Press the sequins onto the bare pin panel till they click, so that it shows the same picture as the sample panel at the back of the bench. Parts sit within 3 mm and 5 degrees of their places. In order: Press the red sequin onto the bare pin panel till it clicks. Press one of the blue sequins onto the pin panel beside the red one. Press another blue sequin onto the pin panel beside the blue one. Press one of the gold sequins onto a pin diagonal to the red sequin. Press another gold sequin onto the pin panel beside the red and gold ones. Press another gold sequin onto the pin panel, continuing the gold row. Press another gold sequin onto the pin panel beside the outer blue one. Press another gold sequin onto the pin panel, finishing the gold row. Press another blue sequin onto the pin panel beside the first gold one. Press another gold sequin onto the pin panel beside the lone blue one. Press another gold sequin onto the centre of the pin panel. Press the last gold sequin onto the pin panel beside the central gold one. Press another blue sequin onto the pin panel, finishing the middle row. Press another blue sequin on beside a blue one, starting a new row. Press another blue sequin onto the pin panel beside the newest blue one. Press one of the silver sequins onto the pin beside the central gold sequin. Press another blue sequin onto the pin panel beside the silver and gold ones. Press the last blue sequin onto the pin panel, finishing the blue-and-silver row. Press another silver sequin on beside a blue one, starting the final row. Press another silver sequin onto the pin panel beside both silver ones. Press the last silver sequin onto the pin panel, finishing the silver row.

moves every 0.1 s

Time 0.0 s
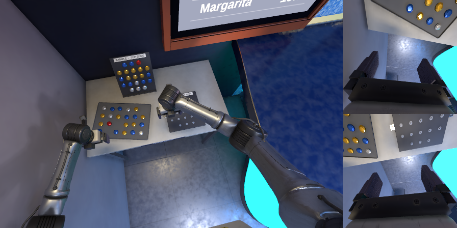C569 R498688320500600500598500521094e568638278 L408695285500600500598500521094e401647204 E488569

hold
B500500498
B500500491
B500500483
B499500474
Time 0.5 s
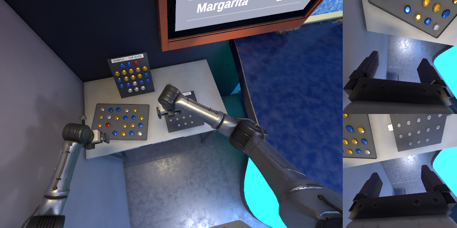C569 R498688320500600500598500521094e569638278 L408695285500600500598500521094e401647204 E488569

B499500465
B499500457
B499500450
B499500443
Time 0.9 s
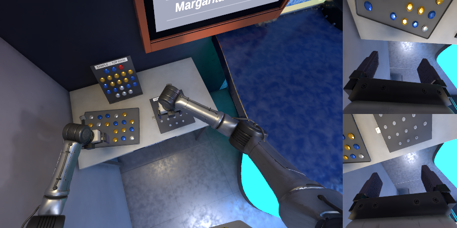C569 R498688320500600500598500521094e569638278 L408695285500600500598500521094e401647204 E488569

B498500436
B498500431
B498499427
B499499423
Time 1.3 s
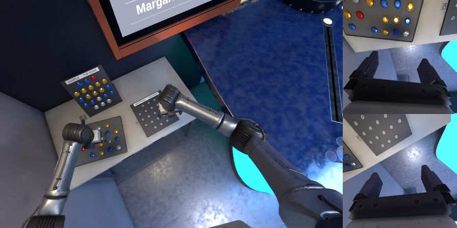C569 R498688320500600500598500521094e569638278 L408695285500600500598500521094e401647204 E488569

B498500420
B498499417
B498498417
B498499417
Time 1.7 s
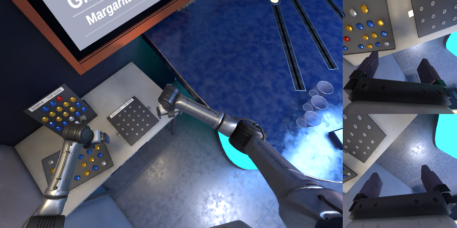C569 R499688320500600500598500521094e569638278 L408695285500600500598500521094e401647204 E488569

B498499417
B499499419
B499499422
B499499426
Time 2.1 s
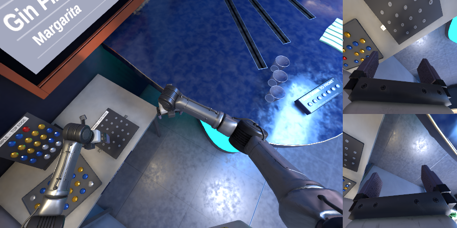C569 R499687320500600500598500521094e569638278 L408695285500600500598500521094e401647204 E488569

B499499431
B499499436
B499499442
B499499449
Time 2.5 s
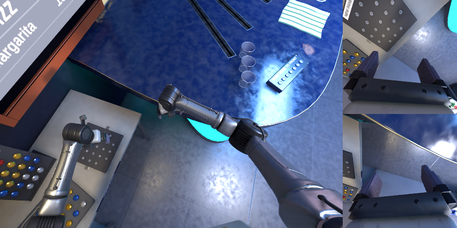C569 R499688320500600500598500521094e569638278 L408695285500600500598500521094e401647204 E488569

B499499457
B500499464
B500499472
B500500481
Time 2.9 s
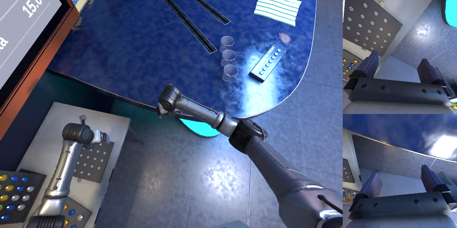C569 R499688320500600500598500521094e569638278 L408695285500600500598500521094e401647204 E488569

B500500490
hold
hold
hold
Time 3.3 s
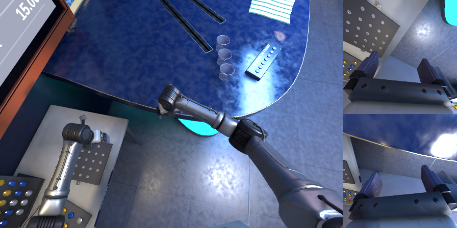C569 R499688320500600500598500521094e569638278 L408695285500600500598500521094e401647204 E488569

hold
hold
E506499
E524497
E552494
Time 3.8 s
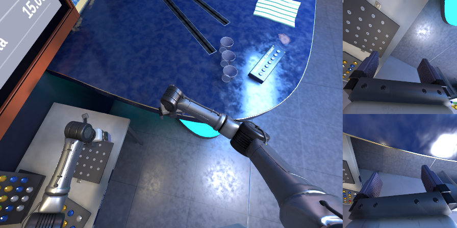C569 R503688320500600500599500516094e571638274 L411695290500600500599500516094e399647209 E491568

E583491
E613488
E637486
E654484
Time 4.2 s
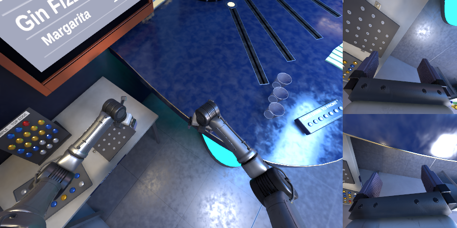C566 R543689308500600500595500468094e582639236 L447696324500600500595500468094e399648257 E518565

E663483
E663482
E654483
E637485
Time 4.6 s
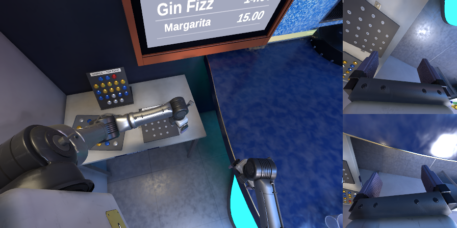C561 R581690263500600500553500415094e566640183 L517698335500600500553500415094e438650315 E558561

E612488
E582491
E549495
hold
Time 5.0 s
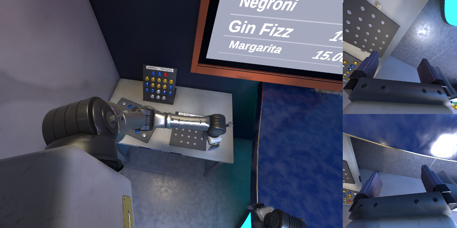C559 R587691233500600500521500402094e545641163 L552698323500600500521500402094e470650330 E578559

hold
hold
hold
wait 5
Re501504499 Le500504501
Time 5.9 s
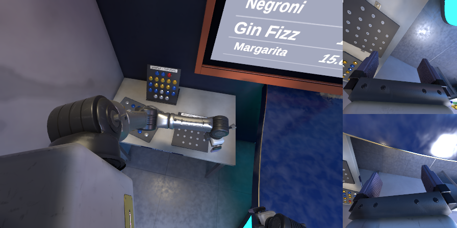C559 R587691231500600500519500402094e544641162 L553698322500600500519500402094e472650331 E579559

R500499500 L500499500
Re502507498 L500499500e500507502
Re502508498 Le501508503
Re503510498 Le501510503
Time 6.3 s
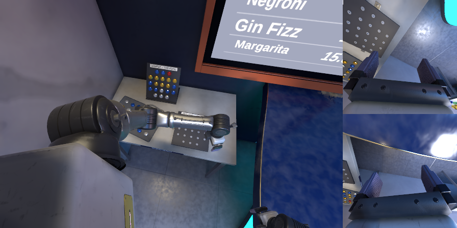C559 R587686231500600500519500402094e545640161 L553694322500600500519500402094e472649332 E579559

Re503509498 Le501510503
Re503510499 Le501511503
Re504511499 Le501512503
Re504512499 Le502513504
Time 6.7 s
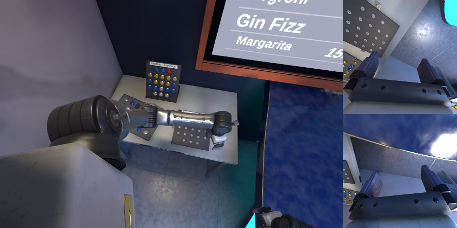C559 R587681231500600500519500402094e546638161 L553688322500600500519500402094e472648333 E579559

Re504513499 Le502515504
Re505514499 L500499500e503516504
Re505515499 Le503517504
Re505515500 Le504517504
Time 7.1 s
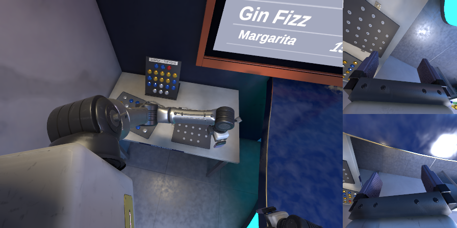C559 R587672231500600500519500402094e548636160 L553680322500600500520500402094e473646335 E579559

Re505515500 Le504517504
Re506515501 Le505517504
Re506515501 Le505518504
Re506515501 Le506518503
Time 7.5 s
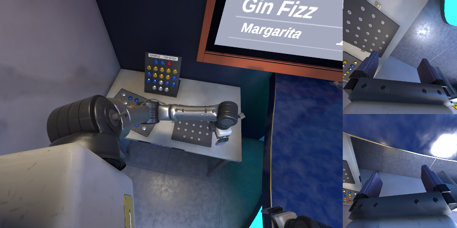C559 R587663231500600500519500402094e550634160 L553671322500600500519500402094e475645336 E579559

Re506515502 Le506518503
Re506515502 Le506517504
Re506515502 Le507514508
Re506515503 Le507509514
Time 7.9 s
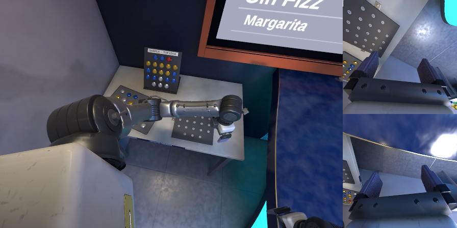C559 R587654231500600500519500402094e553631161 L553662322500600500520500402094e478643338 E579559

Re506515503 Le507505518
Re507513502 Le506502520
Re509510500 Le506501519
Re511506498 Le506502517
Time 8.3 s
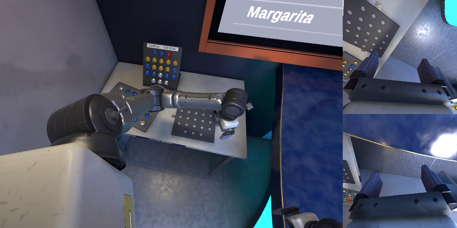C559 R587645231500600500519500402094e556627161 L553652322500600500519500402094e481635346 E579559

Re513503496 Le507502516
Re513502496 Le507502515
Re512502496 Le507503514
Re511503497 Le507504512
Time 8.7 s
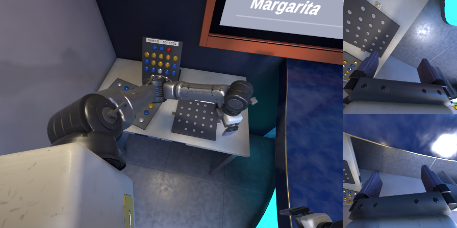C559 R587636231500600500519500402094e561620160 L553643322500600500520500402094e484627353 E579559

Re510503498 L500501500e507504511
Re510503499 Le506504510
Re509503499 Le506504509
Re507503499 Le505503507
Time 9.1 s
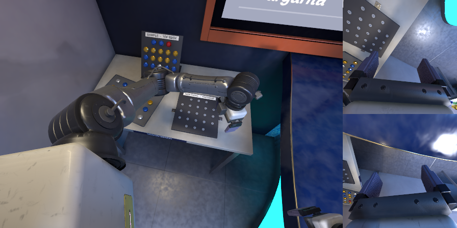C559 R587627231500600500519500402094e566612159 L553635322500600500519500402094e486620357 E579559

Re506502499 Le504502506
R500501500e505501499 Le504501506
Re504501499 Le503501505
Re503501500 Le502501503
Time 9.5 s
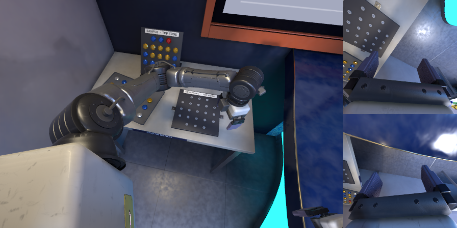C559 R587622231500600500519500402094e568608158 L553630322500600500520500402094e488616360 E579559

Re503501500 Le502501503
L500501500
R500501500e502501500 Le501501502
hold
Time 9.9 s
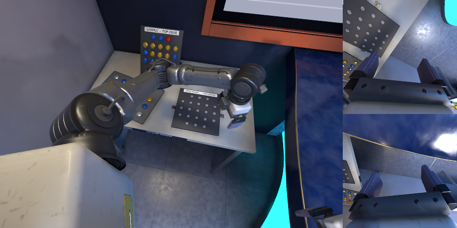C559 R587620231500600500519500402094e569606158 L553628322500600500519500402094e489613361 E579559

hold
hold
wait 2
L500501500
L499502499499500500500
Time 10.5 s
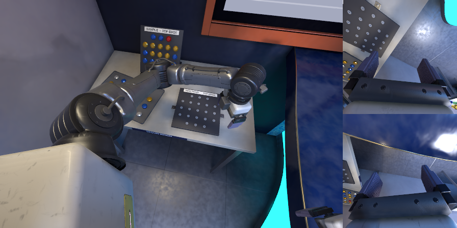C559 R587620231500600500519500402094e569606158 L553628322500600500519500402094e489613361 E579559

L498504498498499500500e497506498
L497505498497498499500e495510496
L496506498496498499500e493511496
L495507498496498499500e491512496
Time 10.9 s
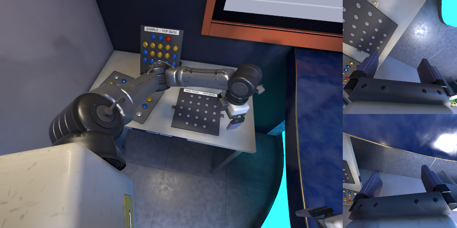C559 R587620231500600500519500402094e569606158 L552629321501600496521496402094e487617360 E579559

L494509498495497500500e490515494
L493511498494496500500e487517493
L491512498493496499500e484518492
L489512499493495499500e481519492
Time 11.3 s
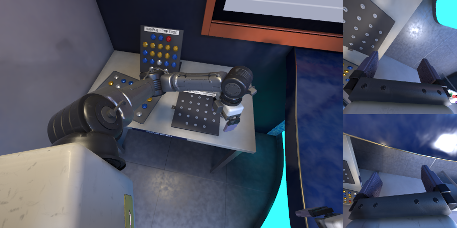C559 R587620231500600500519500402094e569606158 L549634320502599487526487404094e481624357 E579559

L487513501493494499500e478520491
L485514503493493499500e475520489
L483516504493491500500e472520488
L480516506493490500500e469519487
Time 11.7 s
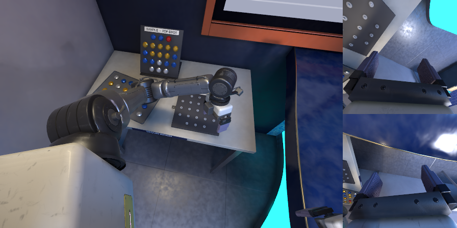C559 R587620231500600500519500402094e569606158 L543640321505597477536476410094e470632352 E579559

L478516509493489500500e466518487
L475517511494489501500e463516486
L472517513495488501500e460514485
L468516515496487501500e457511484
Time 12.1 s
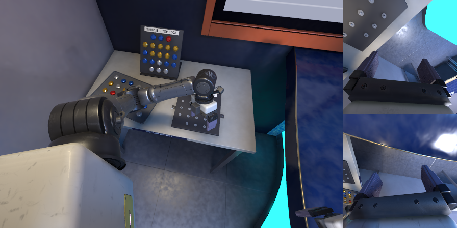C559 R587620231500600500519500402094e569606158 L532647326510595469551468420094e455639346 E579559

L465516517497486502500e456508484
L462515519497485503500e454504484
L459513521499485503500e454501483
L456511522500485503500e453497483
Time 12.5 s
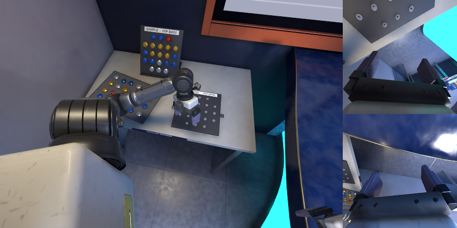C559 R587620231500600500519500402094e569606158 L516653334514594468568467434094e435641339 E579559

R500500500 L455509522502485504500e454493483
L453507522503485505500e455489483
L452504522504486505500e457486484
L451501522504487505500e458484485
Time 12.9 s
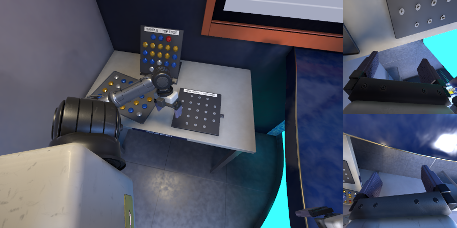C559 R587620231500600500519500402094e569606158 L496656344514595474583474450094e415637332 E579559

L452497521505488505500e461481485
L454494519506488506500e465479486
L456493518506489506500e467478487
L458491516506490506500e470478488
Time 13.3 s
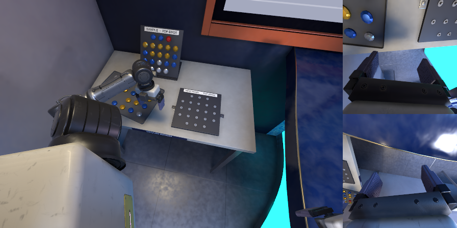C559 R587620231500600500519500402094e569606158 L476654352511598484592484464094e399629325 E579559

L462489515506492505500e474478489
L465488513506493505500e477479489
L469489511506494505500e480481491
L474489509505495505500e484483493
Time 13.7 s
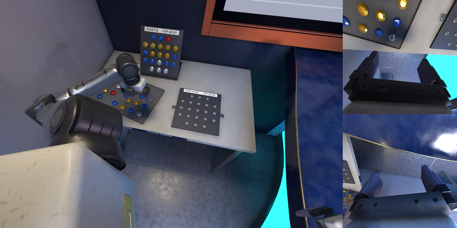C559 R587620231500600500519500402094e569606158 L460649358505600494596494473094e389620321 E579559

L479490508504496504500e487485494
L483492506504496503500e489487494
L488494504503497502500e492491496
L492496503
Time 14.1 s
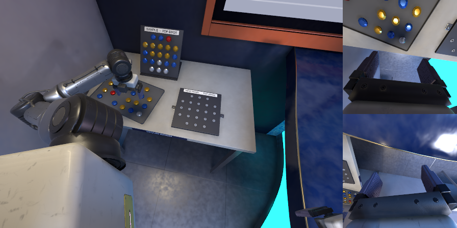C559 R587620231500600500519500402094e569606158 L453645361501600499598499479094e385614318 E579559

L497498502501500501500
hold
L500500500500500500500
hold
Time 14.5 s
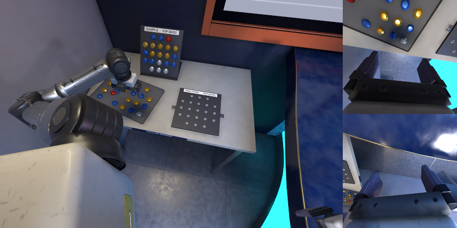C559 R587620231500600500519500402094e569606158 L452644361500600500598500479094e384614318 E579559

L500500500500500500460
L496500503500500500460
L488500510500500500460
L479500517
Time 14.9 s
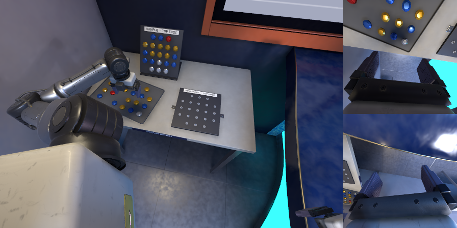C559 R587620231500600500519500402094e569606158 L450644363500600500598500479088e383613318 E579559

L473500523500500500460
L466500529500500500461e498501493
L461500533e501506494
L460503534e500501499
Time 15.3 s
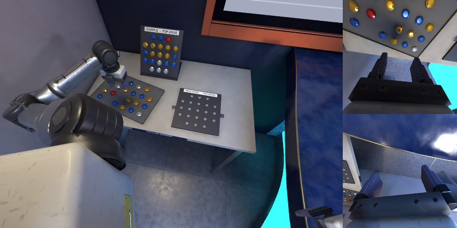C559 R587620231500600500519500402094e569606158 L436645375500600499598500479052e382613315 E579559

L460508534
L463518531e504507501
L469531527e510518500
L477543520e511519500
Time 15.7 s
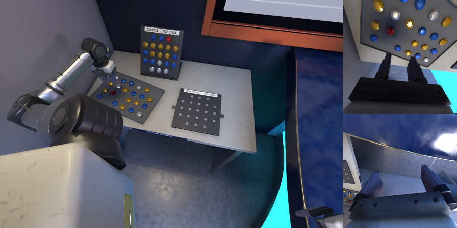C559 R587620231500600500519500402094e569606158 L420652388501600499598499479040e384616316 E579559

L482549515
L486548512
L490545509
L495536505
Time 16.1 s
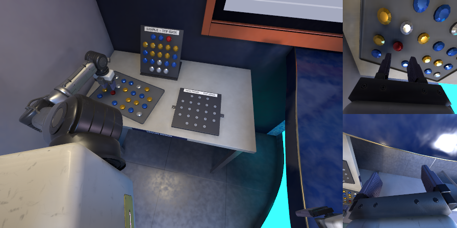C559 R587620231500600500519500402094e569606158 L414672394500600499598500479040e388622316 E579559

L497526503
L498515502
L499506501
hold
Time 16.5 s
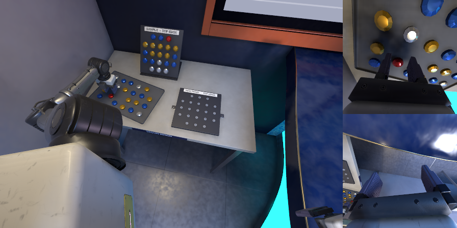C559 R587620231500600500519500402094e569606158 L413679395500600500598500479040e390624317 E579559

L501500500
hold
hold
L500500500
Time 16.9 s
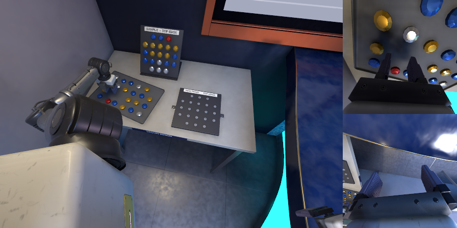C559 R587620231500600500519500402094e569606158 L413679395500600500598500479040e390624317 E579559

L499500496
L496499487
L495499483500496500500
L496500487500490500500
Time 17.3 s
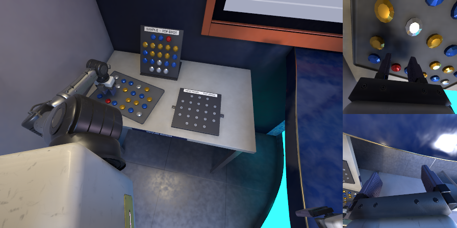C559 R587620231500600500519500402094e569606158 L412679390500600500598500481040e388624312 E579559

L498500493500485500500
L499500495500483500500
L499500495500482500500
L499500495500482500500
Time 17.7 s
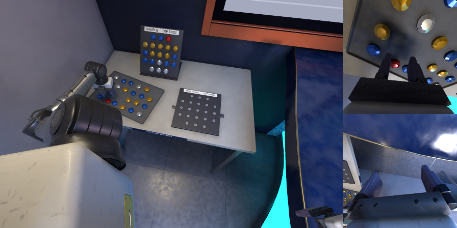C559 R587620231500600500519500402094e569606158 L411679387500600500600500505040e389627309 E579559

L499500495500483500500
L498500495500483500500
L498500495500483500500
L499500495500482500500
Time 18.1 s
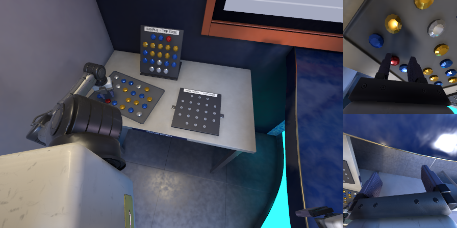C559 R587620231500600500519500402094e569606158 L410679385500600500595500531040e391630306 E579559

L499500495500482500500
L499500495500483500500
L499500496500483500500
L499500497500483500500
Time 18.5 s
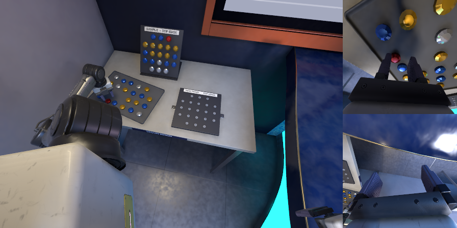C559 R587620231500600500519500402094e569606158 L410679383500600500584500554040e393634303 E579559

L499501497500482500500
L499501496500482500500
L499500497500483500500
L499500497500483500500
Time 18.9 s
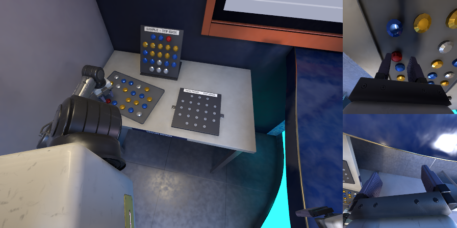C559 R587620231500600500519500402094e569606158 L409679382500600500567500574040e396637301 E579559

L499500497500483500500
L499500497500483500500
L499500497500486500500
L499500497500493500500
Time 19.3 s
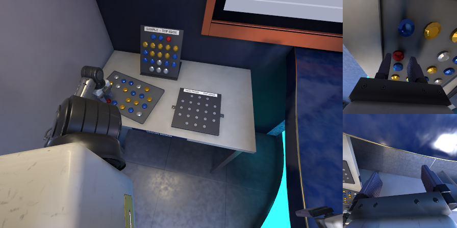C559 R587620231500600500519500402094e569606158 L409679381500600500547500588040e399640300 E579559

L500500497
hold
hold
hold
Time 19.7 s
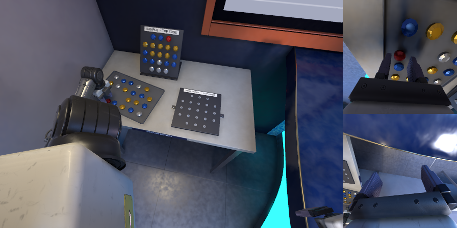C559 R587620231500600500519500402094e569606158 L409679380500600500546500589040e399641299 E579559

L499507500
L499514499
L500515499
L501512500
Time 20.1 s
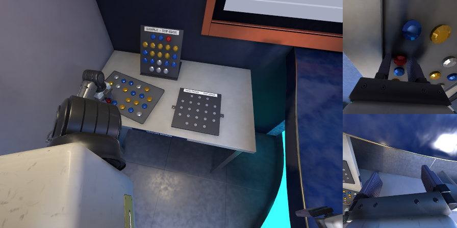C559 R587620231500600500519500402094e569606158 L409684380500600500546500589040e400642298 E579559

L500507501
L500503500
hold
L500500500500500500460
hold
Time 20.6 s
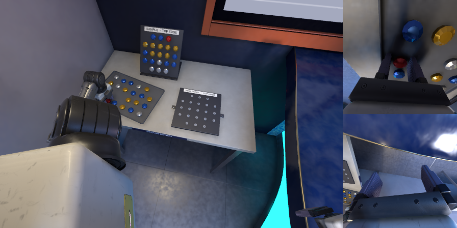C559 R587620231500600500519500402094e569606158 L409686380500600500546500589040e400642298 E579559

hold
hold
hold
hold
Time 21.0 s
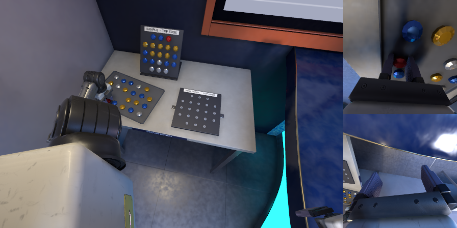C559 R587620231500600500519500402094e569606158 L409685380500600500546500589030e400642298 E579559

hold
hold
L500491500
L502483500
L510476500500505500500
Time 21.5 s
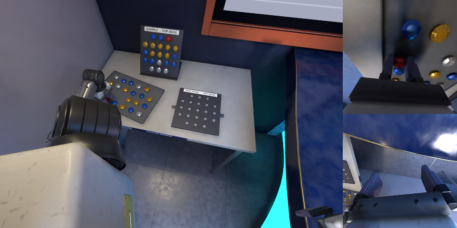C559 R587620231500600500519500402094e569606158 L409682380500600501546500589030e400641299 E579559

L522474500499511500500
L537479501499514500500
L548487502500514500500e497493516
L554494501500513499500e499494518
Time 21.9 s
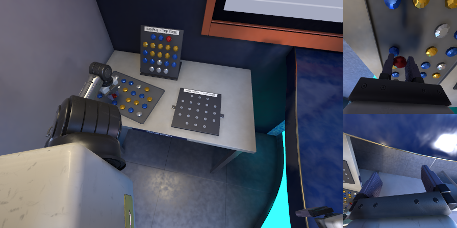C559 R587620231500600500519500402094e569606158 L423673380500600500561500579030e398639303 E579559

L553498501500513499500e501493522
L554500501500513499500e504493525
L554500501500514500500e510497526
L554500501500514500500e512496530
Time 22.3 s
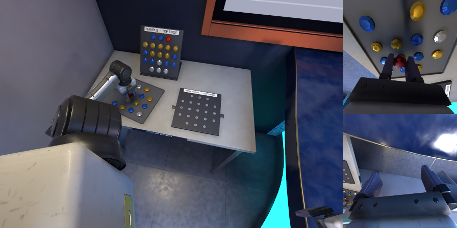C559 R587620231500600500519500402094e569606158 L446673380500600500576500565030e401637313 E579559

L554500501500513499500e512493534
L553499501500513499500e517496533
L554499501500514500500e525501531
L554500501500514500500e530502529
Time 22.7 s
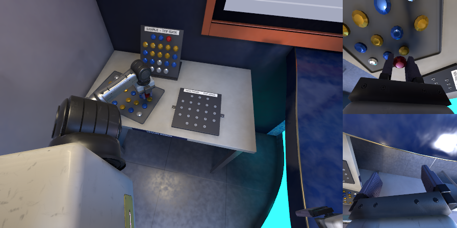C559 R587620231500600500519500402094e569606158 L469672381500600500587500549030e408636327 E579559

L554500501499513499500e532502529
L553500501500513499500
L553499501500514500500
L554499501500514500500
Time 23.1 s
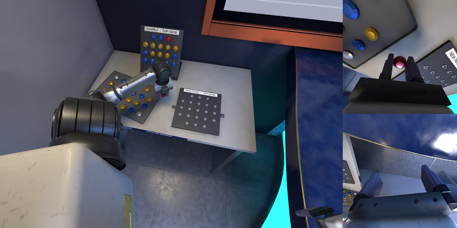C559 R587620231500600500519500402094e569606158 L492672381500600500595500530030e423636339 E579559

L554499502500513499500
L553500501500513499500
L553500501500513499500
L554500501500514500500
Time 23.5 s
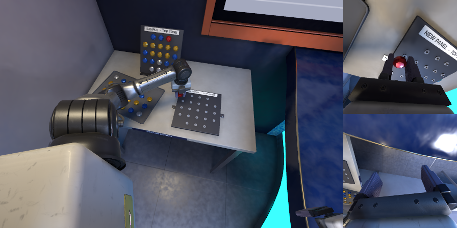C559 R587620231500600500519500402094e569606158 L515672381500600500599500511030e441635348 E579559

L554499501500514500500
L554499501500513499500
L553500501500513499500
L549502500500514500500
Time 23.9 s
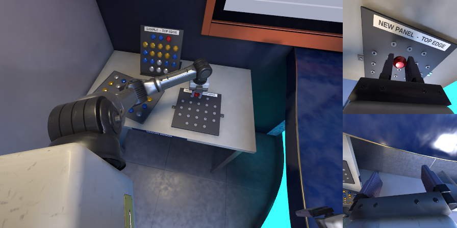C559 R587620231500600500519500402094e569606158 L538672382500600500600500491030e463633352 E579559

L542504500500513500500
L532505500501508499500
L521505500
L510503500
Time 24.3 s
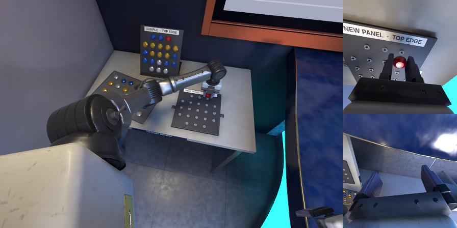C559 R587620231500600500519500402094e569606158 L553674382500600500598500478030e477632351 E579559

L503501500
hold
hold
hold
L500509500
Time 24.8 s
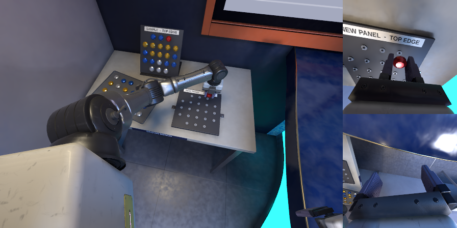C559 R587620231500600500519500402094e569606158 L554674382500600500598500478030e478632351 E579559

L499517501
L499517500
L500513500
L500511500500500500500
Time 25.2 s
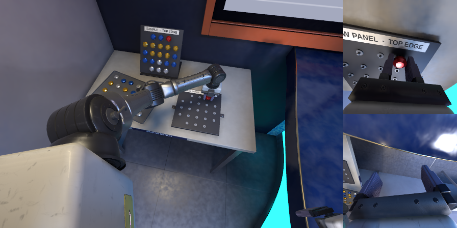C559 R587620231500600500519500402094e569606158 L553681382500600500598500479030e478634350 E579559

L499510499
L498510498
L498511497
L497511497
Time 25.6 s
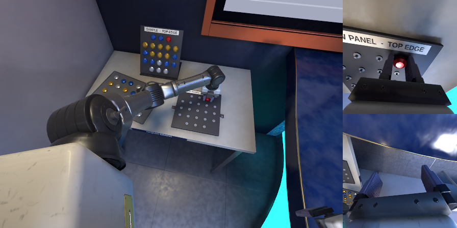C559 R587620231500600500519500402094e569606158 L553683382501600500598499479030e478634349 E579559

L498509497
L499503498
L501498500
L501497500
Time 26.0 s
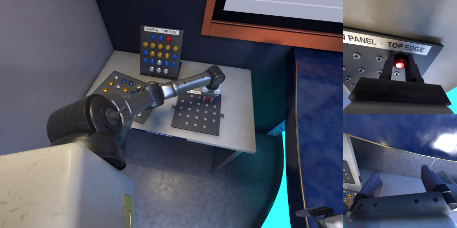C559 R587620231500600500519500402094e569606158 L553683382501600500598500478030e478634349 E579559

hold
hold
hold
L500500500500500500500
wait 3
L500500500500500500510
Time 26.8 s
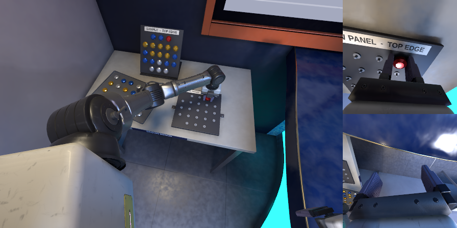C559 R587620231500600500519500402094e569606158 L553683382501600500598499478030e479634349 E579559

L500500500500500500506
hold
hold
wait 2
L500499500
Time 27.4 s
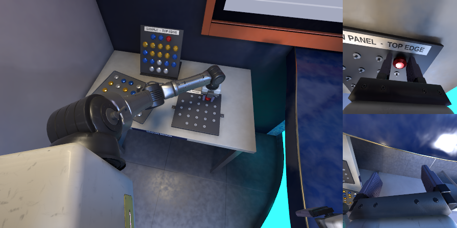C559 R587620231500600500519500402094e569606158 L553683382501600500598499478036e478634349 E579559

L501491500
L500481500500500501504
L489478499
L474480497
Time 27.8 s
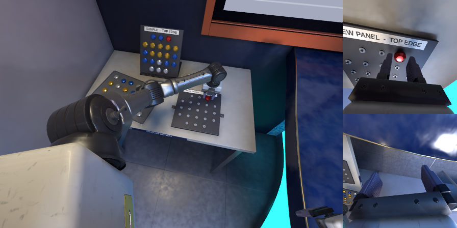C559 R587620231500600500519500402094e569606158 L552676382500600501598500478036e476633351 E579559

L458487495499500500500
L448493494
L444498493
L444500492
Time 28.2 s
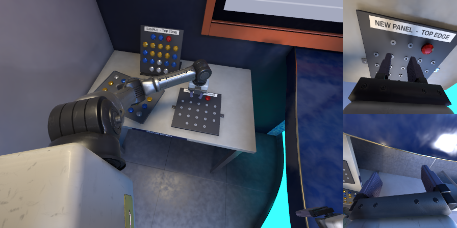C559 R587620231500600500519500402094e569606158 L532672380500600500598500478040e455633353 E579559

L443500492
L443500493
L443501493
L443501492
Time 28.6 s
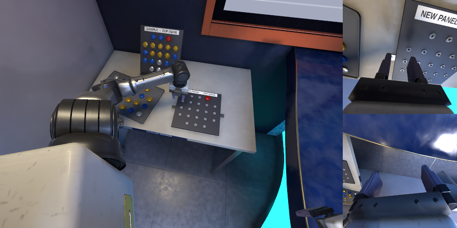C559 R587620231500600500519500402094e569606158 L508672376500600500598500478040e431630349 E579559

L443501492
L443501493
L443502493500499500500
L444504493
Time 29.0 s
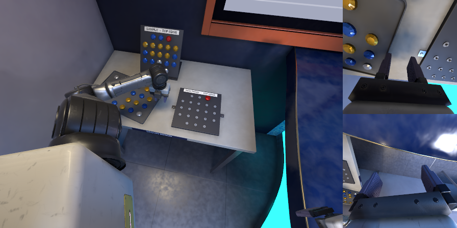C559 R587620231500600500519500402094e569606158 L484672373501600500598499479040e410628338 E579559

L449508493
L457512494
L469513496
L480512497
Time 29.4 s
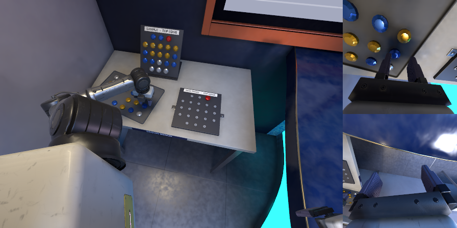C559 R587620231500600500519500402094e569606158 L465677371501600500598499479040e397625326 E579559

L491507499
L497503500
hold
hold
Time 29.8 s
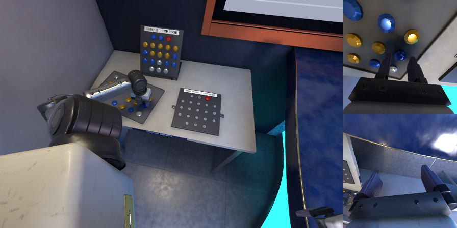C559 R587620231500600500519500402094e569606158 L462679371500600500598499479040e395625324 E579559

L500507500
L500514500
L501516499
L501513499
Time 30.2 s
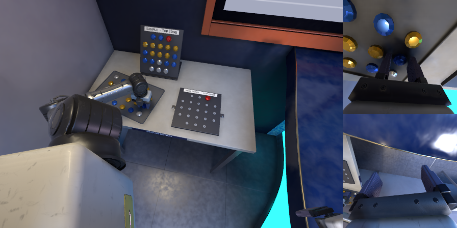C559 R587620231500600500519500402094e569606158 L463684370500600500598500479040e396626324 E579559

L500507500
hold
hold
L500500500500500500460
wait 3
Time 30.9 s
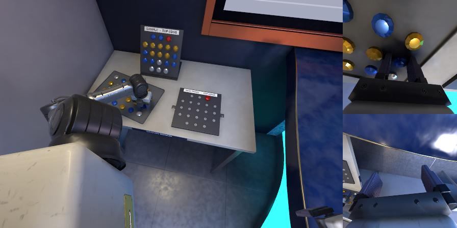C559 R587620231500600500519500402094e569606158 L463685370500600500598500479040e397627323 E579559

hold
hold
hold
hold
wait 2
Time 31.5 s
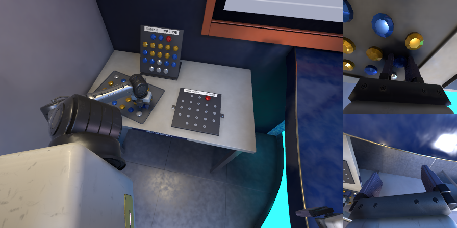C559 R587620231500600500519500402094e569606158 L463685370500600500598500479029e397627323 E579559

L500492500
L502483500
L510476502
L522474505
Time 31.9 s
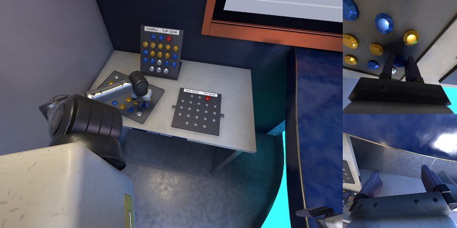C559 R587620231500600500519500402094e569606158 L464679371500600500598500479029e397626325 E579559

L535479507
L544488508
L548494508
L548497508
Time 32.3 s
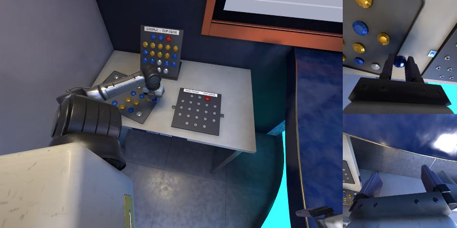C559 R587620231500600500519500402094e569606158 L481673374500600500598500479029e408628337 E579559

L547499509
L547500509
L548500509
L549500508
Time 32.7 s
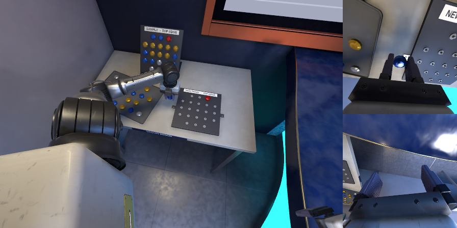C559 R587620231500600500519500402094e569606158 L502673377500600500598500479029e426630347 E579559

L548499508
L548499508
L548500509
L548501508
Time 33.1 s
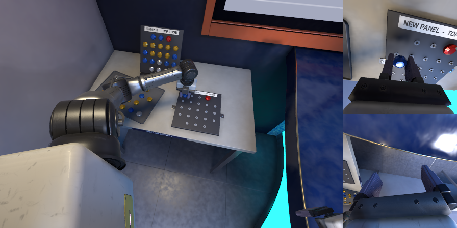C559 R587620231500600500519500402094e569606158 L523673381500600500598500479029e446631353 E579559

L545502507
L540503507
L531504505
L521504503
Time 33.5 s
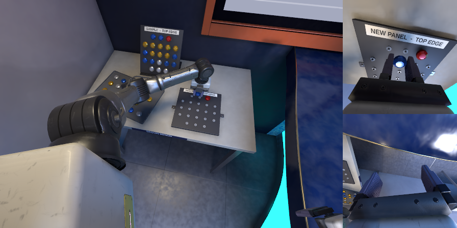C559 R587620231500600500519500402094e569606158 L540674384500600500598500479029e464632354 E579559

L510503501
hold
hold
L500500500
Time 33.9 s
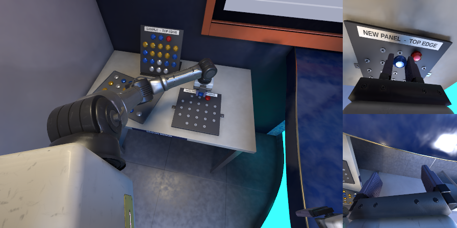C559 R587620231500600500519500402094e569606158 L542674384500600500598500479029e466632353 E579559

L500502500
L500509500
L500515500
L500516500
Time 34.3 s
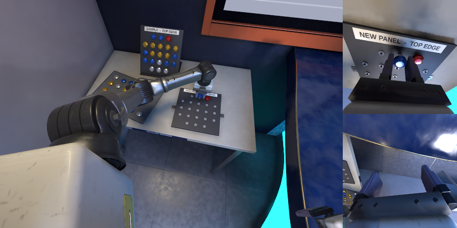C559 R587620231500600500519500402094e569606158 L542679384500600500598500479029e467633352 E579559

L500512500
L500511500
L499510499
L498509498
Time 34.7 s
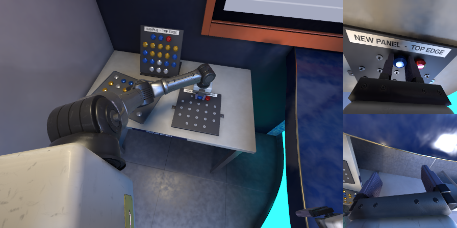C559 R587620231500600500519500402094e569606158 L542682384501600500598499479030e467634351 E579559

L498511498
L497512497
L498509497
L499503499
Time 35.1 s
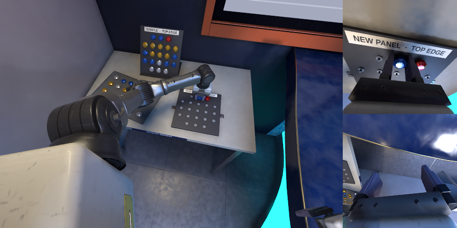C559 R587620231500600500519500402094e569606158 L542683384501600500598499479029e467634351 E579559

L501497500
L501496500
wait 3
L500500500
hold
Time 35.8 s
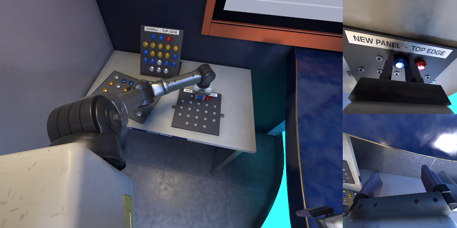C559 R587620231500600500519500402094e569606158 L542683385500600500598500479029e468634351 E579559

hold
hold
L500500500500500500510
L500500500500500500506
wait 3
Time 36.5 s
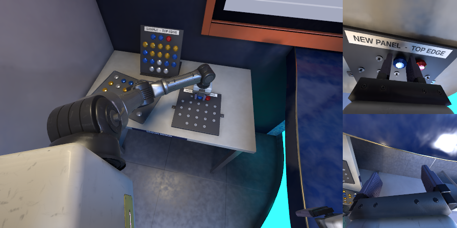C559 R587620231500600500519500402094e569606158 L542683385500600500598500479037e467634351 E579559

hold
L500499500
L501491500
L500481500500500500505
L489477501
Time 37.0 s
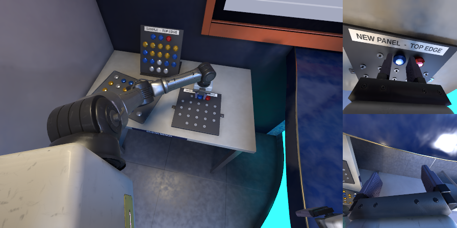C559 R587620231500600500519500402094e569606158 L542679384500600500598500479035e467633352 E579559

L474480502
L459487502
L451494502
L449498502
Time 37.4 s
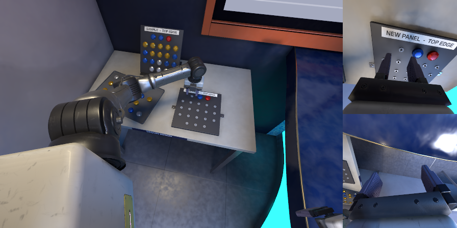C559 R587620231500600500519500402094e569606158 L527673385501600500598500479040e451630354 E579559

L449499503
L449500503
L448501502
L448501502
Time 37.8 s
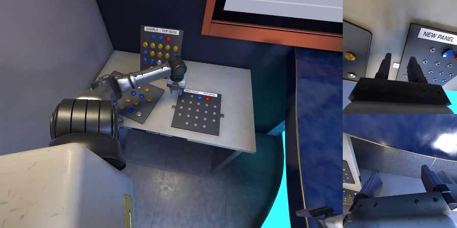C559 R587620231500600500519500402094e569606158 L505673386501600500598499479040e431628351 E579559

L448500502
L448500502
L448501502
L448502502
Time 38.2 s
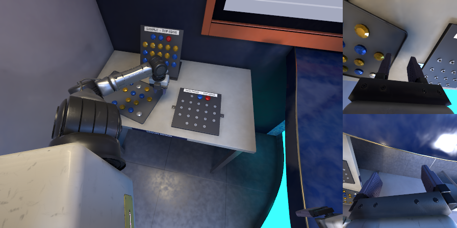C559 R587620231500600500519500402094e569606158 L483673387501600500598499479040e413625343 E579559

L449503502
L453507503
L459512502500500501500
L469513501
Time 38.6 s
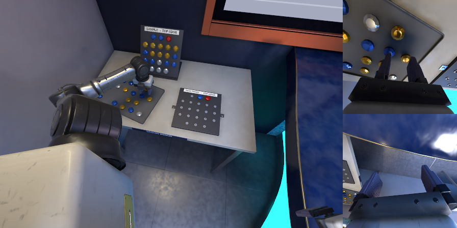C559 R587620231500600500519500402094e569606158 L462675388500600500598500479040e402623334 E579559

L480512501
L490508501
hold
hold
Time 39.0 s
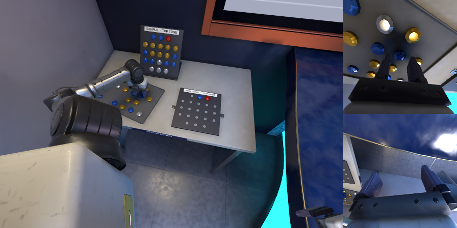C559 R587620231500600500519500402094e569606158 L457679389500600500598500479040e399623331 E579559

hold
L500507500
L500513500
L501515500
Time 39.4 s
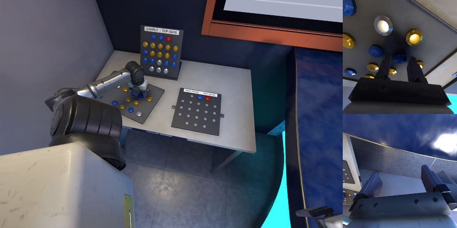C559 R587620231500600500519500402094e569606158 L457682389500600500598500479040e400624331 E579559

L500513500
L500507500
hold
L500500500
L500500500500500500460
hold
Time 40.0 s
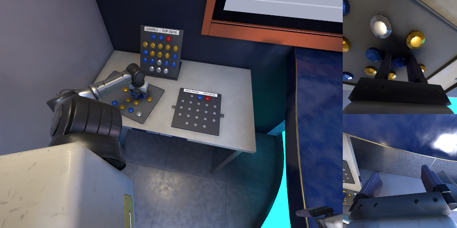C559 R587620231500600500519500402094e569606158 L457685389500600500598500479040e401626331 E579559

hold
hold
hold
hold
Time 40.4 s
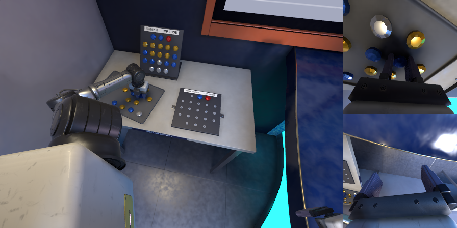C559 R587620231500600500519500402094e569606158 L457685389500600500598500479029e401626331 E579559

hold
hold
L500492500
L502483500
L511476500
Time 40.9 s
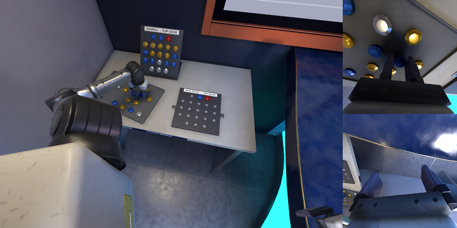C559 R587620231500600500519500402094e569606158 L458680389500600500598500479029e400625331 E579559

L522474500
L537479500
L547487500
L552494499
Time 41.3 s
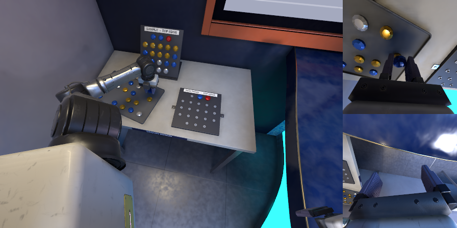C559 R587620231500600500519500402094e569606158 L474673388500600500598500479029e407624338 E579559

L552498499
L552500499
L552500498e537502522
L552499499
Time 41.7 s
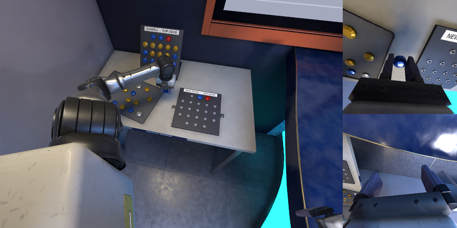C559 R587620231500600500519500402094e569606158 L496673388499600500598501479029e422626348 E579559

L552499499
L552500499
L551501499
L548502499
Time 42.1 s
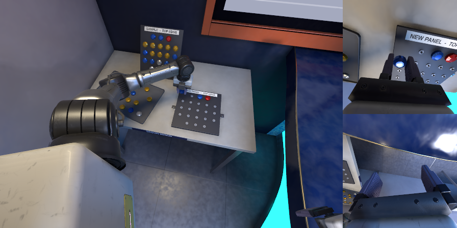C559 R587620231500600500519500402094e569606158 L518673387499600500598500479029e441628355 E579559

L542503499
L532504499
L521504499
L510503499
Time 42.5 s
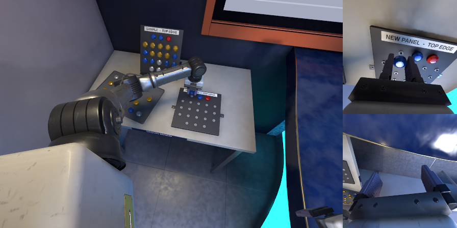C559 R587620231500600500519500402094e569606158 L531674387500600500598500479029e455629355 E579559

hold
L500500500
hold
L500501500
L500508500
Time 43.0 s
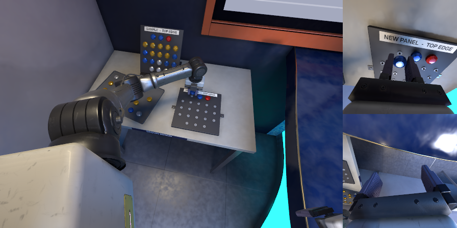C559 R587620231500600500519500402094e569606158 L531675387500600500598500479029e456630355 E579559

L500515500
L500516500
L500513500
L499511499
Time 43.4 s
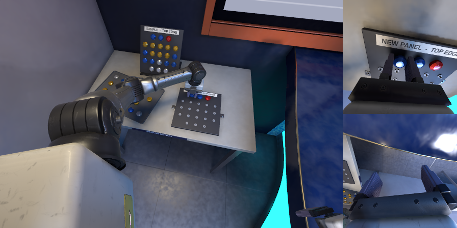C559 R587620231500600500519500402094e569606158 L531681387500600500598500479029e456632354 E579559

L499510499
L498509498
L498511498
L498512497
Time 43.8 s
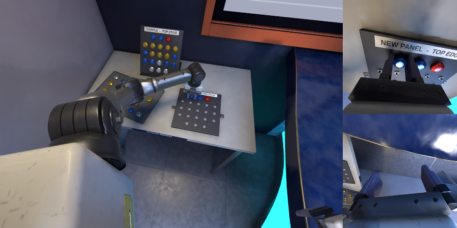C559 R587620231500600500519500402094e569606158 L531683387500600500598500479030e456632353 E579559

L498509498
L499503499
L500497500
L501496501
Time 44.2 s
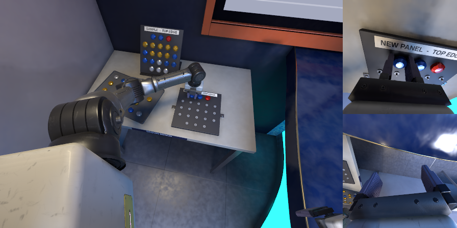C559 R587620231500600500519500402094e569606158 L531683387500600500598500479029e456632353 E579559

hold
hold
L500500501
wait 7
L500500501500500500510
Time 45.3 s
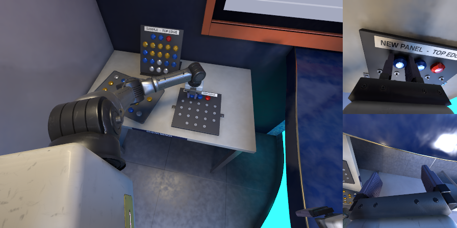C559 R587620231500600500519500402094e569606158 L531683387500600500598500479029e457632353 E579559

L500500501500500500506
hold
L500500500
hold
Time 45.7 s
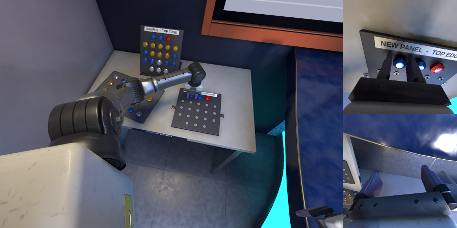C559 R587620231500600500519500402094e569606158 L531683387500600500598500479035e457632353 E579559

L500493499
L500483500500500500505
L491477501
L477480499
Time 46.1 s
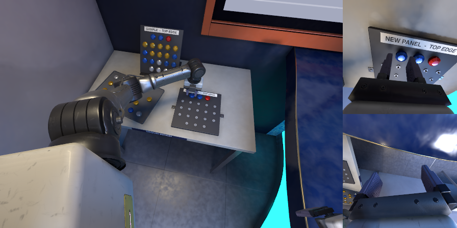C559 R587620231500600500519500402094e569606158 L529675387500600500598500479038e454630355 E579559

L462486497
L454493496
L451497496
L450499496
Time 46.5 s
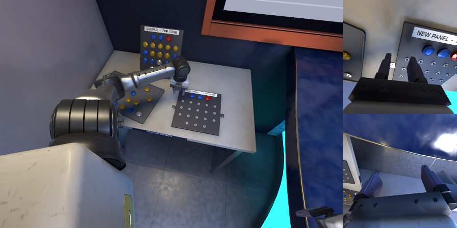C559 R587620231500600500519500402094e569606158 L509672386500600500598500479040e436627354 E579559

L449500496
L449501496
L449502496
L450503495
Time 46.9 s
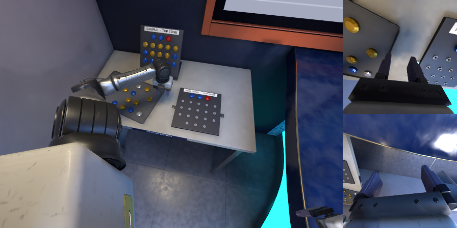C559 R587620231500600500519500402094e569606158 L487673384500600500598500479040e417626346 E579559

L453507496
L457511497
L467513497
L478512498
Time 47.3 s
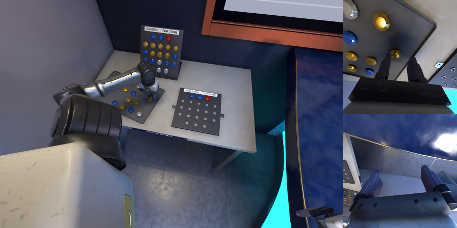C559 R587620231500600500519500402094e569606158 L471677382500600500598500479040e405625336 E579559

L488509499
hold
hold
L500501500
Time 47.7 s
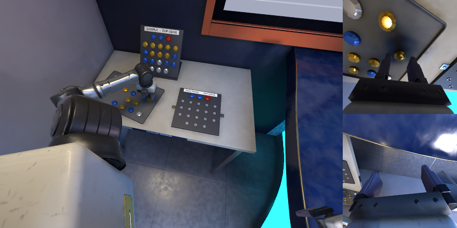C559 R587620231500600500519500402094e569606158 L469679382500600500598500479040e403625334 E579559

L500507500
L500513500
L500515500
L500513500
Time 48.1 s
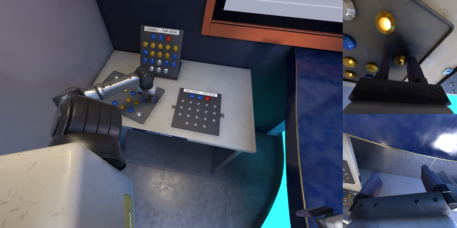C559 R587620231500600500519500402094e569606158 L469684382500600500598500479040e404626334 E579559

L500508500
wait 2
L500499500500500500460
hold
L500500500
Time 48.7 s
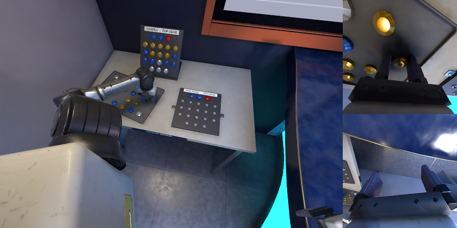C559 R587620231500600500519500402094e569606158 L469685382500600500598500479040e404627333 E579559

hold
hold
hold
hold
hold
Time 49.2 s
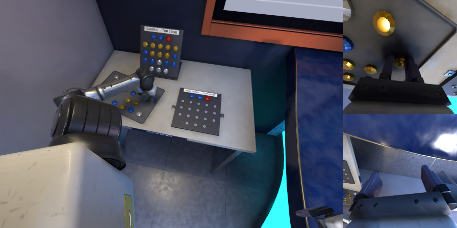C559 R587620231500600500519500402094e569606158 L469685382500600500598500479030e404627334 E579559

L500492500
L502483500
L511476499
L522474497
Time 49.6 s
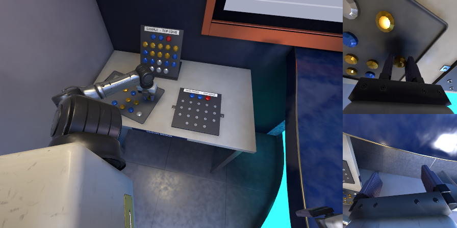C559 R587620231500600500519500402094e569606158 L470679382500600500598500479030e404625335 E579559

L536479495
L545488493
L550494493
L550497493
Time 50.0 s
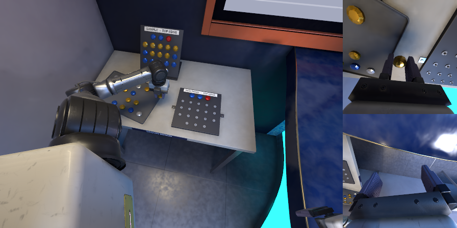C559 R587620231500600500519500402094e569606158 L488673379500600500598500479030e415627343 E579559

L551499493
L550500493
L551500492
L550500492
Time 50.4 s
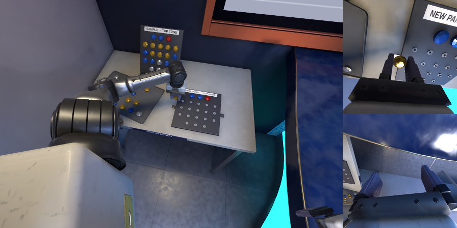C559 R587620231500600500519500402094e569606158 L510673376500600500598500479030e433630350 E579559

L550499493
L550499493
L551500493
L550500492
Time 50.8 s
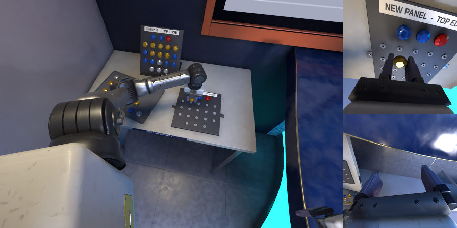C559 R587620231500600500519500402094e569606158 L531672373500600500598500479030e453633352 E579559

L550500492
L549501493
L546502493
L541503493
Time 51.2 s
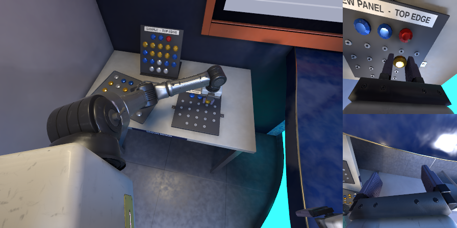C559 R587620231500600500519500402094e569606158 L552673370500600500598500479030e474635350 E579559

L531504495
L521504497
L510503499
hold
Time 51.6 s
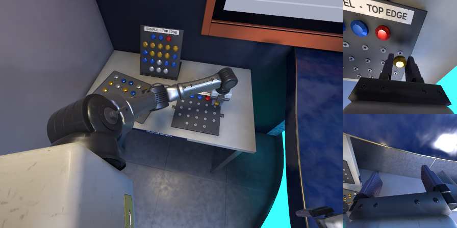C559 R587620231500600500519500402094e569606158 L562674369500600500598500479030e484634347 E579559

hold
L500500500
L500501500
L500508499
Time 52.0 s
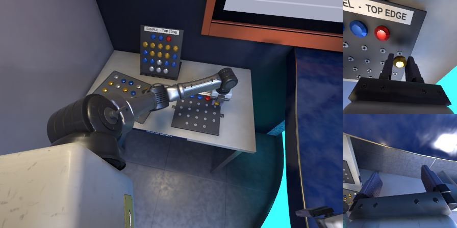C559 R587620231500600500519500402094e569606158 L562675369500600500598500479030e484635347 E579559

L500516499
L500517499
L500513500
L499510500
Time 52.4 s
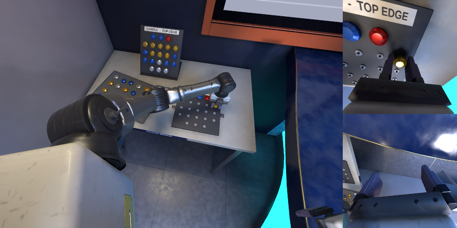C559 R587620231500600500519500402094e569606158 L562681368500600500598500479030e484636345 E579559

L499510500
L498509499
L498511498
L497512498
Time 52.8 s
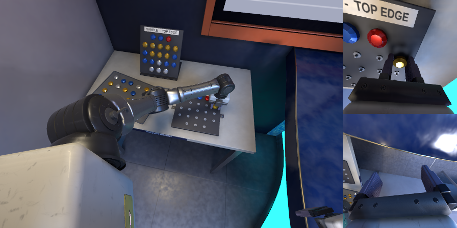C559 R587620231500600500519500402094e569606158 L562683368500600500598500479030e483637345 E579559

L498509498
L499503499
L501497500
L501496500
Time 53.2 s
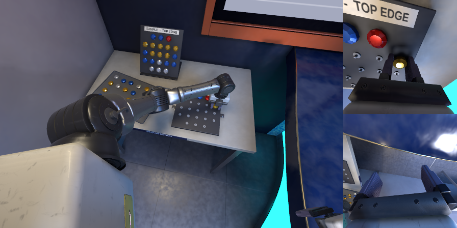C559 R587620231500600500519500402094e569606158 L562683368500600500598500479030e484636345 E579559

hold
hold
hold
L500500500
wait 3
L500500500500500500510
L500500500500500500505
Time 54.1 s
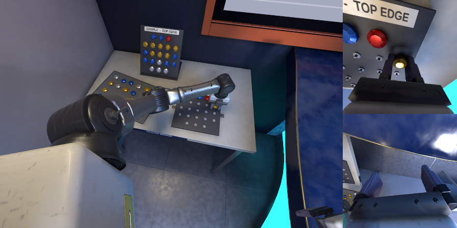C559 R587620231500600500519500402094e569606158 L562683368500600500598500479030e484637345 E579559

hold
hold
hold
hold
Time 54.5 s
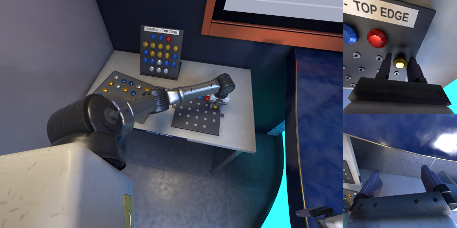C559 R587620231500600500519500402094e569606158 L562683368500600500598500479035e484637345 E579559

L500499500
L501491500
L500481501500500500505
L490477504
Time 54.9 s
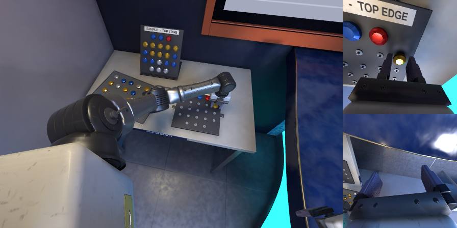C559 R587620231500600500519500402094e569606158 L562679368500600500598500479035e484636346 E579559

L475480508
L460487513
L450494516
L447498518
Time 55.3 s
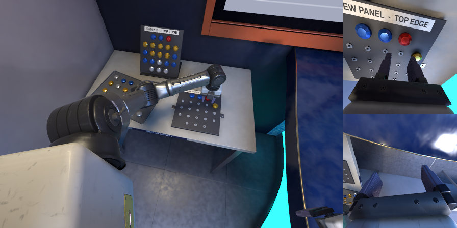C559 R587620231500600500519500402094e569606158 L547673373500600500598500479040e469634351 E579559

L446499518
L446500518
L446500517
L446500517
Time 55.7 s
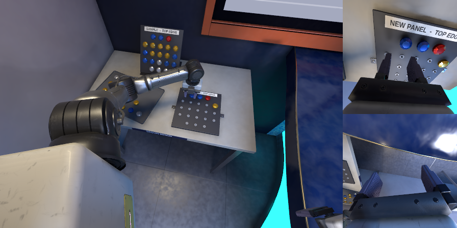C559 R587620231500600500519500402094e569606158 L524672381501600500598500479040e447630354 E579559

L447500518
L446501518
L446501517
L446501517
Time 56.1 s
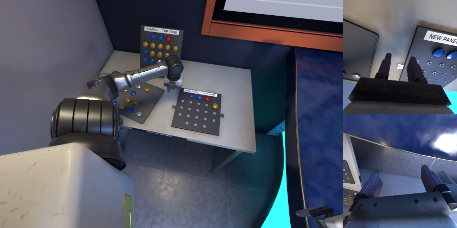C559 R587620231500600500519500402094e569606158 L501672389501600500598499479040e428626352 E579559

L446500517
L447501518
L447504518
L452508516
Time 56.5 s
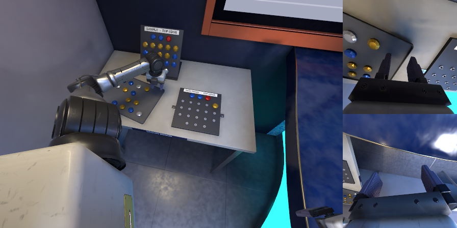C559 R587620231500600500519500402094e569606158 L478673396501600500598499479040e414623346 E579559

L458511513
L470512509
L481512506
L491509503
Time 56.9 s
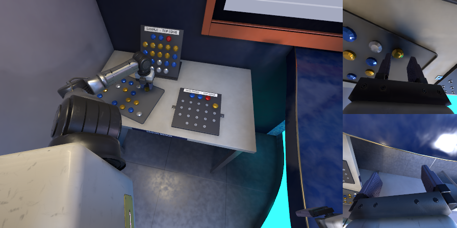C559 R587620231500600500519500402094e569606158 L464678401500600500598500479040e408622342 E579559

hold
L500500500
hold
L500500500
L500506500
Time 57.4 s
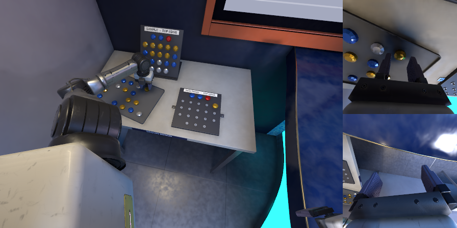C559 R587620231500600500519500402094e569606158 L464679401500600500598500479040e408623342 E579559

L500513500
L500515500
L500513500
L501508500
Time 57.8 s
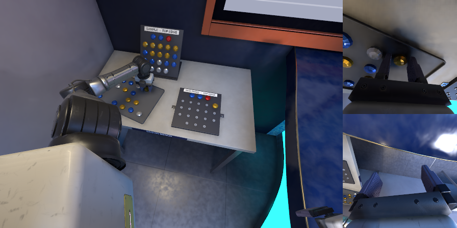C559 R587620231500600500519500402094e569606158 L463684401500600500598500479040e410624341 E579559

L501503500
hold
L499500500500500500460
hold
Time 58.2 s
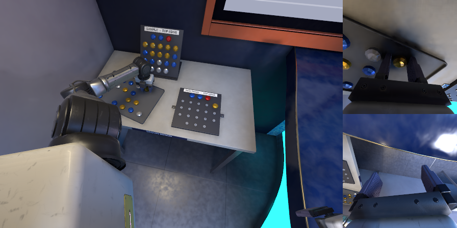C559 R587620231500600500519500402094e569606158 L464685401500600500598500479040e410625341 E579559

L500500500
hold
hold
hold
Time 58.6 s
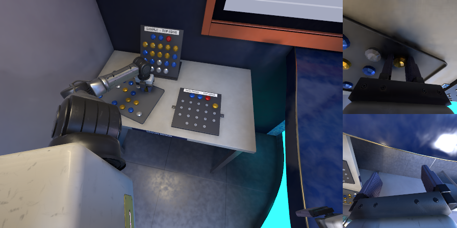C559 R587620231500600500519500402094e569606158 L464685401500600500598500479030e410625341 E579559

hold
hold
L500492500
L502483500
L510476497
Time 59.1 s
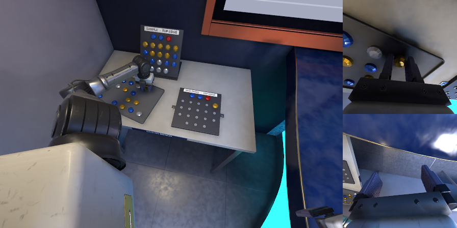C559 R587620231500600500519500402094e569606158 L464682401500600500598500479030e409624341 E579559

L521474493
L533479488
L542488486
L546494485e522502515
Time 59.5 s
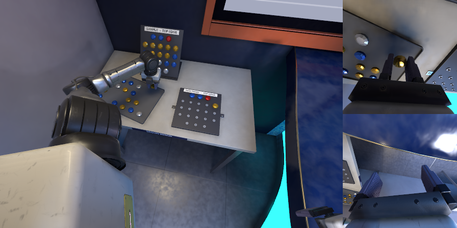C559 R587620231500600500519500402094e569606158 L477673397500600500598500479030e413623345 E579559

L547497484
L547499484
L547500484
L547500484
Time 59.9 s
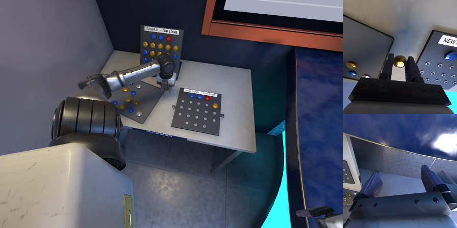C559 R587619231500600500519500402094e569606158 L497672390500600500598500479030e425625351 E579559

L547500484
L546500484
L546500484
L547500484
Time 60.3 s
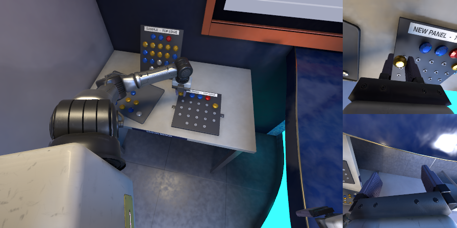C559 R587619231500600500519500402094e569606158 L517672383500600500598500479030e440628354 E579559

L547500483
L547500483
L546501484
L544502485
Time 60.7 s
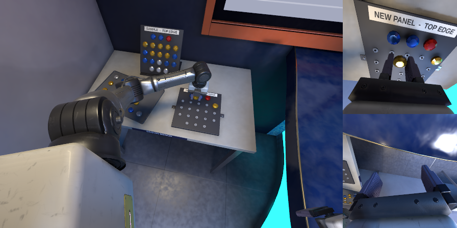C559 R587619231500600500519500402094e569606158 L537673376500600500598500479030e458632354 E579559

L539503486
L530504489
L520504493
L510503497
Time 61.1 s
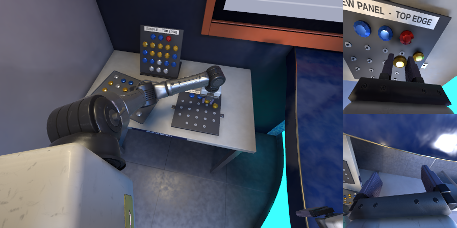C559 R587619231500600500519500402094e569606158 L550674371500600500598500479030e471634350 E579559

hold
hold
hold
L500508499
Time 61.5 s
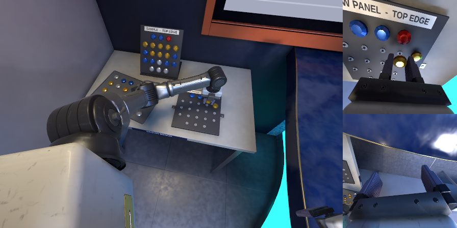C559 R587619231500600500519500402094e569606158 L551674371500600500598500479030e472634350 E579559

L500516499
L499517499
L499513499
L499511500
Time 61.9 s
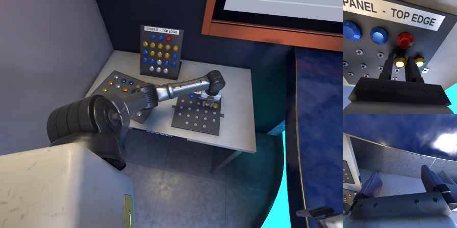C559 R587619231500600500519500402094e569606158 L551681370500600500598500479030e472636349 E579559

L499510500
L498510499
L497511498
L497511498
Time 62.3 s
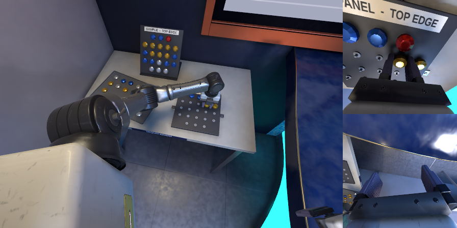C559 R587619231500600500519500402094e569606158 L551683371501600500598499479030e472637348 E579559

L497509498
L499503499
L500498500
L500496500
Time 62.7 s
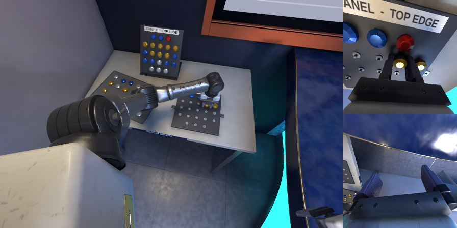C559 R587619231500600500519500402094e569606158 L551683371501600500598499479030e472637348 E579559

hold
hold
hold
L500500500500500500500
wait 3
L500500500500500500510
L500500500500500500505
hold
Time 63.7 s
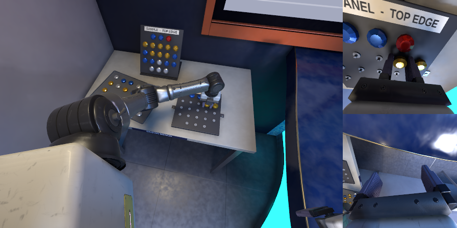C559 R587619231500600500519500402094e569606158 L551683371501600500598499479030e472637348 E579559

hold
hold
hold
L500499500
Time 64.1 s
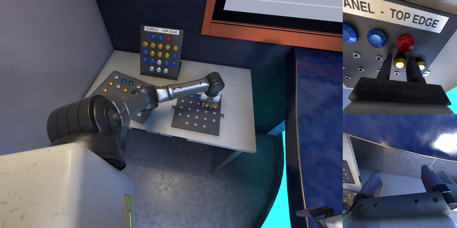C559 R587619231500600500519500402094e569606158 L551683371500600500598500479035e472637348 E579559

L500491500
L499481501500500501505
L489477502
L475480502
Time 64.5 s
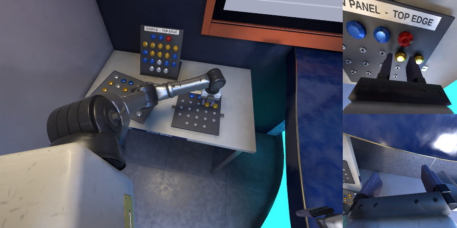C559 R587619231500600500519500402094e569606158 L549676371500600500598500479035e470635350 E579559

L459488502
L449493502
L445497503
L445499503
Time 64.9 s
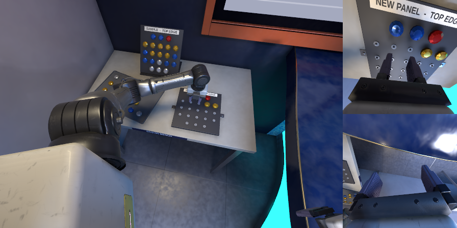C559 R587619231500600500519500402094e569606158 L529672372500600500598500479040e450632353 E579559

L445501503
L445501503
L445500503500500500500
L446500502
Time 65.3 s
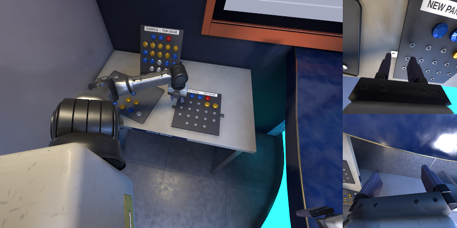C559 R587619231500600500519500402094e569606158 L506672373500600500598500479040e428628350 E579559

L445501502
L446501503
L446500503
L446500503
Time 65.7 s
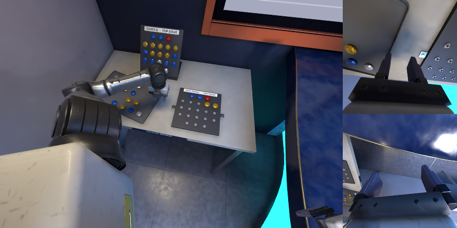C559 R587619231500600500519500402094e569606158 L483672375500600500598500479040e408624340 E579559

L446502503
L446504503
L450507503e475500468
L457511502e484508468
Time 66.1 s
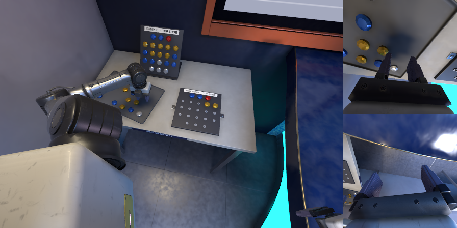C559 R587619231500600500519500402094e569606158 L460673376500600500598500479040e394621327 E579559

L469514501e493512473
L480513501e500514480
L490508501e502511488
Le501505495
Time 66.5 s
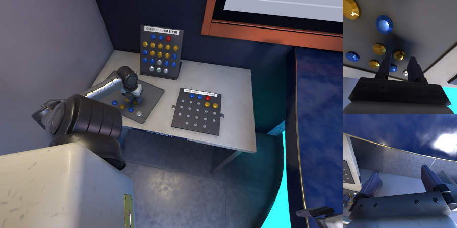C559 R587619231500600500519500402094e569606158 L450678376500600500598500479040e393626318 E579559

hold
hold
L500507500
L500514500
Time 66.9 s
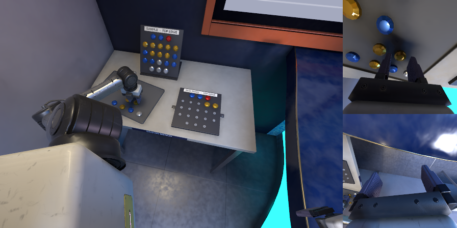C559 R587619231500600500519500402094e569606158 L450679377500600500598500479040e393627318 E579559

L501515499
L501512499
L500507500
hold
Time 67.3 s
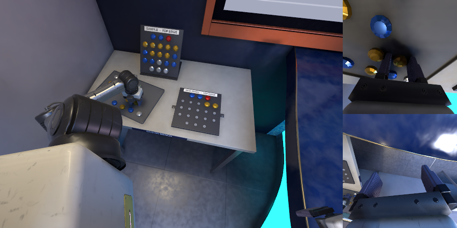C559 R587619231500600500519500402094e569606158 L450685376500600500598500479040e394629317 E579559

hold
L500500500500500500460
hold
hold
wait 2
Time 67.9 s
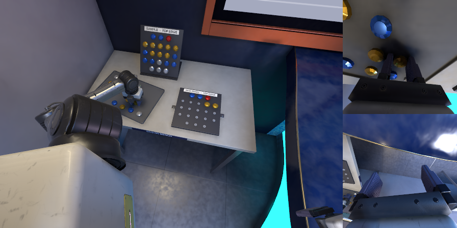C559 R587619231500600500519500402094e569606158 L450685376500600500598500479030e394629317 E579559

hold
hold
hold
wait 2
L500492500
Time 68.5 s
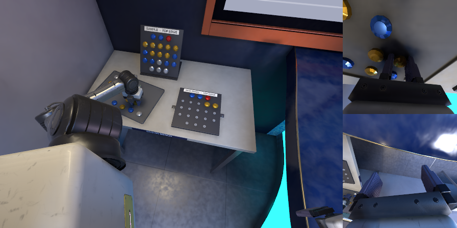C559 R587619231500600500519500402094e569606158 L450685376500600500598500479029e394629317 E579559

L502483500
L511476500
L523474500
L538479499
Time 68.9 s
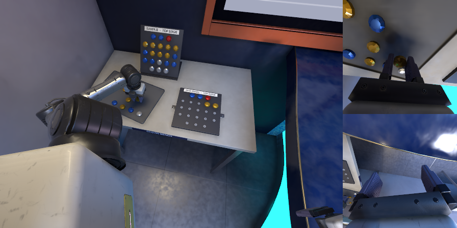C559 R587619231500600500519500402094e569606158 L457674376500600500598500479029e395627321 E579559

L549487499
L555494499
L556498498
L555500498
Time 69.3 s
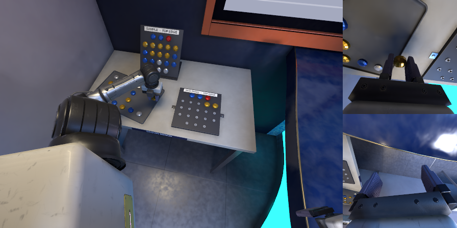C559 R587619231500600500519500402094e569606158 L480672375500600500598500479029e408632332 E579559

L555500498
L556499498
L556499498
L555500498
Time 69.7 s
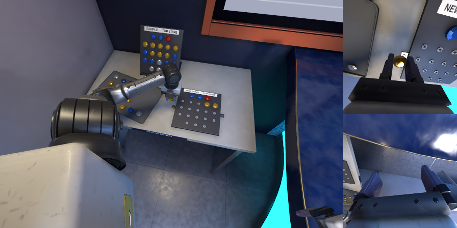C559 R587619231500600500519500402094e569606158 L504672375500600500598501479029e427635342 E579559

L555500498
L556500498
L555501499
L549502498
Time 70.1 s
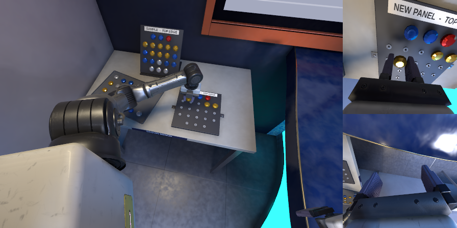C559 R587619231500600500519500402094e569606158 L527673374500600500598500479029e448638347 E579559

L542503498
L531505498
L521505499
L510503500
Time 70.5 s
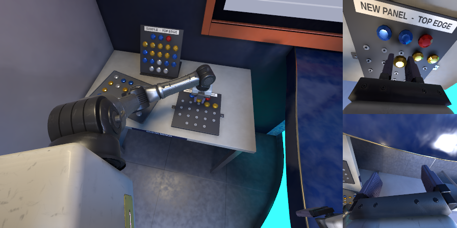C559 R587619231500600500519500402094e569606158 L539674373500600500598500479029e462638347 E579559

L503501500
hold
hold
L500508499
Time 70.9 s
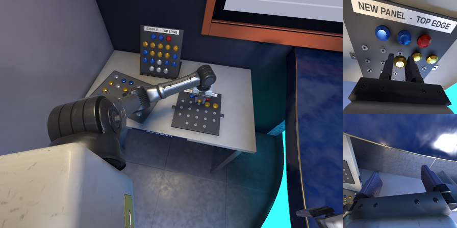C559 R587619231500600500519500402094e569606158 L540675373500600500598500479029e463639347 E579559

L500516499
L500517499
L500513500
L500510500
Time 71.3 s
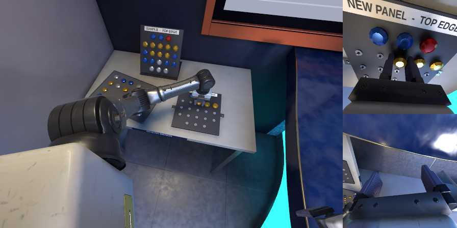C559 R587619231500600500519500402094e569606158 L540681373500600500598500479029e463640346 E579559

L499510499
L498509499
L497511498
L497512498
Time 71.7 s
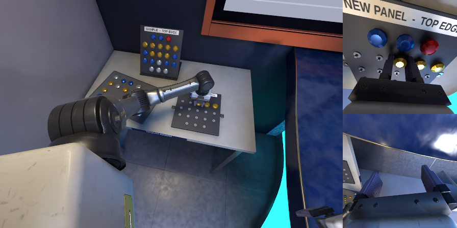C559 R587619231500600500519500402094e569606158 L540682373501600500598499479030e462641345 E579559

L497510498
L499503499
L500498500
L500496500
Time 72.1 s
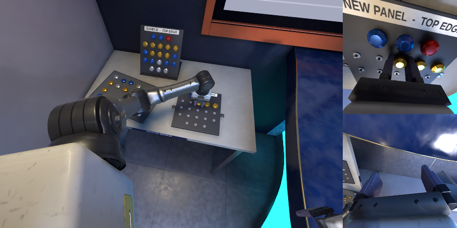C559 R587619231500600500519500402094e569606158 L540682373500600500598500479029e463640345 E579559

hold
hold
hold
L500500500500500500500
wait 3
L500500500500500500510
L500500500500500500506
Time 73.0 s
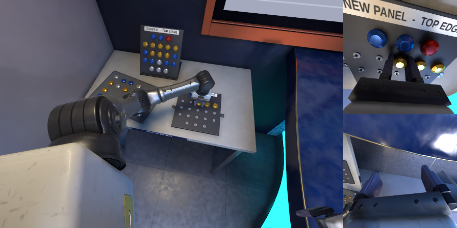C559 R587619231500600500519500402094e569606158 L540683373500600500598500479029e463641345 E579559

hold
hold
L500499500
L500491500
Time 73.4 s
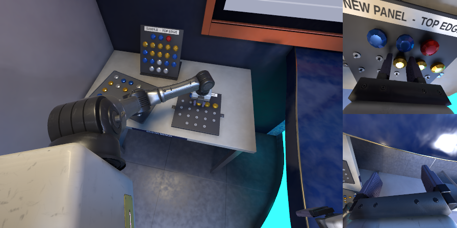C559 R587619231500600500519500402094e569606158 L540682373500600500598500479035e463640345 E579559

L499481500500500500505
L489477502
L474480503
L459488503
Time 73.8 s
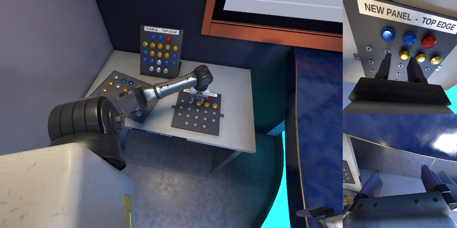C559 R587619231500600500519500402094e569606158 L535674374501600500598500479040e458639347 E579559

L449494503
L445497504
L444499504
L445500504
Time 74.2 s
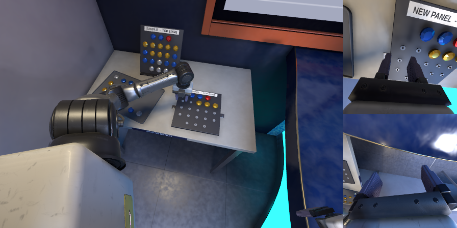C559 R587619231500600500519500402094e569606158 L512672375501600500598499479040e436636346 E579559

L445501504
L445501504
L445501505
L445500504
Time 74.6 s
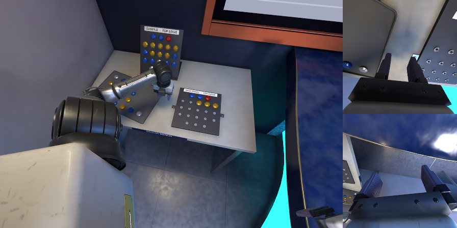C559 R587619231500600500519500402094e569606158 L488672377501600500598499479040e417633338 E579559

L445500504
L445500504
L445501504
L445502504
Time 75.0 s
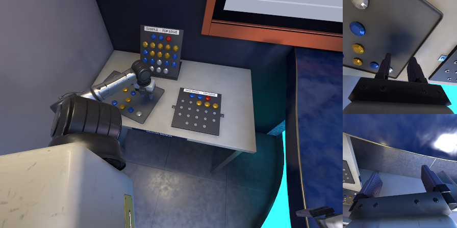C559 R587619231500600500519500402094e569606158 L465672379501600500598499479040e401628328 E579559

L445504504
L450507504
L457511503
L469513502e493502484
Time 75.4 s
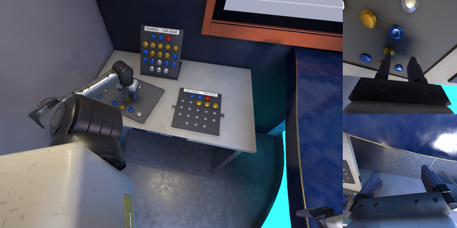C559 R587619231500600500519500402094e569606158 L443675381501600500598499479040e391624318 E579559

L480512502e502511486
L490508501e504511491
Le502505497
L500500500500500501500
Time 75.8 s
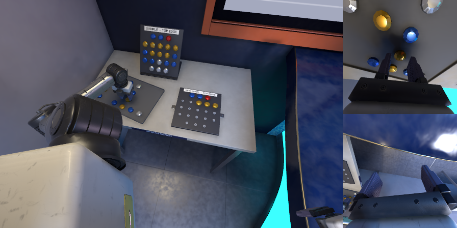C559 R587619231500600500519500402094e569605158 L438678381501600500598499479040e391627314 E579559

hold
L500501500
L500506500
L500512500
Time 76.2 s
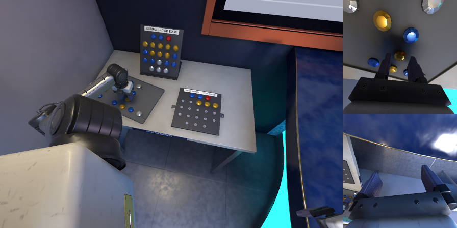C559 R587619231500600500519500402094e569605158 L438679381500600500598500479040e392627314 E579559

L500515500
L500514500
L500509500
hold
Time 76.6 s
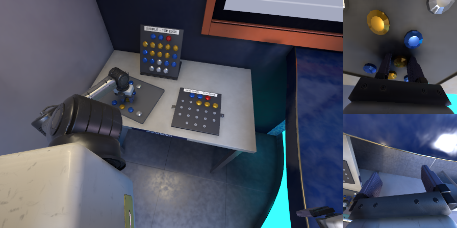C559 R587619231500600500519500402094e569605158 L438685381500600500598500479040e393629314 E579559

hold
L500499500500500500460
hold
L500500500
hold
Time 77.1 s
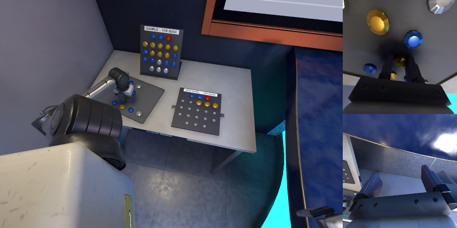C559 R587619231500600500519500402094e569605158 L438684381500600500598500479031e393629314 E579559

hold
hold
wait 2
L500492500
L502483500
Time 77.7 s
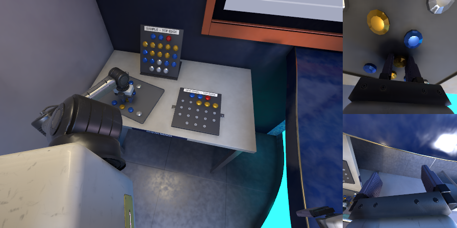C559 R587619231500600500519500402094e569605158 L438683381500600500598500479030e392629314 E579559

L511476500
L523474499
L539479498
L550487497
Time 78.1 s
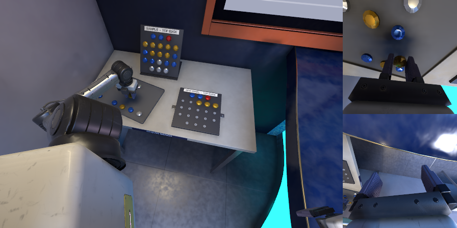C559 R587619231500600500519500402094e569605158 L447673381500600500598500479030e394628318 E579559

L556494497
L557498497
L556500497
L556500497
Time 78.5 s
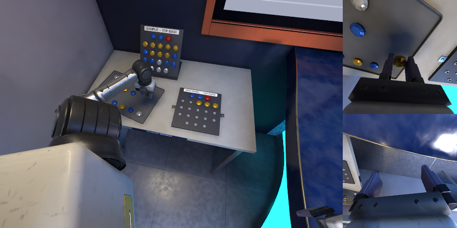C559 R587619231500600500519500402094e569605158 L471672379499600500598501479030e407633329 E579559

L556500497
L556500497
L557499496e536497529
L556499496e537493529
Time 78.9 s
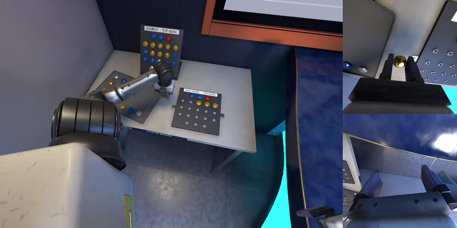C559 R587619231500600500519500402094e569605159 L495672378499600500598501479030e424636340 E579559

L555500498
L555501497
L551502496
L544503497
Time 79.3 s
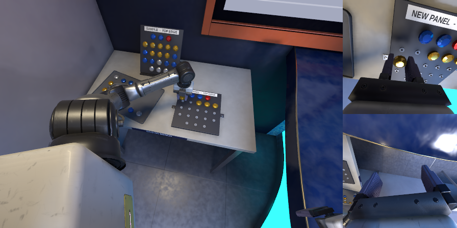C559 R587619231500600500519500402094e569606158 L518673376499600500598501479030e443636347 E579559

L531504498
L521505498
L510503499
L503501500
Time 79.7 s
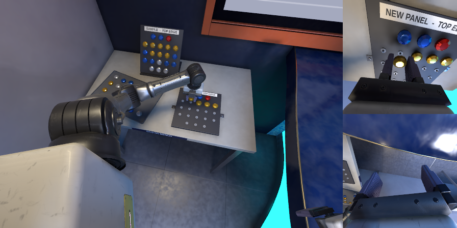C559 R587619231500600500519500402094e569606158 L528674376500600500598500479030e452637348 E579559

hold
hold
L500508500
L500516500
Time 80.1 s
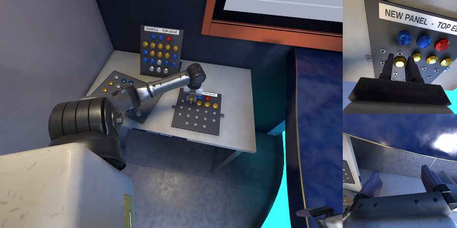C559 R587619231500600500519500402094e569606158 L529675376500600500598500479030e452638348 E579559

L500517499
L500513499
L499510500
L499510499
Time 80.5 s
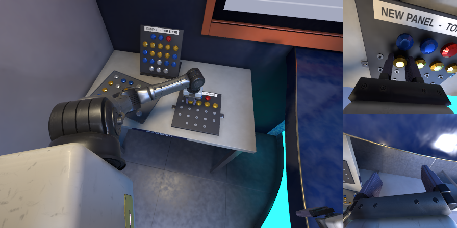C559 R587619231500600500519500402094e569606158 L528682376500600500598500479030e452639346 E579559

L499509498
L498512498
hold
L498509498
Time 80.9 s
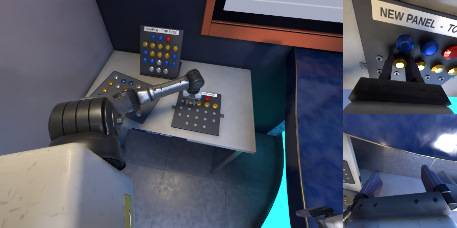C559 R587620231500600500519500402094e569606158 L528683376500600500598500479030e452640345 E579559

L499502499
L500497500
L501496501
hold
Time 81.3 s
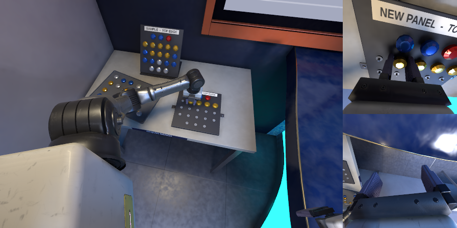C559 R587619231500600500519500402094e569606158 L529682376500600500598500479030e453640346 E579559

hold
hold
L500500501
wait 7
L500500501500500500510
L500500501500500500505
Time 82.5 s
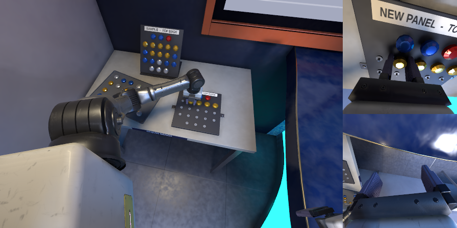C559 R587619231500600500519500402094e569606158 L529683376500600500598500479030e453640346 E579559

hold
hold
L500498499
L500488499
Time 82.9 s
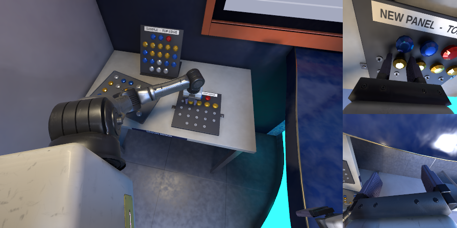C559 R587619231500600500519500402094e569606158 L529682376500600500598500479035e453640346 E579559

L497479500500500500505
L485477500
L469482498
L456490496
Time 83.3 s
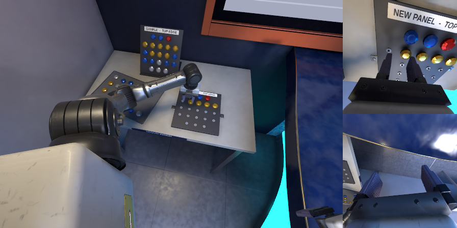C559 R587619231500600500519500402094e569606158 L522674376500600500598500479040e446637347 E579559

L450495496
L448498496
L448500496
L448501496
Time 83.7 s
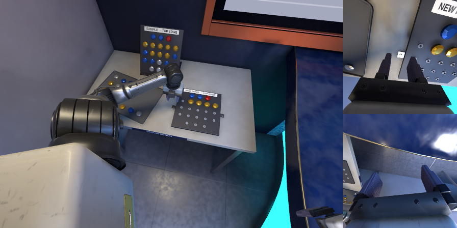C559 R587619231500600500519500402094e569606158 L500672374501600500598500479040e426635342 E579559

L448500496
L448500496
L448501496
L448501496
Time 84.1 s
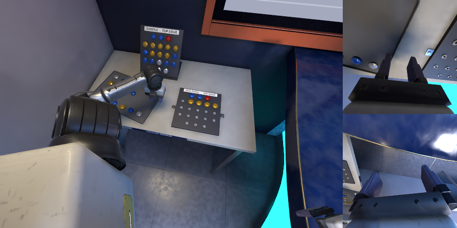C559 R587619231500600500519500402094e569606158 L478672372500600500598500479040e407632331 E579559

L448500496
L448500496
L448501496
L448502496
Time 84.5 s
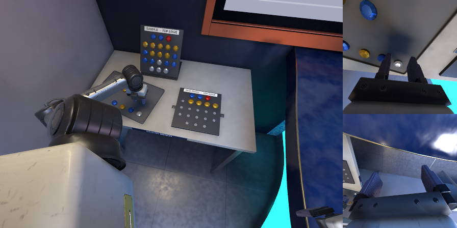C559 R587619231500600500519500402094e569606158 L456672371500600500598500479040e393626318 E579559

L450504496e482498463
L454508497e492508462
L462513496e498512467
L473514498e499508478
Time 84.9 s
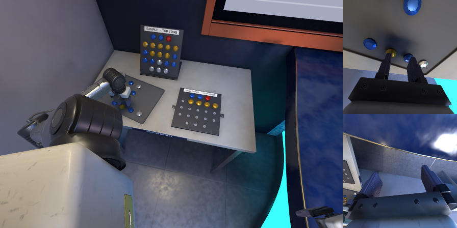C559 R587620231500600500519500402094e569606158 L436676369501600500598499479040e387627303 E579559

L483511499e499504488
L492506500
hold
hold
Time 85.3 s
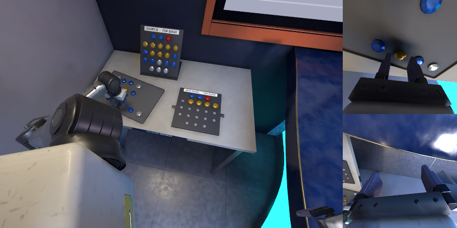C559 R587619231500600500519500402094e569606158 L431678369500600500598500479040e387628300 E579559

L500501500
L500507500
L500513500
L501515500
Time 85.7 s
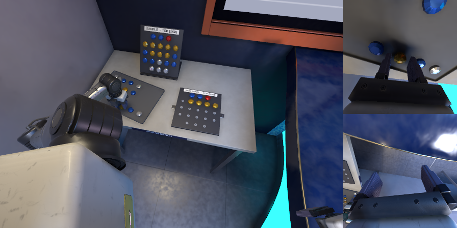C559 R587619231500600500519500402094e569606158 L431682369500600500598500479040e388629300 E579559

L500513500
hold
L500502500
hold
L500500500500500500460
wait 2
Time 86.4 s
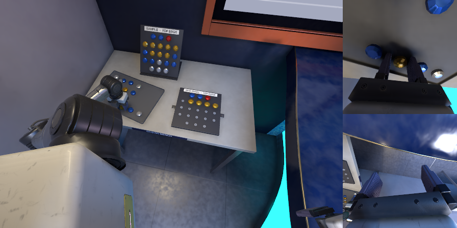C559 R587619231500600500519500402094e569606158 L431685369500600500598500479040e389630300 E579559

hold
hold
hold
hold
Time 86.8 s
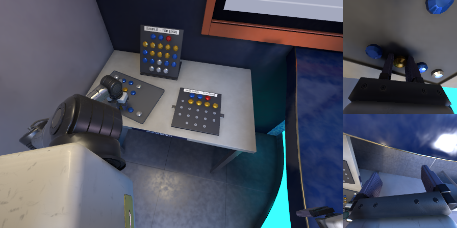C559 R587619231500600500519500402094e569606158 L431685369500600500598500479030e389630300 E579559

hold
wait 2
L500492500
L502483500
L511476502
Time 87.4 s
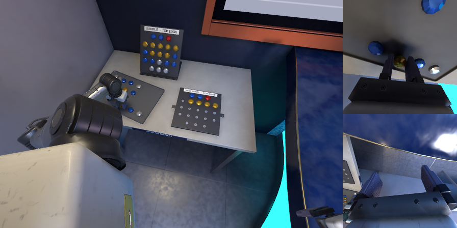C559 R587619231500600500519500402094e569606158 L432680369500600500598500479030e388629300 E579559

L522474503
L537479505
L547487505
L552494505
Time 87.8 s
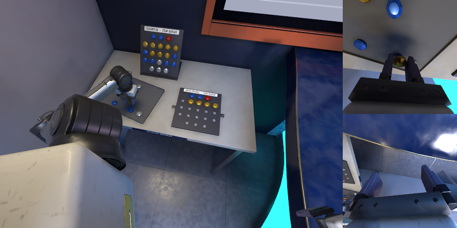C559 R587619231500600500519500402094e569606158 L449672371500600500598500479030e392631309 E579559

L553498506
L553500506
L553500506e526501537
L553500506e527498538
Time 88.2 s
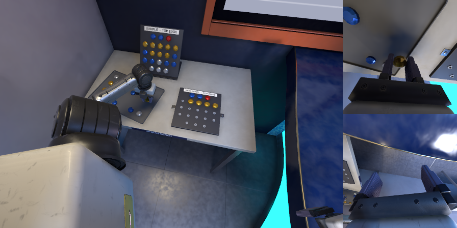C559 R587619231500600500519500402094e569606159 L471672373500600500598500479030e404635323 E579559

L552500506
L552500505e537506529
L553500505e535495535
L552500507e537493533
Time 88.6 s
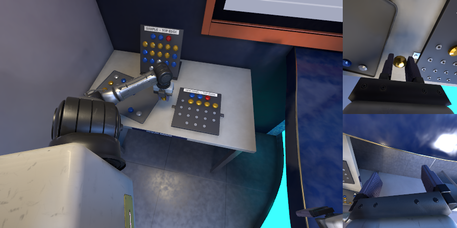C559 R587619231500600500519500402094e569606159 L494672376499600500598501479030e419635338 E579559

L551500507e541499526
L548502505
L543503504
L531504503
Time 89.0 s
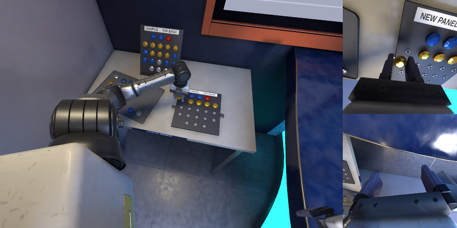C559 R587619231500600500519500402094e569606158 L513673378500600500598500479030e437635347 E579559

L521504502
L510503501
hold
hold
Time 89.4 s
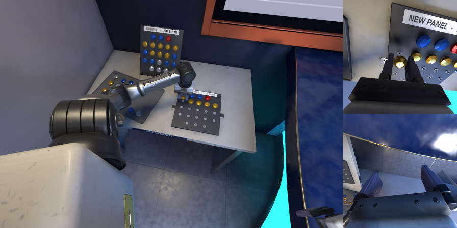C559 R587619231500600500519500402094e569606158 L517674378500600500598500479030e442636348 E579559

hold
L500508499
L501516499
L500517499
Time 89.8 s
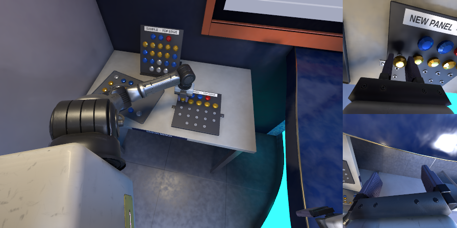C559 R587619231500600500519500402094e569606158 L517678378500600500598500479030e442637347 E579559

L500513500
L499511500
L499510499
L499509498
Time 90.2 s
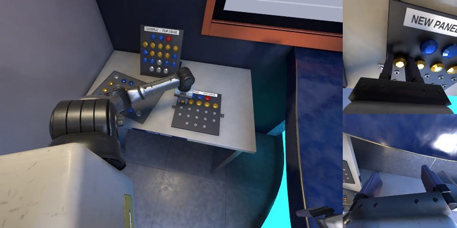C559 R587619231500600500519500402094e569606158 L517682378500600500598500479030e442638345 E579559

L498511497
L498511497
L498509497
L499503499
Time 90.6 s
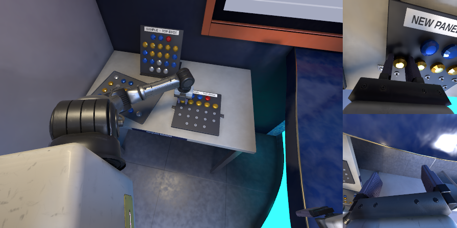C559 R587619231500600500519500402094e569606158 L517683378501600500598500479030e442638345 E579559

L501497500
L501496501
hold
hold
hold
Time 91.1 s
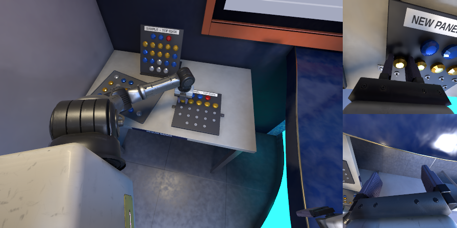C559 R587619231500600500519500402094e569606159 L517682378500600500598500479030e443638346 E579559

L500500501
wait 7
L500500501500500500510
L500500501500500500505
hold
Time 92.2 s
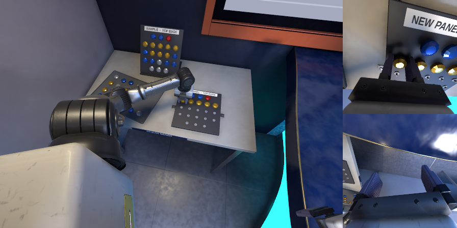C559 R587619231500600500519500402094e569606158 L517682378500600500598500479035e442638346 E579559

L500500500
hold
hold
hold
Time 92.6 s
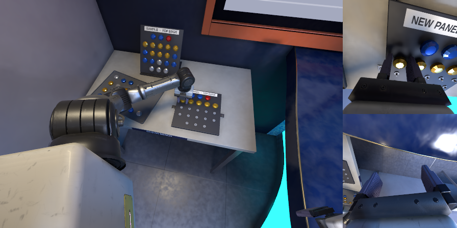C559 R587619231500600500519500402094e569606158 L517682378500600500598500479035e442638346 E579559

L500493500
L500483500500500500505
L492477499
L478479496
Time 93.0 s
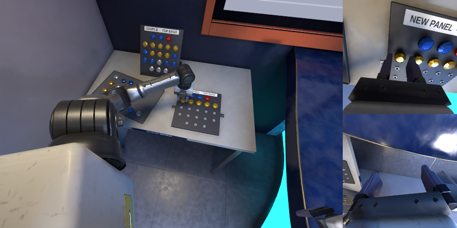C559 R587619231500600500519500402094e569606158 L516676378500600500598500479035e441637347 E579559

L463486492
L453493490
L450497489
L449499490
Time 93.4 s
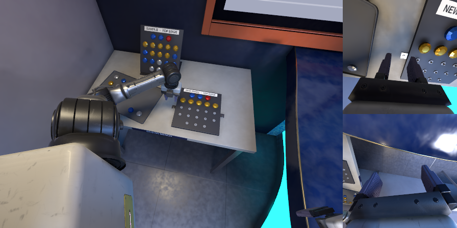C559 R587619231500600500519500402094e569606158 L498672374501600500598500479040e424634341 E579559

L449500490
L448501490
L449501490
L449500490
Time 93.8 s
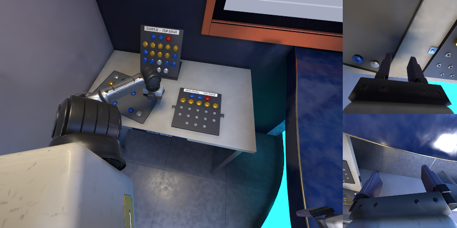C559 R587619231500600500519500402094e569606158 L476672370501600500598499479040e405631329 E579559

L449501490
L449503490
L453507490
L458510491
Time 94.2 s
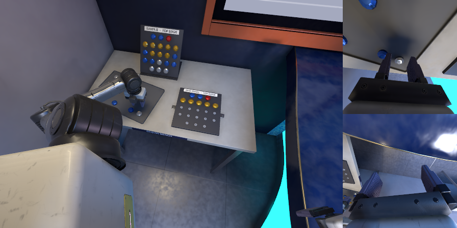C559 R587619231500600500519500402094e569606158 L455673366501600500598499479040e391626315 E579559

L467512494e490503469
L478513496e499510475
L489510497e500507486
hold
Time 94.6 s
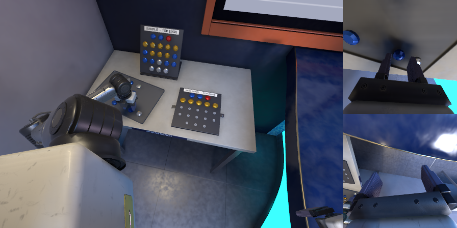C559 R587619231500600500519500402094e569606158 L444678364501600500598499479040e388627305 E579559

hold
hold
hold
hold
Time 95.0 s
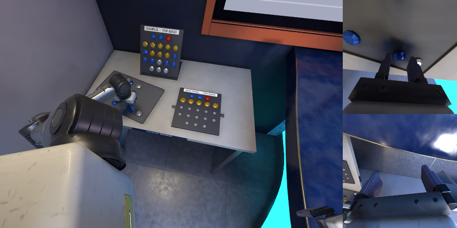C559 R587619231500600500519500402094e569605158 L444678364500600500598500479040e388627305 E579559

L500507500
L500514500
L500516499
L500512499
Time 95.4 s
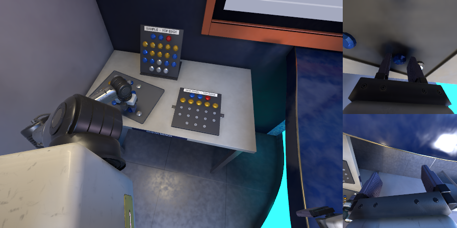C559 R587619231500600500519500402094e569605158 L444683364500600500598500479040e389629304 E579559

L500507500
hold
hold
L500500500500500500460
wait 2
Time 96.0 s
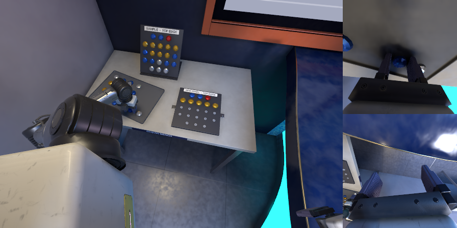C559 R587619231500600500519500402094e569605158 L444685364500600500598500479040e389629304 E579559

hold
hold
hold
hold
hold
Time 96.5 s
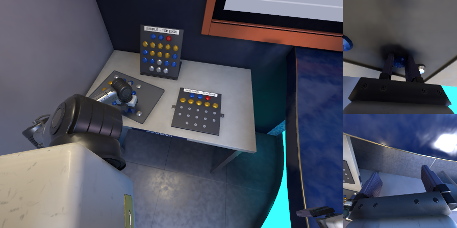C559 R587619231500600500519500402094e569605158 L444685364500600500598500479030e389629304 E579559

L500492500
L501483500
L510476500
L523474499
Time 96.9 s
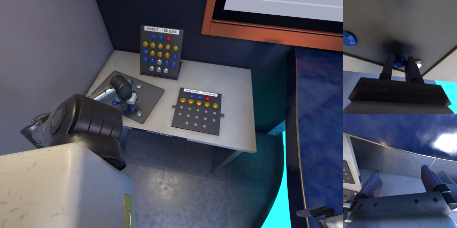C559 R587619231500600500519500402094e569605158 L446678364500600500598500479030e389628305 E579559

L539479498
L551488498
L556494498
L557497497
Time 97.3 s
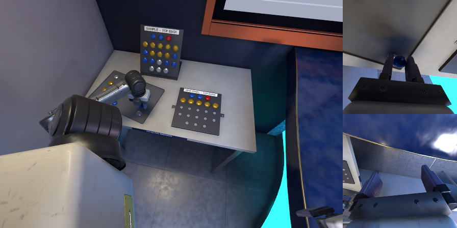C559 R587619231500600500519500402094e569605158 L465672363500600500598500479030e398633317 E579559

L557499497e533505538
L557500497e534500542
L557500498e536496543
L557500497e542500537
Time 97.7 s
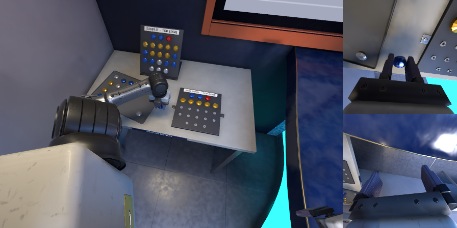C559 R587619231500600500519500402094e569606158 L490672361500600500598500479030e414635333 E579559

L557499497e546503530
L557500496e548498530
L557500497e550498526
L557500498e553504516
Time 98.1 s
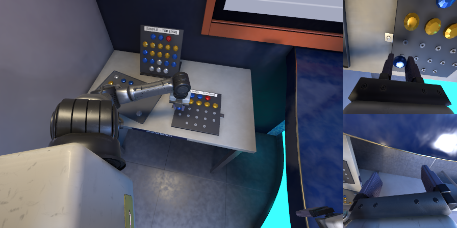C559 R587619231500600500519500402094e569606158 L514672360500600500598500479030e434635346 E579559

L557500497
L557500496
L557500496
L556501497
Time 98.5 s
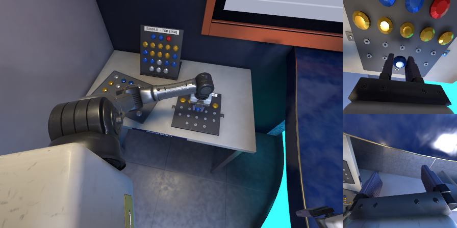C559 R587619231500600500519500402094e569606158 L539672359500600500598500479030e459638348 E579559

L550502497
L543504497
L531505498
L521504498
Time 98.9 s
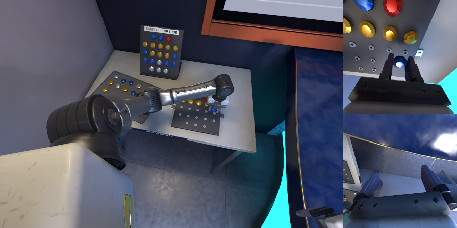C559 R587619231500600500519500402094e569606158 L557674358500600500598500479030e477639345 E579559

L510503499
hold
hold
hold
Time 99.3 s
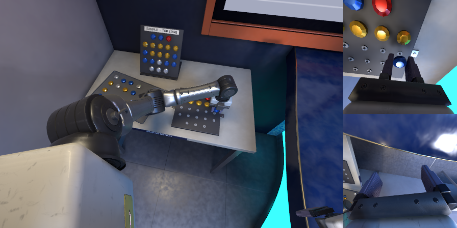C559 R587619231500600500519500402094e569606158 L560674357500600500598500479030e480639344 E579559

L500508500
L500516500
L500517499
L500513500
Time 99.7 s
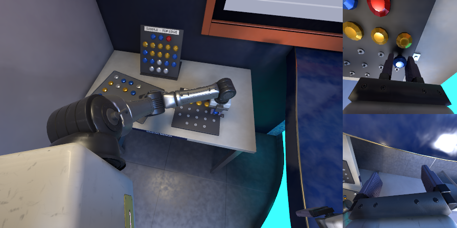C559 R587619231500600500519500402094e569606158 L560679357500600500598500479030e480640343 E579559

L499511500
L498510500
L498512499
L497511498
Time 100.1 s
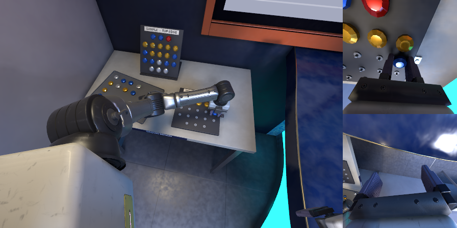C559 R587619231500600500519500402094e569606158 L560682357500600500598500479030e479640342 E579559

hold
L497509498
L499503499
L501497500
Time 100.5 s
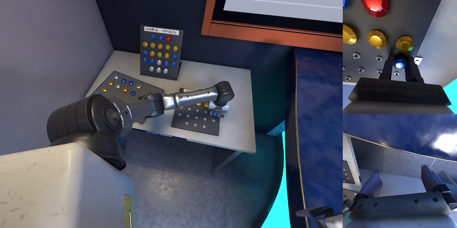C559 R587620231500600500519500402094e569606158 L560683357501600500598499479030e479641342 E579559

L501496501
hold
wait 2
L500500501
hold
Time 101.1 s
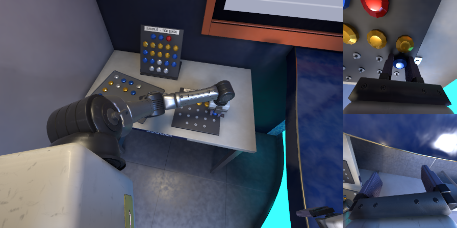C559 R587619231500600500519500402094e569606158 L560683357500600500598500479030e480640342 E579559

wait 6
L500500501500500500510
L500500501500500500506
hold
hold
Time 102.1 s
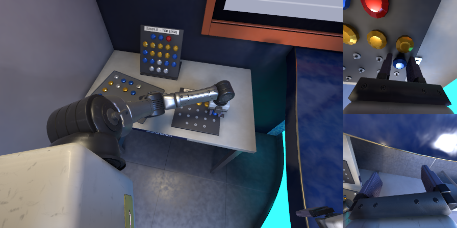C559 R587619231500600500519500402094e569606158 L560683358501600500598499479039e480640342 E579559

L500500500
L500493499
L500483499500500500504
L492477503
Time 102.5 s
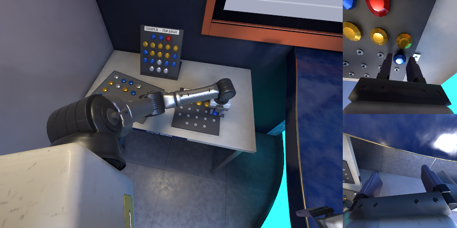C559 R587619231500600500519500402094e569606158 L560678357501600500598499479036e480640343 E579559

L479479508
L463486512500500501500
L453493515
L449497517
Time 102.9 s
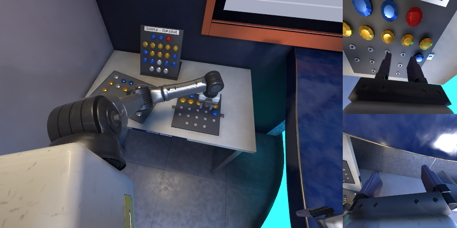C559 R587619231500600500519500402094e569606158 L543672363500600500598500479040e466638348 E579559

L448499517
L448500517
L448500517
L448500518
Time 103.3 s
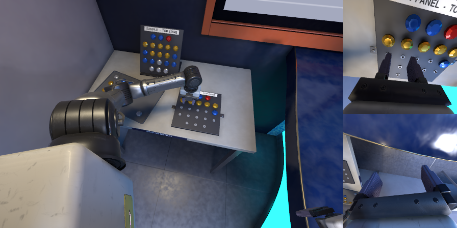C559 R587619231500600500519500402094e569606158 L521672370500600500598500479040e445633351 E579559

L449500517
L449500517
L448501517
L447501517
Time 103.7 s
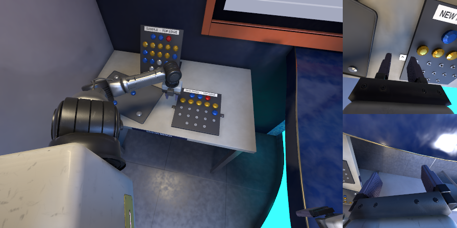C559 R587619231500600500519500402094e569606158 L499672378500600500598500479040e425628348 E579559

L448500517
L448500517
L449501517
L448501517
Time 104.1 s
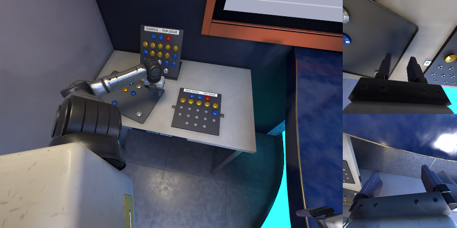C559 R587619231500600500519500402094e569606158 L477672385500600500598500479040e410624341 E579559

L448500517
L448500517
L448500517
L449501517
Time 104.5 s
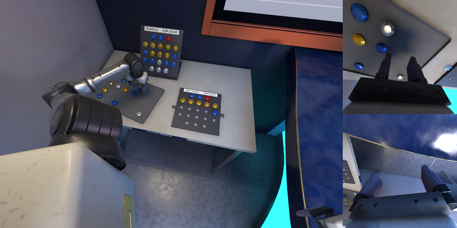C559 R587619231500600500519500402094e569606158 L454672393500600500598500479040e399620334 E579559

L449503517e488502483
L452507516e493506485
L458511513
L468512510
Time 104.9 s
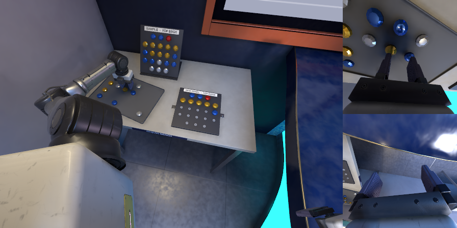C559 R587619231500600500519500402094e569606158 L435675399500600499598500479040e395620329 E579559

L479512507
L489509504
hold
hold
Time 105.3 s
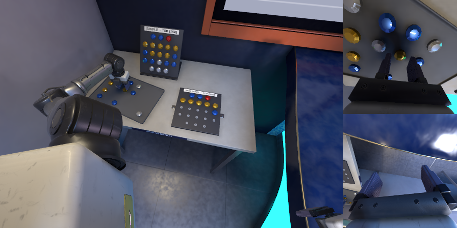C559 R587619231500600500519500402094e569606158 L431678400500600500598500479040e394621328 E579559

hold
hold
L500507500
L500514500
L500516500
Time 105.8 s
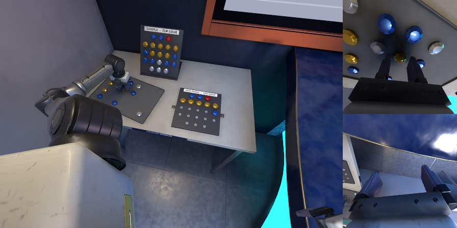C559 R587619231500600500519500402094e569606158 L431681401500600500598500479040e395622328 E579559

L500513500
L500507500
hold
hold
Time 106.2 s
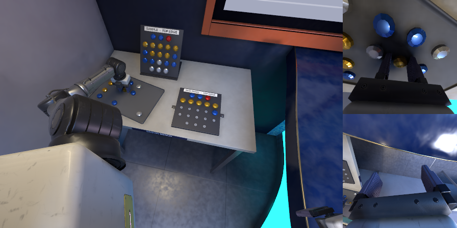C559 R587619231500600500519500402094e569606158 L431685400500600500598500479040e396623328 E579559

L500500500500500500460
hold
hold
hold
hold
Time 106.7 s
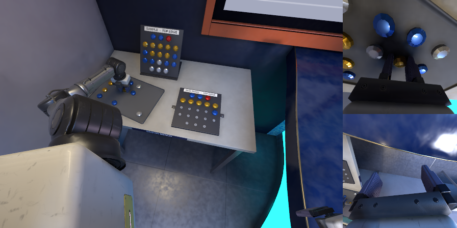C559 R587619231500600500519500402094e569606158 L431685401500600500598500479030e396623328 E579559

hold
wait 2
L500492500
L502483500
L510476497
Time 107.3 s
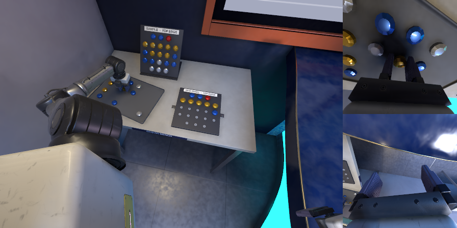C559 R587619231500600500519500402094e569606158 L431681400500600500598500479030e395622328 E579559

L521474493
L536479488
L547487484
L552495482
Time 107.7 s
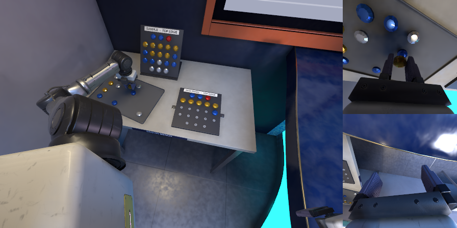C559 R587619231500600500519500402094e569606158 L445673396500600500598500479030e396622330 E579559

L552499482
L552500482
L552499482
L552499482
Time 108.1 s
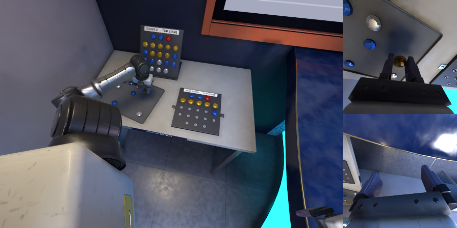C559 R587619231500600500519500402094e569606158 L467672388500600500598500479030e405627335 E579559

L553500483
L552500482
L552500482
L552500482e534507516
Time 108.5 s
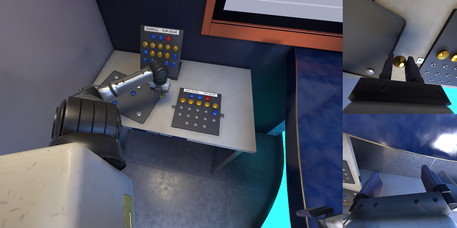C559 R587619231500600500519500402094e569606158 L489672380500600500598500479030e418631341 E579559

L552500482
L552500483
L552500482
L553499482
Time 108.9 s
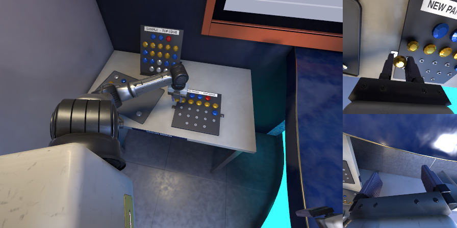C559 R587620231500600500519500402094e569606158 L512672372500600500598500479030e435635346 E579559

L552500482
L552501482
L551501482
L547502484
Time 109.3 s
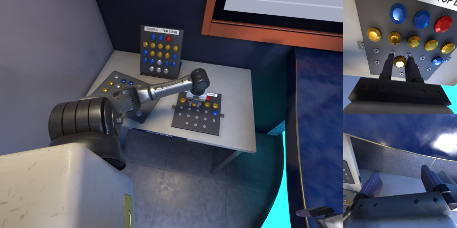C559 R587620231500600500519500402094e569606158 L534673365500600500598500479030e455639347 E579559

L541503486
L530504490
L520504493
L509503496
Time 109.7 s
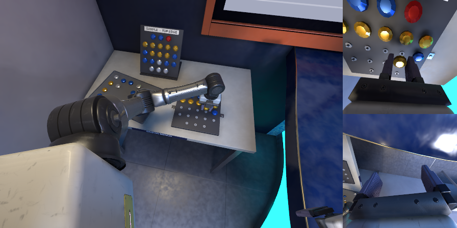C559 R587619231500600500519500402094e569606158 L548674360500600500598500479030e469641344 E579559

hold
L500500500
hold
L500501500
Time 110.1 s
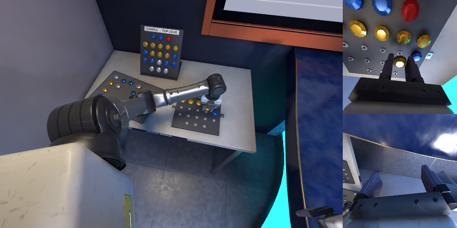C559 R587619231500600500519500402094e569606158 L549674360500600500598500479030e469641344 E579559

L500508500
L500515500
L500516500
L500513500
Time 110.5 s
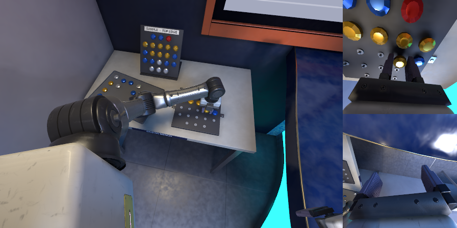C559 R587620231500600500519500402094e569606158 L549680360500600500598500479030e469642343 E579559

L499511500
L499510499
L498509499
L498511498
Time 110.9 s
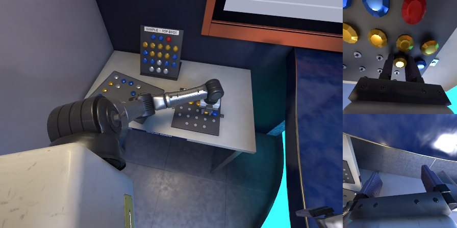C559 R587620231500600500519500402094e569606158 L548682359500600500598500479030e469643342 E579559

L497511498
hold
L499503499
L501497500
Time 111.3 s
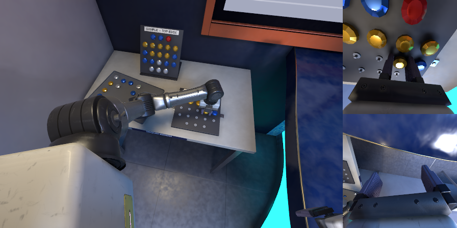C559 R587620231500600500519500402094e569606158 L549683360500600500598500479030e468643342 E579559

L501496501
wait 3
L500500501
hold
hold
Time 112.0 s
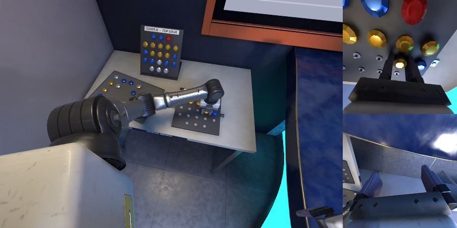C559 R587619231500600500519500402094e569606158 L549683360500600500598500479030e469643342 E579559

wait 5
L500500501500500500510
L500500501500500500506
hold
hold
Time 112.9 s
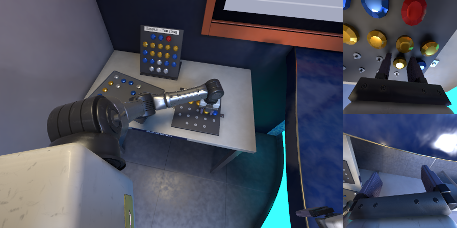C559 R587619231500600500519500402094e569606158 L549683360500600500598500479039e469643342 E579559

L500500499
L500493499
L501483500500500500504
L493477504
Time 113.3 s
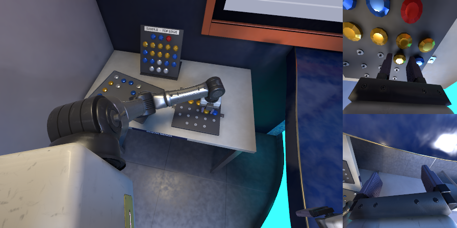C559 R587619231500600500519500402094e569606158 L549678360500600500598500479036e469642343 E579559

L479479508
L463486513
L452493517
L448497520
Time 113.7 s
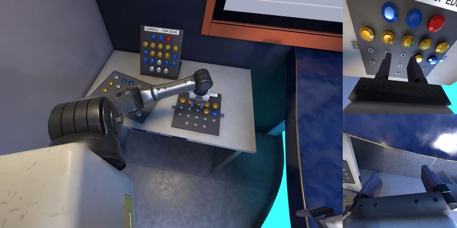C559 R587619231500600500519500402094e569606158 L532672366500600500598500479040e456639347 E579559

L447499520
L447500520
L447500520
L447500520
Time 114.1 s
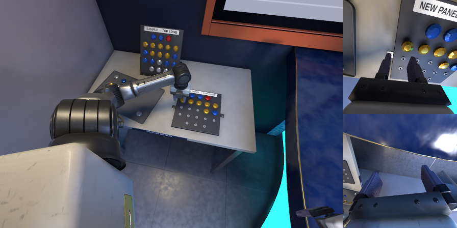C559 R587619231500600500519500402094e569606158 L509672375501600500598499479040e435634347 E579559

L447500520
L447501519
L447501519
L447500520
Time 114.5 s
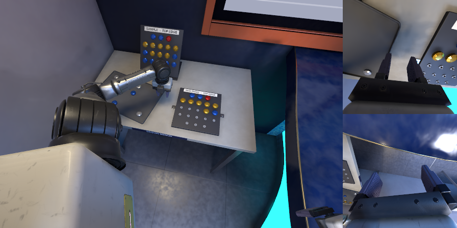C559 R587619231500600500519500402094e569606158 L487672383501600500598499479040e418629343 E579559

L447500520
L447500520
L447501520
L447501520
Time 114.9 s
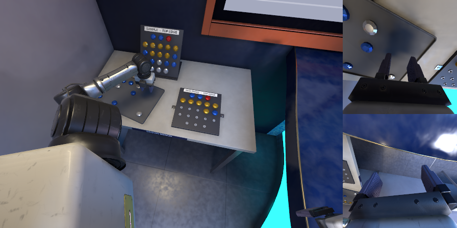C559 R587619231500600500519500402094e569606158 L464672392501600500598499479040e405625337 E579559

L447500519
L448500519
L447500520
L447500520
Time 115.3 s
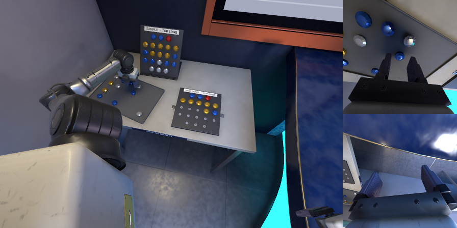C559 R587619231500600500519500402094e569606158 L441672401501600499598499479040e398620332 E579559

L447500520e494499493
L447501520e497501495
L448503519
L451506518
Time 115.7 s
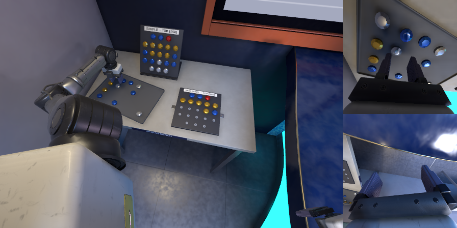C559 R587619231500600500519500402094e569606158 L418673409501600499598499479040e395619331 E579559

L458510516
L469513512
L480513508
L490509505
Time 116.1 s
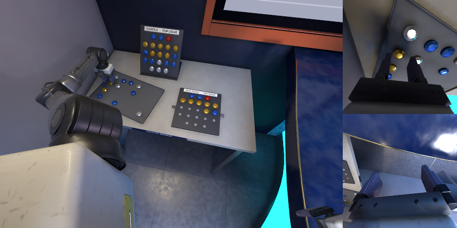C559 R587619231500600500519500402094e569606158 L406678413501600499598499479040e396617334 E579559

L497504502
hold
hold
L500501500
L500507500
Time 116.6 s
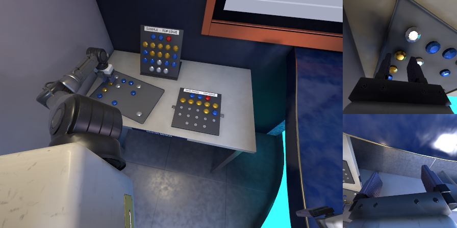C559 R587619231500600500519500402094e569606158 L406679414500600500598500479040e396617334 E579559

L500513500
L500515500
L501513500
hold
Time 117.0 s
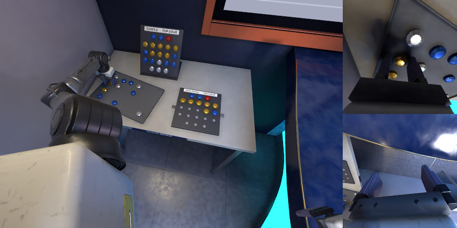C559 R587619231500600500519500402094e569606158 L406684414500600500598500479040e399620335 E579559

L500502500
hold
L500500500500500500460
hold
hold
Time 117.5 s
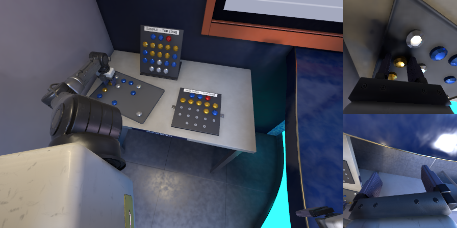C559 R587619231500600500519500402094e569606158 L406685414500600500598500479040e399620335 E579559

hold
hold
hold
hold
hold
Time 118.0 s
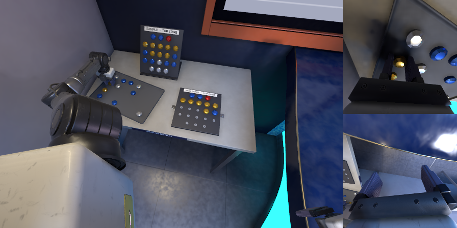C559 R587619231500600500519500402094e569606158 L406685414500600500598500479030e399620335 E579559

L500492500
L501483499
L509476496
L521475492
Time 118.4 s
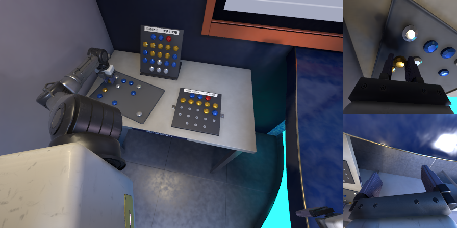C559 R587620231500600500519500402094e569606158 L409677413500600500598500479030e396618333 E579559

L534480487
L543488483
L548494481
L549498481
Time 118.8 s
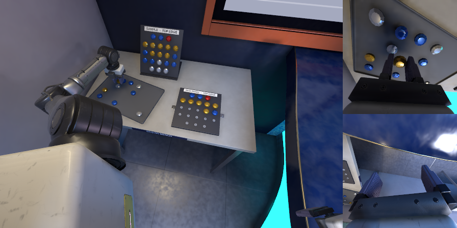C559 R587619231500600500519500402094e569606158 L427672405500600500598500479030e395620330 E579559

L550500482
L550500481
L549500481
L548500481
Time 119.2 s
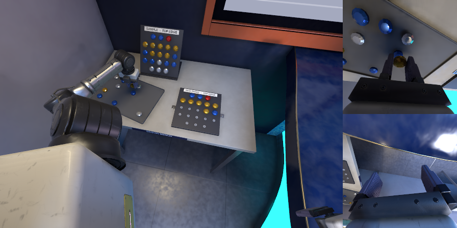C559 R587619231500600500519500402094e569606158 L448672397500600500598500479030e399625330 E579559

L548500482500500500500
L549500482
L549500482
L549500481
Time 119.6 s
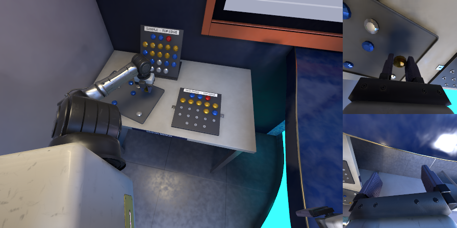C559 R587619231500600500519500402094e569606158 L469672389500600500598500479030e407629334 E579559

L549500481
L549500481
L548500481
L548500481
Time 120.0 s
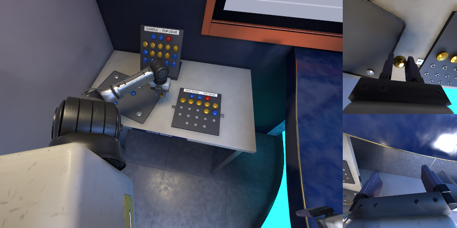C559 R587619231500600500519500402094e569606158 L489672381500600500598500479030e418634338 E579559

L548500481e531507512
L549500481
L549499482e533501515
L549500482e533497517
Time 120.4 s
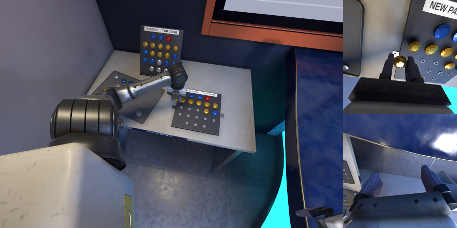C559 R587620231500600500519500402094e569606158 L510672373499600500598501479030e433637344 E579559

L548500482e536501512
L547501481
L544502482
L539503484
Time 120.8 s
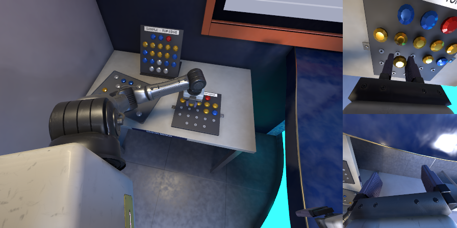C559 R587620231500600500519500402094e569606158 L530673365500600500598500479030e449638347 E579559

L530504488
L520504492
L509503496
L503501499
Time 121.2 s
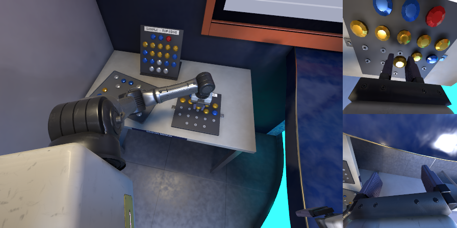C559 R587620231500600500519500402094e569606158 L537674362500600500598500479030e458640345 E579559

hold
hold
L500508500
L500516500
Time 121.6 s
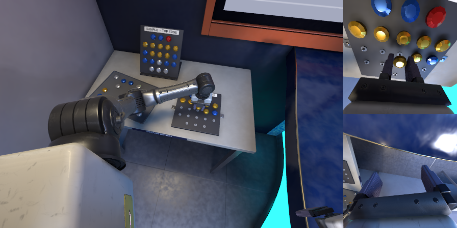C559 R587620231500600500519500402094e569606158 L537677362500600500598500479030e458641345 E579559

L499517499
L499513500
L499511500
L499510499
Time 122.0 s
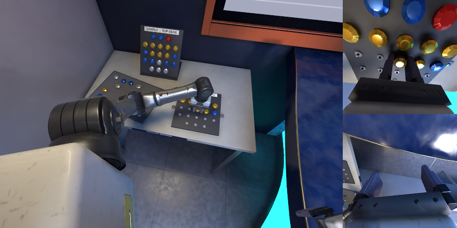C559 R587620231500600500519500402094e569606158 L537682362500600500598500479030e458642343 E579559

L498510498
L497511498
L497512498
L497509498
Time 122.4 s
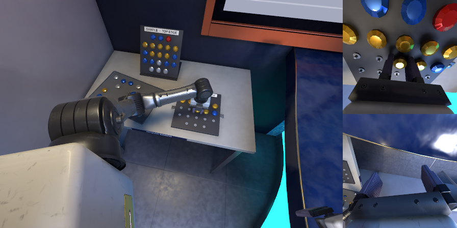C559 R587620231500600500519500402094e569606158 L537683362501600500598499478030e457642343 E579559

L499502499
L500497500
L500495501
hold
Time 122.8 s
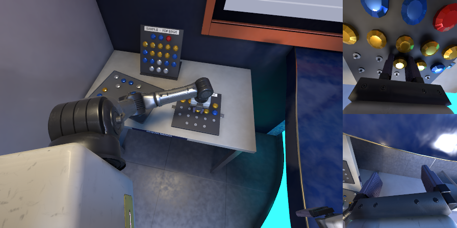C559 R587619231500600500519500402094e569606158 L537683362500600500598500479029e458642343 E579559

hold
hold
L500500501
hold
hold
hold
L500500500
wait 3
L500500500500500500510
L500500500500500500506
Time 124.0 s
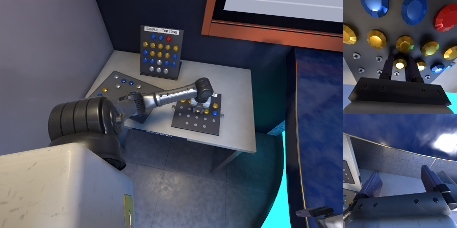C559 R587620231500600500519500402094e569606158 L537683362500600500598500479029e458642343 E579559

hold
hold
hold
L500493500
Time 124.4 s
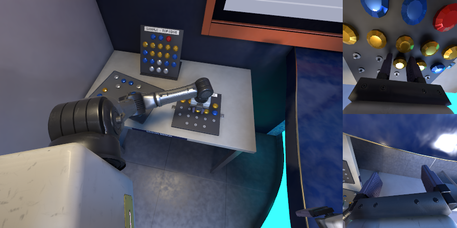C559 R587620231500600500519500402094e569606158 L537683362500600500598500479035e458642343 E579559

L500482500500500500505
L492476503
L478479507
L463486511
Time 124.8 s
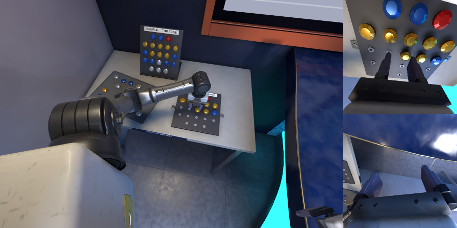C559 R587620231500600500519500402094e569606158 L531674364501600500598500479040e454640345 E579559

L454492513
L450496513
L450499513
L449501514
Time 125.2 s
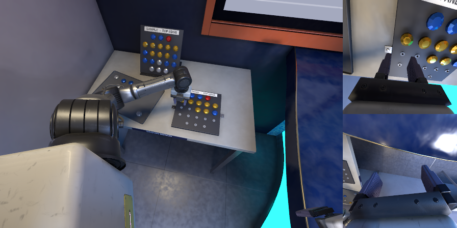C559 R587620231500600500519500402094e569606158 L510672370501600500598499479040e435636346 E579559

L449501514
L449500514
L450500513
L449500514
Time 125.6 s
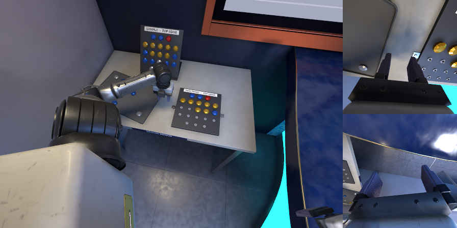C559 R587620231500600500519500402094e569606158 L488672376501600500598499479040e417631340 E579559

L449501514
L449501514
L450500514
L450500513
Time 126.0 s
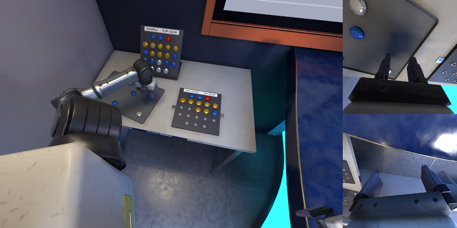C559 R587620231500600500519500402094e569606158 L467672382501600500598499479040e403627333 E579559

L450500514
L449501514
L449500514
L450500513e488500482
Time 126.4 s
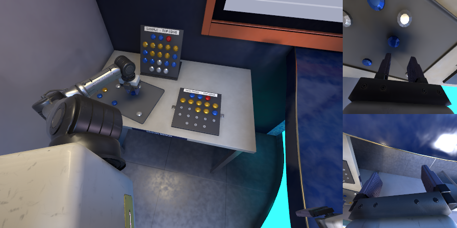C559 R587620231500600500519500402094e569606158 L445672388501600500598499479040e394622326 E579559

L450500514e491502483
L450501513e495505485
L449500514e496503488
L449502513e495498493
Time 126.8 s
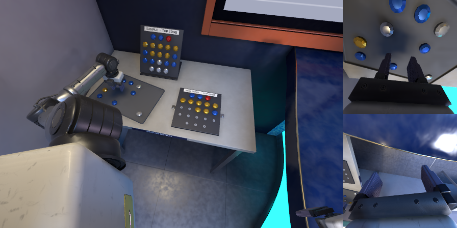C559 R587620231500600500519500402094e569606158 L423672394501600500598499479040e391623319 E579559

L450503514e498500496
L453506513e502504498
L459510511e502502501
L469513509
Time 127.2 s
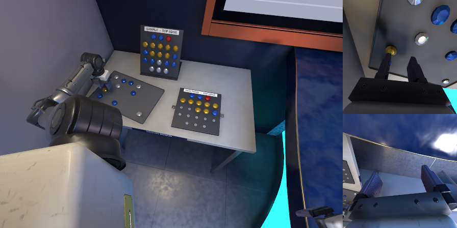C559 R587620231500600500519500402094e569606158 L404676399501600500598499479040e390623318 E579559

L479512507
L489509504
hold
L500501500
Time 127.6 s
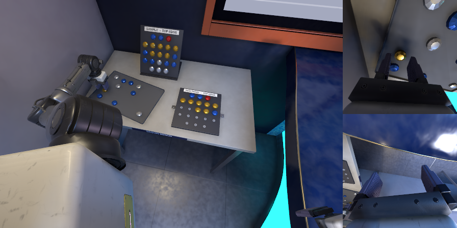C559 R587620231500600500519500402094e569606158 L399679400500600500598500479040e391623320 E579559

hold
hold
L500504500
L500511500
L501515500
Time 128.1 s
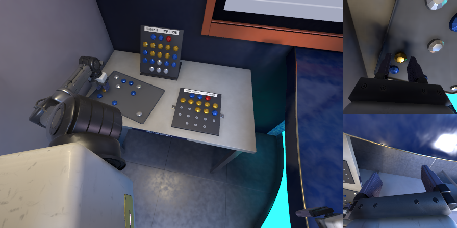C559 R587620231500600500519500402094e569606158 L399682400500600500598500479040e392624320 E579559

L500514500
L500510500
hold
hold
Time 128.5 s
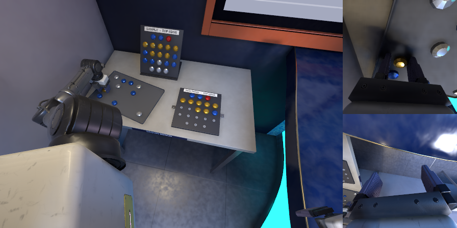C559 R587620231500600500519500402094e569606158 L400685400500600500598500479040e393625320 E579559

L500499500500500500460
hold
L500500500
hold
hold
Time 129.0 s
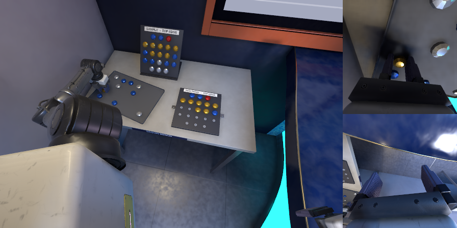C559 R587620231500600500519500402094e569606158 L400685400500600500598500479030e393625320 E579559

hold
hold
hold
L500492500
L502483500
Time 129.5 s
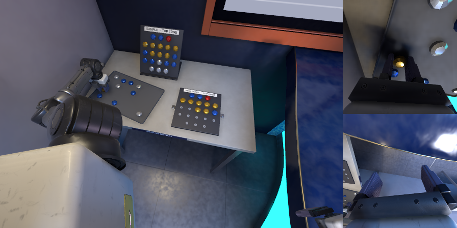C559 R587620231500600500519500402094e569606158 L400683400500600500598500479030e392625320 E579559

L510476497
L521474494
L535480490
L545488487
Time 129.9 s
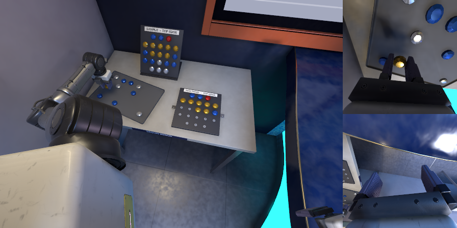C559 R587620231500600500519500402094e569606158 L411673397500600500598500479030e391623318 E579559

L550495486
L551498486
L552499486
L551500486
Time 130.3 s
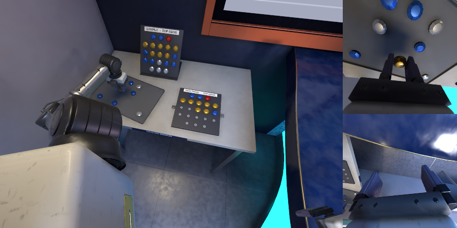C559 R587620231500600500519500402094e569606158 L432672391500600500598500479030e394628318 E579559

L551500486
L551500486500500500500
L551500486
L551500486
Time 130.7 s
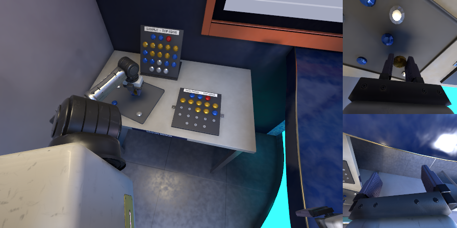C559 R587620231500600500519500402094e569606158 L454673385500600500598500479030e402634321 E579559

L551500486e518506516
L550500486e516500520
L550500486e519501520
L551500486e520497524
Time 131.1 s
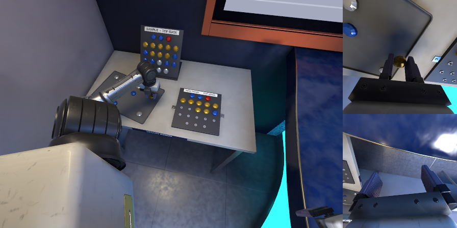C559 R587620231500600500519500402094e569606158 L476673379500600500598501479030e410636329 E579559

L551500486e524499524
L550500487e529503521
L551500486e530498525
L551500485e532498524
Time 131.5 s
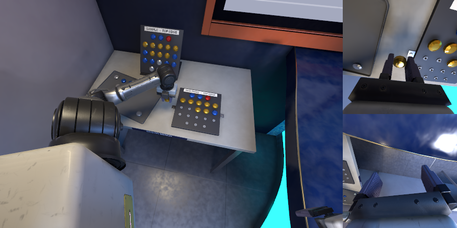C559 R587620231500600500519500402094e569606158 L498673372499600500598501479030e422635339 E579559

L550500486
L550501486
L547502487
L541503489
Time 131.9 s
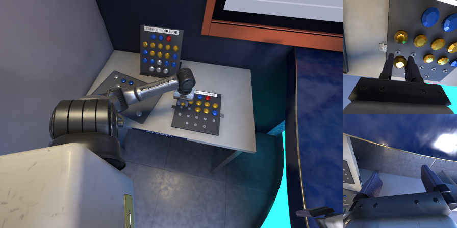C559 R587619231500600500519500402094e569606158 L519673367500600500598500479030e439638345 E579559

L530504492
L520504494
L510503496
hold
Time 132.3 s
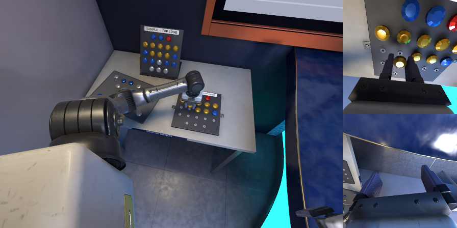C559 R587620231500600500519500402094e569606158 L526675364500600500598500479030e448640345 E579559

hold
hold
L500508501
L500516501
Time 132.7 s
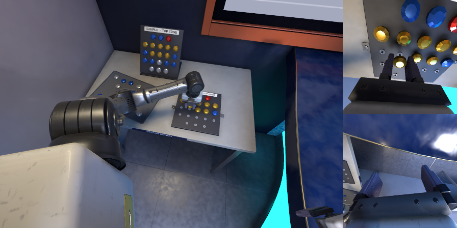C559 R587620231500600500519500402094e569606158 L526677365500600500598500479030e448640344 E579559

L499517500
L500512500
L500510499
L499510499
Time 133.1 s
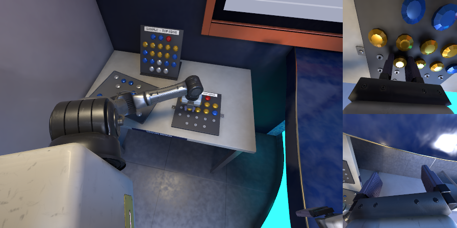C559 R587620231500600500519500402094e569606158 L526682364500600500598500479030e447642343 E579559

L498510498
L497511498
L497511498
L497509498
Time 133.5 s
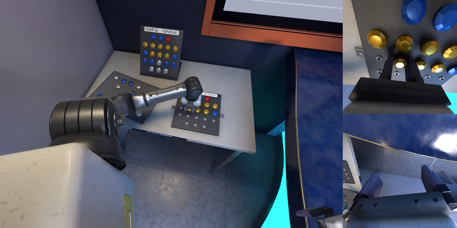C559 R587620231500600500519500402094e569606158 L526683364501600500598499479030e447642342 E579559

L499503499
L500498500
L500497501
hold
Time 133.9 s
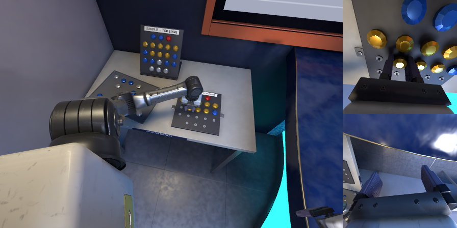C559 R587619231500600500519500402094e569606158 L526683365500600500598500479029e447642342 E579559

hold
hold
L500500501500500500500
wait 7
L500500501500500500510
L500500501500500500506
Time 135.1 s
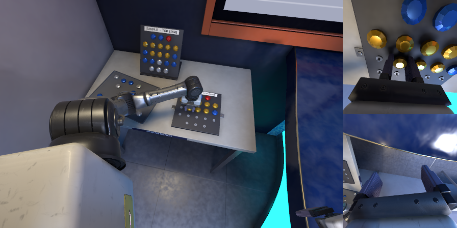C559 R587620231500600500519500402094e569606158 L526683365501600500598499479029e447642342 E579559

hold
hold
hold
hold
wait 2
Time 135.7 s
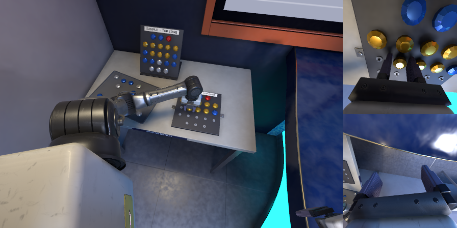C559 R587620231500600500519500402094e569606158 L526683365501600500598499479035e447642342 E579559

L500498499500500501500
L500488499
L497479501500500501505
L485478506500500500500
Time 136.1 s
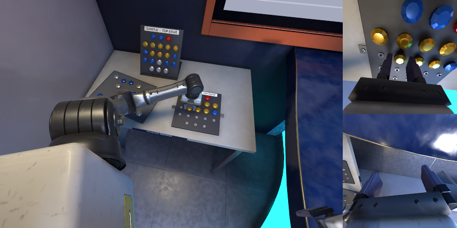C559 R587620231500600500519500402094e569606158 L526678365500600500598500479035e447641344 E579559

L471482511
L458489514
L453495517
L451498517
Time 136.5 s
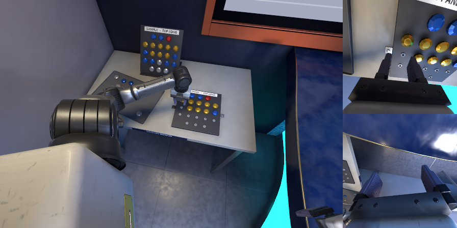C559 R587620231500600500519500402094e569606158 L510673371500600500598500479040e433636344 E579559

L450499517
L449500518
L449501518
L449501518
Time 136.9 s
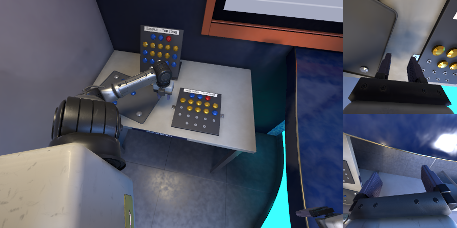C559 R587620231500600500519500402094e569606158 L488672378500600500598499479040e416632339 E579559

L450500517
L450500517
L450501518
L450502518
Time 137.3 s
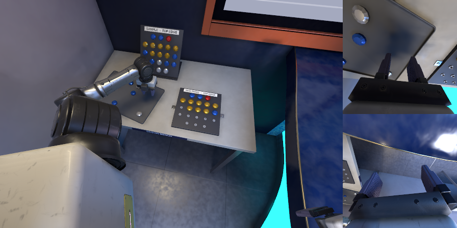C559 R587620231500600500519500402094e569606158 L467672386500600500598499479040e404627333 E579559

L452504517
L456509515
L462512513
L473512509
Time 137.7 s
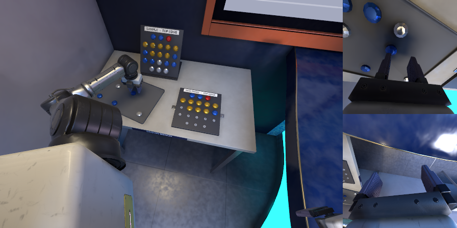C559 R587620231500600500519500402094e569606158 L448676393500600500598499479040e397624329 E579559

L484511506
L494506503
hold
L500500500
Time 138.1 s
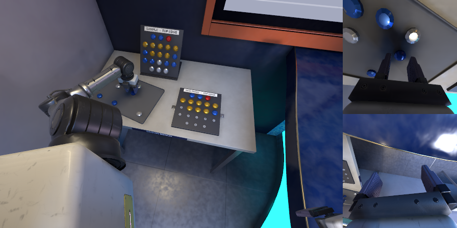C559 R587620231500600500519500402094e569606158 L444679394500600500598500479040e397624328 E579559

hold
L500502500
L500508500
L500513500
L500515499
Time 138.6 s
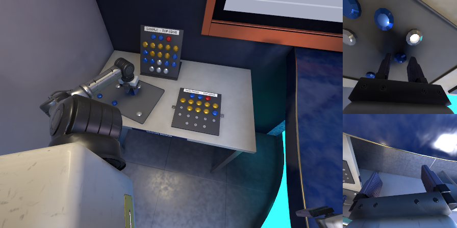C559 R587620231500600500519500402094e569606158 L443682394500600500598500479040e397625328 E579559

L500512500
L501507500
hold
hold
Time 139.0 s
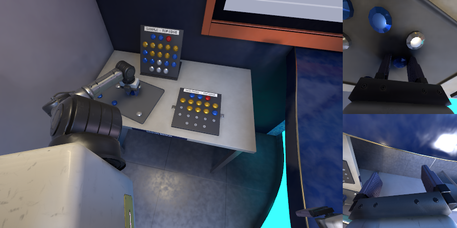C559 R587620231500600500519500402094e569606158 L444685394500600500598500479040e398626327 E579559

L499500500500500500460
hold
L500500500
hold
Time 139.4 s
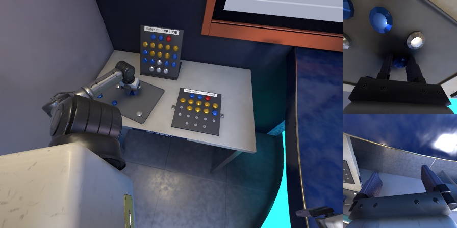C559 R587620231500600500519500402094e569606158 L443685394500600500598500479031e398626327 E579559

hold
hold
hold
hold
L500492500
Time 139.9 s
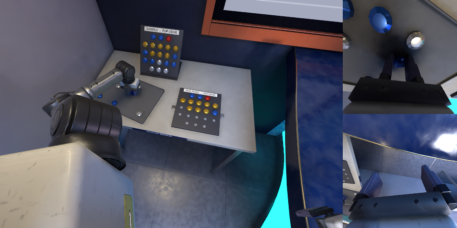C559 R587620231500600500519500402094e569606158 L444685394500600500598500479030e398626327 E579559

L502483499
L510475497
L521474493
L535479487
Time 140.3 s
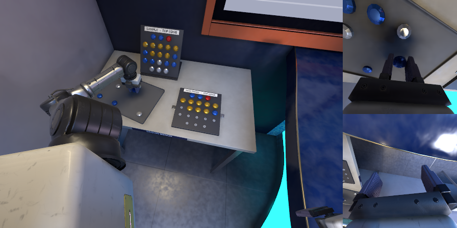C559 R587620231500600500519500402094e569606158 L450675392500600500598500479030e397624328 E579559

L545488483
L550495481
L551498481
L551499481
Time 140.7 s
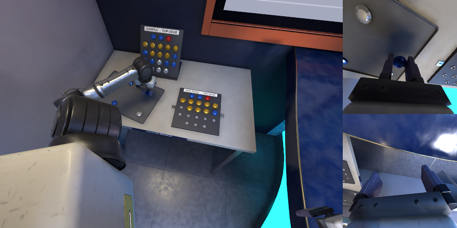C559 R587620231500600500519500402094e569606158 L471672384500600500598500479030e405628333 E579559

L551500481e526509516
L551500481
L550500481
L550500481
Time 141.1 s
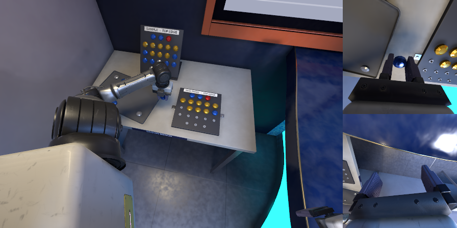C559 R587619231500600500519500402094e569606158 L493672375500600500598500479030e417632340 E579559

L550501481
L546502483
L540503485
L529504489
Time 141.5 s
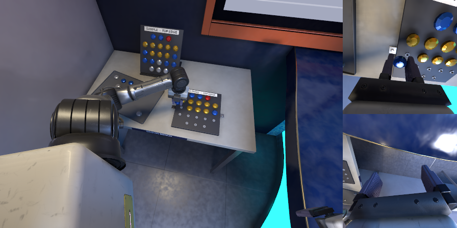C559 R587619231500600500519500402094e569606158 L511673368500600500598500479030e432636344 E579559

L520504492
L510503496
hold
hold
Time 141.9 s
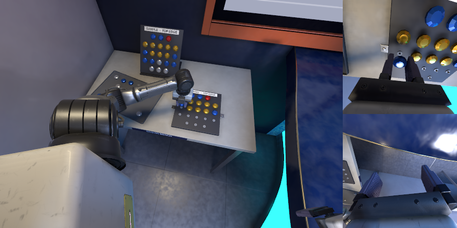C559 R587619231500600500519500402094e569606158 L515674367500600500598500479030e437638344 E579559

hold
L500508500
L500516500
L500517500
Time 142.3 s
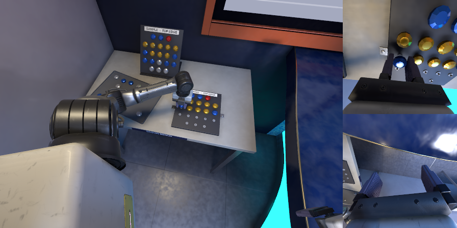C559 R587619231500600500519500402094e569606158 L515679367500600500598500479030e437639343 E579559

L500513500
L500511499
L499510499
L498509498
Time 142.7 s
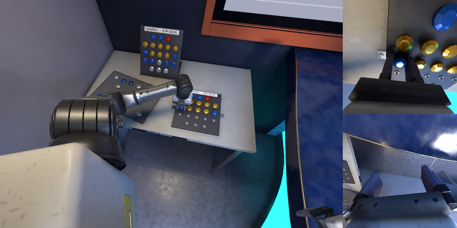C559 R587619231500600500519500402094e569606158 L515682367501600500598499479030e437640342 E579559

L498511498
L498511497
L498509498
L499502499
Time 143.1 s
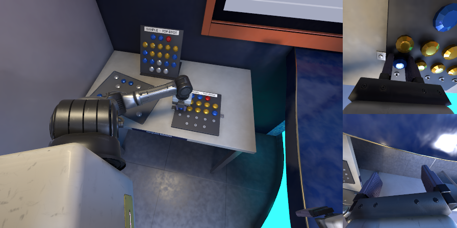C559 R587620231500600500519500402094e569606158 L515683367501600500598499479030e437640341 E579559

L500497501
L501496501
hold
hold
L500500501
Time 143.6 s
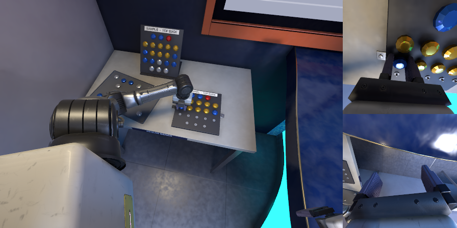C559 R587619231500600500519500402094e569606158 L515683367500600500598500479030e437640342 E579559

hold
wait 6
L500500501500500500510
L500500501500500500506
hold
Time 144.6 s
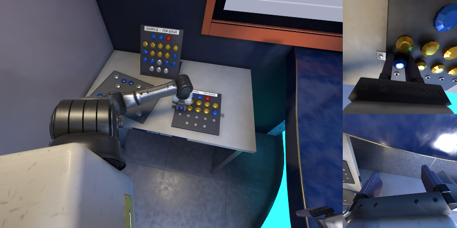C559 R587619231500600500519500402094e569606158 L515683367500600500598500479035e437640342 E579559

hold
L500497500
L500488499
L497479501500500500505
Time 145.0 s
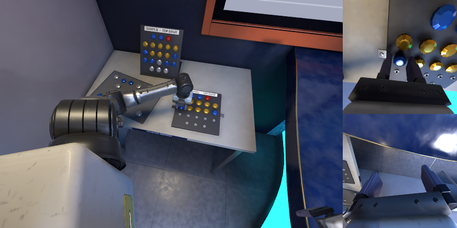C559 R587619231500600500519500402094e569606158 L515679367500600500598500479036e437639342 E579559

L487477509
L474482516
L462489522
L455494527
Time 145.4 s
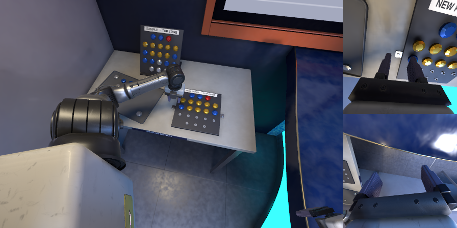C559 R587619231500600500519500402094e569606158 L503673375500600500598500479041e429635344 E579559

L452498529
L452500529
L452500528
L452500528
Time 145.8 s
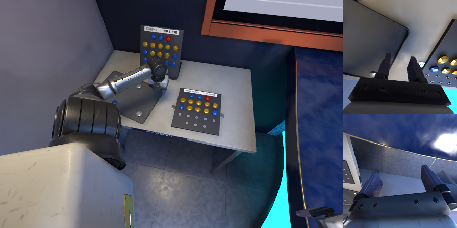C559 R587619231500600500519500402094e569606158 L482672387501600500598499479041e416629341 E579559

L453500529
L453500529
L452500528
L452501528
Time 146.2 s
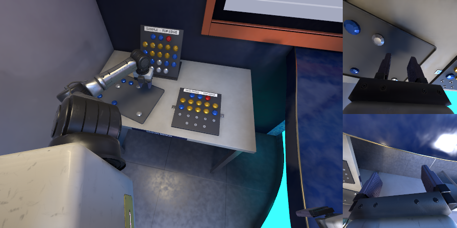C559 R587619231500600500519500402094e569606158 L462672400501600500598499479041e408625339 E579559

L453502529
L455504528
L459508525
L466512520
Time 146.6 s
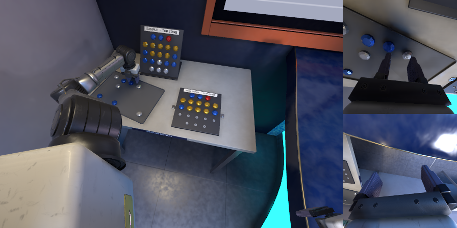C559 R587619231500600500519500402094e569606158 L443675411501600500598499479041e404621339 E579559

L476513514
L486511509
L494506504
hold
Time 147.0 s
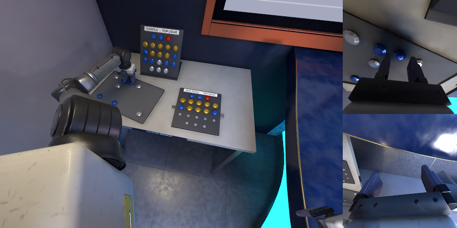C559 R587619231500600500519500402094e569606158 L437678414500600500598499479041e405621340 E579559

L500501500
hold
L501502500
L501507500
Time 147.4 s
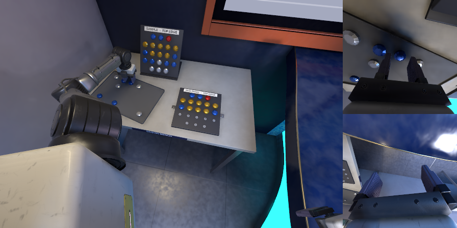C559 R587619231500600500519500402094e569606158 L438679414500600500598500479041e405621340 E579559

L500513500
L500515500
L500513500
L500507500
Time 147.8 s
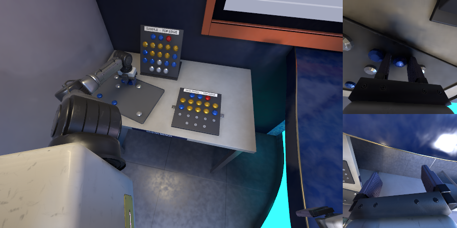C559 R587619231500600500519500402094e569606158 L438685414500600500598500479041e407623340 E579559

hold
L500500500500500500460
hold
hold
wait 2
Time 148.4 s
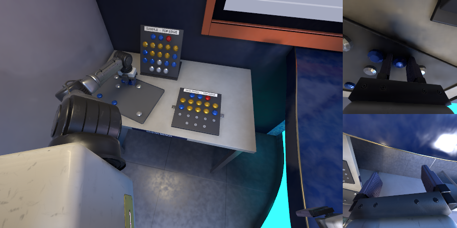C559 R587619231500600500519500402094e569606158 L438685414500600500598500479031e407623340 E579559

hold
hold
hold
L500492500
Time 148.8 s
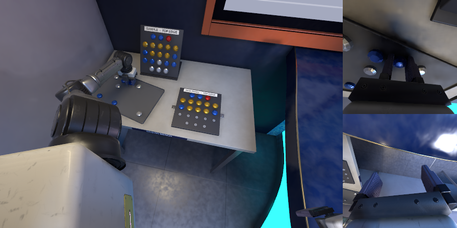C559 R587619231500600500519500402094e569606158 L438685414500600500598500479030e407623340 E579559

L501483499
L509475495
L519474489
L533480481
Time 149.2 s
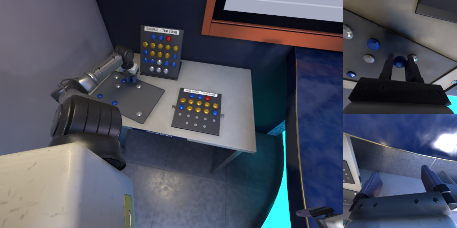C559 R587619231500600500519500402094e569606158 L443674411500600500598500479030e404621339 E579559

L543488475
L548494473e507506501
L549498473
L550500473
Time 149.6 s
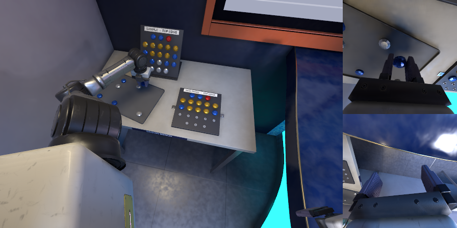C559 R587620231500600500519500402094e569606158 L463672399500600500598500479030e407624339 E579559

L550500472
L549500472
L548500473
L549500473
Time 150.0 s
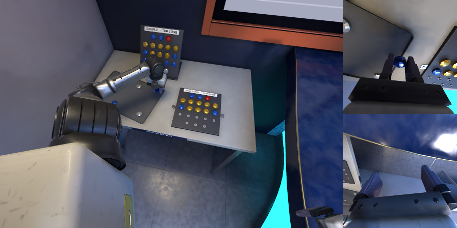C559 R587620231500600500519500402094e569606158 L484672387500600500598500479030e415628342 E579559

L549500473
L549500473
L548500473
L548500472
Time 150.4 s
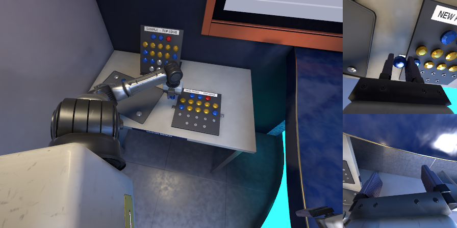C559 R587620231500600500519500402094e569606158 L505672376500600500598500479030e428633345 E579559

L548500472
L549500473
L549499473e540504508
L549499473e540499510
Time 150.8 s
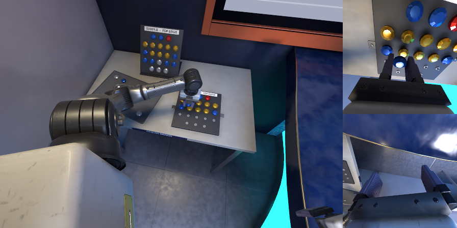C559 R587619231500600500519500402094e569606158 L526672364500600500598500479030e445637347 E579559

L547500474
L548501473
L548502471
L544502474
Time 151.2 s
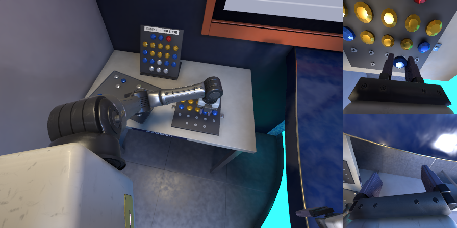C559 R587619231500600500519500402094e569606158 L547673352500600500598500479030e464640345 E579559

L537503479
L527504485
L518504489
L509503495
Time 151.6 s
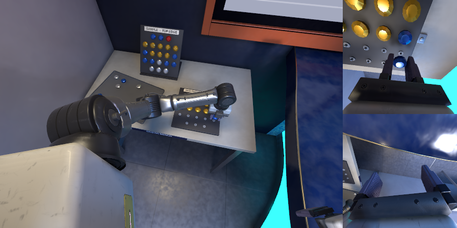C559 R587619231500600500519500402094e569606158 L557674346500600500598500479030e476642341 E579559

hold
hold
hold
L500508500
L500516500
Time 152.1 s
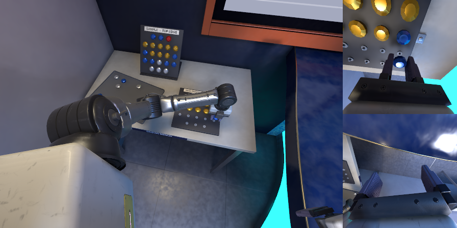C559 R587619231500600500519500402094e569606158 L557676346500600500598500479030e477643340 E579559

L499517500
L499513500
L499511500
L499510499
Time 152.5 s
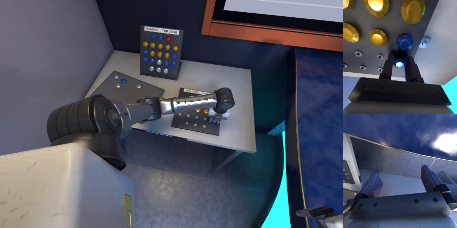C559 R587619231500600500519500402094e569606158 L557682346500600500598500479030e476644339 E579559

L498510499
L497511498
L497511498
L497509498
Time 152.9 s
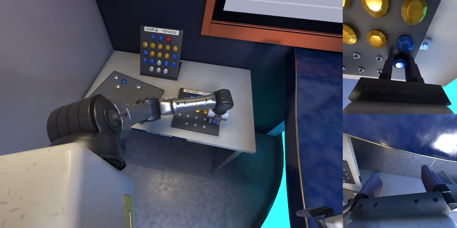C559 R587620231500600500519500402094e569606158 L557683346501600500598499479030e475644338 E579559

L499503499
L500498500
L501496500
hold
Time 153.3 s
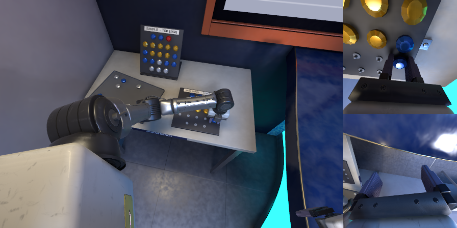C559 R587619231500600500519500402094e569606158 L557683346500600500598500479029e476644339 E579559

hold
L500500500
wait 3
L500500500500500500510
L500500500500500500506
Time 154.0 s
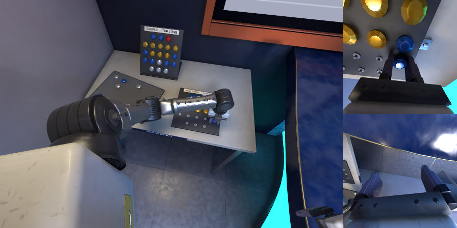C559 R587620231500600500519500402094e569606158 L557683346500600500598500479029e476644338 E579559

hold
hold
L500496500
L500486500
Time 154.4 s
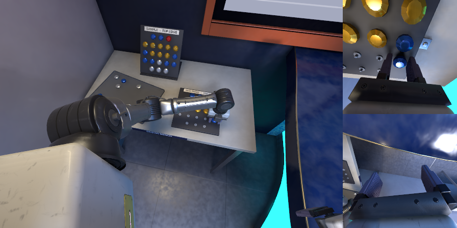C559 R587620231500600500519500402094e569606158 L557682346500600500598500479035e476644339 E579559

L496478501500500500505
L483478504
L467483508e469488521
L455490510e456484525
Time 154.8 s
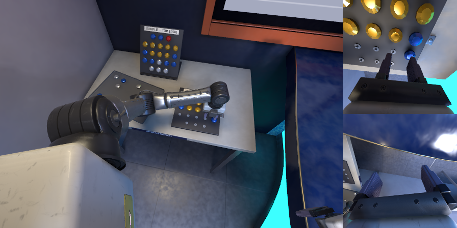C559 R587619231500600500519500402094e569606158 L548673348501600500598499479040e470641344 E579559

L450495511
L449499510
L449500510
L449500511
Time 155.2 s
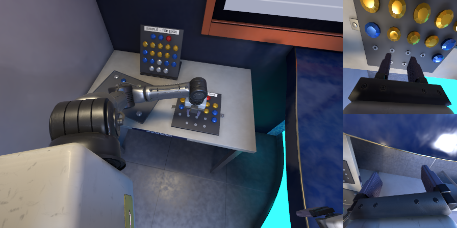C559 R587619231500600500519500402094e569606158 L526672353501600500598499479040e447635349 E579559

L449500512
L449501511
L449500511500500501500
L449500511
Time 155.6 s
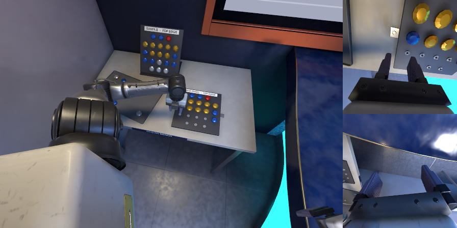C559 R587619231500600500519500402094e569606158 L504672358500600500598500479040e426628348 E579559

L450500511
L449501510
L449501510e459493472
L449501511e462494470
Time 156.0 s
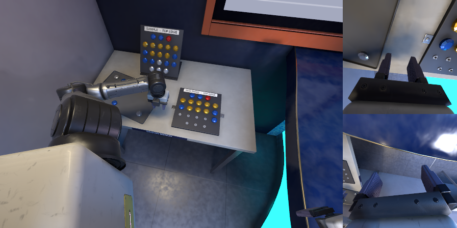C559 R587619231500600500519500402094e569606158 L482672362500600500598500479040e407624339 E579559

L449500511
L450500511e468491470
L450500511e475503461
L449501510e481509458
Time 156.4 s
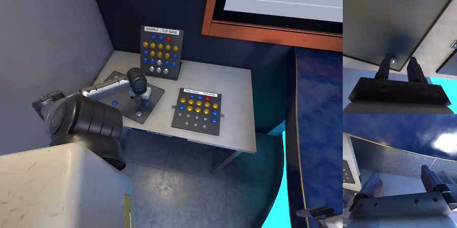C559 R587619231500600500519500402094e569606158 L461672367500600500598500479040e393622325 E579559

L449501510e485509461
L449501512e490510464
L450501511e491505470
L450503511e494506473
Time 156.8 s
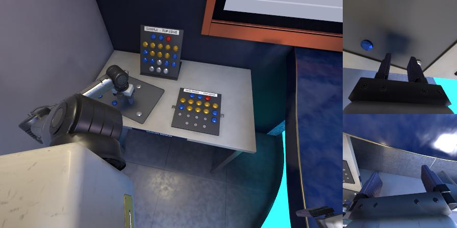C559 R587619231500600500519500402094e569606158 L439672372500600500598500479040e388625310 E579559

L451505510e495504478
L456509509e499506482
L464512508e503509486
L475513506e504508491
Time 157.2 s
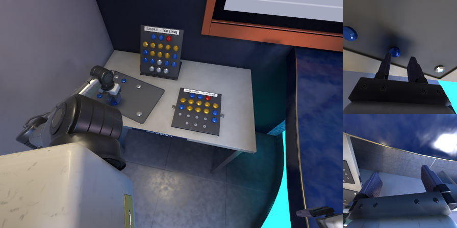C559 R587619231500600500519500402094e569606158 L421676376500600500598500479040e387627302 E579559

L486511503e501503496
hold
L499502501
hold
hold
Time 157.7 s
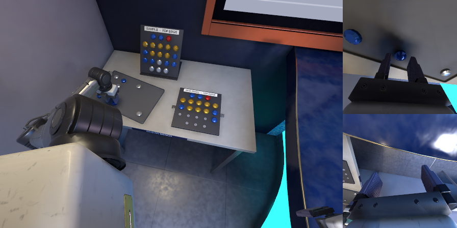C559 R587619231500600500519500402094e569606158 L419678376500600500598500479040e387628301 E579559

hold
L500507500
L500513500
L501515499
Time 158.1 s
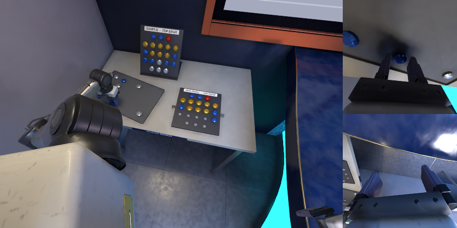C559 R587619231500600500519500402094e569606158 L419682376500600500598500479040e388629301 E579559

L501513499
L500508500
hold
hold
L500499500500500500460
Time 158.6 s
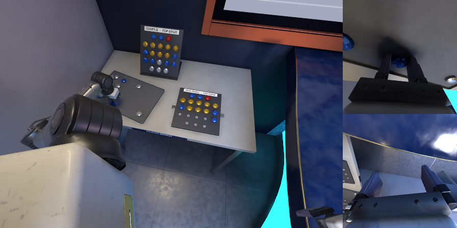C559 R587619231500600500519500402094e569606158 L419685376500600500598500479040e389630300 E579559

hold
L500500500
hold
hold
hold
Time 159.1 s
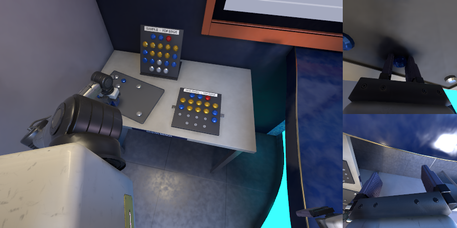C559 R587619231500600500519500402094e569606158 L419685376500600500598500479030e389630300 E579559

hold
hold
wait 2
L500492500
L502483500
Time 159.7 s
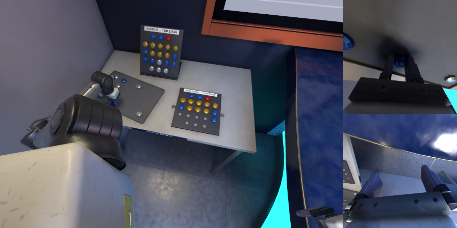C559 R587619231500600500519500402094e569606158 L419684376500600500598500479029e389630301 E579559

L510476498
L522474496
L536479492
L546487490
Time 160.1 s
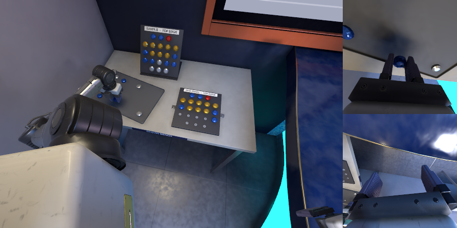C559 R587619231500600500519500402094e569606158 L427674374500600500598500479029e388629302 E579559

L551495489
L551498489
L551499489
L551500489
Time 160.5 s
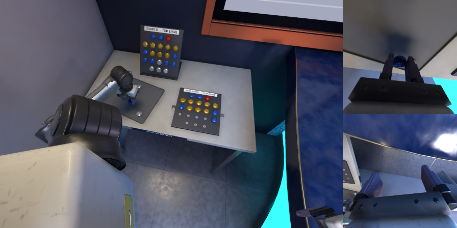C559 R587619231500600500519500402094e569606158 L449672369500600500598500479029e396635308 E579559

L551500490e518506524
L551500490e513496532
L550500490e515494535
L551500489e518493538
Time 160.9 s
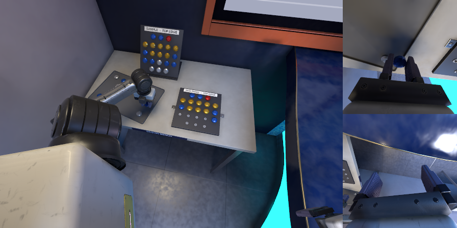C559 R587619231500600500519500402094e569606158 L471672365499600500598501479029e403636320 E579559

L552500488e525497536
L551500489e529497536
L551500489e534501531
L551499489e538499531
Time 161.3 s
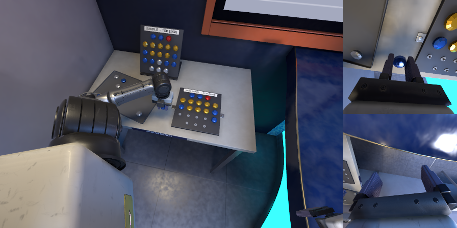C559 R587619231500600500519500402094e569606158 L493672360499600500598501479029e416635335 E579559

L551499489e540498529
L551500490e544503522
L551500489e547507515
L552500488e547501517
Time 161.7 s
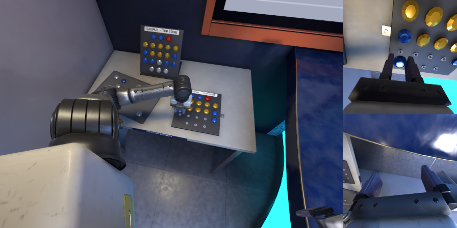C559 R587620231500600500519500402094e569606158 L515672355499600500598501479029e435636345 E579559

L551500489e548501514
L550501490
L547502489
L542503490
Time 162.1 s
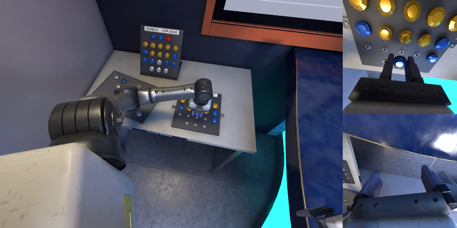C559 R587619231500600500519500402094e569606158 L536673350500600500598500479029e455638348 E579559

L531504493
L520504496
L510503498
hold
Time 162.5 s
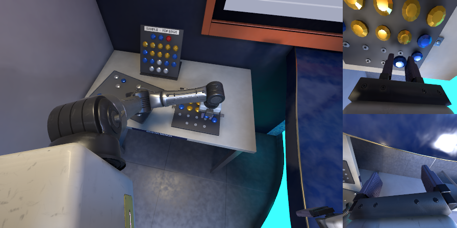C559 R587619231500600500519500402094e569606158 L546674348500600500598500479029e465640345 E579559

hold
hold
hold
L500508500
L500516501
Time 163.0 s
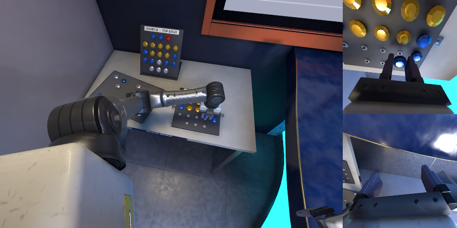C559 R587619231500600500519500402094e569606158 L546675348500600500598500479029e465640345 E579559

L499517500
L499513500
L499511499
L499510499
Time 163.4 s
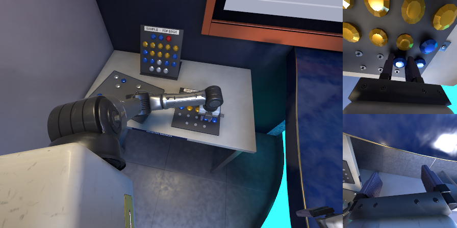C559 R587619231500600500519500402094e569606158 L546681348500600500598500479029e464642344 E579559

L498510499
L497511499
L497511498
L497509498
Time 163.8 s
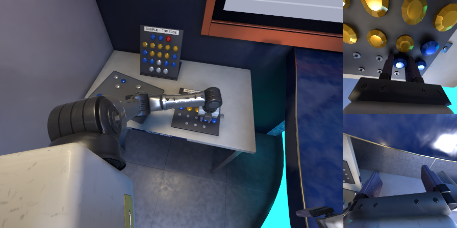C559 R587619231500600500519500402094e569606158 L546683348501600500598499479030e464642343 E579559

L498503499
L500498500
L500497500
hold
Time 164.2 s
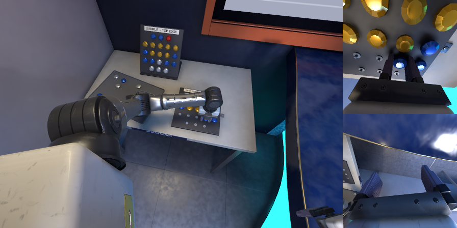C559 R587619231500600500519500402094e569606158 L546682348500600500598500479029e465642343 E579559

hold
hold
L500500500500500500500
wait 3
L500500500500500500510
L500500500500500500506
hold
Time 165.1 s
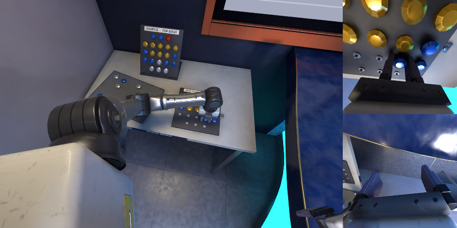C559 R587619231500600500519500402094e569606158 L546682348500600500598500479029e465642343 E579559

hold
hold
hold
L500499500
L500491500
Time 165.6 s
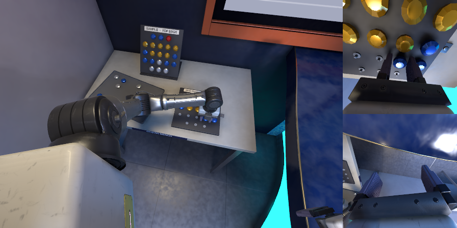C559 R587619231500600500519500402094e569606158 L546682348500600500598500479035e465642343 E579559

L499481501500500500505
L489478502
L475480503
L459487504
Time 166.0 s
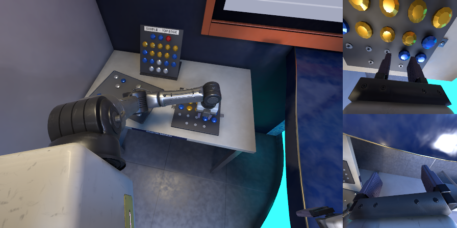C559 R587619231500600500519500402094e569606158 L541674349500600500598500479040e460640346 E579559

L449493505
L445498505
L444499505
L445500505
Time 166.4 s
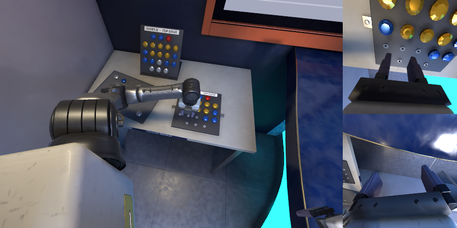C559 R587619231500600500519500402094e569606158 L519672351501600500598499479040e437634348 E579559

L445500506
L445501506
L445501505
L445501505
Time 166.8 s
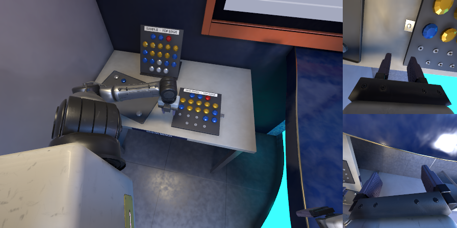C559 R587619231500600500519500402094e569606158 L495672354501600500598499479040e414627342 E579559

L444501506
L445502506
L446503506e462494459
L451507505e473508451
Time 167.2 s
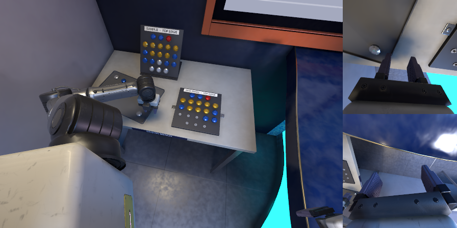C559 R587619231500600500519500402094e569606158 L471672357501600500598499479040e395621328 E579559

L457512503e481511454
L469513502e490510466
L480512502e497511475
L490508501e501509485
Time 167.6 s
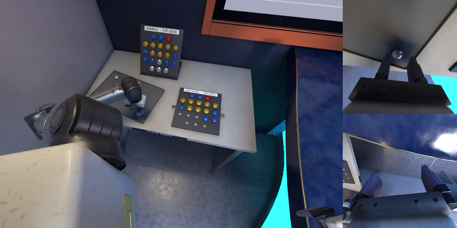C559 R587619231500600500519500402094e569605158 L457677358500600500598500479040e389626312 E579559

Le502505494
hold
hold
L501507500
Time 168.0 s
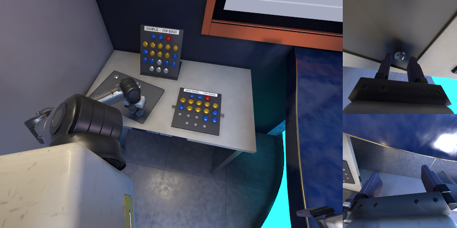C559 R587619231500600500519500402094e569605158 L456678358500600500598500479040e390627310 E579559

L501514500
L500516500
L500513500
L500507500
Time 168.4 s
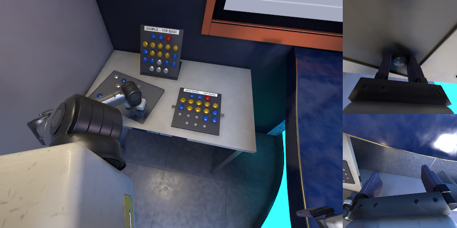C559 R587619231500600500519500402094e569605158 L456684358500600500598500479040e391629310 E579559

hold
hold
L500500500500500500460
hold
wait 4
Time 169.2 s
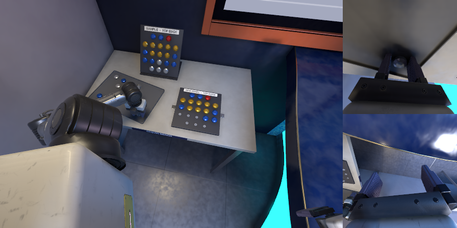C559 R587619231500600500519500402094e569605158 L456685358500600500598500479040e391629309 E579559

hold
hold
hold
hold
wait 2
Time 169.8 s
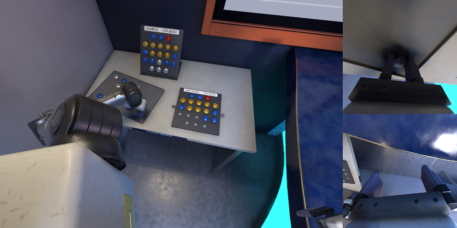C559 R587619231500600500519500402094e569605158 L456685358500600500598500479029e391629309 E579559

L500492500
L501483499
L510476499
L523474499
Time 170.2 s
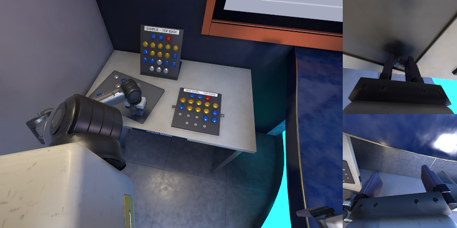C559 R587619231500600500519500402094e569605158 L458678357500600500598500479029e391628311 E579559

L539479498
L551487496
L556494495
L557498495e540511537
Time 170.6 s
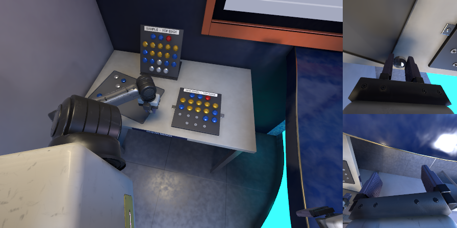C559 R587619231500600500519500402094e569606158 L477672356500600500598500479029e403634323 E579559

L556500495e541504540
L556499496e542499542
L556500496e546498538
L556500496e550503528
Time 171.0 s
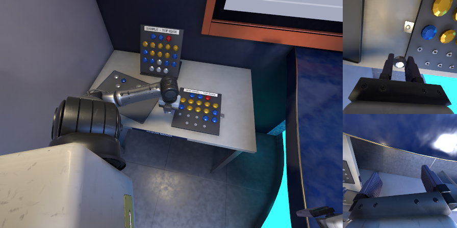C559 R587619231500600500519500402094e569605158 L502672354500600500598500479029e422634340 E579559

L557500495e552502524
L556501494e552500522
L550502496e548503513
L543503496
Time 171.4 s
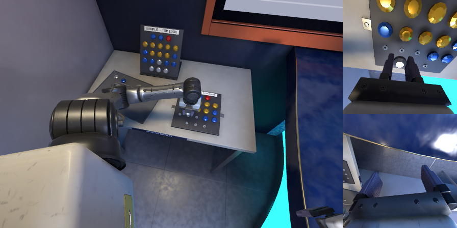C559 R587619231500600500519500402094e569606158 L525672352500600500598500479029e444636348 E579559

L532505496
L521505497
L510503499
hold
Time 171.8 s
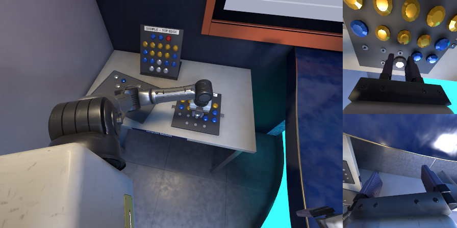C559 R587619231500600500519500402094e569605158 L535674351500600500598500479029e454638348 E579559

hold
hold
L501508501
L501516501
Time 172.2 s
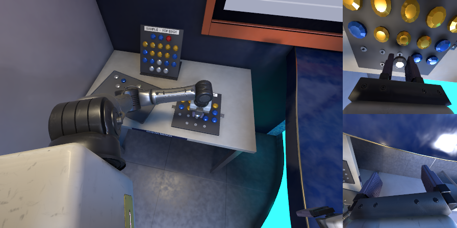C559 R587619231500600500519500402094e569605158 L535676351500600500598500479029e454638347 E579559

L500516500
L499513499
L499511499
L499510499
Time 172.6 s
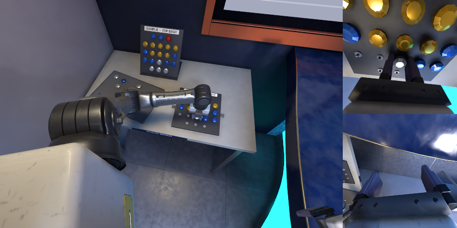C559 R587619231500600500519500402094e569606158 L535681351500600500598500479029e453640346 E579559

L498510499
L497511498
L497511498
L497509498
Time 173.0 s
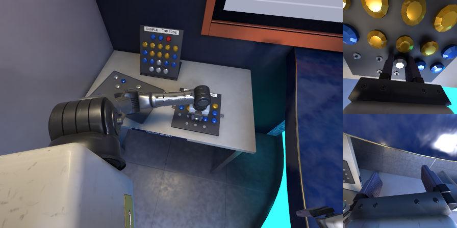C559 R587619231500600500519500402094e569606158 L535682351501600500598499479030e453640345 E579559

L499503499
L501497500
L501496500
hold
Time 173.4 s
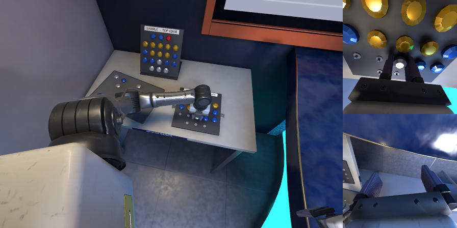C559 R587619231500600500519500402094e569605158 L535682351500600500598500479029e453640345 E579559

hold
hold
L500500500
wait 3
L500500500500500500510
L500500500500500500506
hold
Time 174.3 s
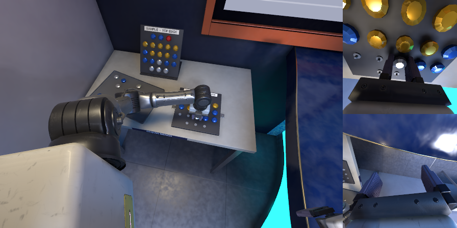C559 R587619231500600500519500402094e569605158 L535682351500600500598500479029e453640345 E579559

hold
L500499500
L500491500
L500481501500500500505
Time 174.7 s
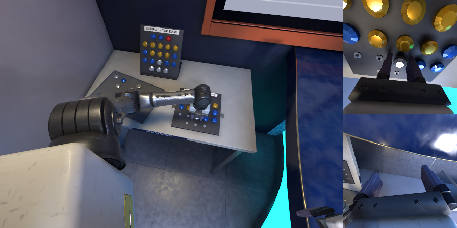C559 R587619231500600500519500402094e569605158 L535681351500600500598500479035e453640346 E579559

L491477507
L478480514
L464487522
L456494527
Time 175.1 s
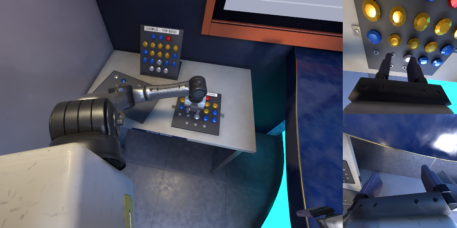C559 R587619231500600500519500402094e569605158 L526673357500600500598500479040e445635350 E579559

L452498529
L451499529
L451500529
L452500530
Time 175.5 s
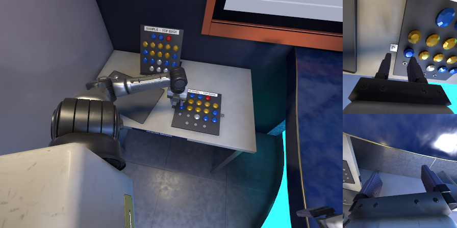C559 R587619231500600500519500402094e569605158 L506672369501600500598499479040e426627350 E579559

L452500530500500501500
L451500530
L451501530
L451501529
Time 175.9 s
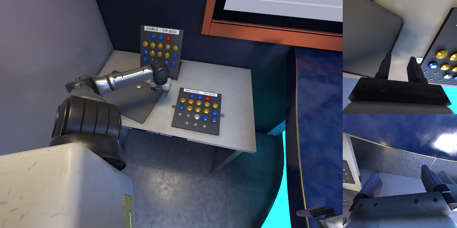C559 R587619231500600500519500402094e569605158 L485672382500600500598500479040e412622345 E579559

L452500529
L452500530
L452500530
L452500530
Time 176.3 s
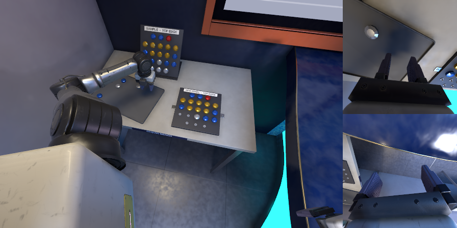C559 R587619231500600500519500402094e569606158 L464672395500600500598500479040e403618341 E579559

L451500529
L451500530e494501494
L452502530e499505495
L453504528
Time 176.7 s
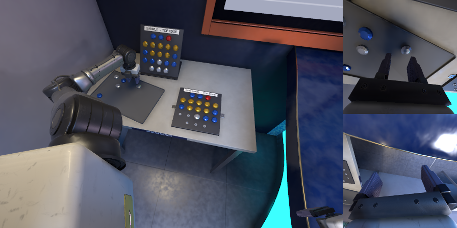C559 R587619231500600500519500402094e569605158 L443672408500600500598500479040e400617339 E579559

L457507526
L464511523
L474513517
L484512511
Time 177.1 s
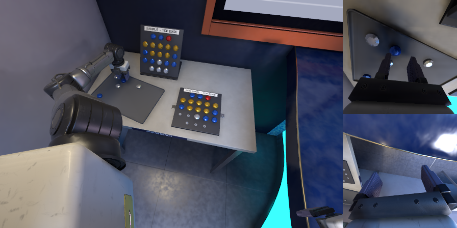C559 R587619231500600500519500402094e569605158 L427676417500600500598500479040e402615341 E579559

L492508505
hold
hold
hold
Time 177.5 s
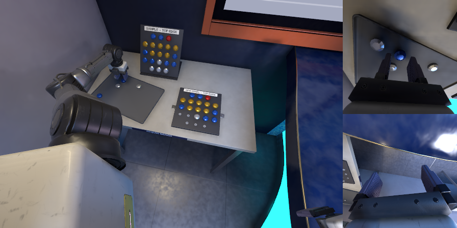C559 R587619231500600500519500402094e569605158 L425678419500600500598500479040e403616342 E579559

L501507500
L500514501
L500516500
L501513500
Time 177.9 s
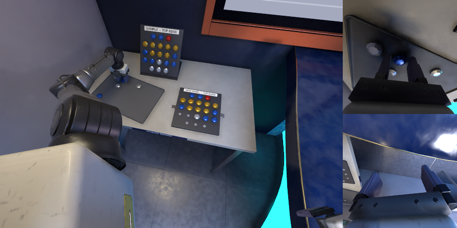C559 R587619231500600500519500402094e569605158 L425683419500600500598500479040e404617342 E579559

hold
L500502500
L500500500
L500500500500500500460
hold
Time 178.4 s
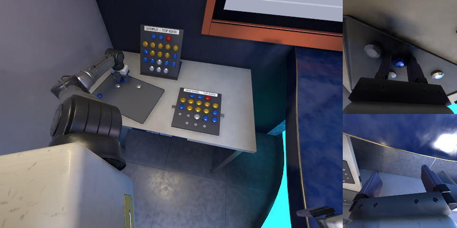C559 R587619231500600500519500402094e569605158 L425684419500600500598500479040e405618342 E579559

hold
hold
hold
hold
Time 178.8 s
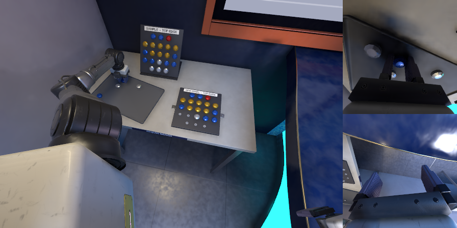C559 R587619231500600500519500402094e569605158 L425684419500600500598500479029e405618342 E579559

hold
hold
L500492500
L501483499
L509476494
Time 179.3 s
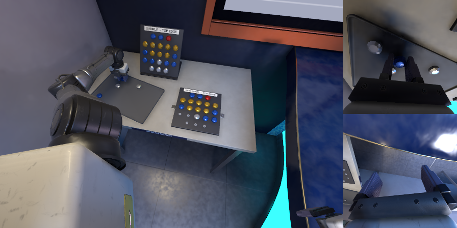C559 R587619231500600500519500402094e569605158 L426680419500600500598500479029e404617342 E579559

L518474488
L530480480
L538488474
L543495472
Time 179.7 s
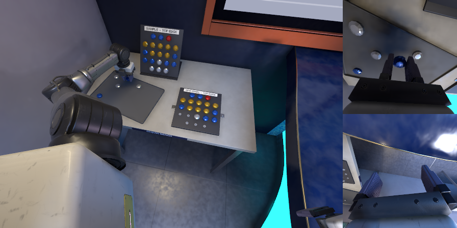C559 R587619231500600500519500402094e569605158 L439672409499600500598501479029e400617339 E579559

L544499471
L544500471e504508498
L543500471e506507500
L543500472
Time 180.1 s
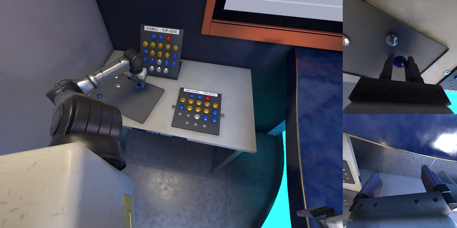C559 R587619231500600500519500402094e569605158 L458672397499600500598501479029e402620337 E579559

L544500472
L544501472
L544500471
L543500471
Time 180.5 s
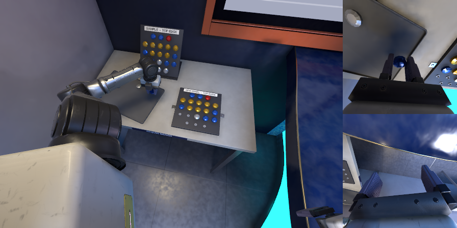C559 R587619231500600500519500402094e569605158 L477672385500600500598501479029e408625339 E579559

L543500472
L543500472
L543500471
L543500471
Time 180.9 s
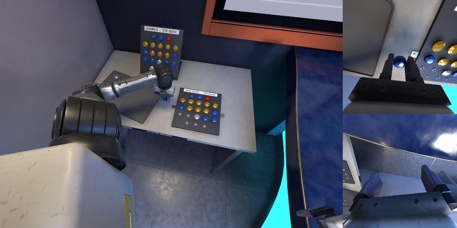C559 R587619231500600500519500402094e569605158 L495672372499600500598501479029e417630342 E579559

L543500472
L544500472
L543501472
L539502473
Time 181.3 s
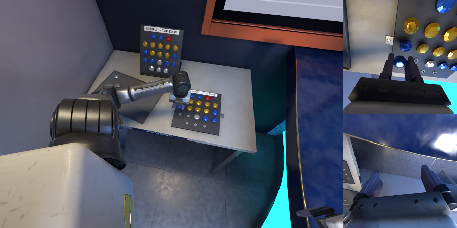C559 R587619231500600500519500402094e569605158 L513672360499600500598501479029e432635345 E579559

L535503476
L526504482
L518504488
L508503494
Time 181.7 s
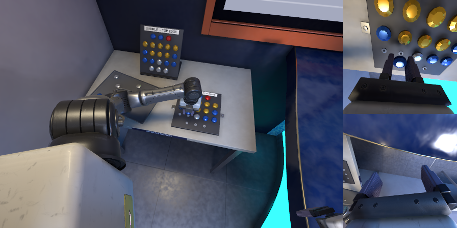C559 R587619231500600500519500402094e569605159 L523674353500600500598500479029e443639344 E579559

L502501499
hold
hold
L501508500
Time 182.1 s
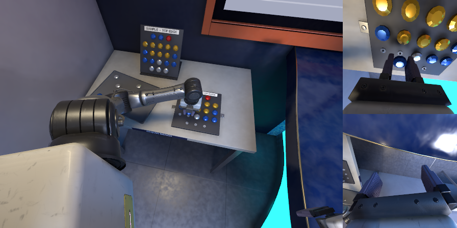C559 R587619231500600500519500402094e569605158 L524674353500600500598500479029e443640344 E579559

L501516500
L500516500
L499513500
L499511500
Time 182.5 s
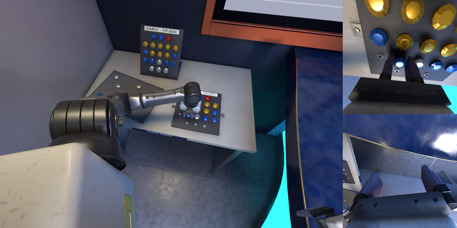C559 R587619231500600500519500402094e569605158 L524681353500600500598500479029e443641342 E579559

L499510499
L498509498
L498511498
L497511498
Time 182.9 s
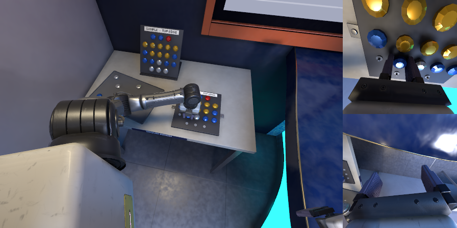C559 R587619231500600500519500402094e569606158 L524682353500600500598500479030e443642341 E579559

L497508498
L499502499
L500497500
L501496500
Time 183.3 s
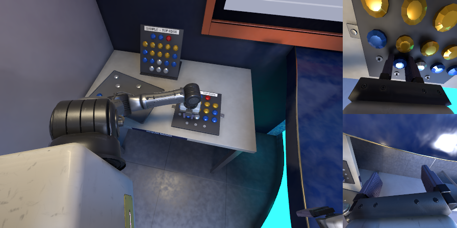C559 R587619231500600500519500402094e569605158 L524682353500600500598500479029e443642342 E579559

hold
hold
L500500500500500500500
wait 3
L500500500500500500510
L500500500500500500506
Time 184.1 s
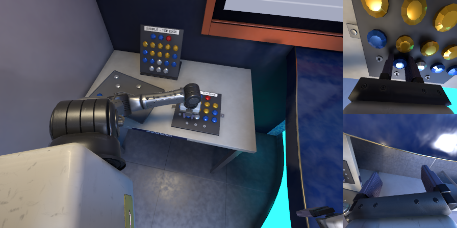C559 R587619231500600500519500402094e569605158 L524682353500600500598500479029e443642342 E579559

hold
hold
L500499500
L500491500
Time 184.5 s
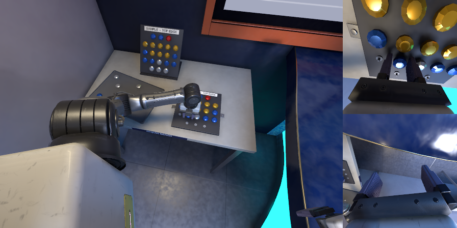C559 R587619231500600500519500402094e569605158 L524682353500600500598500479035e443642342 E579559

L500480501500500500505
L490477504
L475480508e475484510
L460488510e460474513
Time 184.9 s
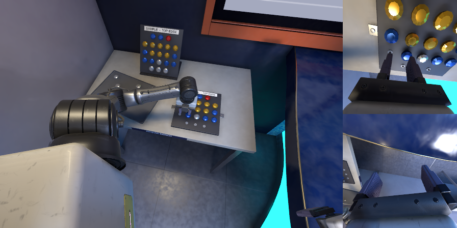C559 R587619231500600500519500402094e569605158 L517673356500600500598500479035e438638345 E579559

L452493513e452474506
L449497514
L448500513
L448501513
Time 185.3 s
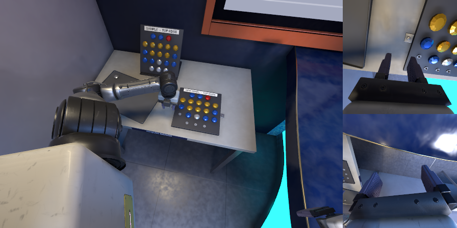C559 R587619231500600500519500402094e569605158 L495672361500600500598500479040e418628344 E579559

L448500514
L449500515e463491475
L448501514e466493472
L448501513e468490473
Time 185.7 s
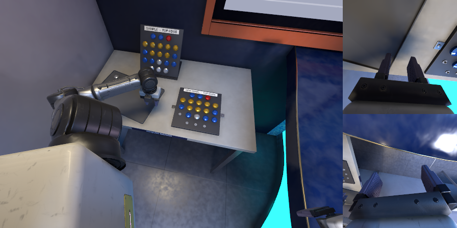C559 R587619231500600500519500402094e569605159 L473671367500600500598500479040e401624333 E579559

L448500514e472491473
L449500515e478498469
L449501514e484505467
L448501513e490510467
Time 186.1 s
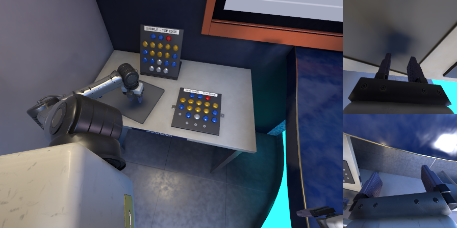C559 R587619231500600500519500402094e569605159 L450672374500600500598500479040e391622320 E579559

L448501513e491506472
L449500514e495506477
L449500515e494502482
L449501514e495500487
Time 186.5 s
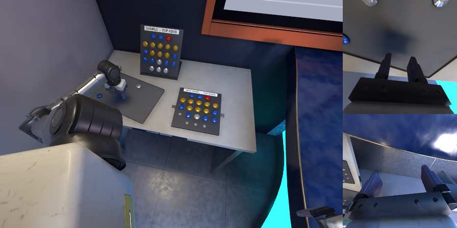C559 R587619231500600500519500402094e569605158 L428672380501600500598499479040e388625310 E579559

L448500514e497502489
L449501514e497499493
L450504514e498498497
L453507513e502503500
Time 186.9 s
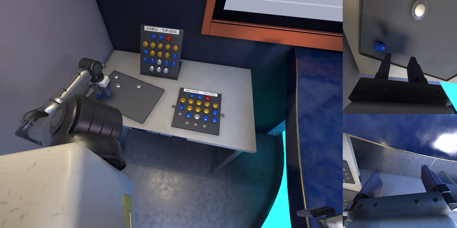C559 R587619231500600500519500402094e569605158 L406673386500600500598500479040e386624307 E579559

L460511511e503504502
L471513508
L481512506
L491508504
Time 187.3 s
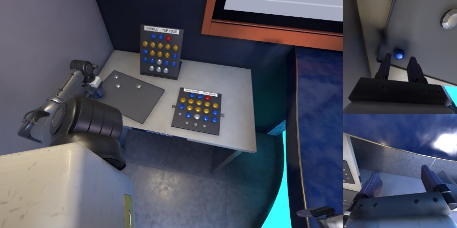C559 R587619231500600500519500402094e569605158 L395677389500600500598500479040e387625308 E579559

L497504501
L500501500
hold
hold
L501506500
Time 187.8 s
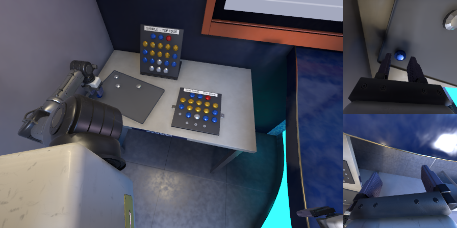C559 R587619231500600500519500402094e569605158 L394678389500600500598500479040e387625308 E579559

L501512500
L500515500
L500514500
L500509500
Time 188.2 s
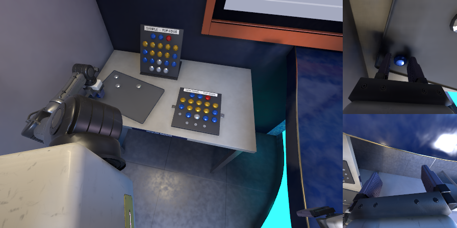C559 R587619231500600500519500402094e569605159 L394683389500600500598500479040e389627308 E579559

hold
hold
L500500500500500500460
hold
hold
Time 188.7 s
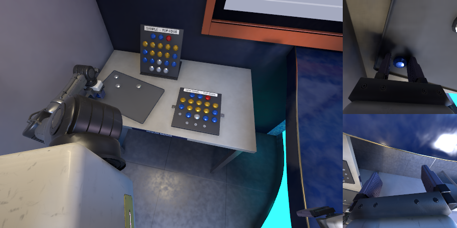C559 R587619231500600500519500402094e569605159 L395684389500600500598500479040e389627308 E579559

hold
hold
hold
hold
hold
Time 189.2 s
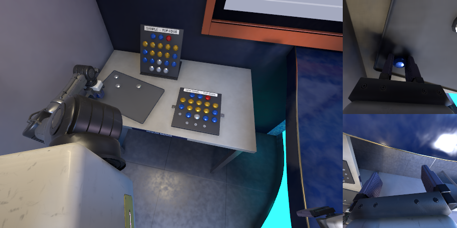C559 R587619231500600500519500402094e569605159 L395684389500600500598500479030e389627308 E579559

L500491500
L501483499
L510476497
L522474494
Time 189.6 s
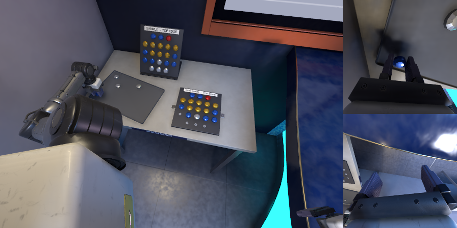C559 R587619231500600500519500402094e569605158 L396678388500600500598500479030e387625307 E579559

L536479491
L546488488
L552495486
L553498485
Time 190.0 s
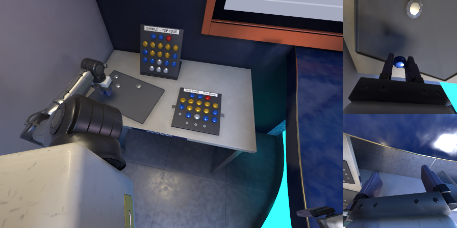C559 R587619231500600500519500402094e569605159 L414672384500600501598500479030e389628306 E579559

L553500485
L552500486
L552500486
L552500486
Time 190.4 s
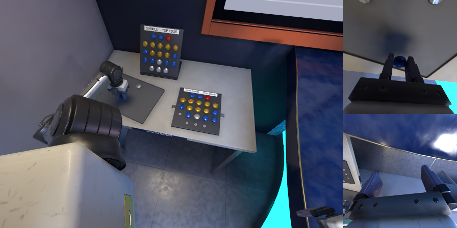C559 R587619231500600500519500402094e569605159 L436671377500600500598500479030e395634307 E579559

L553500486e517511513
L552500486e512503519
L551500486e508495525
L552500486e509492531
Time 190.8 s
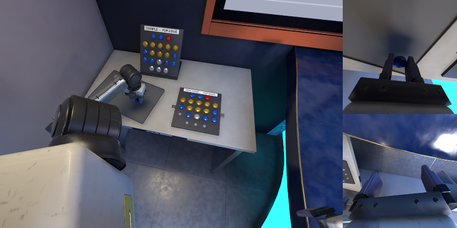C559 R587619231500600500519500402094e569605159 L459672371500600500598501479030e400636315 E579559

L552500486e515496531
L553500486e520498532
L552500485e525498532
L552500486e528497534
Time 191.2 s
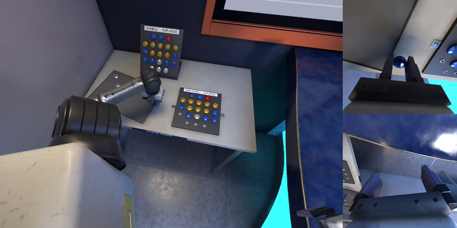C559 R587619231500600500519500402094e569605159 L481672365500600501598500479030e408635329 E579559

L552500486e532498533
L551501486e538504526
L547502487e538505521
L542504488e533498522
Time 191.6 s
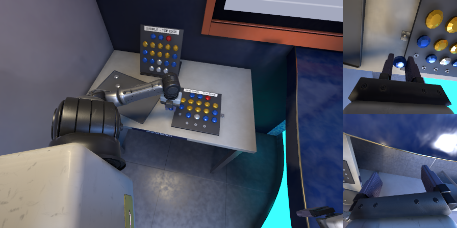C559 R587619231500600500519500402094e569605159 L503672358500600500598500479030e424635340 E579559

L531504492e525497516
L520504495
L510503497
hold
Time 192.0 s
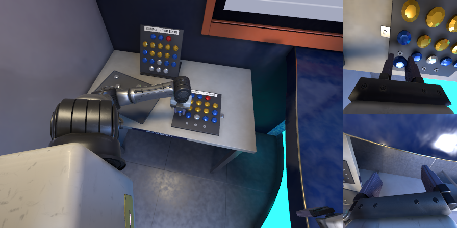C559 R587619231500600500519500402094e569605159 L512674356500600500598500479030e432635344 E579559

hold
hold
hold
L500509500
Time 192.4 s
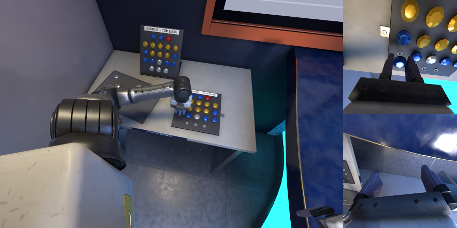C559 R587619231500600500519500402094e569605158 L512674356500600500598500479030e432636344 E579559

L500516500
L500517500
L500513500
L499511499
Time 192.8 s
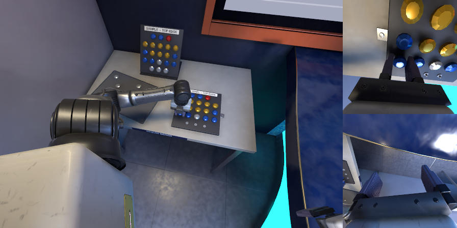C559 R587619231500600500519500402094e569605158 L513680356500600500598500479030e432637343 E579559

L499510499
L499509498
L498511498
L498511497
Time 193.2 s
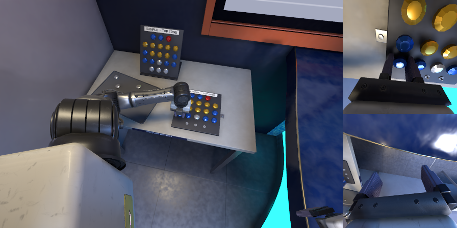C559 R587619231500600500519500402094e569606158 L512682356501600501598500479030e431638342 E579559

L498508497
L499502499
L501496500
L501495501
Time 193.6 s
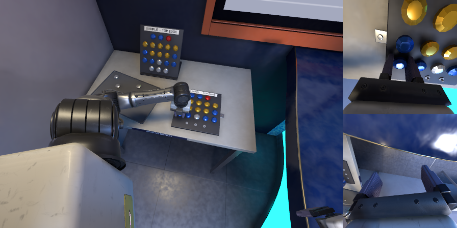C559 R587619231500600500519500402094e569605158 L512682356500600500598500479029e432638342 E579559

hold
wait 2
L500500501
hold
hold
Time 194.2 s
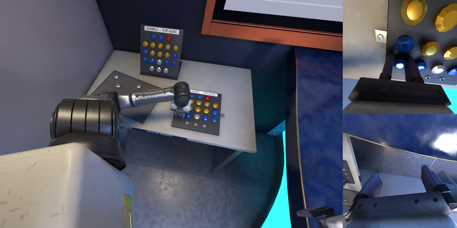C559 R587619231500600500519500402094e569605159 L512683356500600500598500479029e432638342 E579559

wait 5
L500500501500500500510
L500500501500500500506
hold
hold
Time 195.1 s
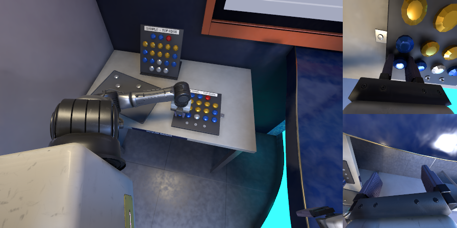C559 R587619231500600500519500402094e569605159 L512683356500600500598500479033e432638342 E579559

hold
hold
hold
L500493499
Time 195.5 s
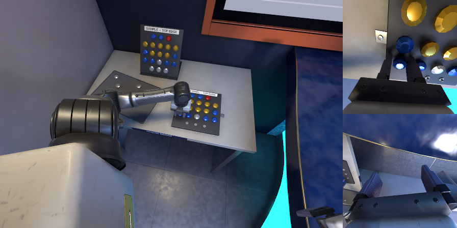C559 R587619231500600500519500402094e569605158 L512682356500600500598500479035e432638342 E579559

L501482500500500500505
L494476506
L482478515
L469485524
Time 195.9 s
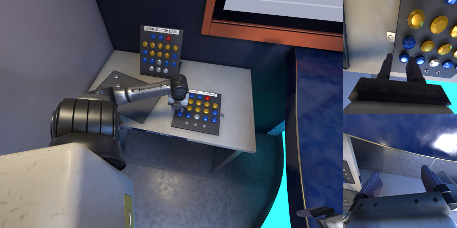C559 R587619231500600500519500402094e569605158 L508673360500600500598500479039e429634344 E579559

L461492531
L457497535
L456499536
L456500536
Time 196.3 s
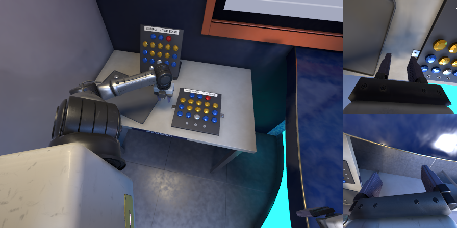C559 R587619231500600500519500402094e569605158 L489672375500600500598500479040e416627343 E579559

L456500535
L456500535
L455500536
L455501536
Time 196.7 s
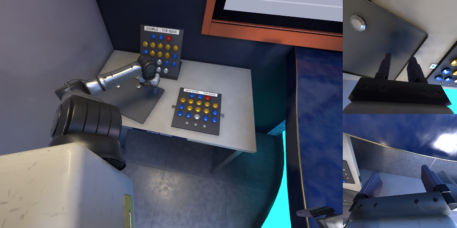C559 R587619231500600500519500402094e569605158 L470672391500600500598500479040e407622340 E579559

L456503536
L460507533
L465510528
L474512521
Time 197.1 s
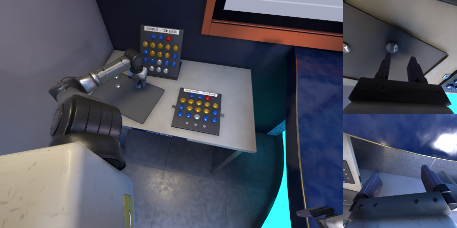C559 R587619231500600500519500402094e569605158 L454675404500600500598500479040e403619340 E579559

L483513514
L491509507
L497504503
hold
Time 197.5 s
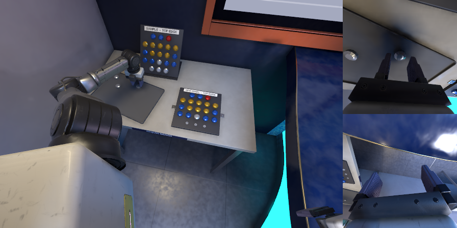C559 R587619231500600500519500402094e569605158 L450678407500600500598500479040e404619340 E579559

hold
L500501499
L500507499
L500514500
L501515500
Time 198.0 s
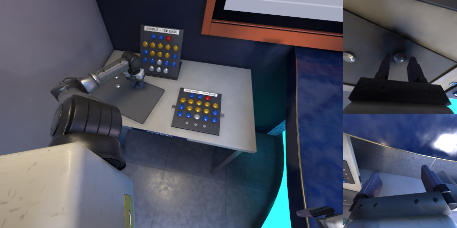C559 R587619231500600500519500402094e569605158 L450681407500600500598500479040e405620340 E579559

L501512500
L499507500
L500503500
hold
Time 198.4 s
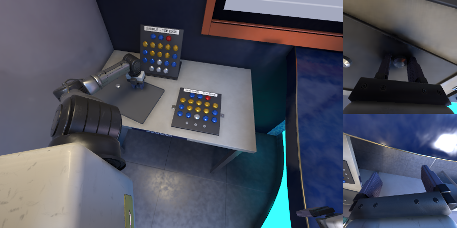C559 R587619231500600500519500402094e569605158 L450684407500600500598500479040e406622340 E579559

L500500500500500500460
hold
hold
hold
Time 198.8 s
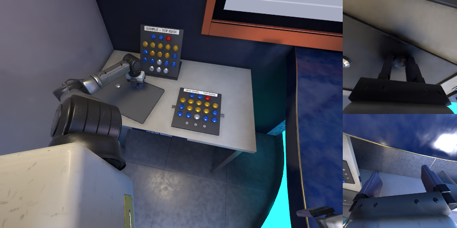C559 R587619231500600500519500402094e569605158 L450684407500600500598500479031e406622340 E579559

hold
hold
hold
hold
L501492500
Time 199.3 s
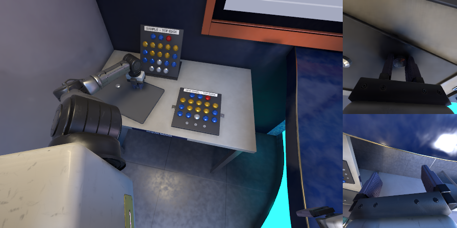C559 R587619231500600500519500402094e569605158 L450684406500600500598500479030e406622340 E579559

L502483499
L508475494
L517474487
L529480479e499497502
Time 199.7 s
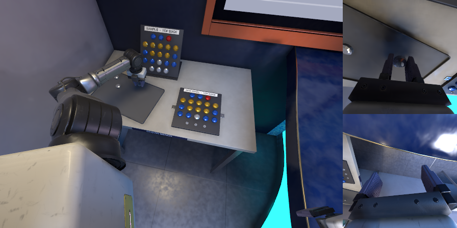C559 R587619231500600500519500402094e569605158 L456674403500600501598500479030e404619340 E579559

L537488473
L540494470
L541498470
L541500470
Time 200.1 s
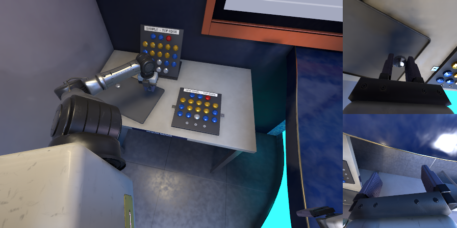C559 R587619231500600500519500402094e569605159 L473672390500600501598501479030e406621341 E579559

L541500470
L541500470
L541500470
L541500470
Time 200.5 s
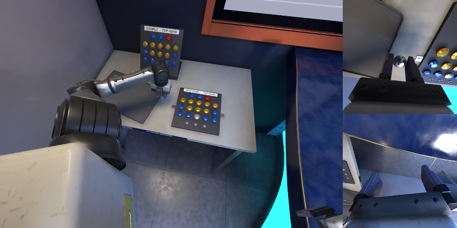C559 R587619231500600500519500402094e569605159 L490672377500600501598501479030e414626344 E579559

L540500470
L540500470
L541500470
L541499470
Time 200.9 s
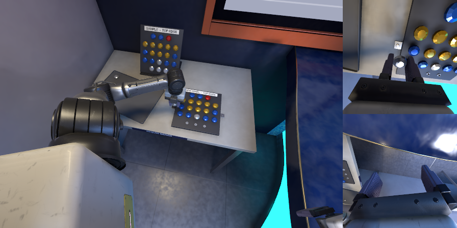C559 R587619231500600500519500402094e569605159 L508672364500600500598501479030e426631346 E579559

L541499470
L541500470
L541500469e538507505
L541501469e538502507
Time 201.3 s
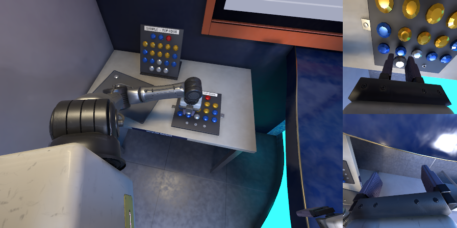C559 R587619231500600500519500402094e569605159 L525672351499600501598501479030e442636348 E579559

L540501471
L538502472e539510495
L534503474e534504499
L525504481e525501499
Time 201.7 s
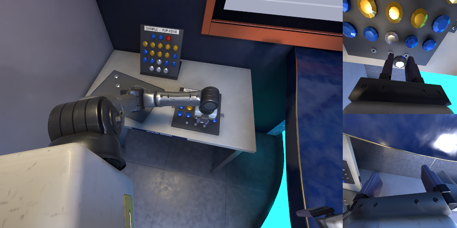C559 R587619231500600500519500402094e569605159 L541673339500600501598501479030e459638348 E579559

L516504489
L508503494
hold
L500500500
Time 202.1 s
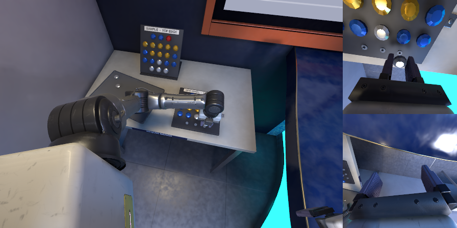C559 R587619231500600500519500402094e569606158 L544674337500600500598500479030e463639346 E579559

hold
L500501500
L500508500
L500515500
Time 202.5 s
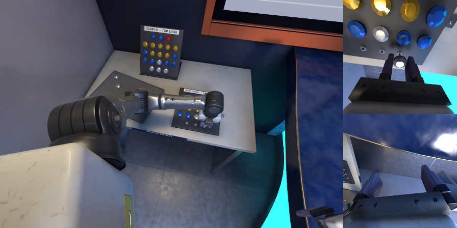C559 R587619231500600500519500402094e569606158 L544676337500600500598500479030e463640346 E579559

L499516500
L499513500
L499511500
L499510499
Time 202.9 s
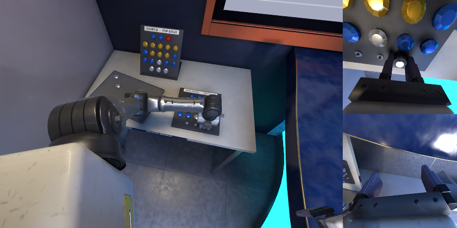C559 R587619231500600500519500402094e569606158 L544682337500600500598500479030e462641344 E579559

L498510499
L497511498
L497511498
L497509498
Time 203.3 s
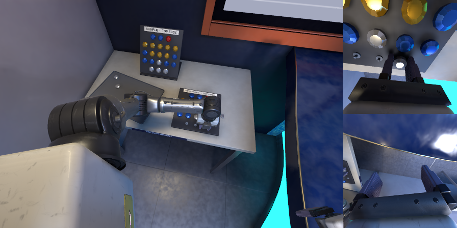C559 R587619231500600500519500402094e569606158 L544683337501600501598499479030e462642344 E579559

L499503499
L500497500
L501496500
hold
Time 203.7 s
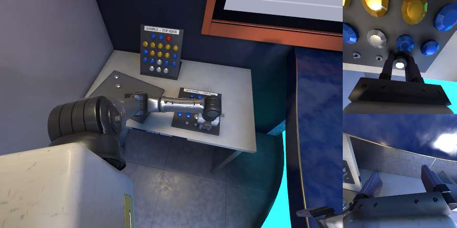C559 R587619231500600500519500402094e569605158 L544682337500600500598500479030e462641344 E579559

hold
hold
L500500500
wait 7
L500500500500500500510
L500500500500500500505
hold
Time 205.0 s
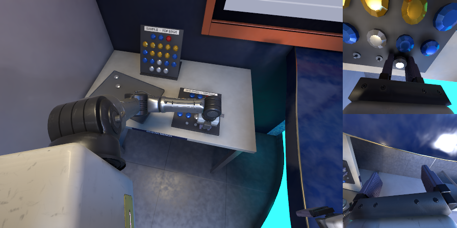C559 R587619231500600500519500402094e569606158 L544683337500600500598500479030e462641344 E579559

hold
hold
hold
L500498500
L500488500
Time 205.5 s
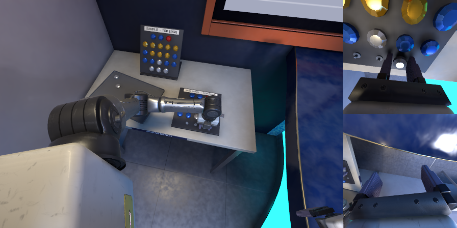C559 R587619231500600500519500402094e569606158 L544682337500600500598500479035e462641344 E579559

L498478502500500500505
L487477508
L474482515
L462489521
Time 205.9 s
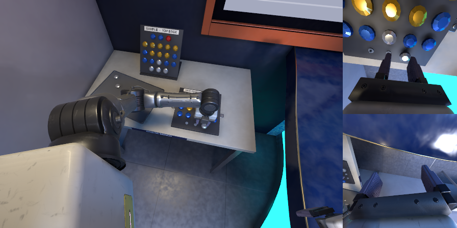C559 R587619231500600500519500402094e569606158 L538674340500600500598500479040e457638348 E579559

L456494525
L454498526
L454500526
L454500526
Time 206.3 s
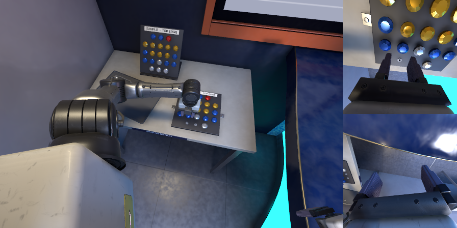C559 R587619231500600500519500402094e569606158 L519672351500600500598500479040e437628353 E579559

L454500526
L454500526
L454500525
L454500525
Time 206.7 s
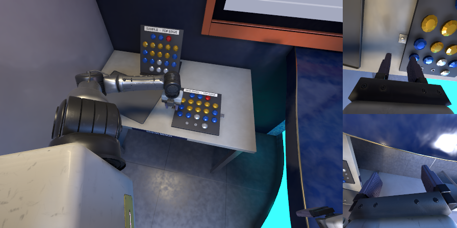C559 R587619231500600500519500402094e569606158 L499672362500600500598500479040e418620351 E579559

L454501526
L454501526
L454501526
L454500526e475500477
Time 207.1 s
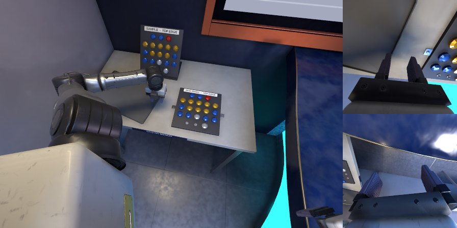C559 R587619231500600500519500402094e569606158 L480672374500600500598500479040e404615344 E579559

L454500526e480509473
L454501525e485514472
L454501525e488510477
L454500525e492510481
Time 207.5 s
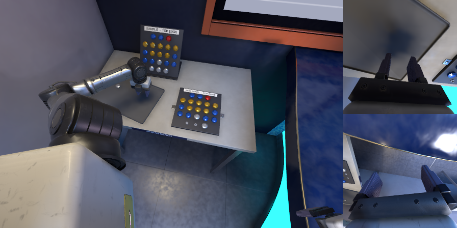C559 R587619231500600500519500402094e569606158 L460672385500600500598500479040e397619333 E579559

L455500525e493504487
L455501526e497505490
L455501526e499504493
L455502525e498499498
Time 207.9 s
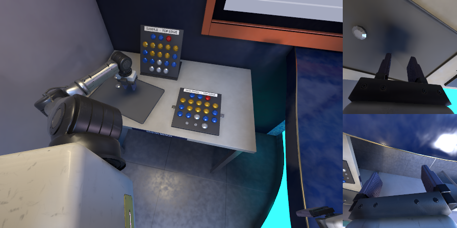C559 R587619231500600500519500402094e569606158 L440672396500600500598500479040e395621328 E579559

L456504525
L459508523
L466512520
L477513513
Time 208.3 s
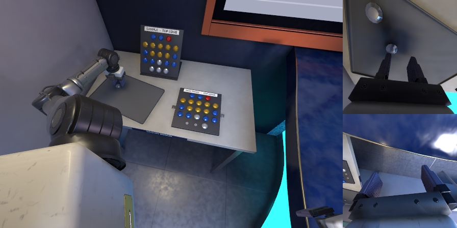C559 R587619231500600500519500402094e569606158 L422675406500600500598500479040e394619329 E579559

L486512508
L494507504
hold
hold
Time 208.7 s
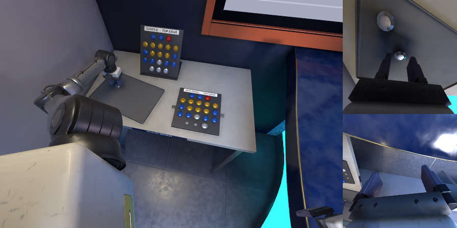C559 R587619231500600500519500402094e569606158 L418678408500600500598500479040e395619330 E579559

hold
hold
L500507500
L500514500
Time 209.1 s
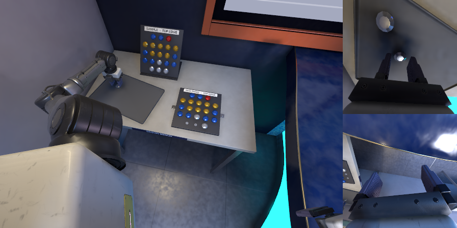C559 R587619231500600500519500402094e569606158 L419680408500600500598500479040e395619330 E579559

L501516500
L500513500
L500507500
hold
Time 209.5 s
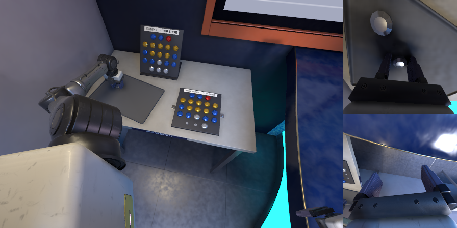C559 R587619231500600500519500402094e569606158 L419685408500600500598500479040e397622331 E579559

L500500500
L500500500500500500460
hold
hold
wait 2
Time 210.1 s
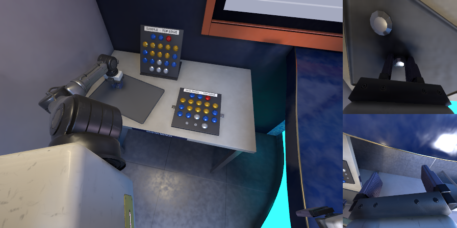C559 R587619231500600500519500402094e569606158 L419685408500600500598500479030e397622331 E579559

hold
hold
hold
L500492500
L501483499
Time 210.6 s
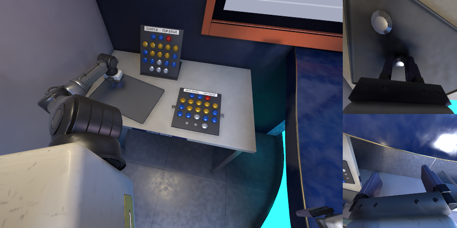C559 R587619231500600500519500402094e569606158 L419683408500600500598500479030e397621331 E579559

L509476495
L519474489e496502493
L532480481e503513490
L541488475e506516490
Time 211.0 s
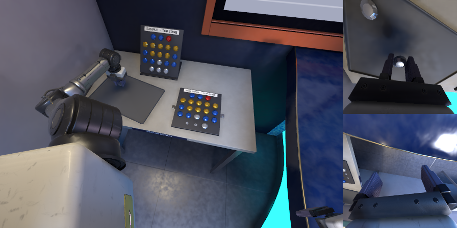C559 R587619231500600500519500402094e569606158 L429673402500600501598500479030e395622328 E579559

L545495473
L545499473
L546500473
L547500473e507506503
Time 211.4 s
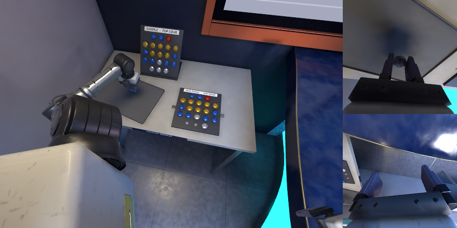C559 R587619231500600500519500402094e569606158 L448672390500600501598500479030e398628325 E579559

L547500473
L545500473499500500500
L546500473
L547500472
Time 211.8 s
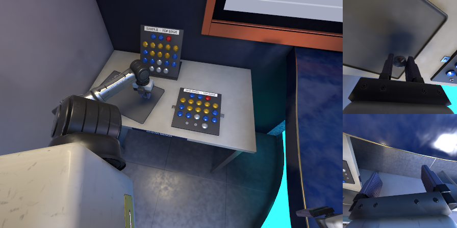C559 R587619231500600500519500402094e569606158 L468672378500600500598500479030e403631327 E579559

L546500473
L546500473e521508512
L546500473e521504516
L546500473e522498522
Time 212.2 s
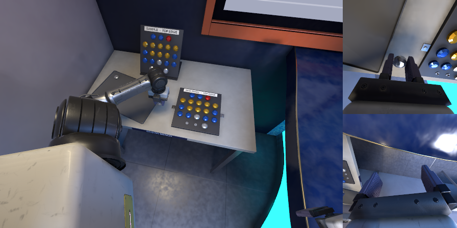C559 R587619231500600500519500402094e569606158 L488672366499600500598501479030e413635332 E579559

L546500473e525499523
L546499473e528497525
L546500473e533502520
L546500473e537502519
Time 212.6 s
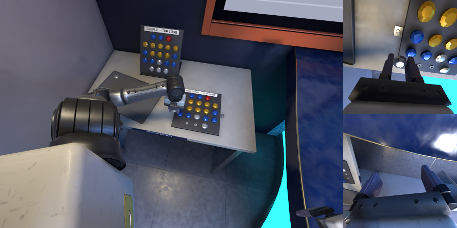C559 R587619231500600500519500402094e569606158 L507672355499600500598501479030e425635342 E579559

L547501472e540502517
L545501474e542506511
L542502476e541504509
L537503478e537504505
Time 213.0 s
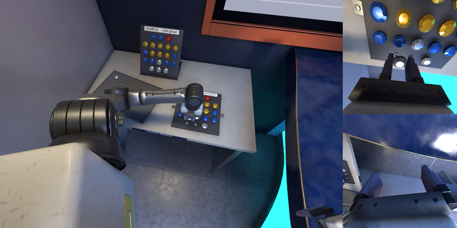C559 R587619231500600500519500402094e569606159 L526673344499600500598501479030e443637347 E579559

L527504484e527506500
L518505489
L509503494
hold
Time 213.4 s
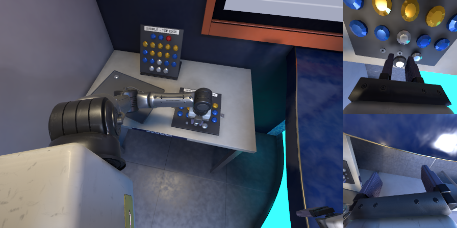C559 R587619231500600500519500402094e569606159 L533674340500600500598500479030e452639347 E579559

hold
hold
L499508500
L499516500
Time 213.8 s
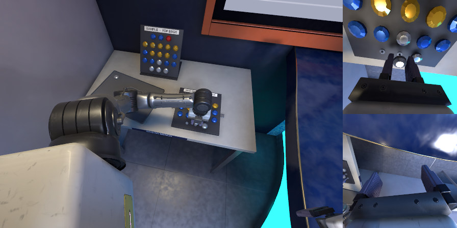C559 R587619231500600500519500402094e569606158 L532676340500600500598500479030e452639346 E579559

L499517500
L500513500
L500511499
L499510499
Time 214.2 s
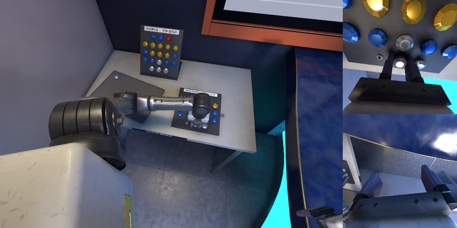C559 R587619231500600500519500402094e569606158 L532682340500600500598500479030e451641344 E579559

L498509499
L497511499
L497511498
L497509498
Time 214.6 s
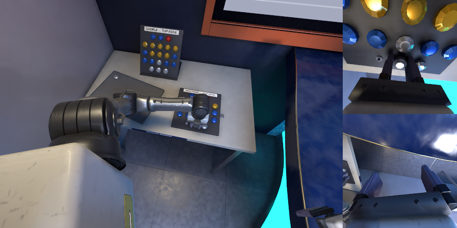C559 R587619231500600500519500402094e569606158 L532683340501600500598500479030e450641344 E579559

L499502499
L500497500
L501496501
hold
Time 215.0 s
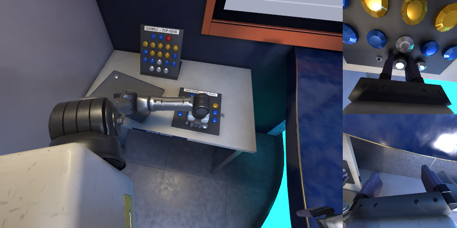C559 R587619231500600500519500402094e569605159 L533682340500600500598500479030e451641344 E579559

L501496501500500500500
hold
L500500501
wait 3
L500500501500500500510
L500500501500500500506
hold
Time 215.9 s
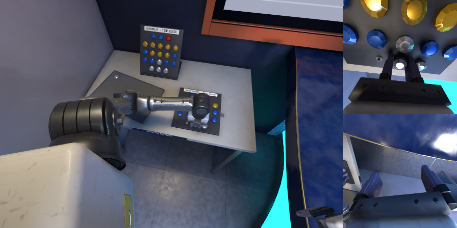C559 R587619231500600500519500402094e569606159 L532683340500600500598500479030e451641344 E579559

hold
hold
hold
L500499499
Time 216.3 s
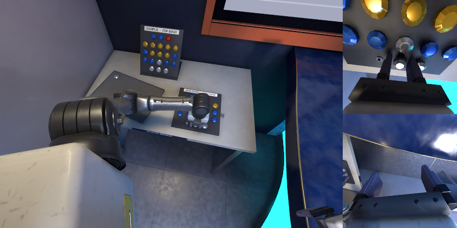C559 R587619231500600500519500402094e569606158 L532682340500600500598500479036e451641344 E579559

L500491499
L500481500500500500504
L491477507
L479480516
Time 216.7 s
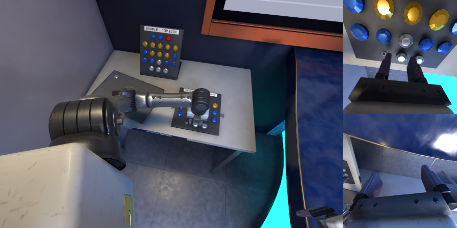C559 R587619231500600500519500402094e569606158 L530675342500600500598500479040e450639346 E579559

L467487524
L459493529
L456497531
L455499532
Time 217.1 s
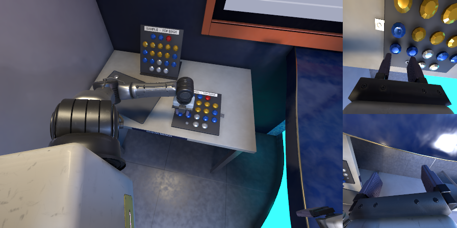C559 R587619231500600500519500402094e569606158 L513672354500600500598500479040e433630351 E579559

L456500532
L456500532
L456500532
L456501532
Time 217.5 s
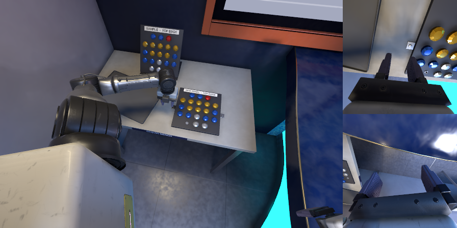C559 R587619231500600500519500402094e569606158 L494672368500600500598500479040e417622348 E579559

L456501532
L455500532
L456500532
L456500531
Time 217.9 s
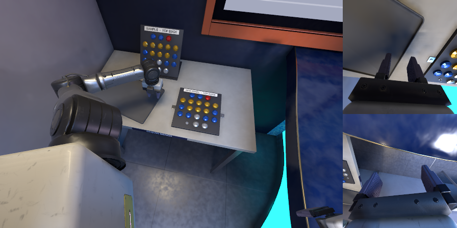C559 R587619231500600500519500402094e569606158 L475672382500600499598500479040e405617343 E579559

L456500531e484497488
L455500532e489505485
L456501532e492503489
L456501532e497506491
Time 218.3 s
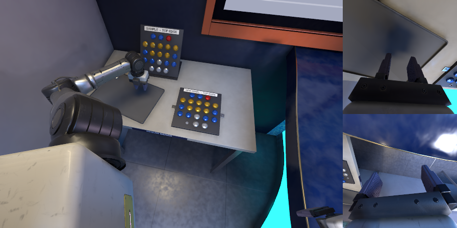C559 R587619231500600500519500402094e569605159 L456672396500600499598499479040e399617338 E579559

L456500532e499505494
L456500531
L456500532
L456500533
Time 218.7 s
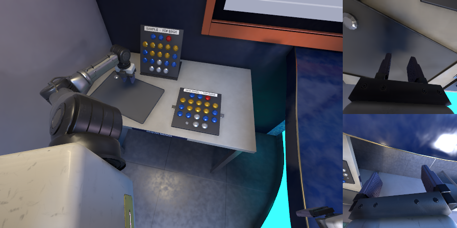C559 R587619231500600500519500402094e569606158 L437672410500600499598499479040e399617337 E579559

L457501532
L457503532
L461508529
L467511525
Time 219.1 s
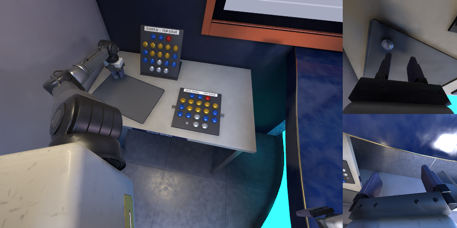C559 R587619231500600500519500402094e569606158 L419674422501600499598499479040e402613343 E579559

L476513519
L484512512
L493508506
hold
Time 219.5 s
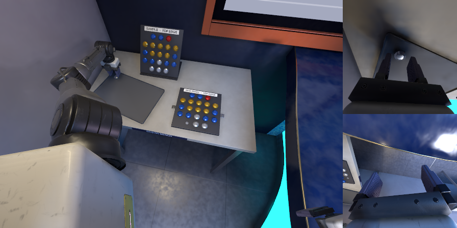C559 R587619231500600500519500402094e569606158 L413678427500600500598500479040e407612348 E579559

L501501501
hold
hold
L500505500
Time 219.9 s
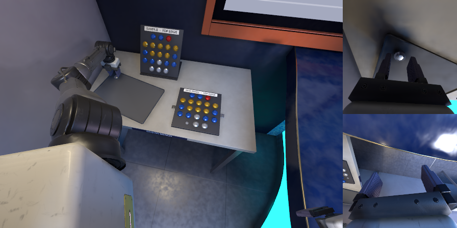C559 R587619231500600500519500402094e569606158 L413679427500600500598500479040e407613348 E579559

L500512500
L501515499
L501514500
L500509500
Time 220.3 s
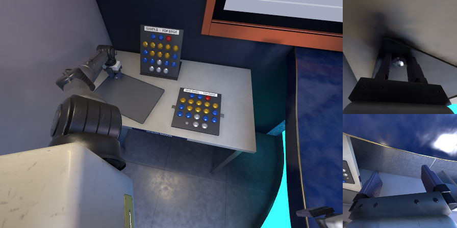C559 R587619231500600500519500402094e569606158 L413685427500600500598500479040e410615349 E579559

L500503500
hold
L499500500500500500460
hold
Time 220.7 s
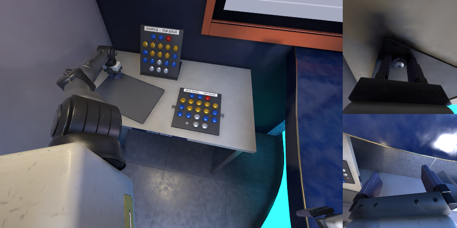C559 R587619231500600500519500402094e569606158 L413685427500600500598500479040e410615349 E579559

hold
hold
hold
hold
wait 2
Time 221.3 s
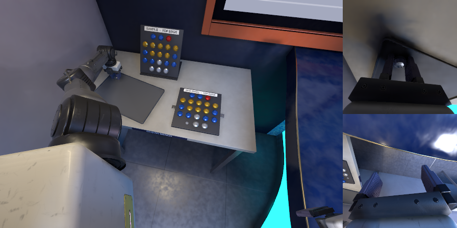C559 R587619231500600500519500402094e569606158 L413685427500600500598500479029e410615349 E579559

L500492500
L502483499
L508476494
L517474486
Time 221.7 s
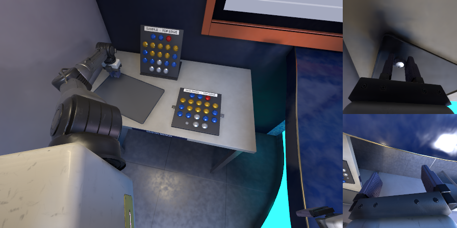C559 R587619231500600500519500402094e569606158 L414678426500600500598500479029e406613347 E579559

L530480476
L539488469e486511479
L544495466e494520479
L545498465e498520482
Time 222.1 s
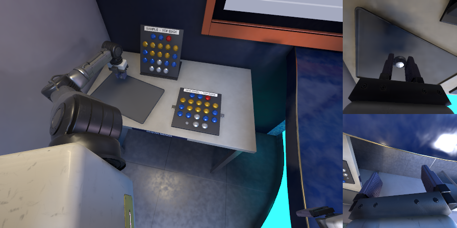C559 R587619231500600500519500402094e569605158 L429672414500600500598500479029e400617338 E579559

L545500465
L544501466
L545501466
L546501466
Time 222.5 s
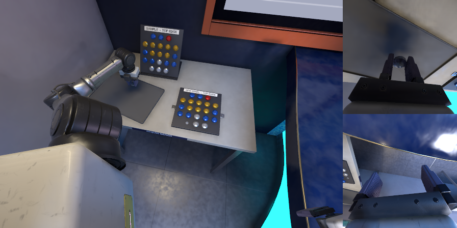C559 R587619231500600500519500402094e569605158 L448672399500600500598500479029e400623333 E579559

L546500465
L545500465e507506502
L544501465e509505504
L544501466
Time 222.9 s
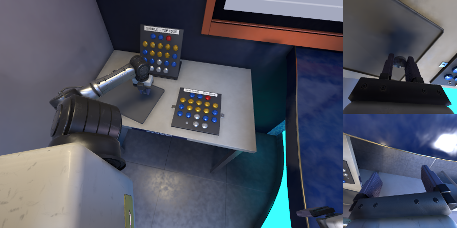C559 R587619231500600500519500402094e569605158 L467672384500600500598500479029e403626333 E579559

L546500466
L545500466
L544500466
L544500466
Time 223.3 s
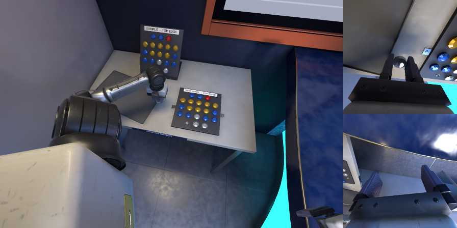C559 R587619231500600500519500402094e569605158 L486672370500600500598500479029e412632335 E579559

L545500466e528509512
L545500466e528500521
L544500467e530498522
L542500467e535505515
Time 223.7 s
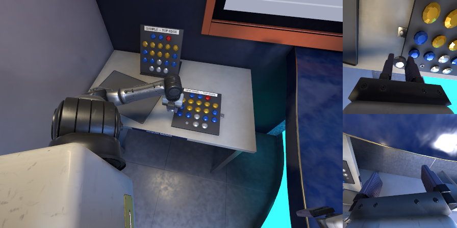C559 R587619231500600500519500402094e569605158 L505672355500600500598500479029e425634342 E579559

L539502469e535504513
L534504473e532503510
L525504481e525505504
L517504487
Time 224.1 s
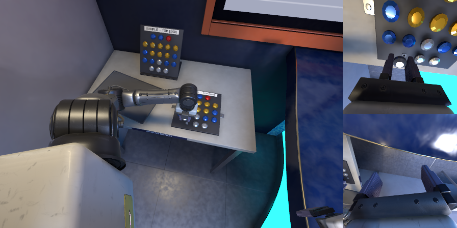C559 R587619231500600500519500402094e569606158 L519673344500600500598500479029e438636346 E579559

L508503493
L503501498
hold
hold
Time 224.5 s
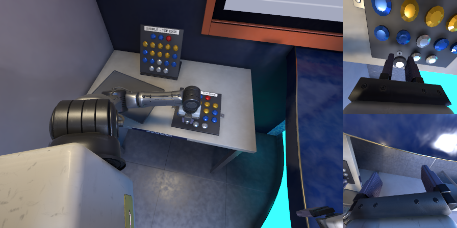C559 R587619231500600500519500402094e569605158 L521674342500600500598500479029e440638345 E579559

L499509500
L499516500
L499517500
L500513500
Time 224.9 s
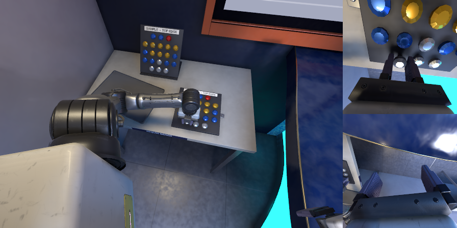C559 R587619231500600500519500402094e569605158 L521679342500600500598500479029e440639344 E579559

L500511500
L499510499
L498509498
L497511498
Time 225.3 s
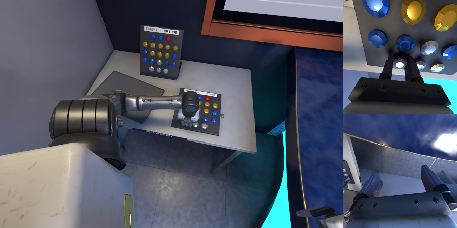C559 R587619231500600500519500402094e569606158 L521682342501600500598499479029e439640343 E579559

L497511498
L497509498
L499502499
L500497500
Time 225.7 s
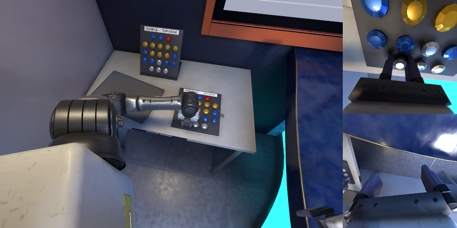C559 R587619231500600500519500402094e569606158 L521682342501600500598499479029e439640343 E579559

L501496500
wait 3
L500500500500500500500
hold
hold
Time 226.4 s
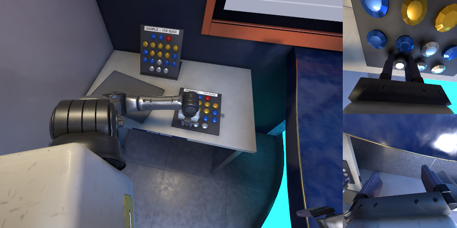C559 R587619231500600500519500402094e569605158 L521683342500600500598500479029e439640343 E579559

hold
L500500500500500500510
L500500500500500500506
hold
hold
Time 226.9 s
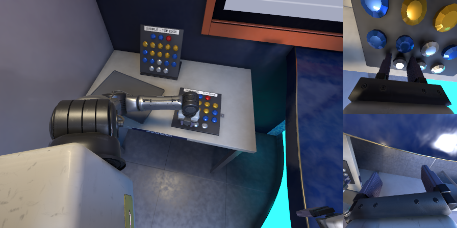C559 R587619231500600500519500402094e569605158 L521682342500600500598500479038e439640343 E579559

L500496500
L500486500
L499475501500500500505
L495466503e498484517
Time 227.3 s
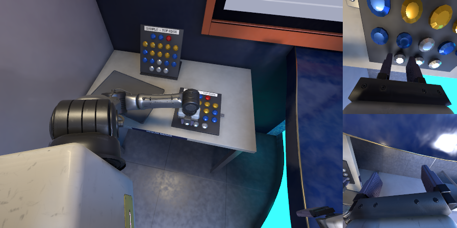C559 R587619231500600500519500402094e569605158 L521677342500600500598500479035e440638344 E579559

L488463504500500500540e491467529
L477465507500500501540e480457531
L468470509500500501540e470463519
L462476510499500500540
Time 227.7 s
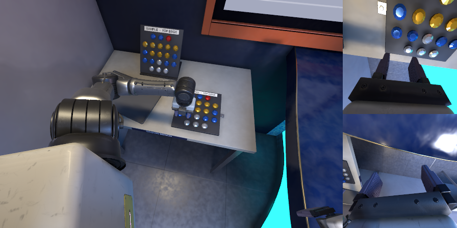C559 R587619231500600500519500402094e569605158 L512662345500600501598500479051e432624355 E579559

L459482510499500500540
L457487512500500500534
L457491513
L458494512500500501500
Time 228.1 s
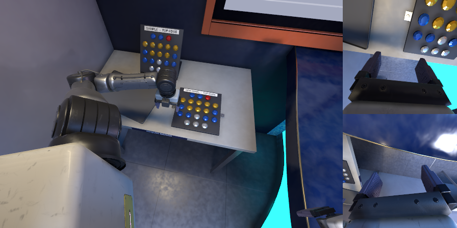C559 R587619231500600500519500402094e569605158 L495655350501600500598499479087e413618349 E579559

L462495511
L469497509
L479499506
L490500503
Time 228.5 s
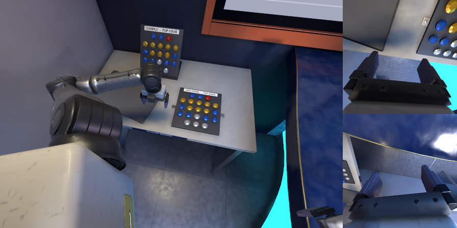C559 R587619231500600500519500402094e569605159 L481654354500600500598500479094e401616340 E579559

hold
hold
L500500500
hold
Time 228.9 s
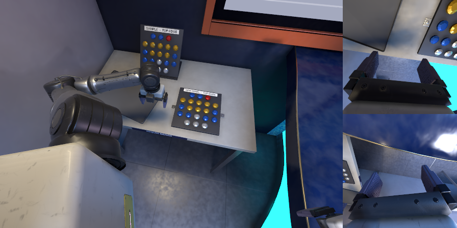C559 R587619231500600500519500402094e569605158 L481654354500600500598500479094e401616340 E579559

hold
hold
hold
hold
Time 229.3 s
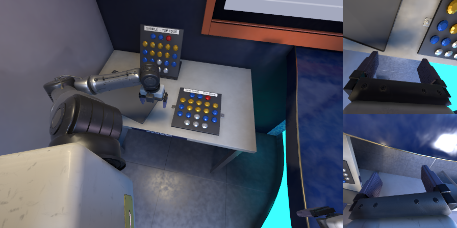C559 R587619231500600500519500402094e569605159 L481654354500600500598500479094e401616340 E579559

hold
hold
hold
hold
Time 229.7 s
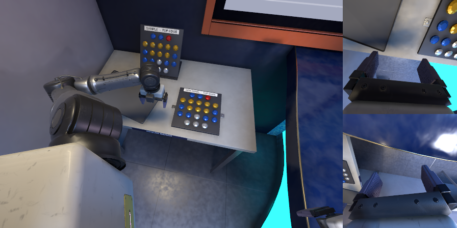C559 R587619231500600500519500402094e569605159 L481654354500600500598500479094e401616340 E579559

done
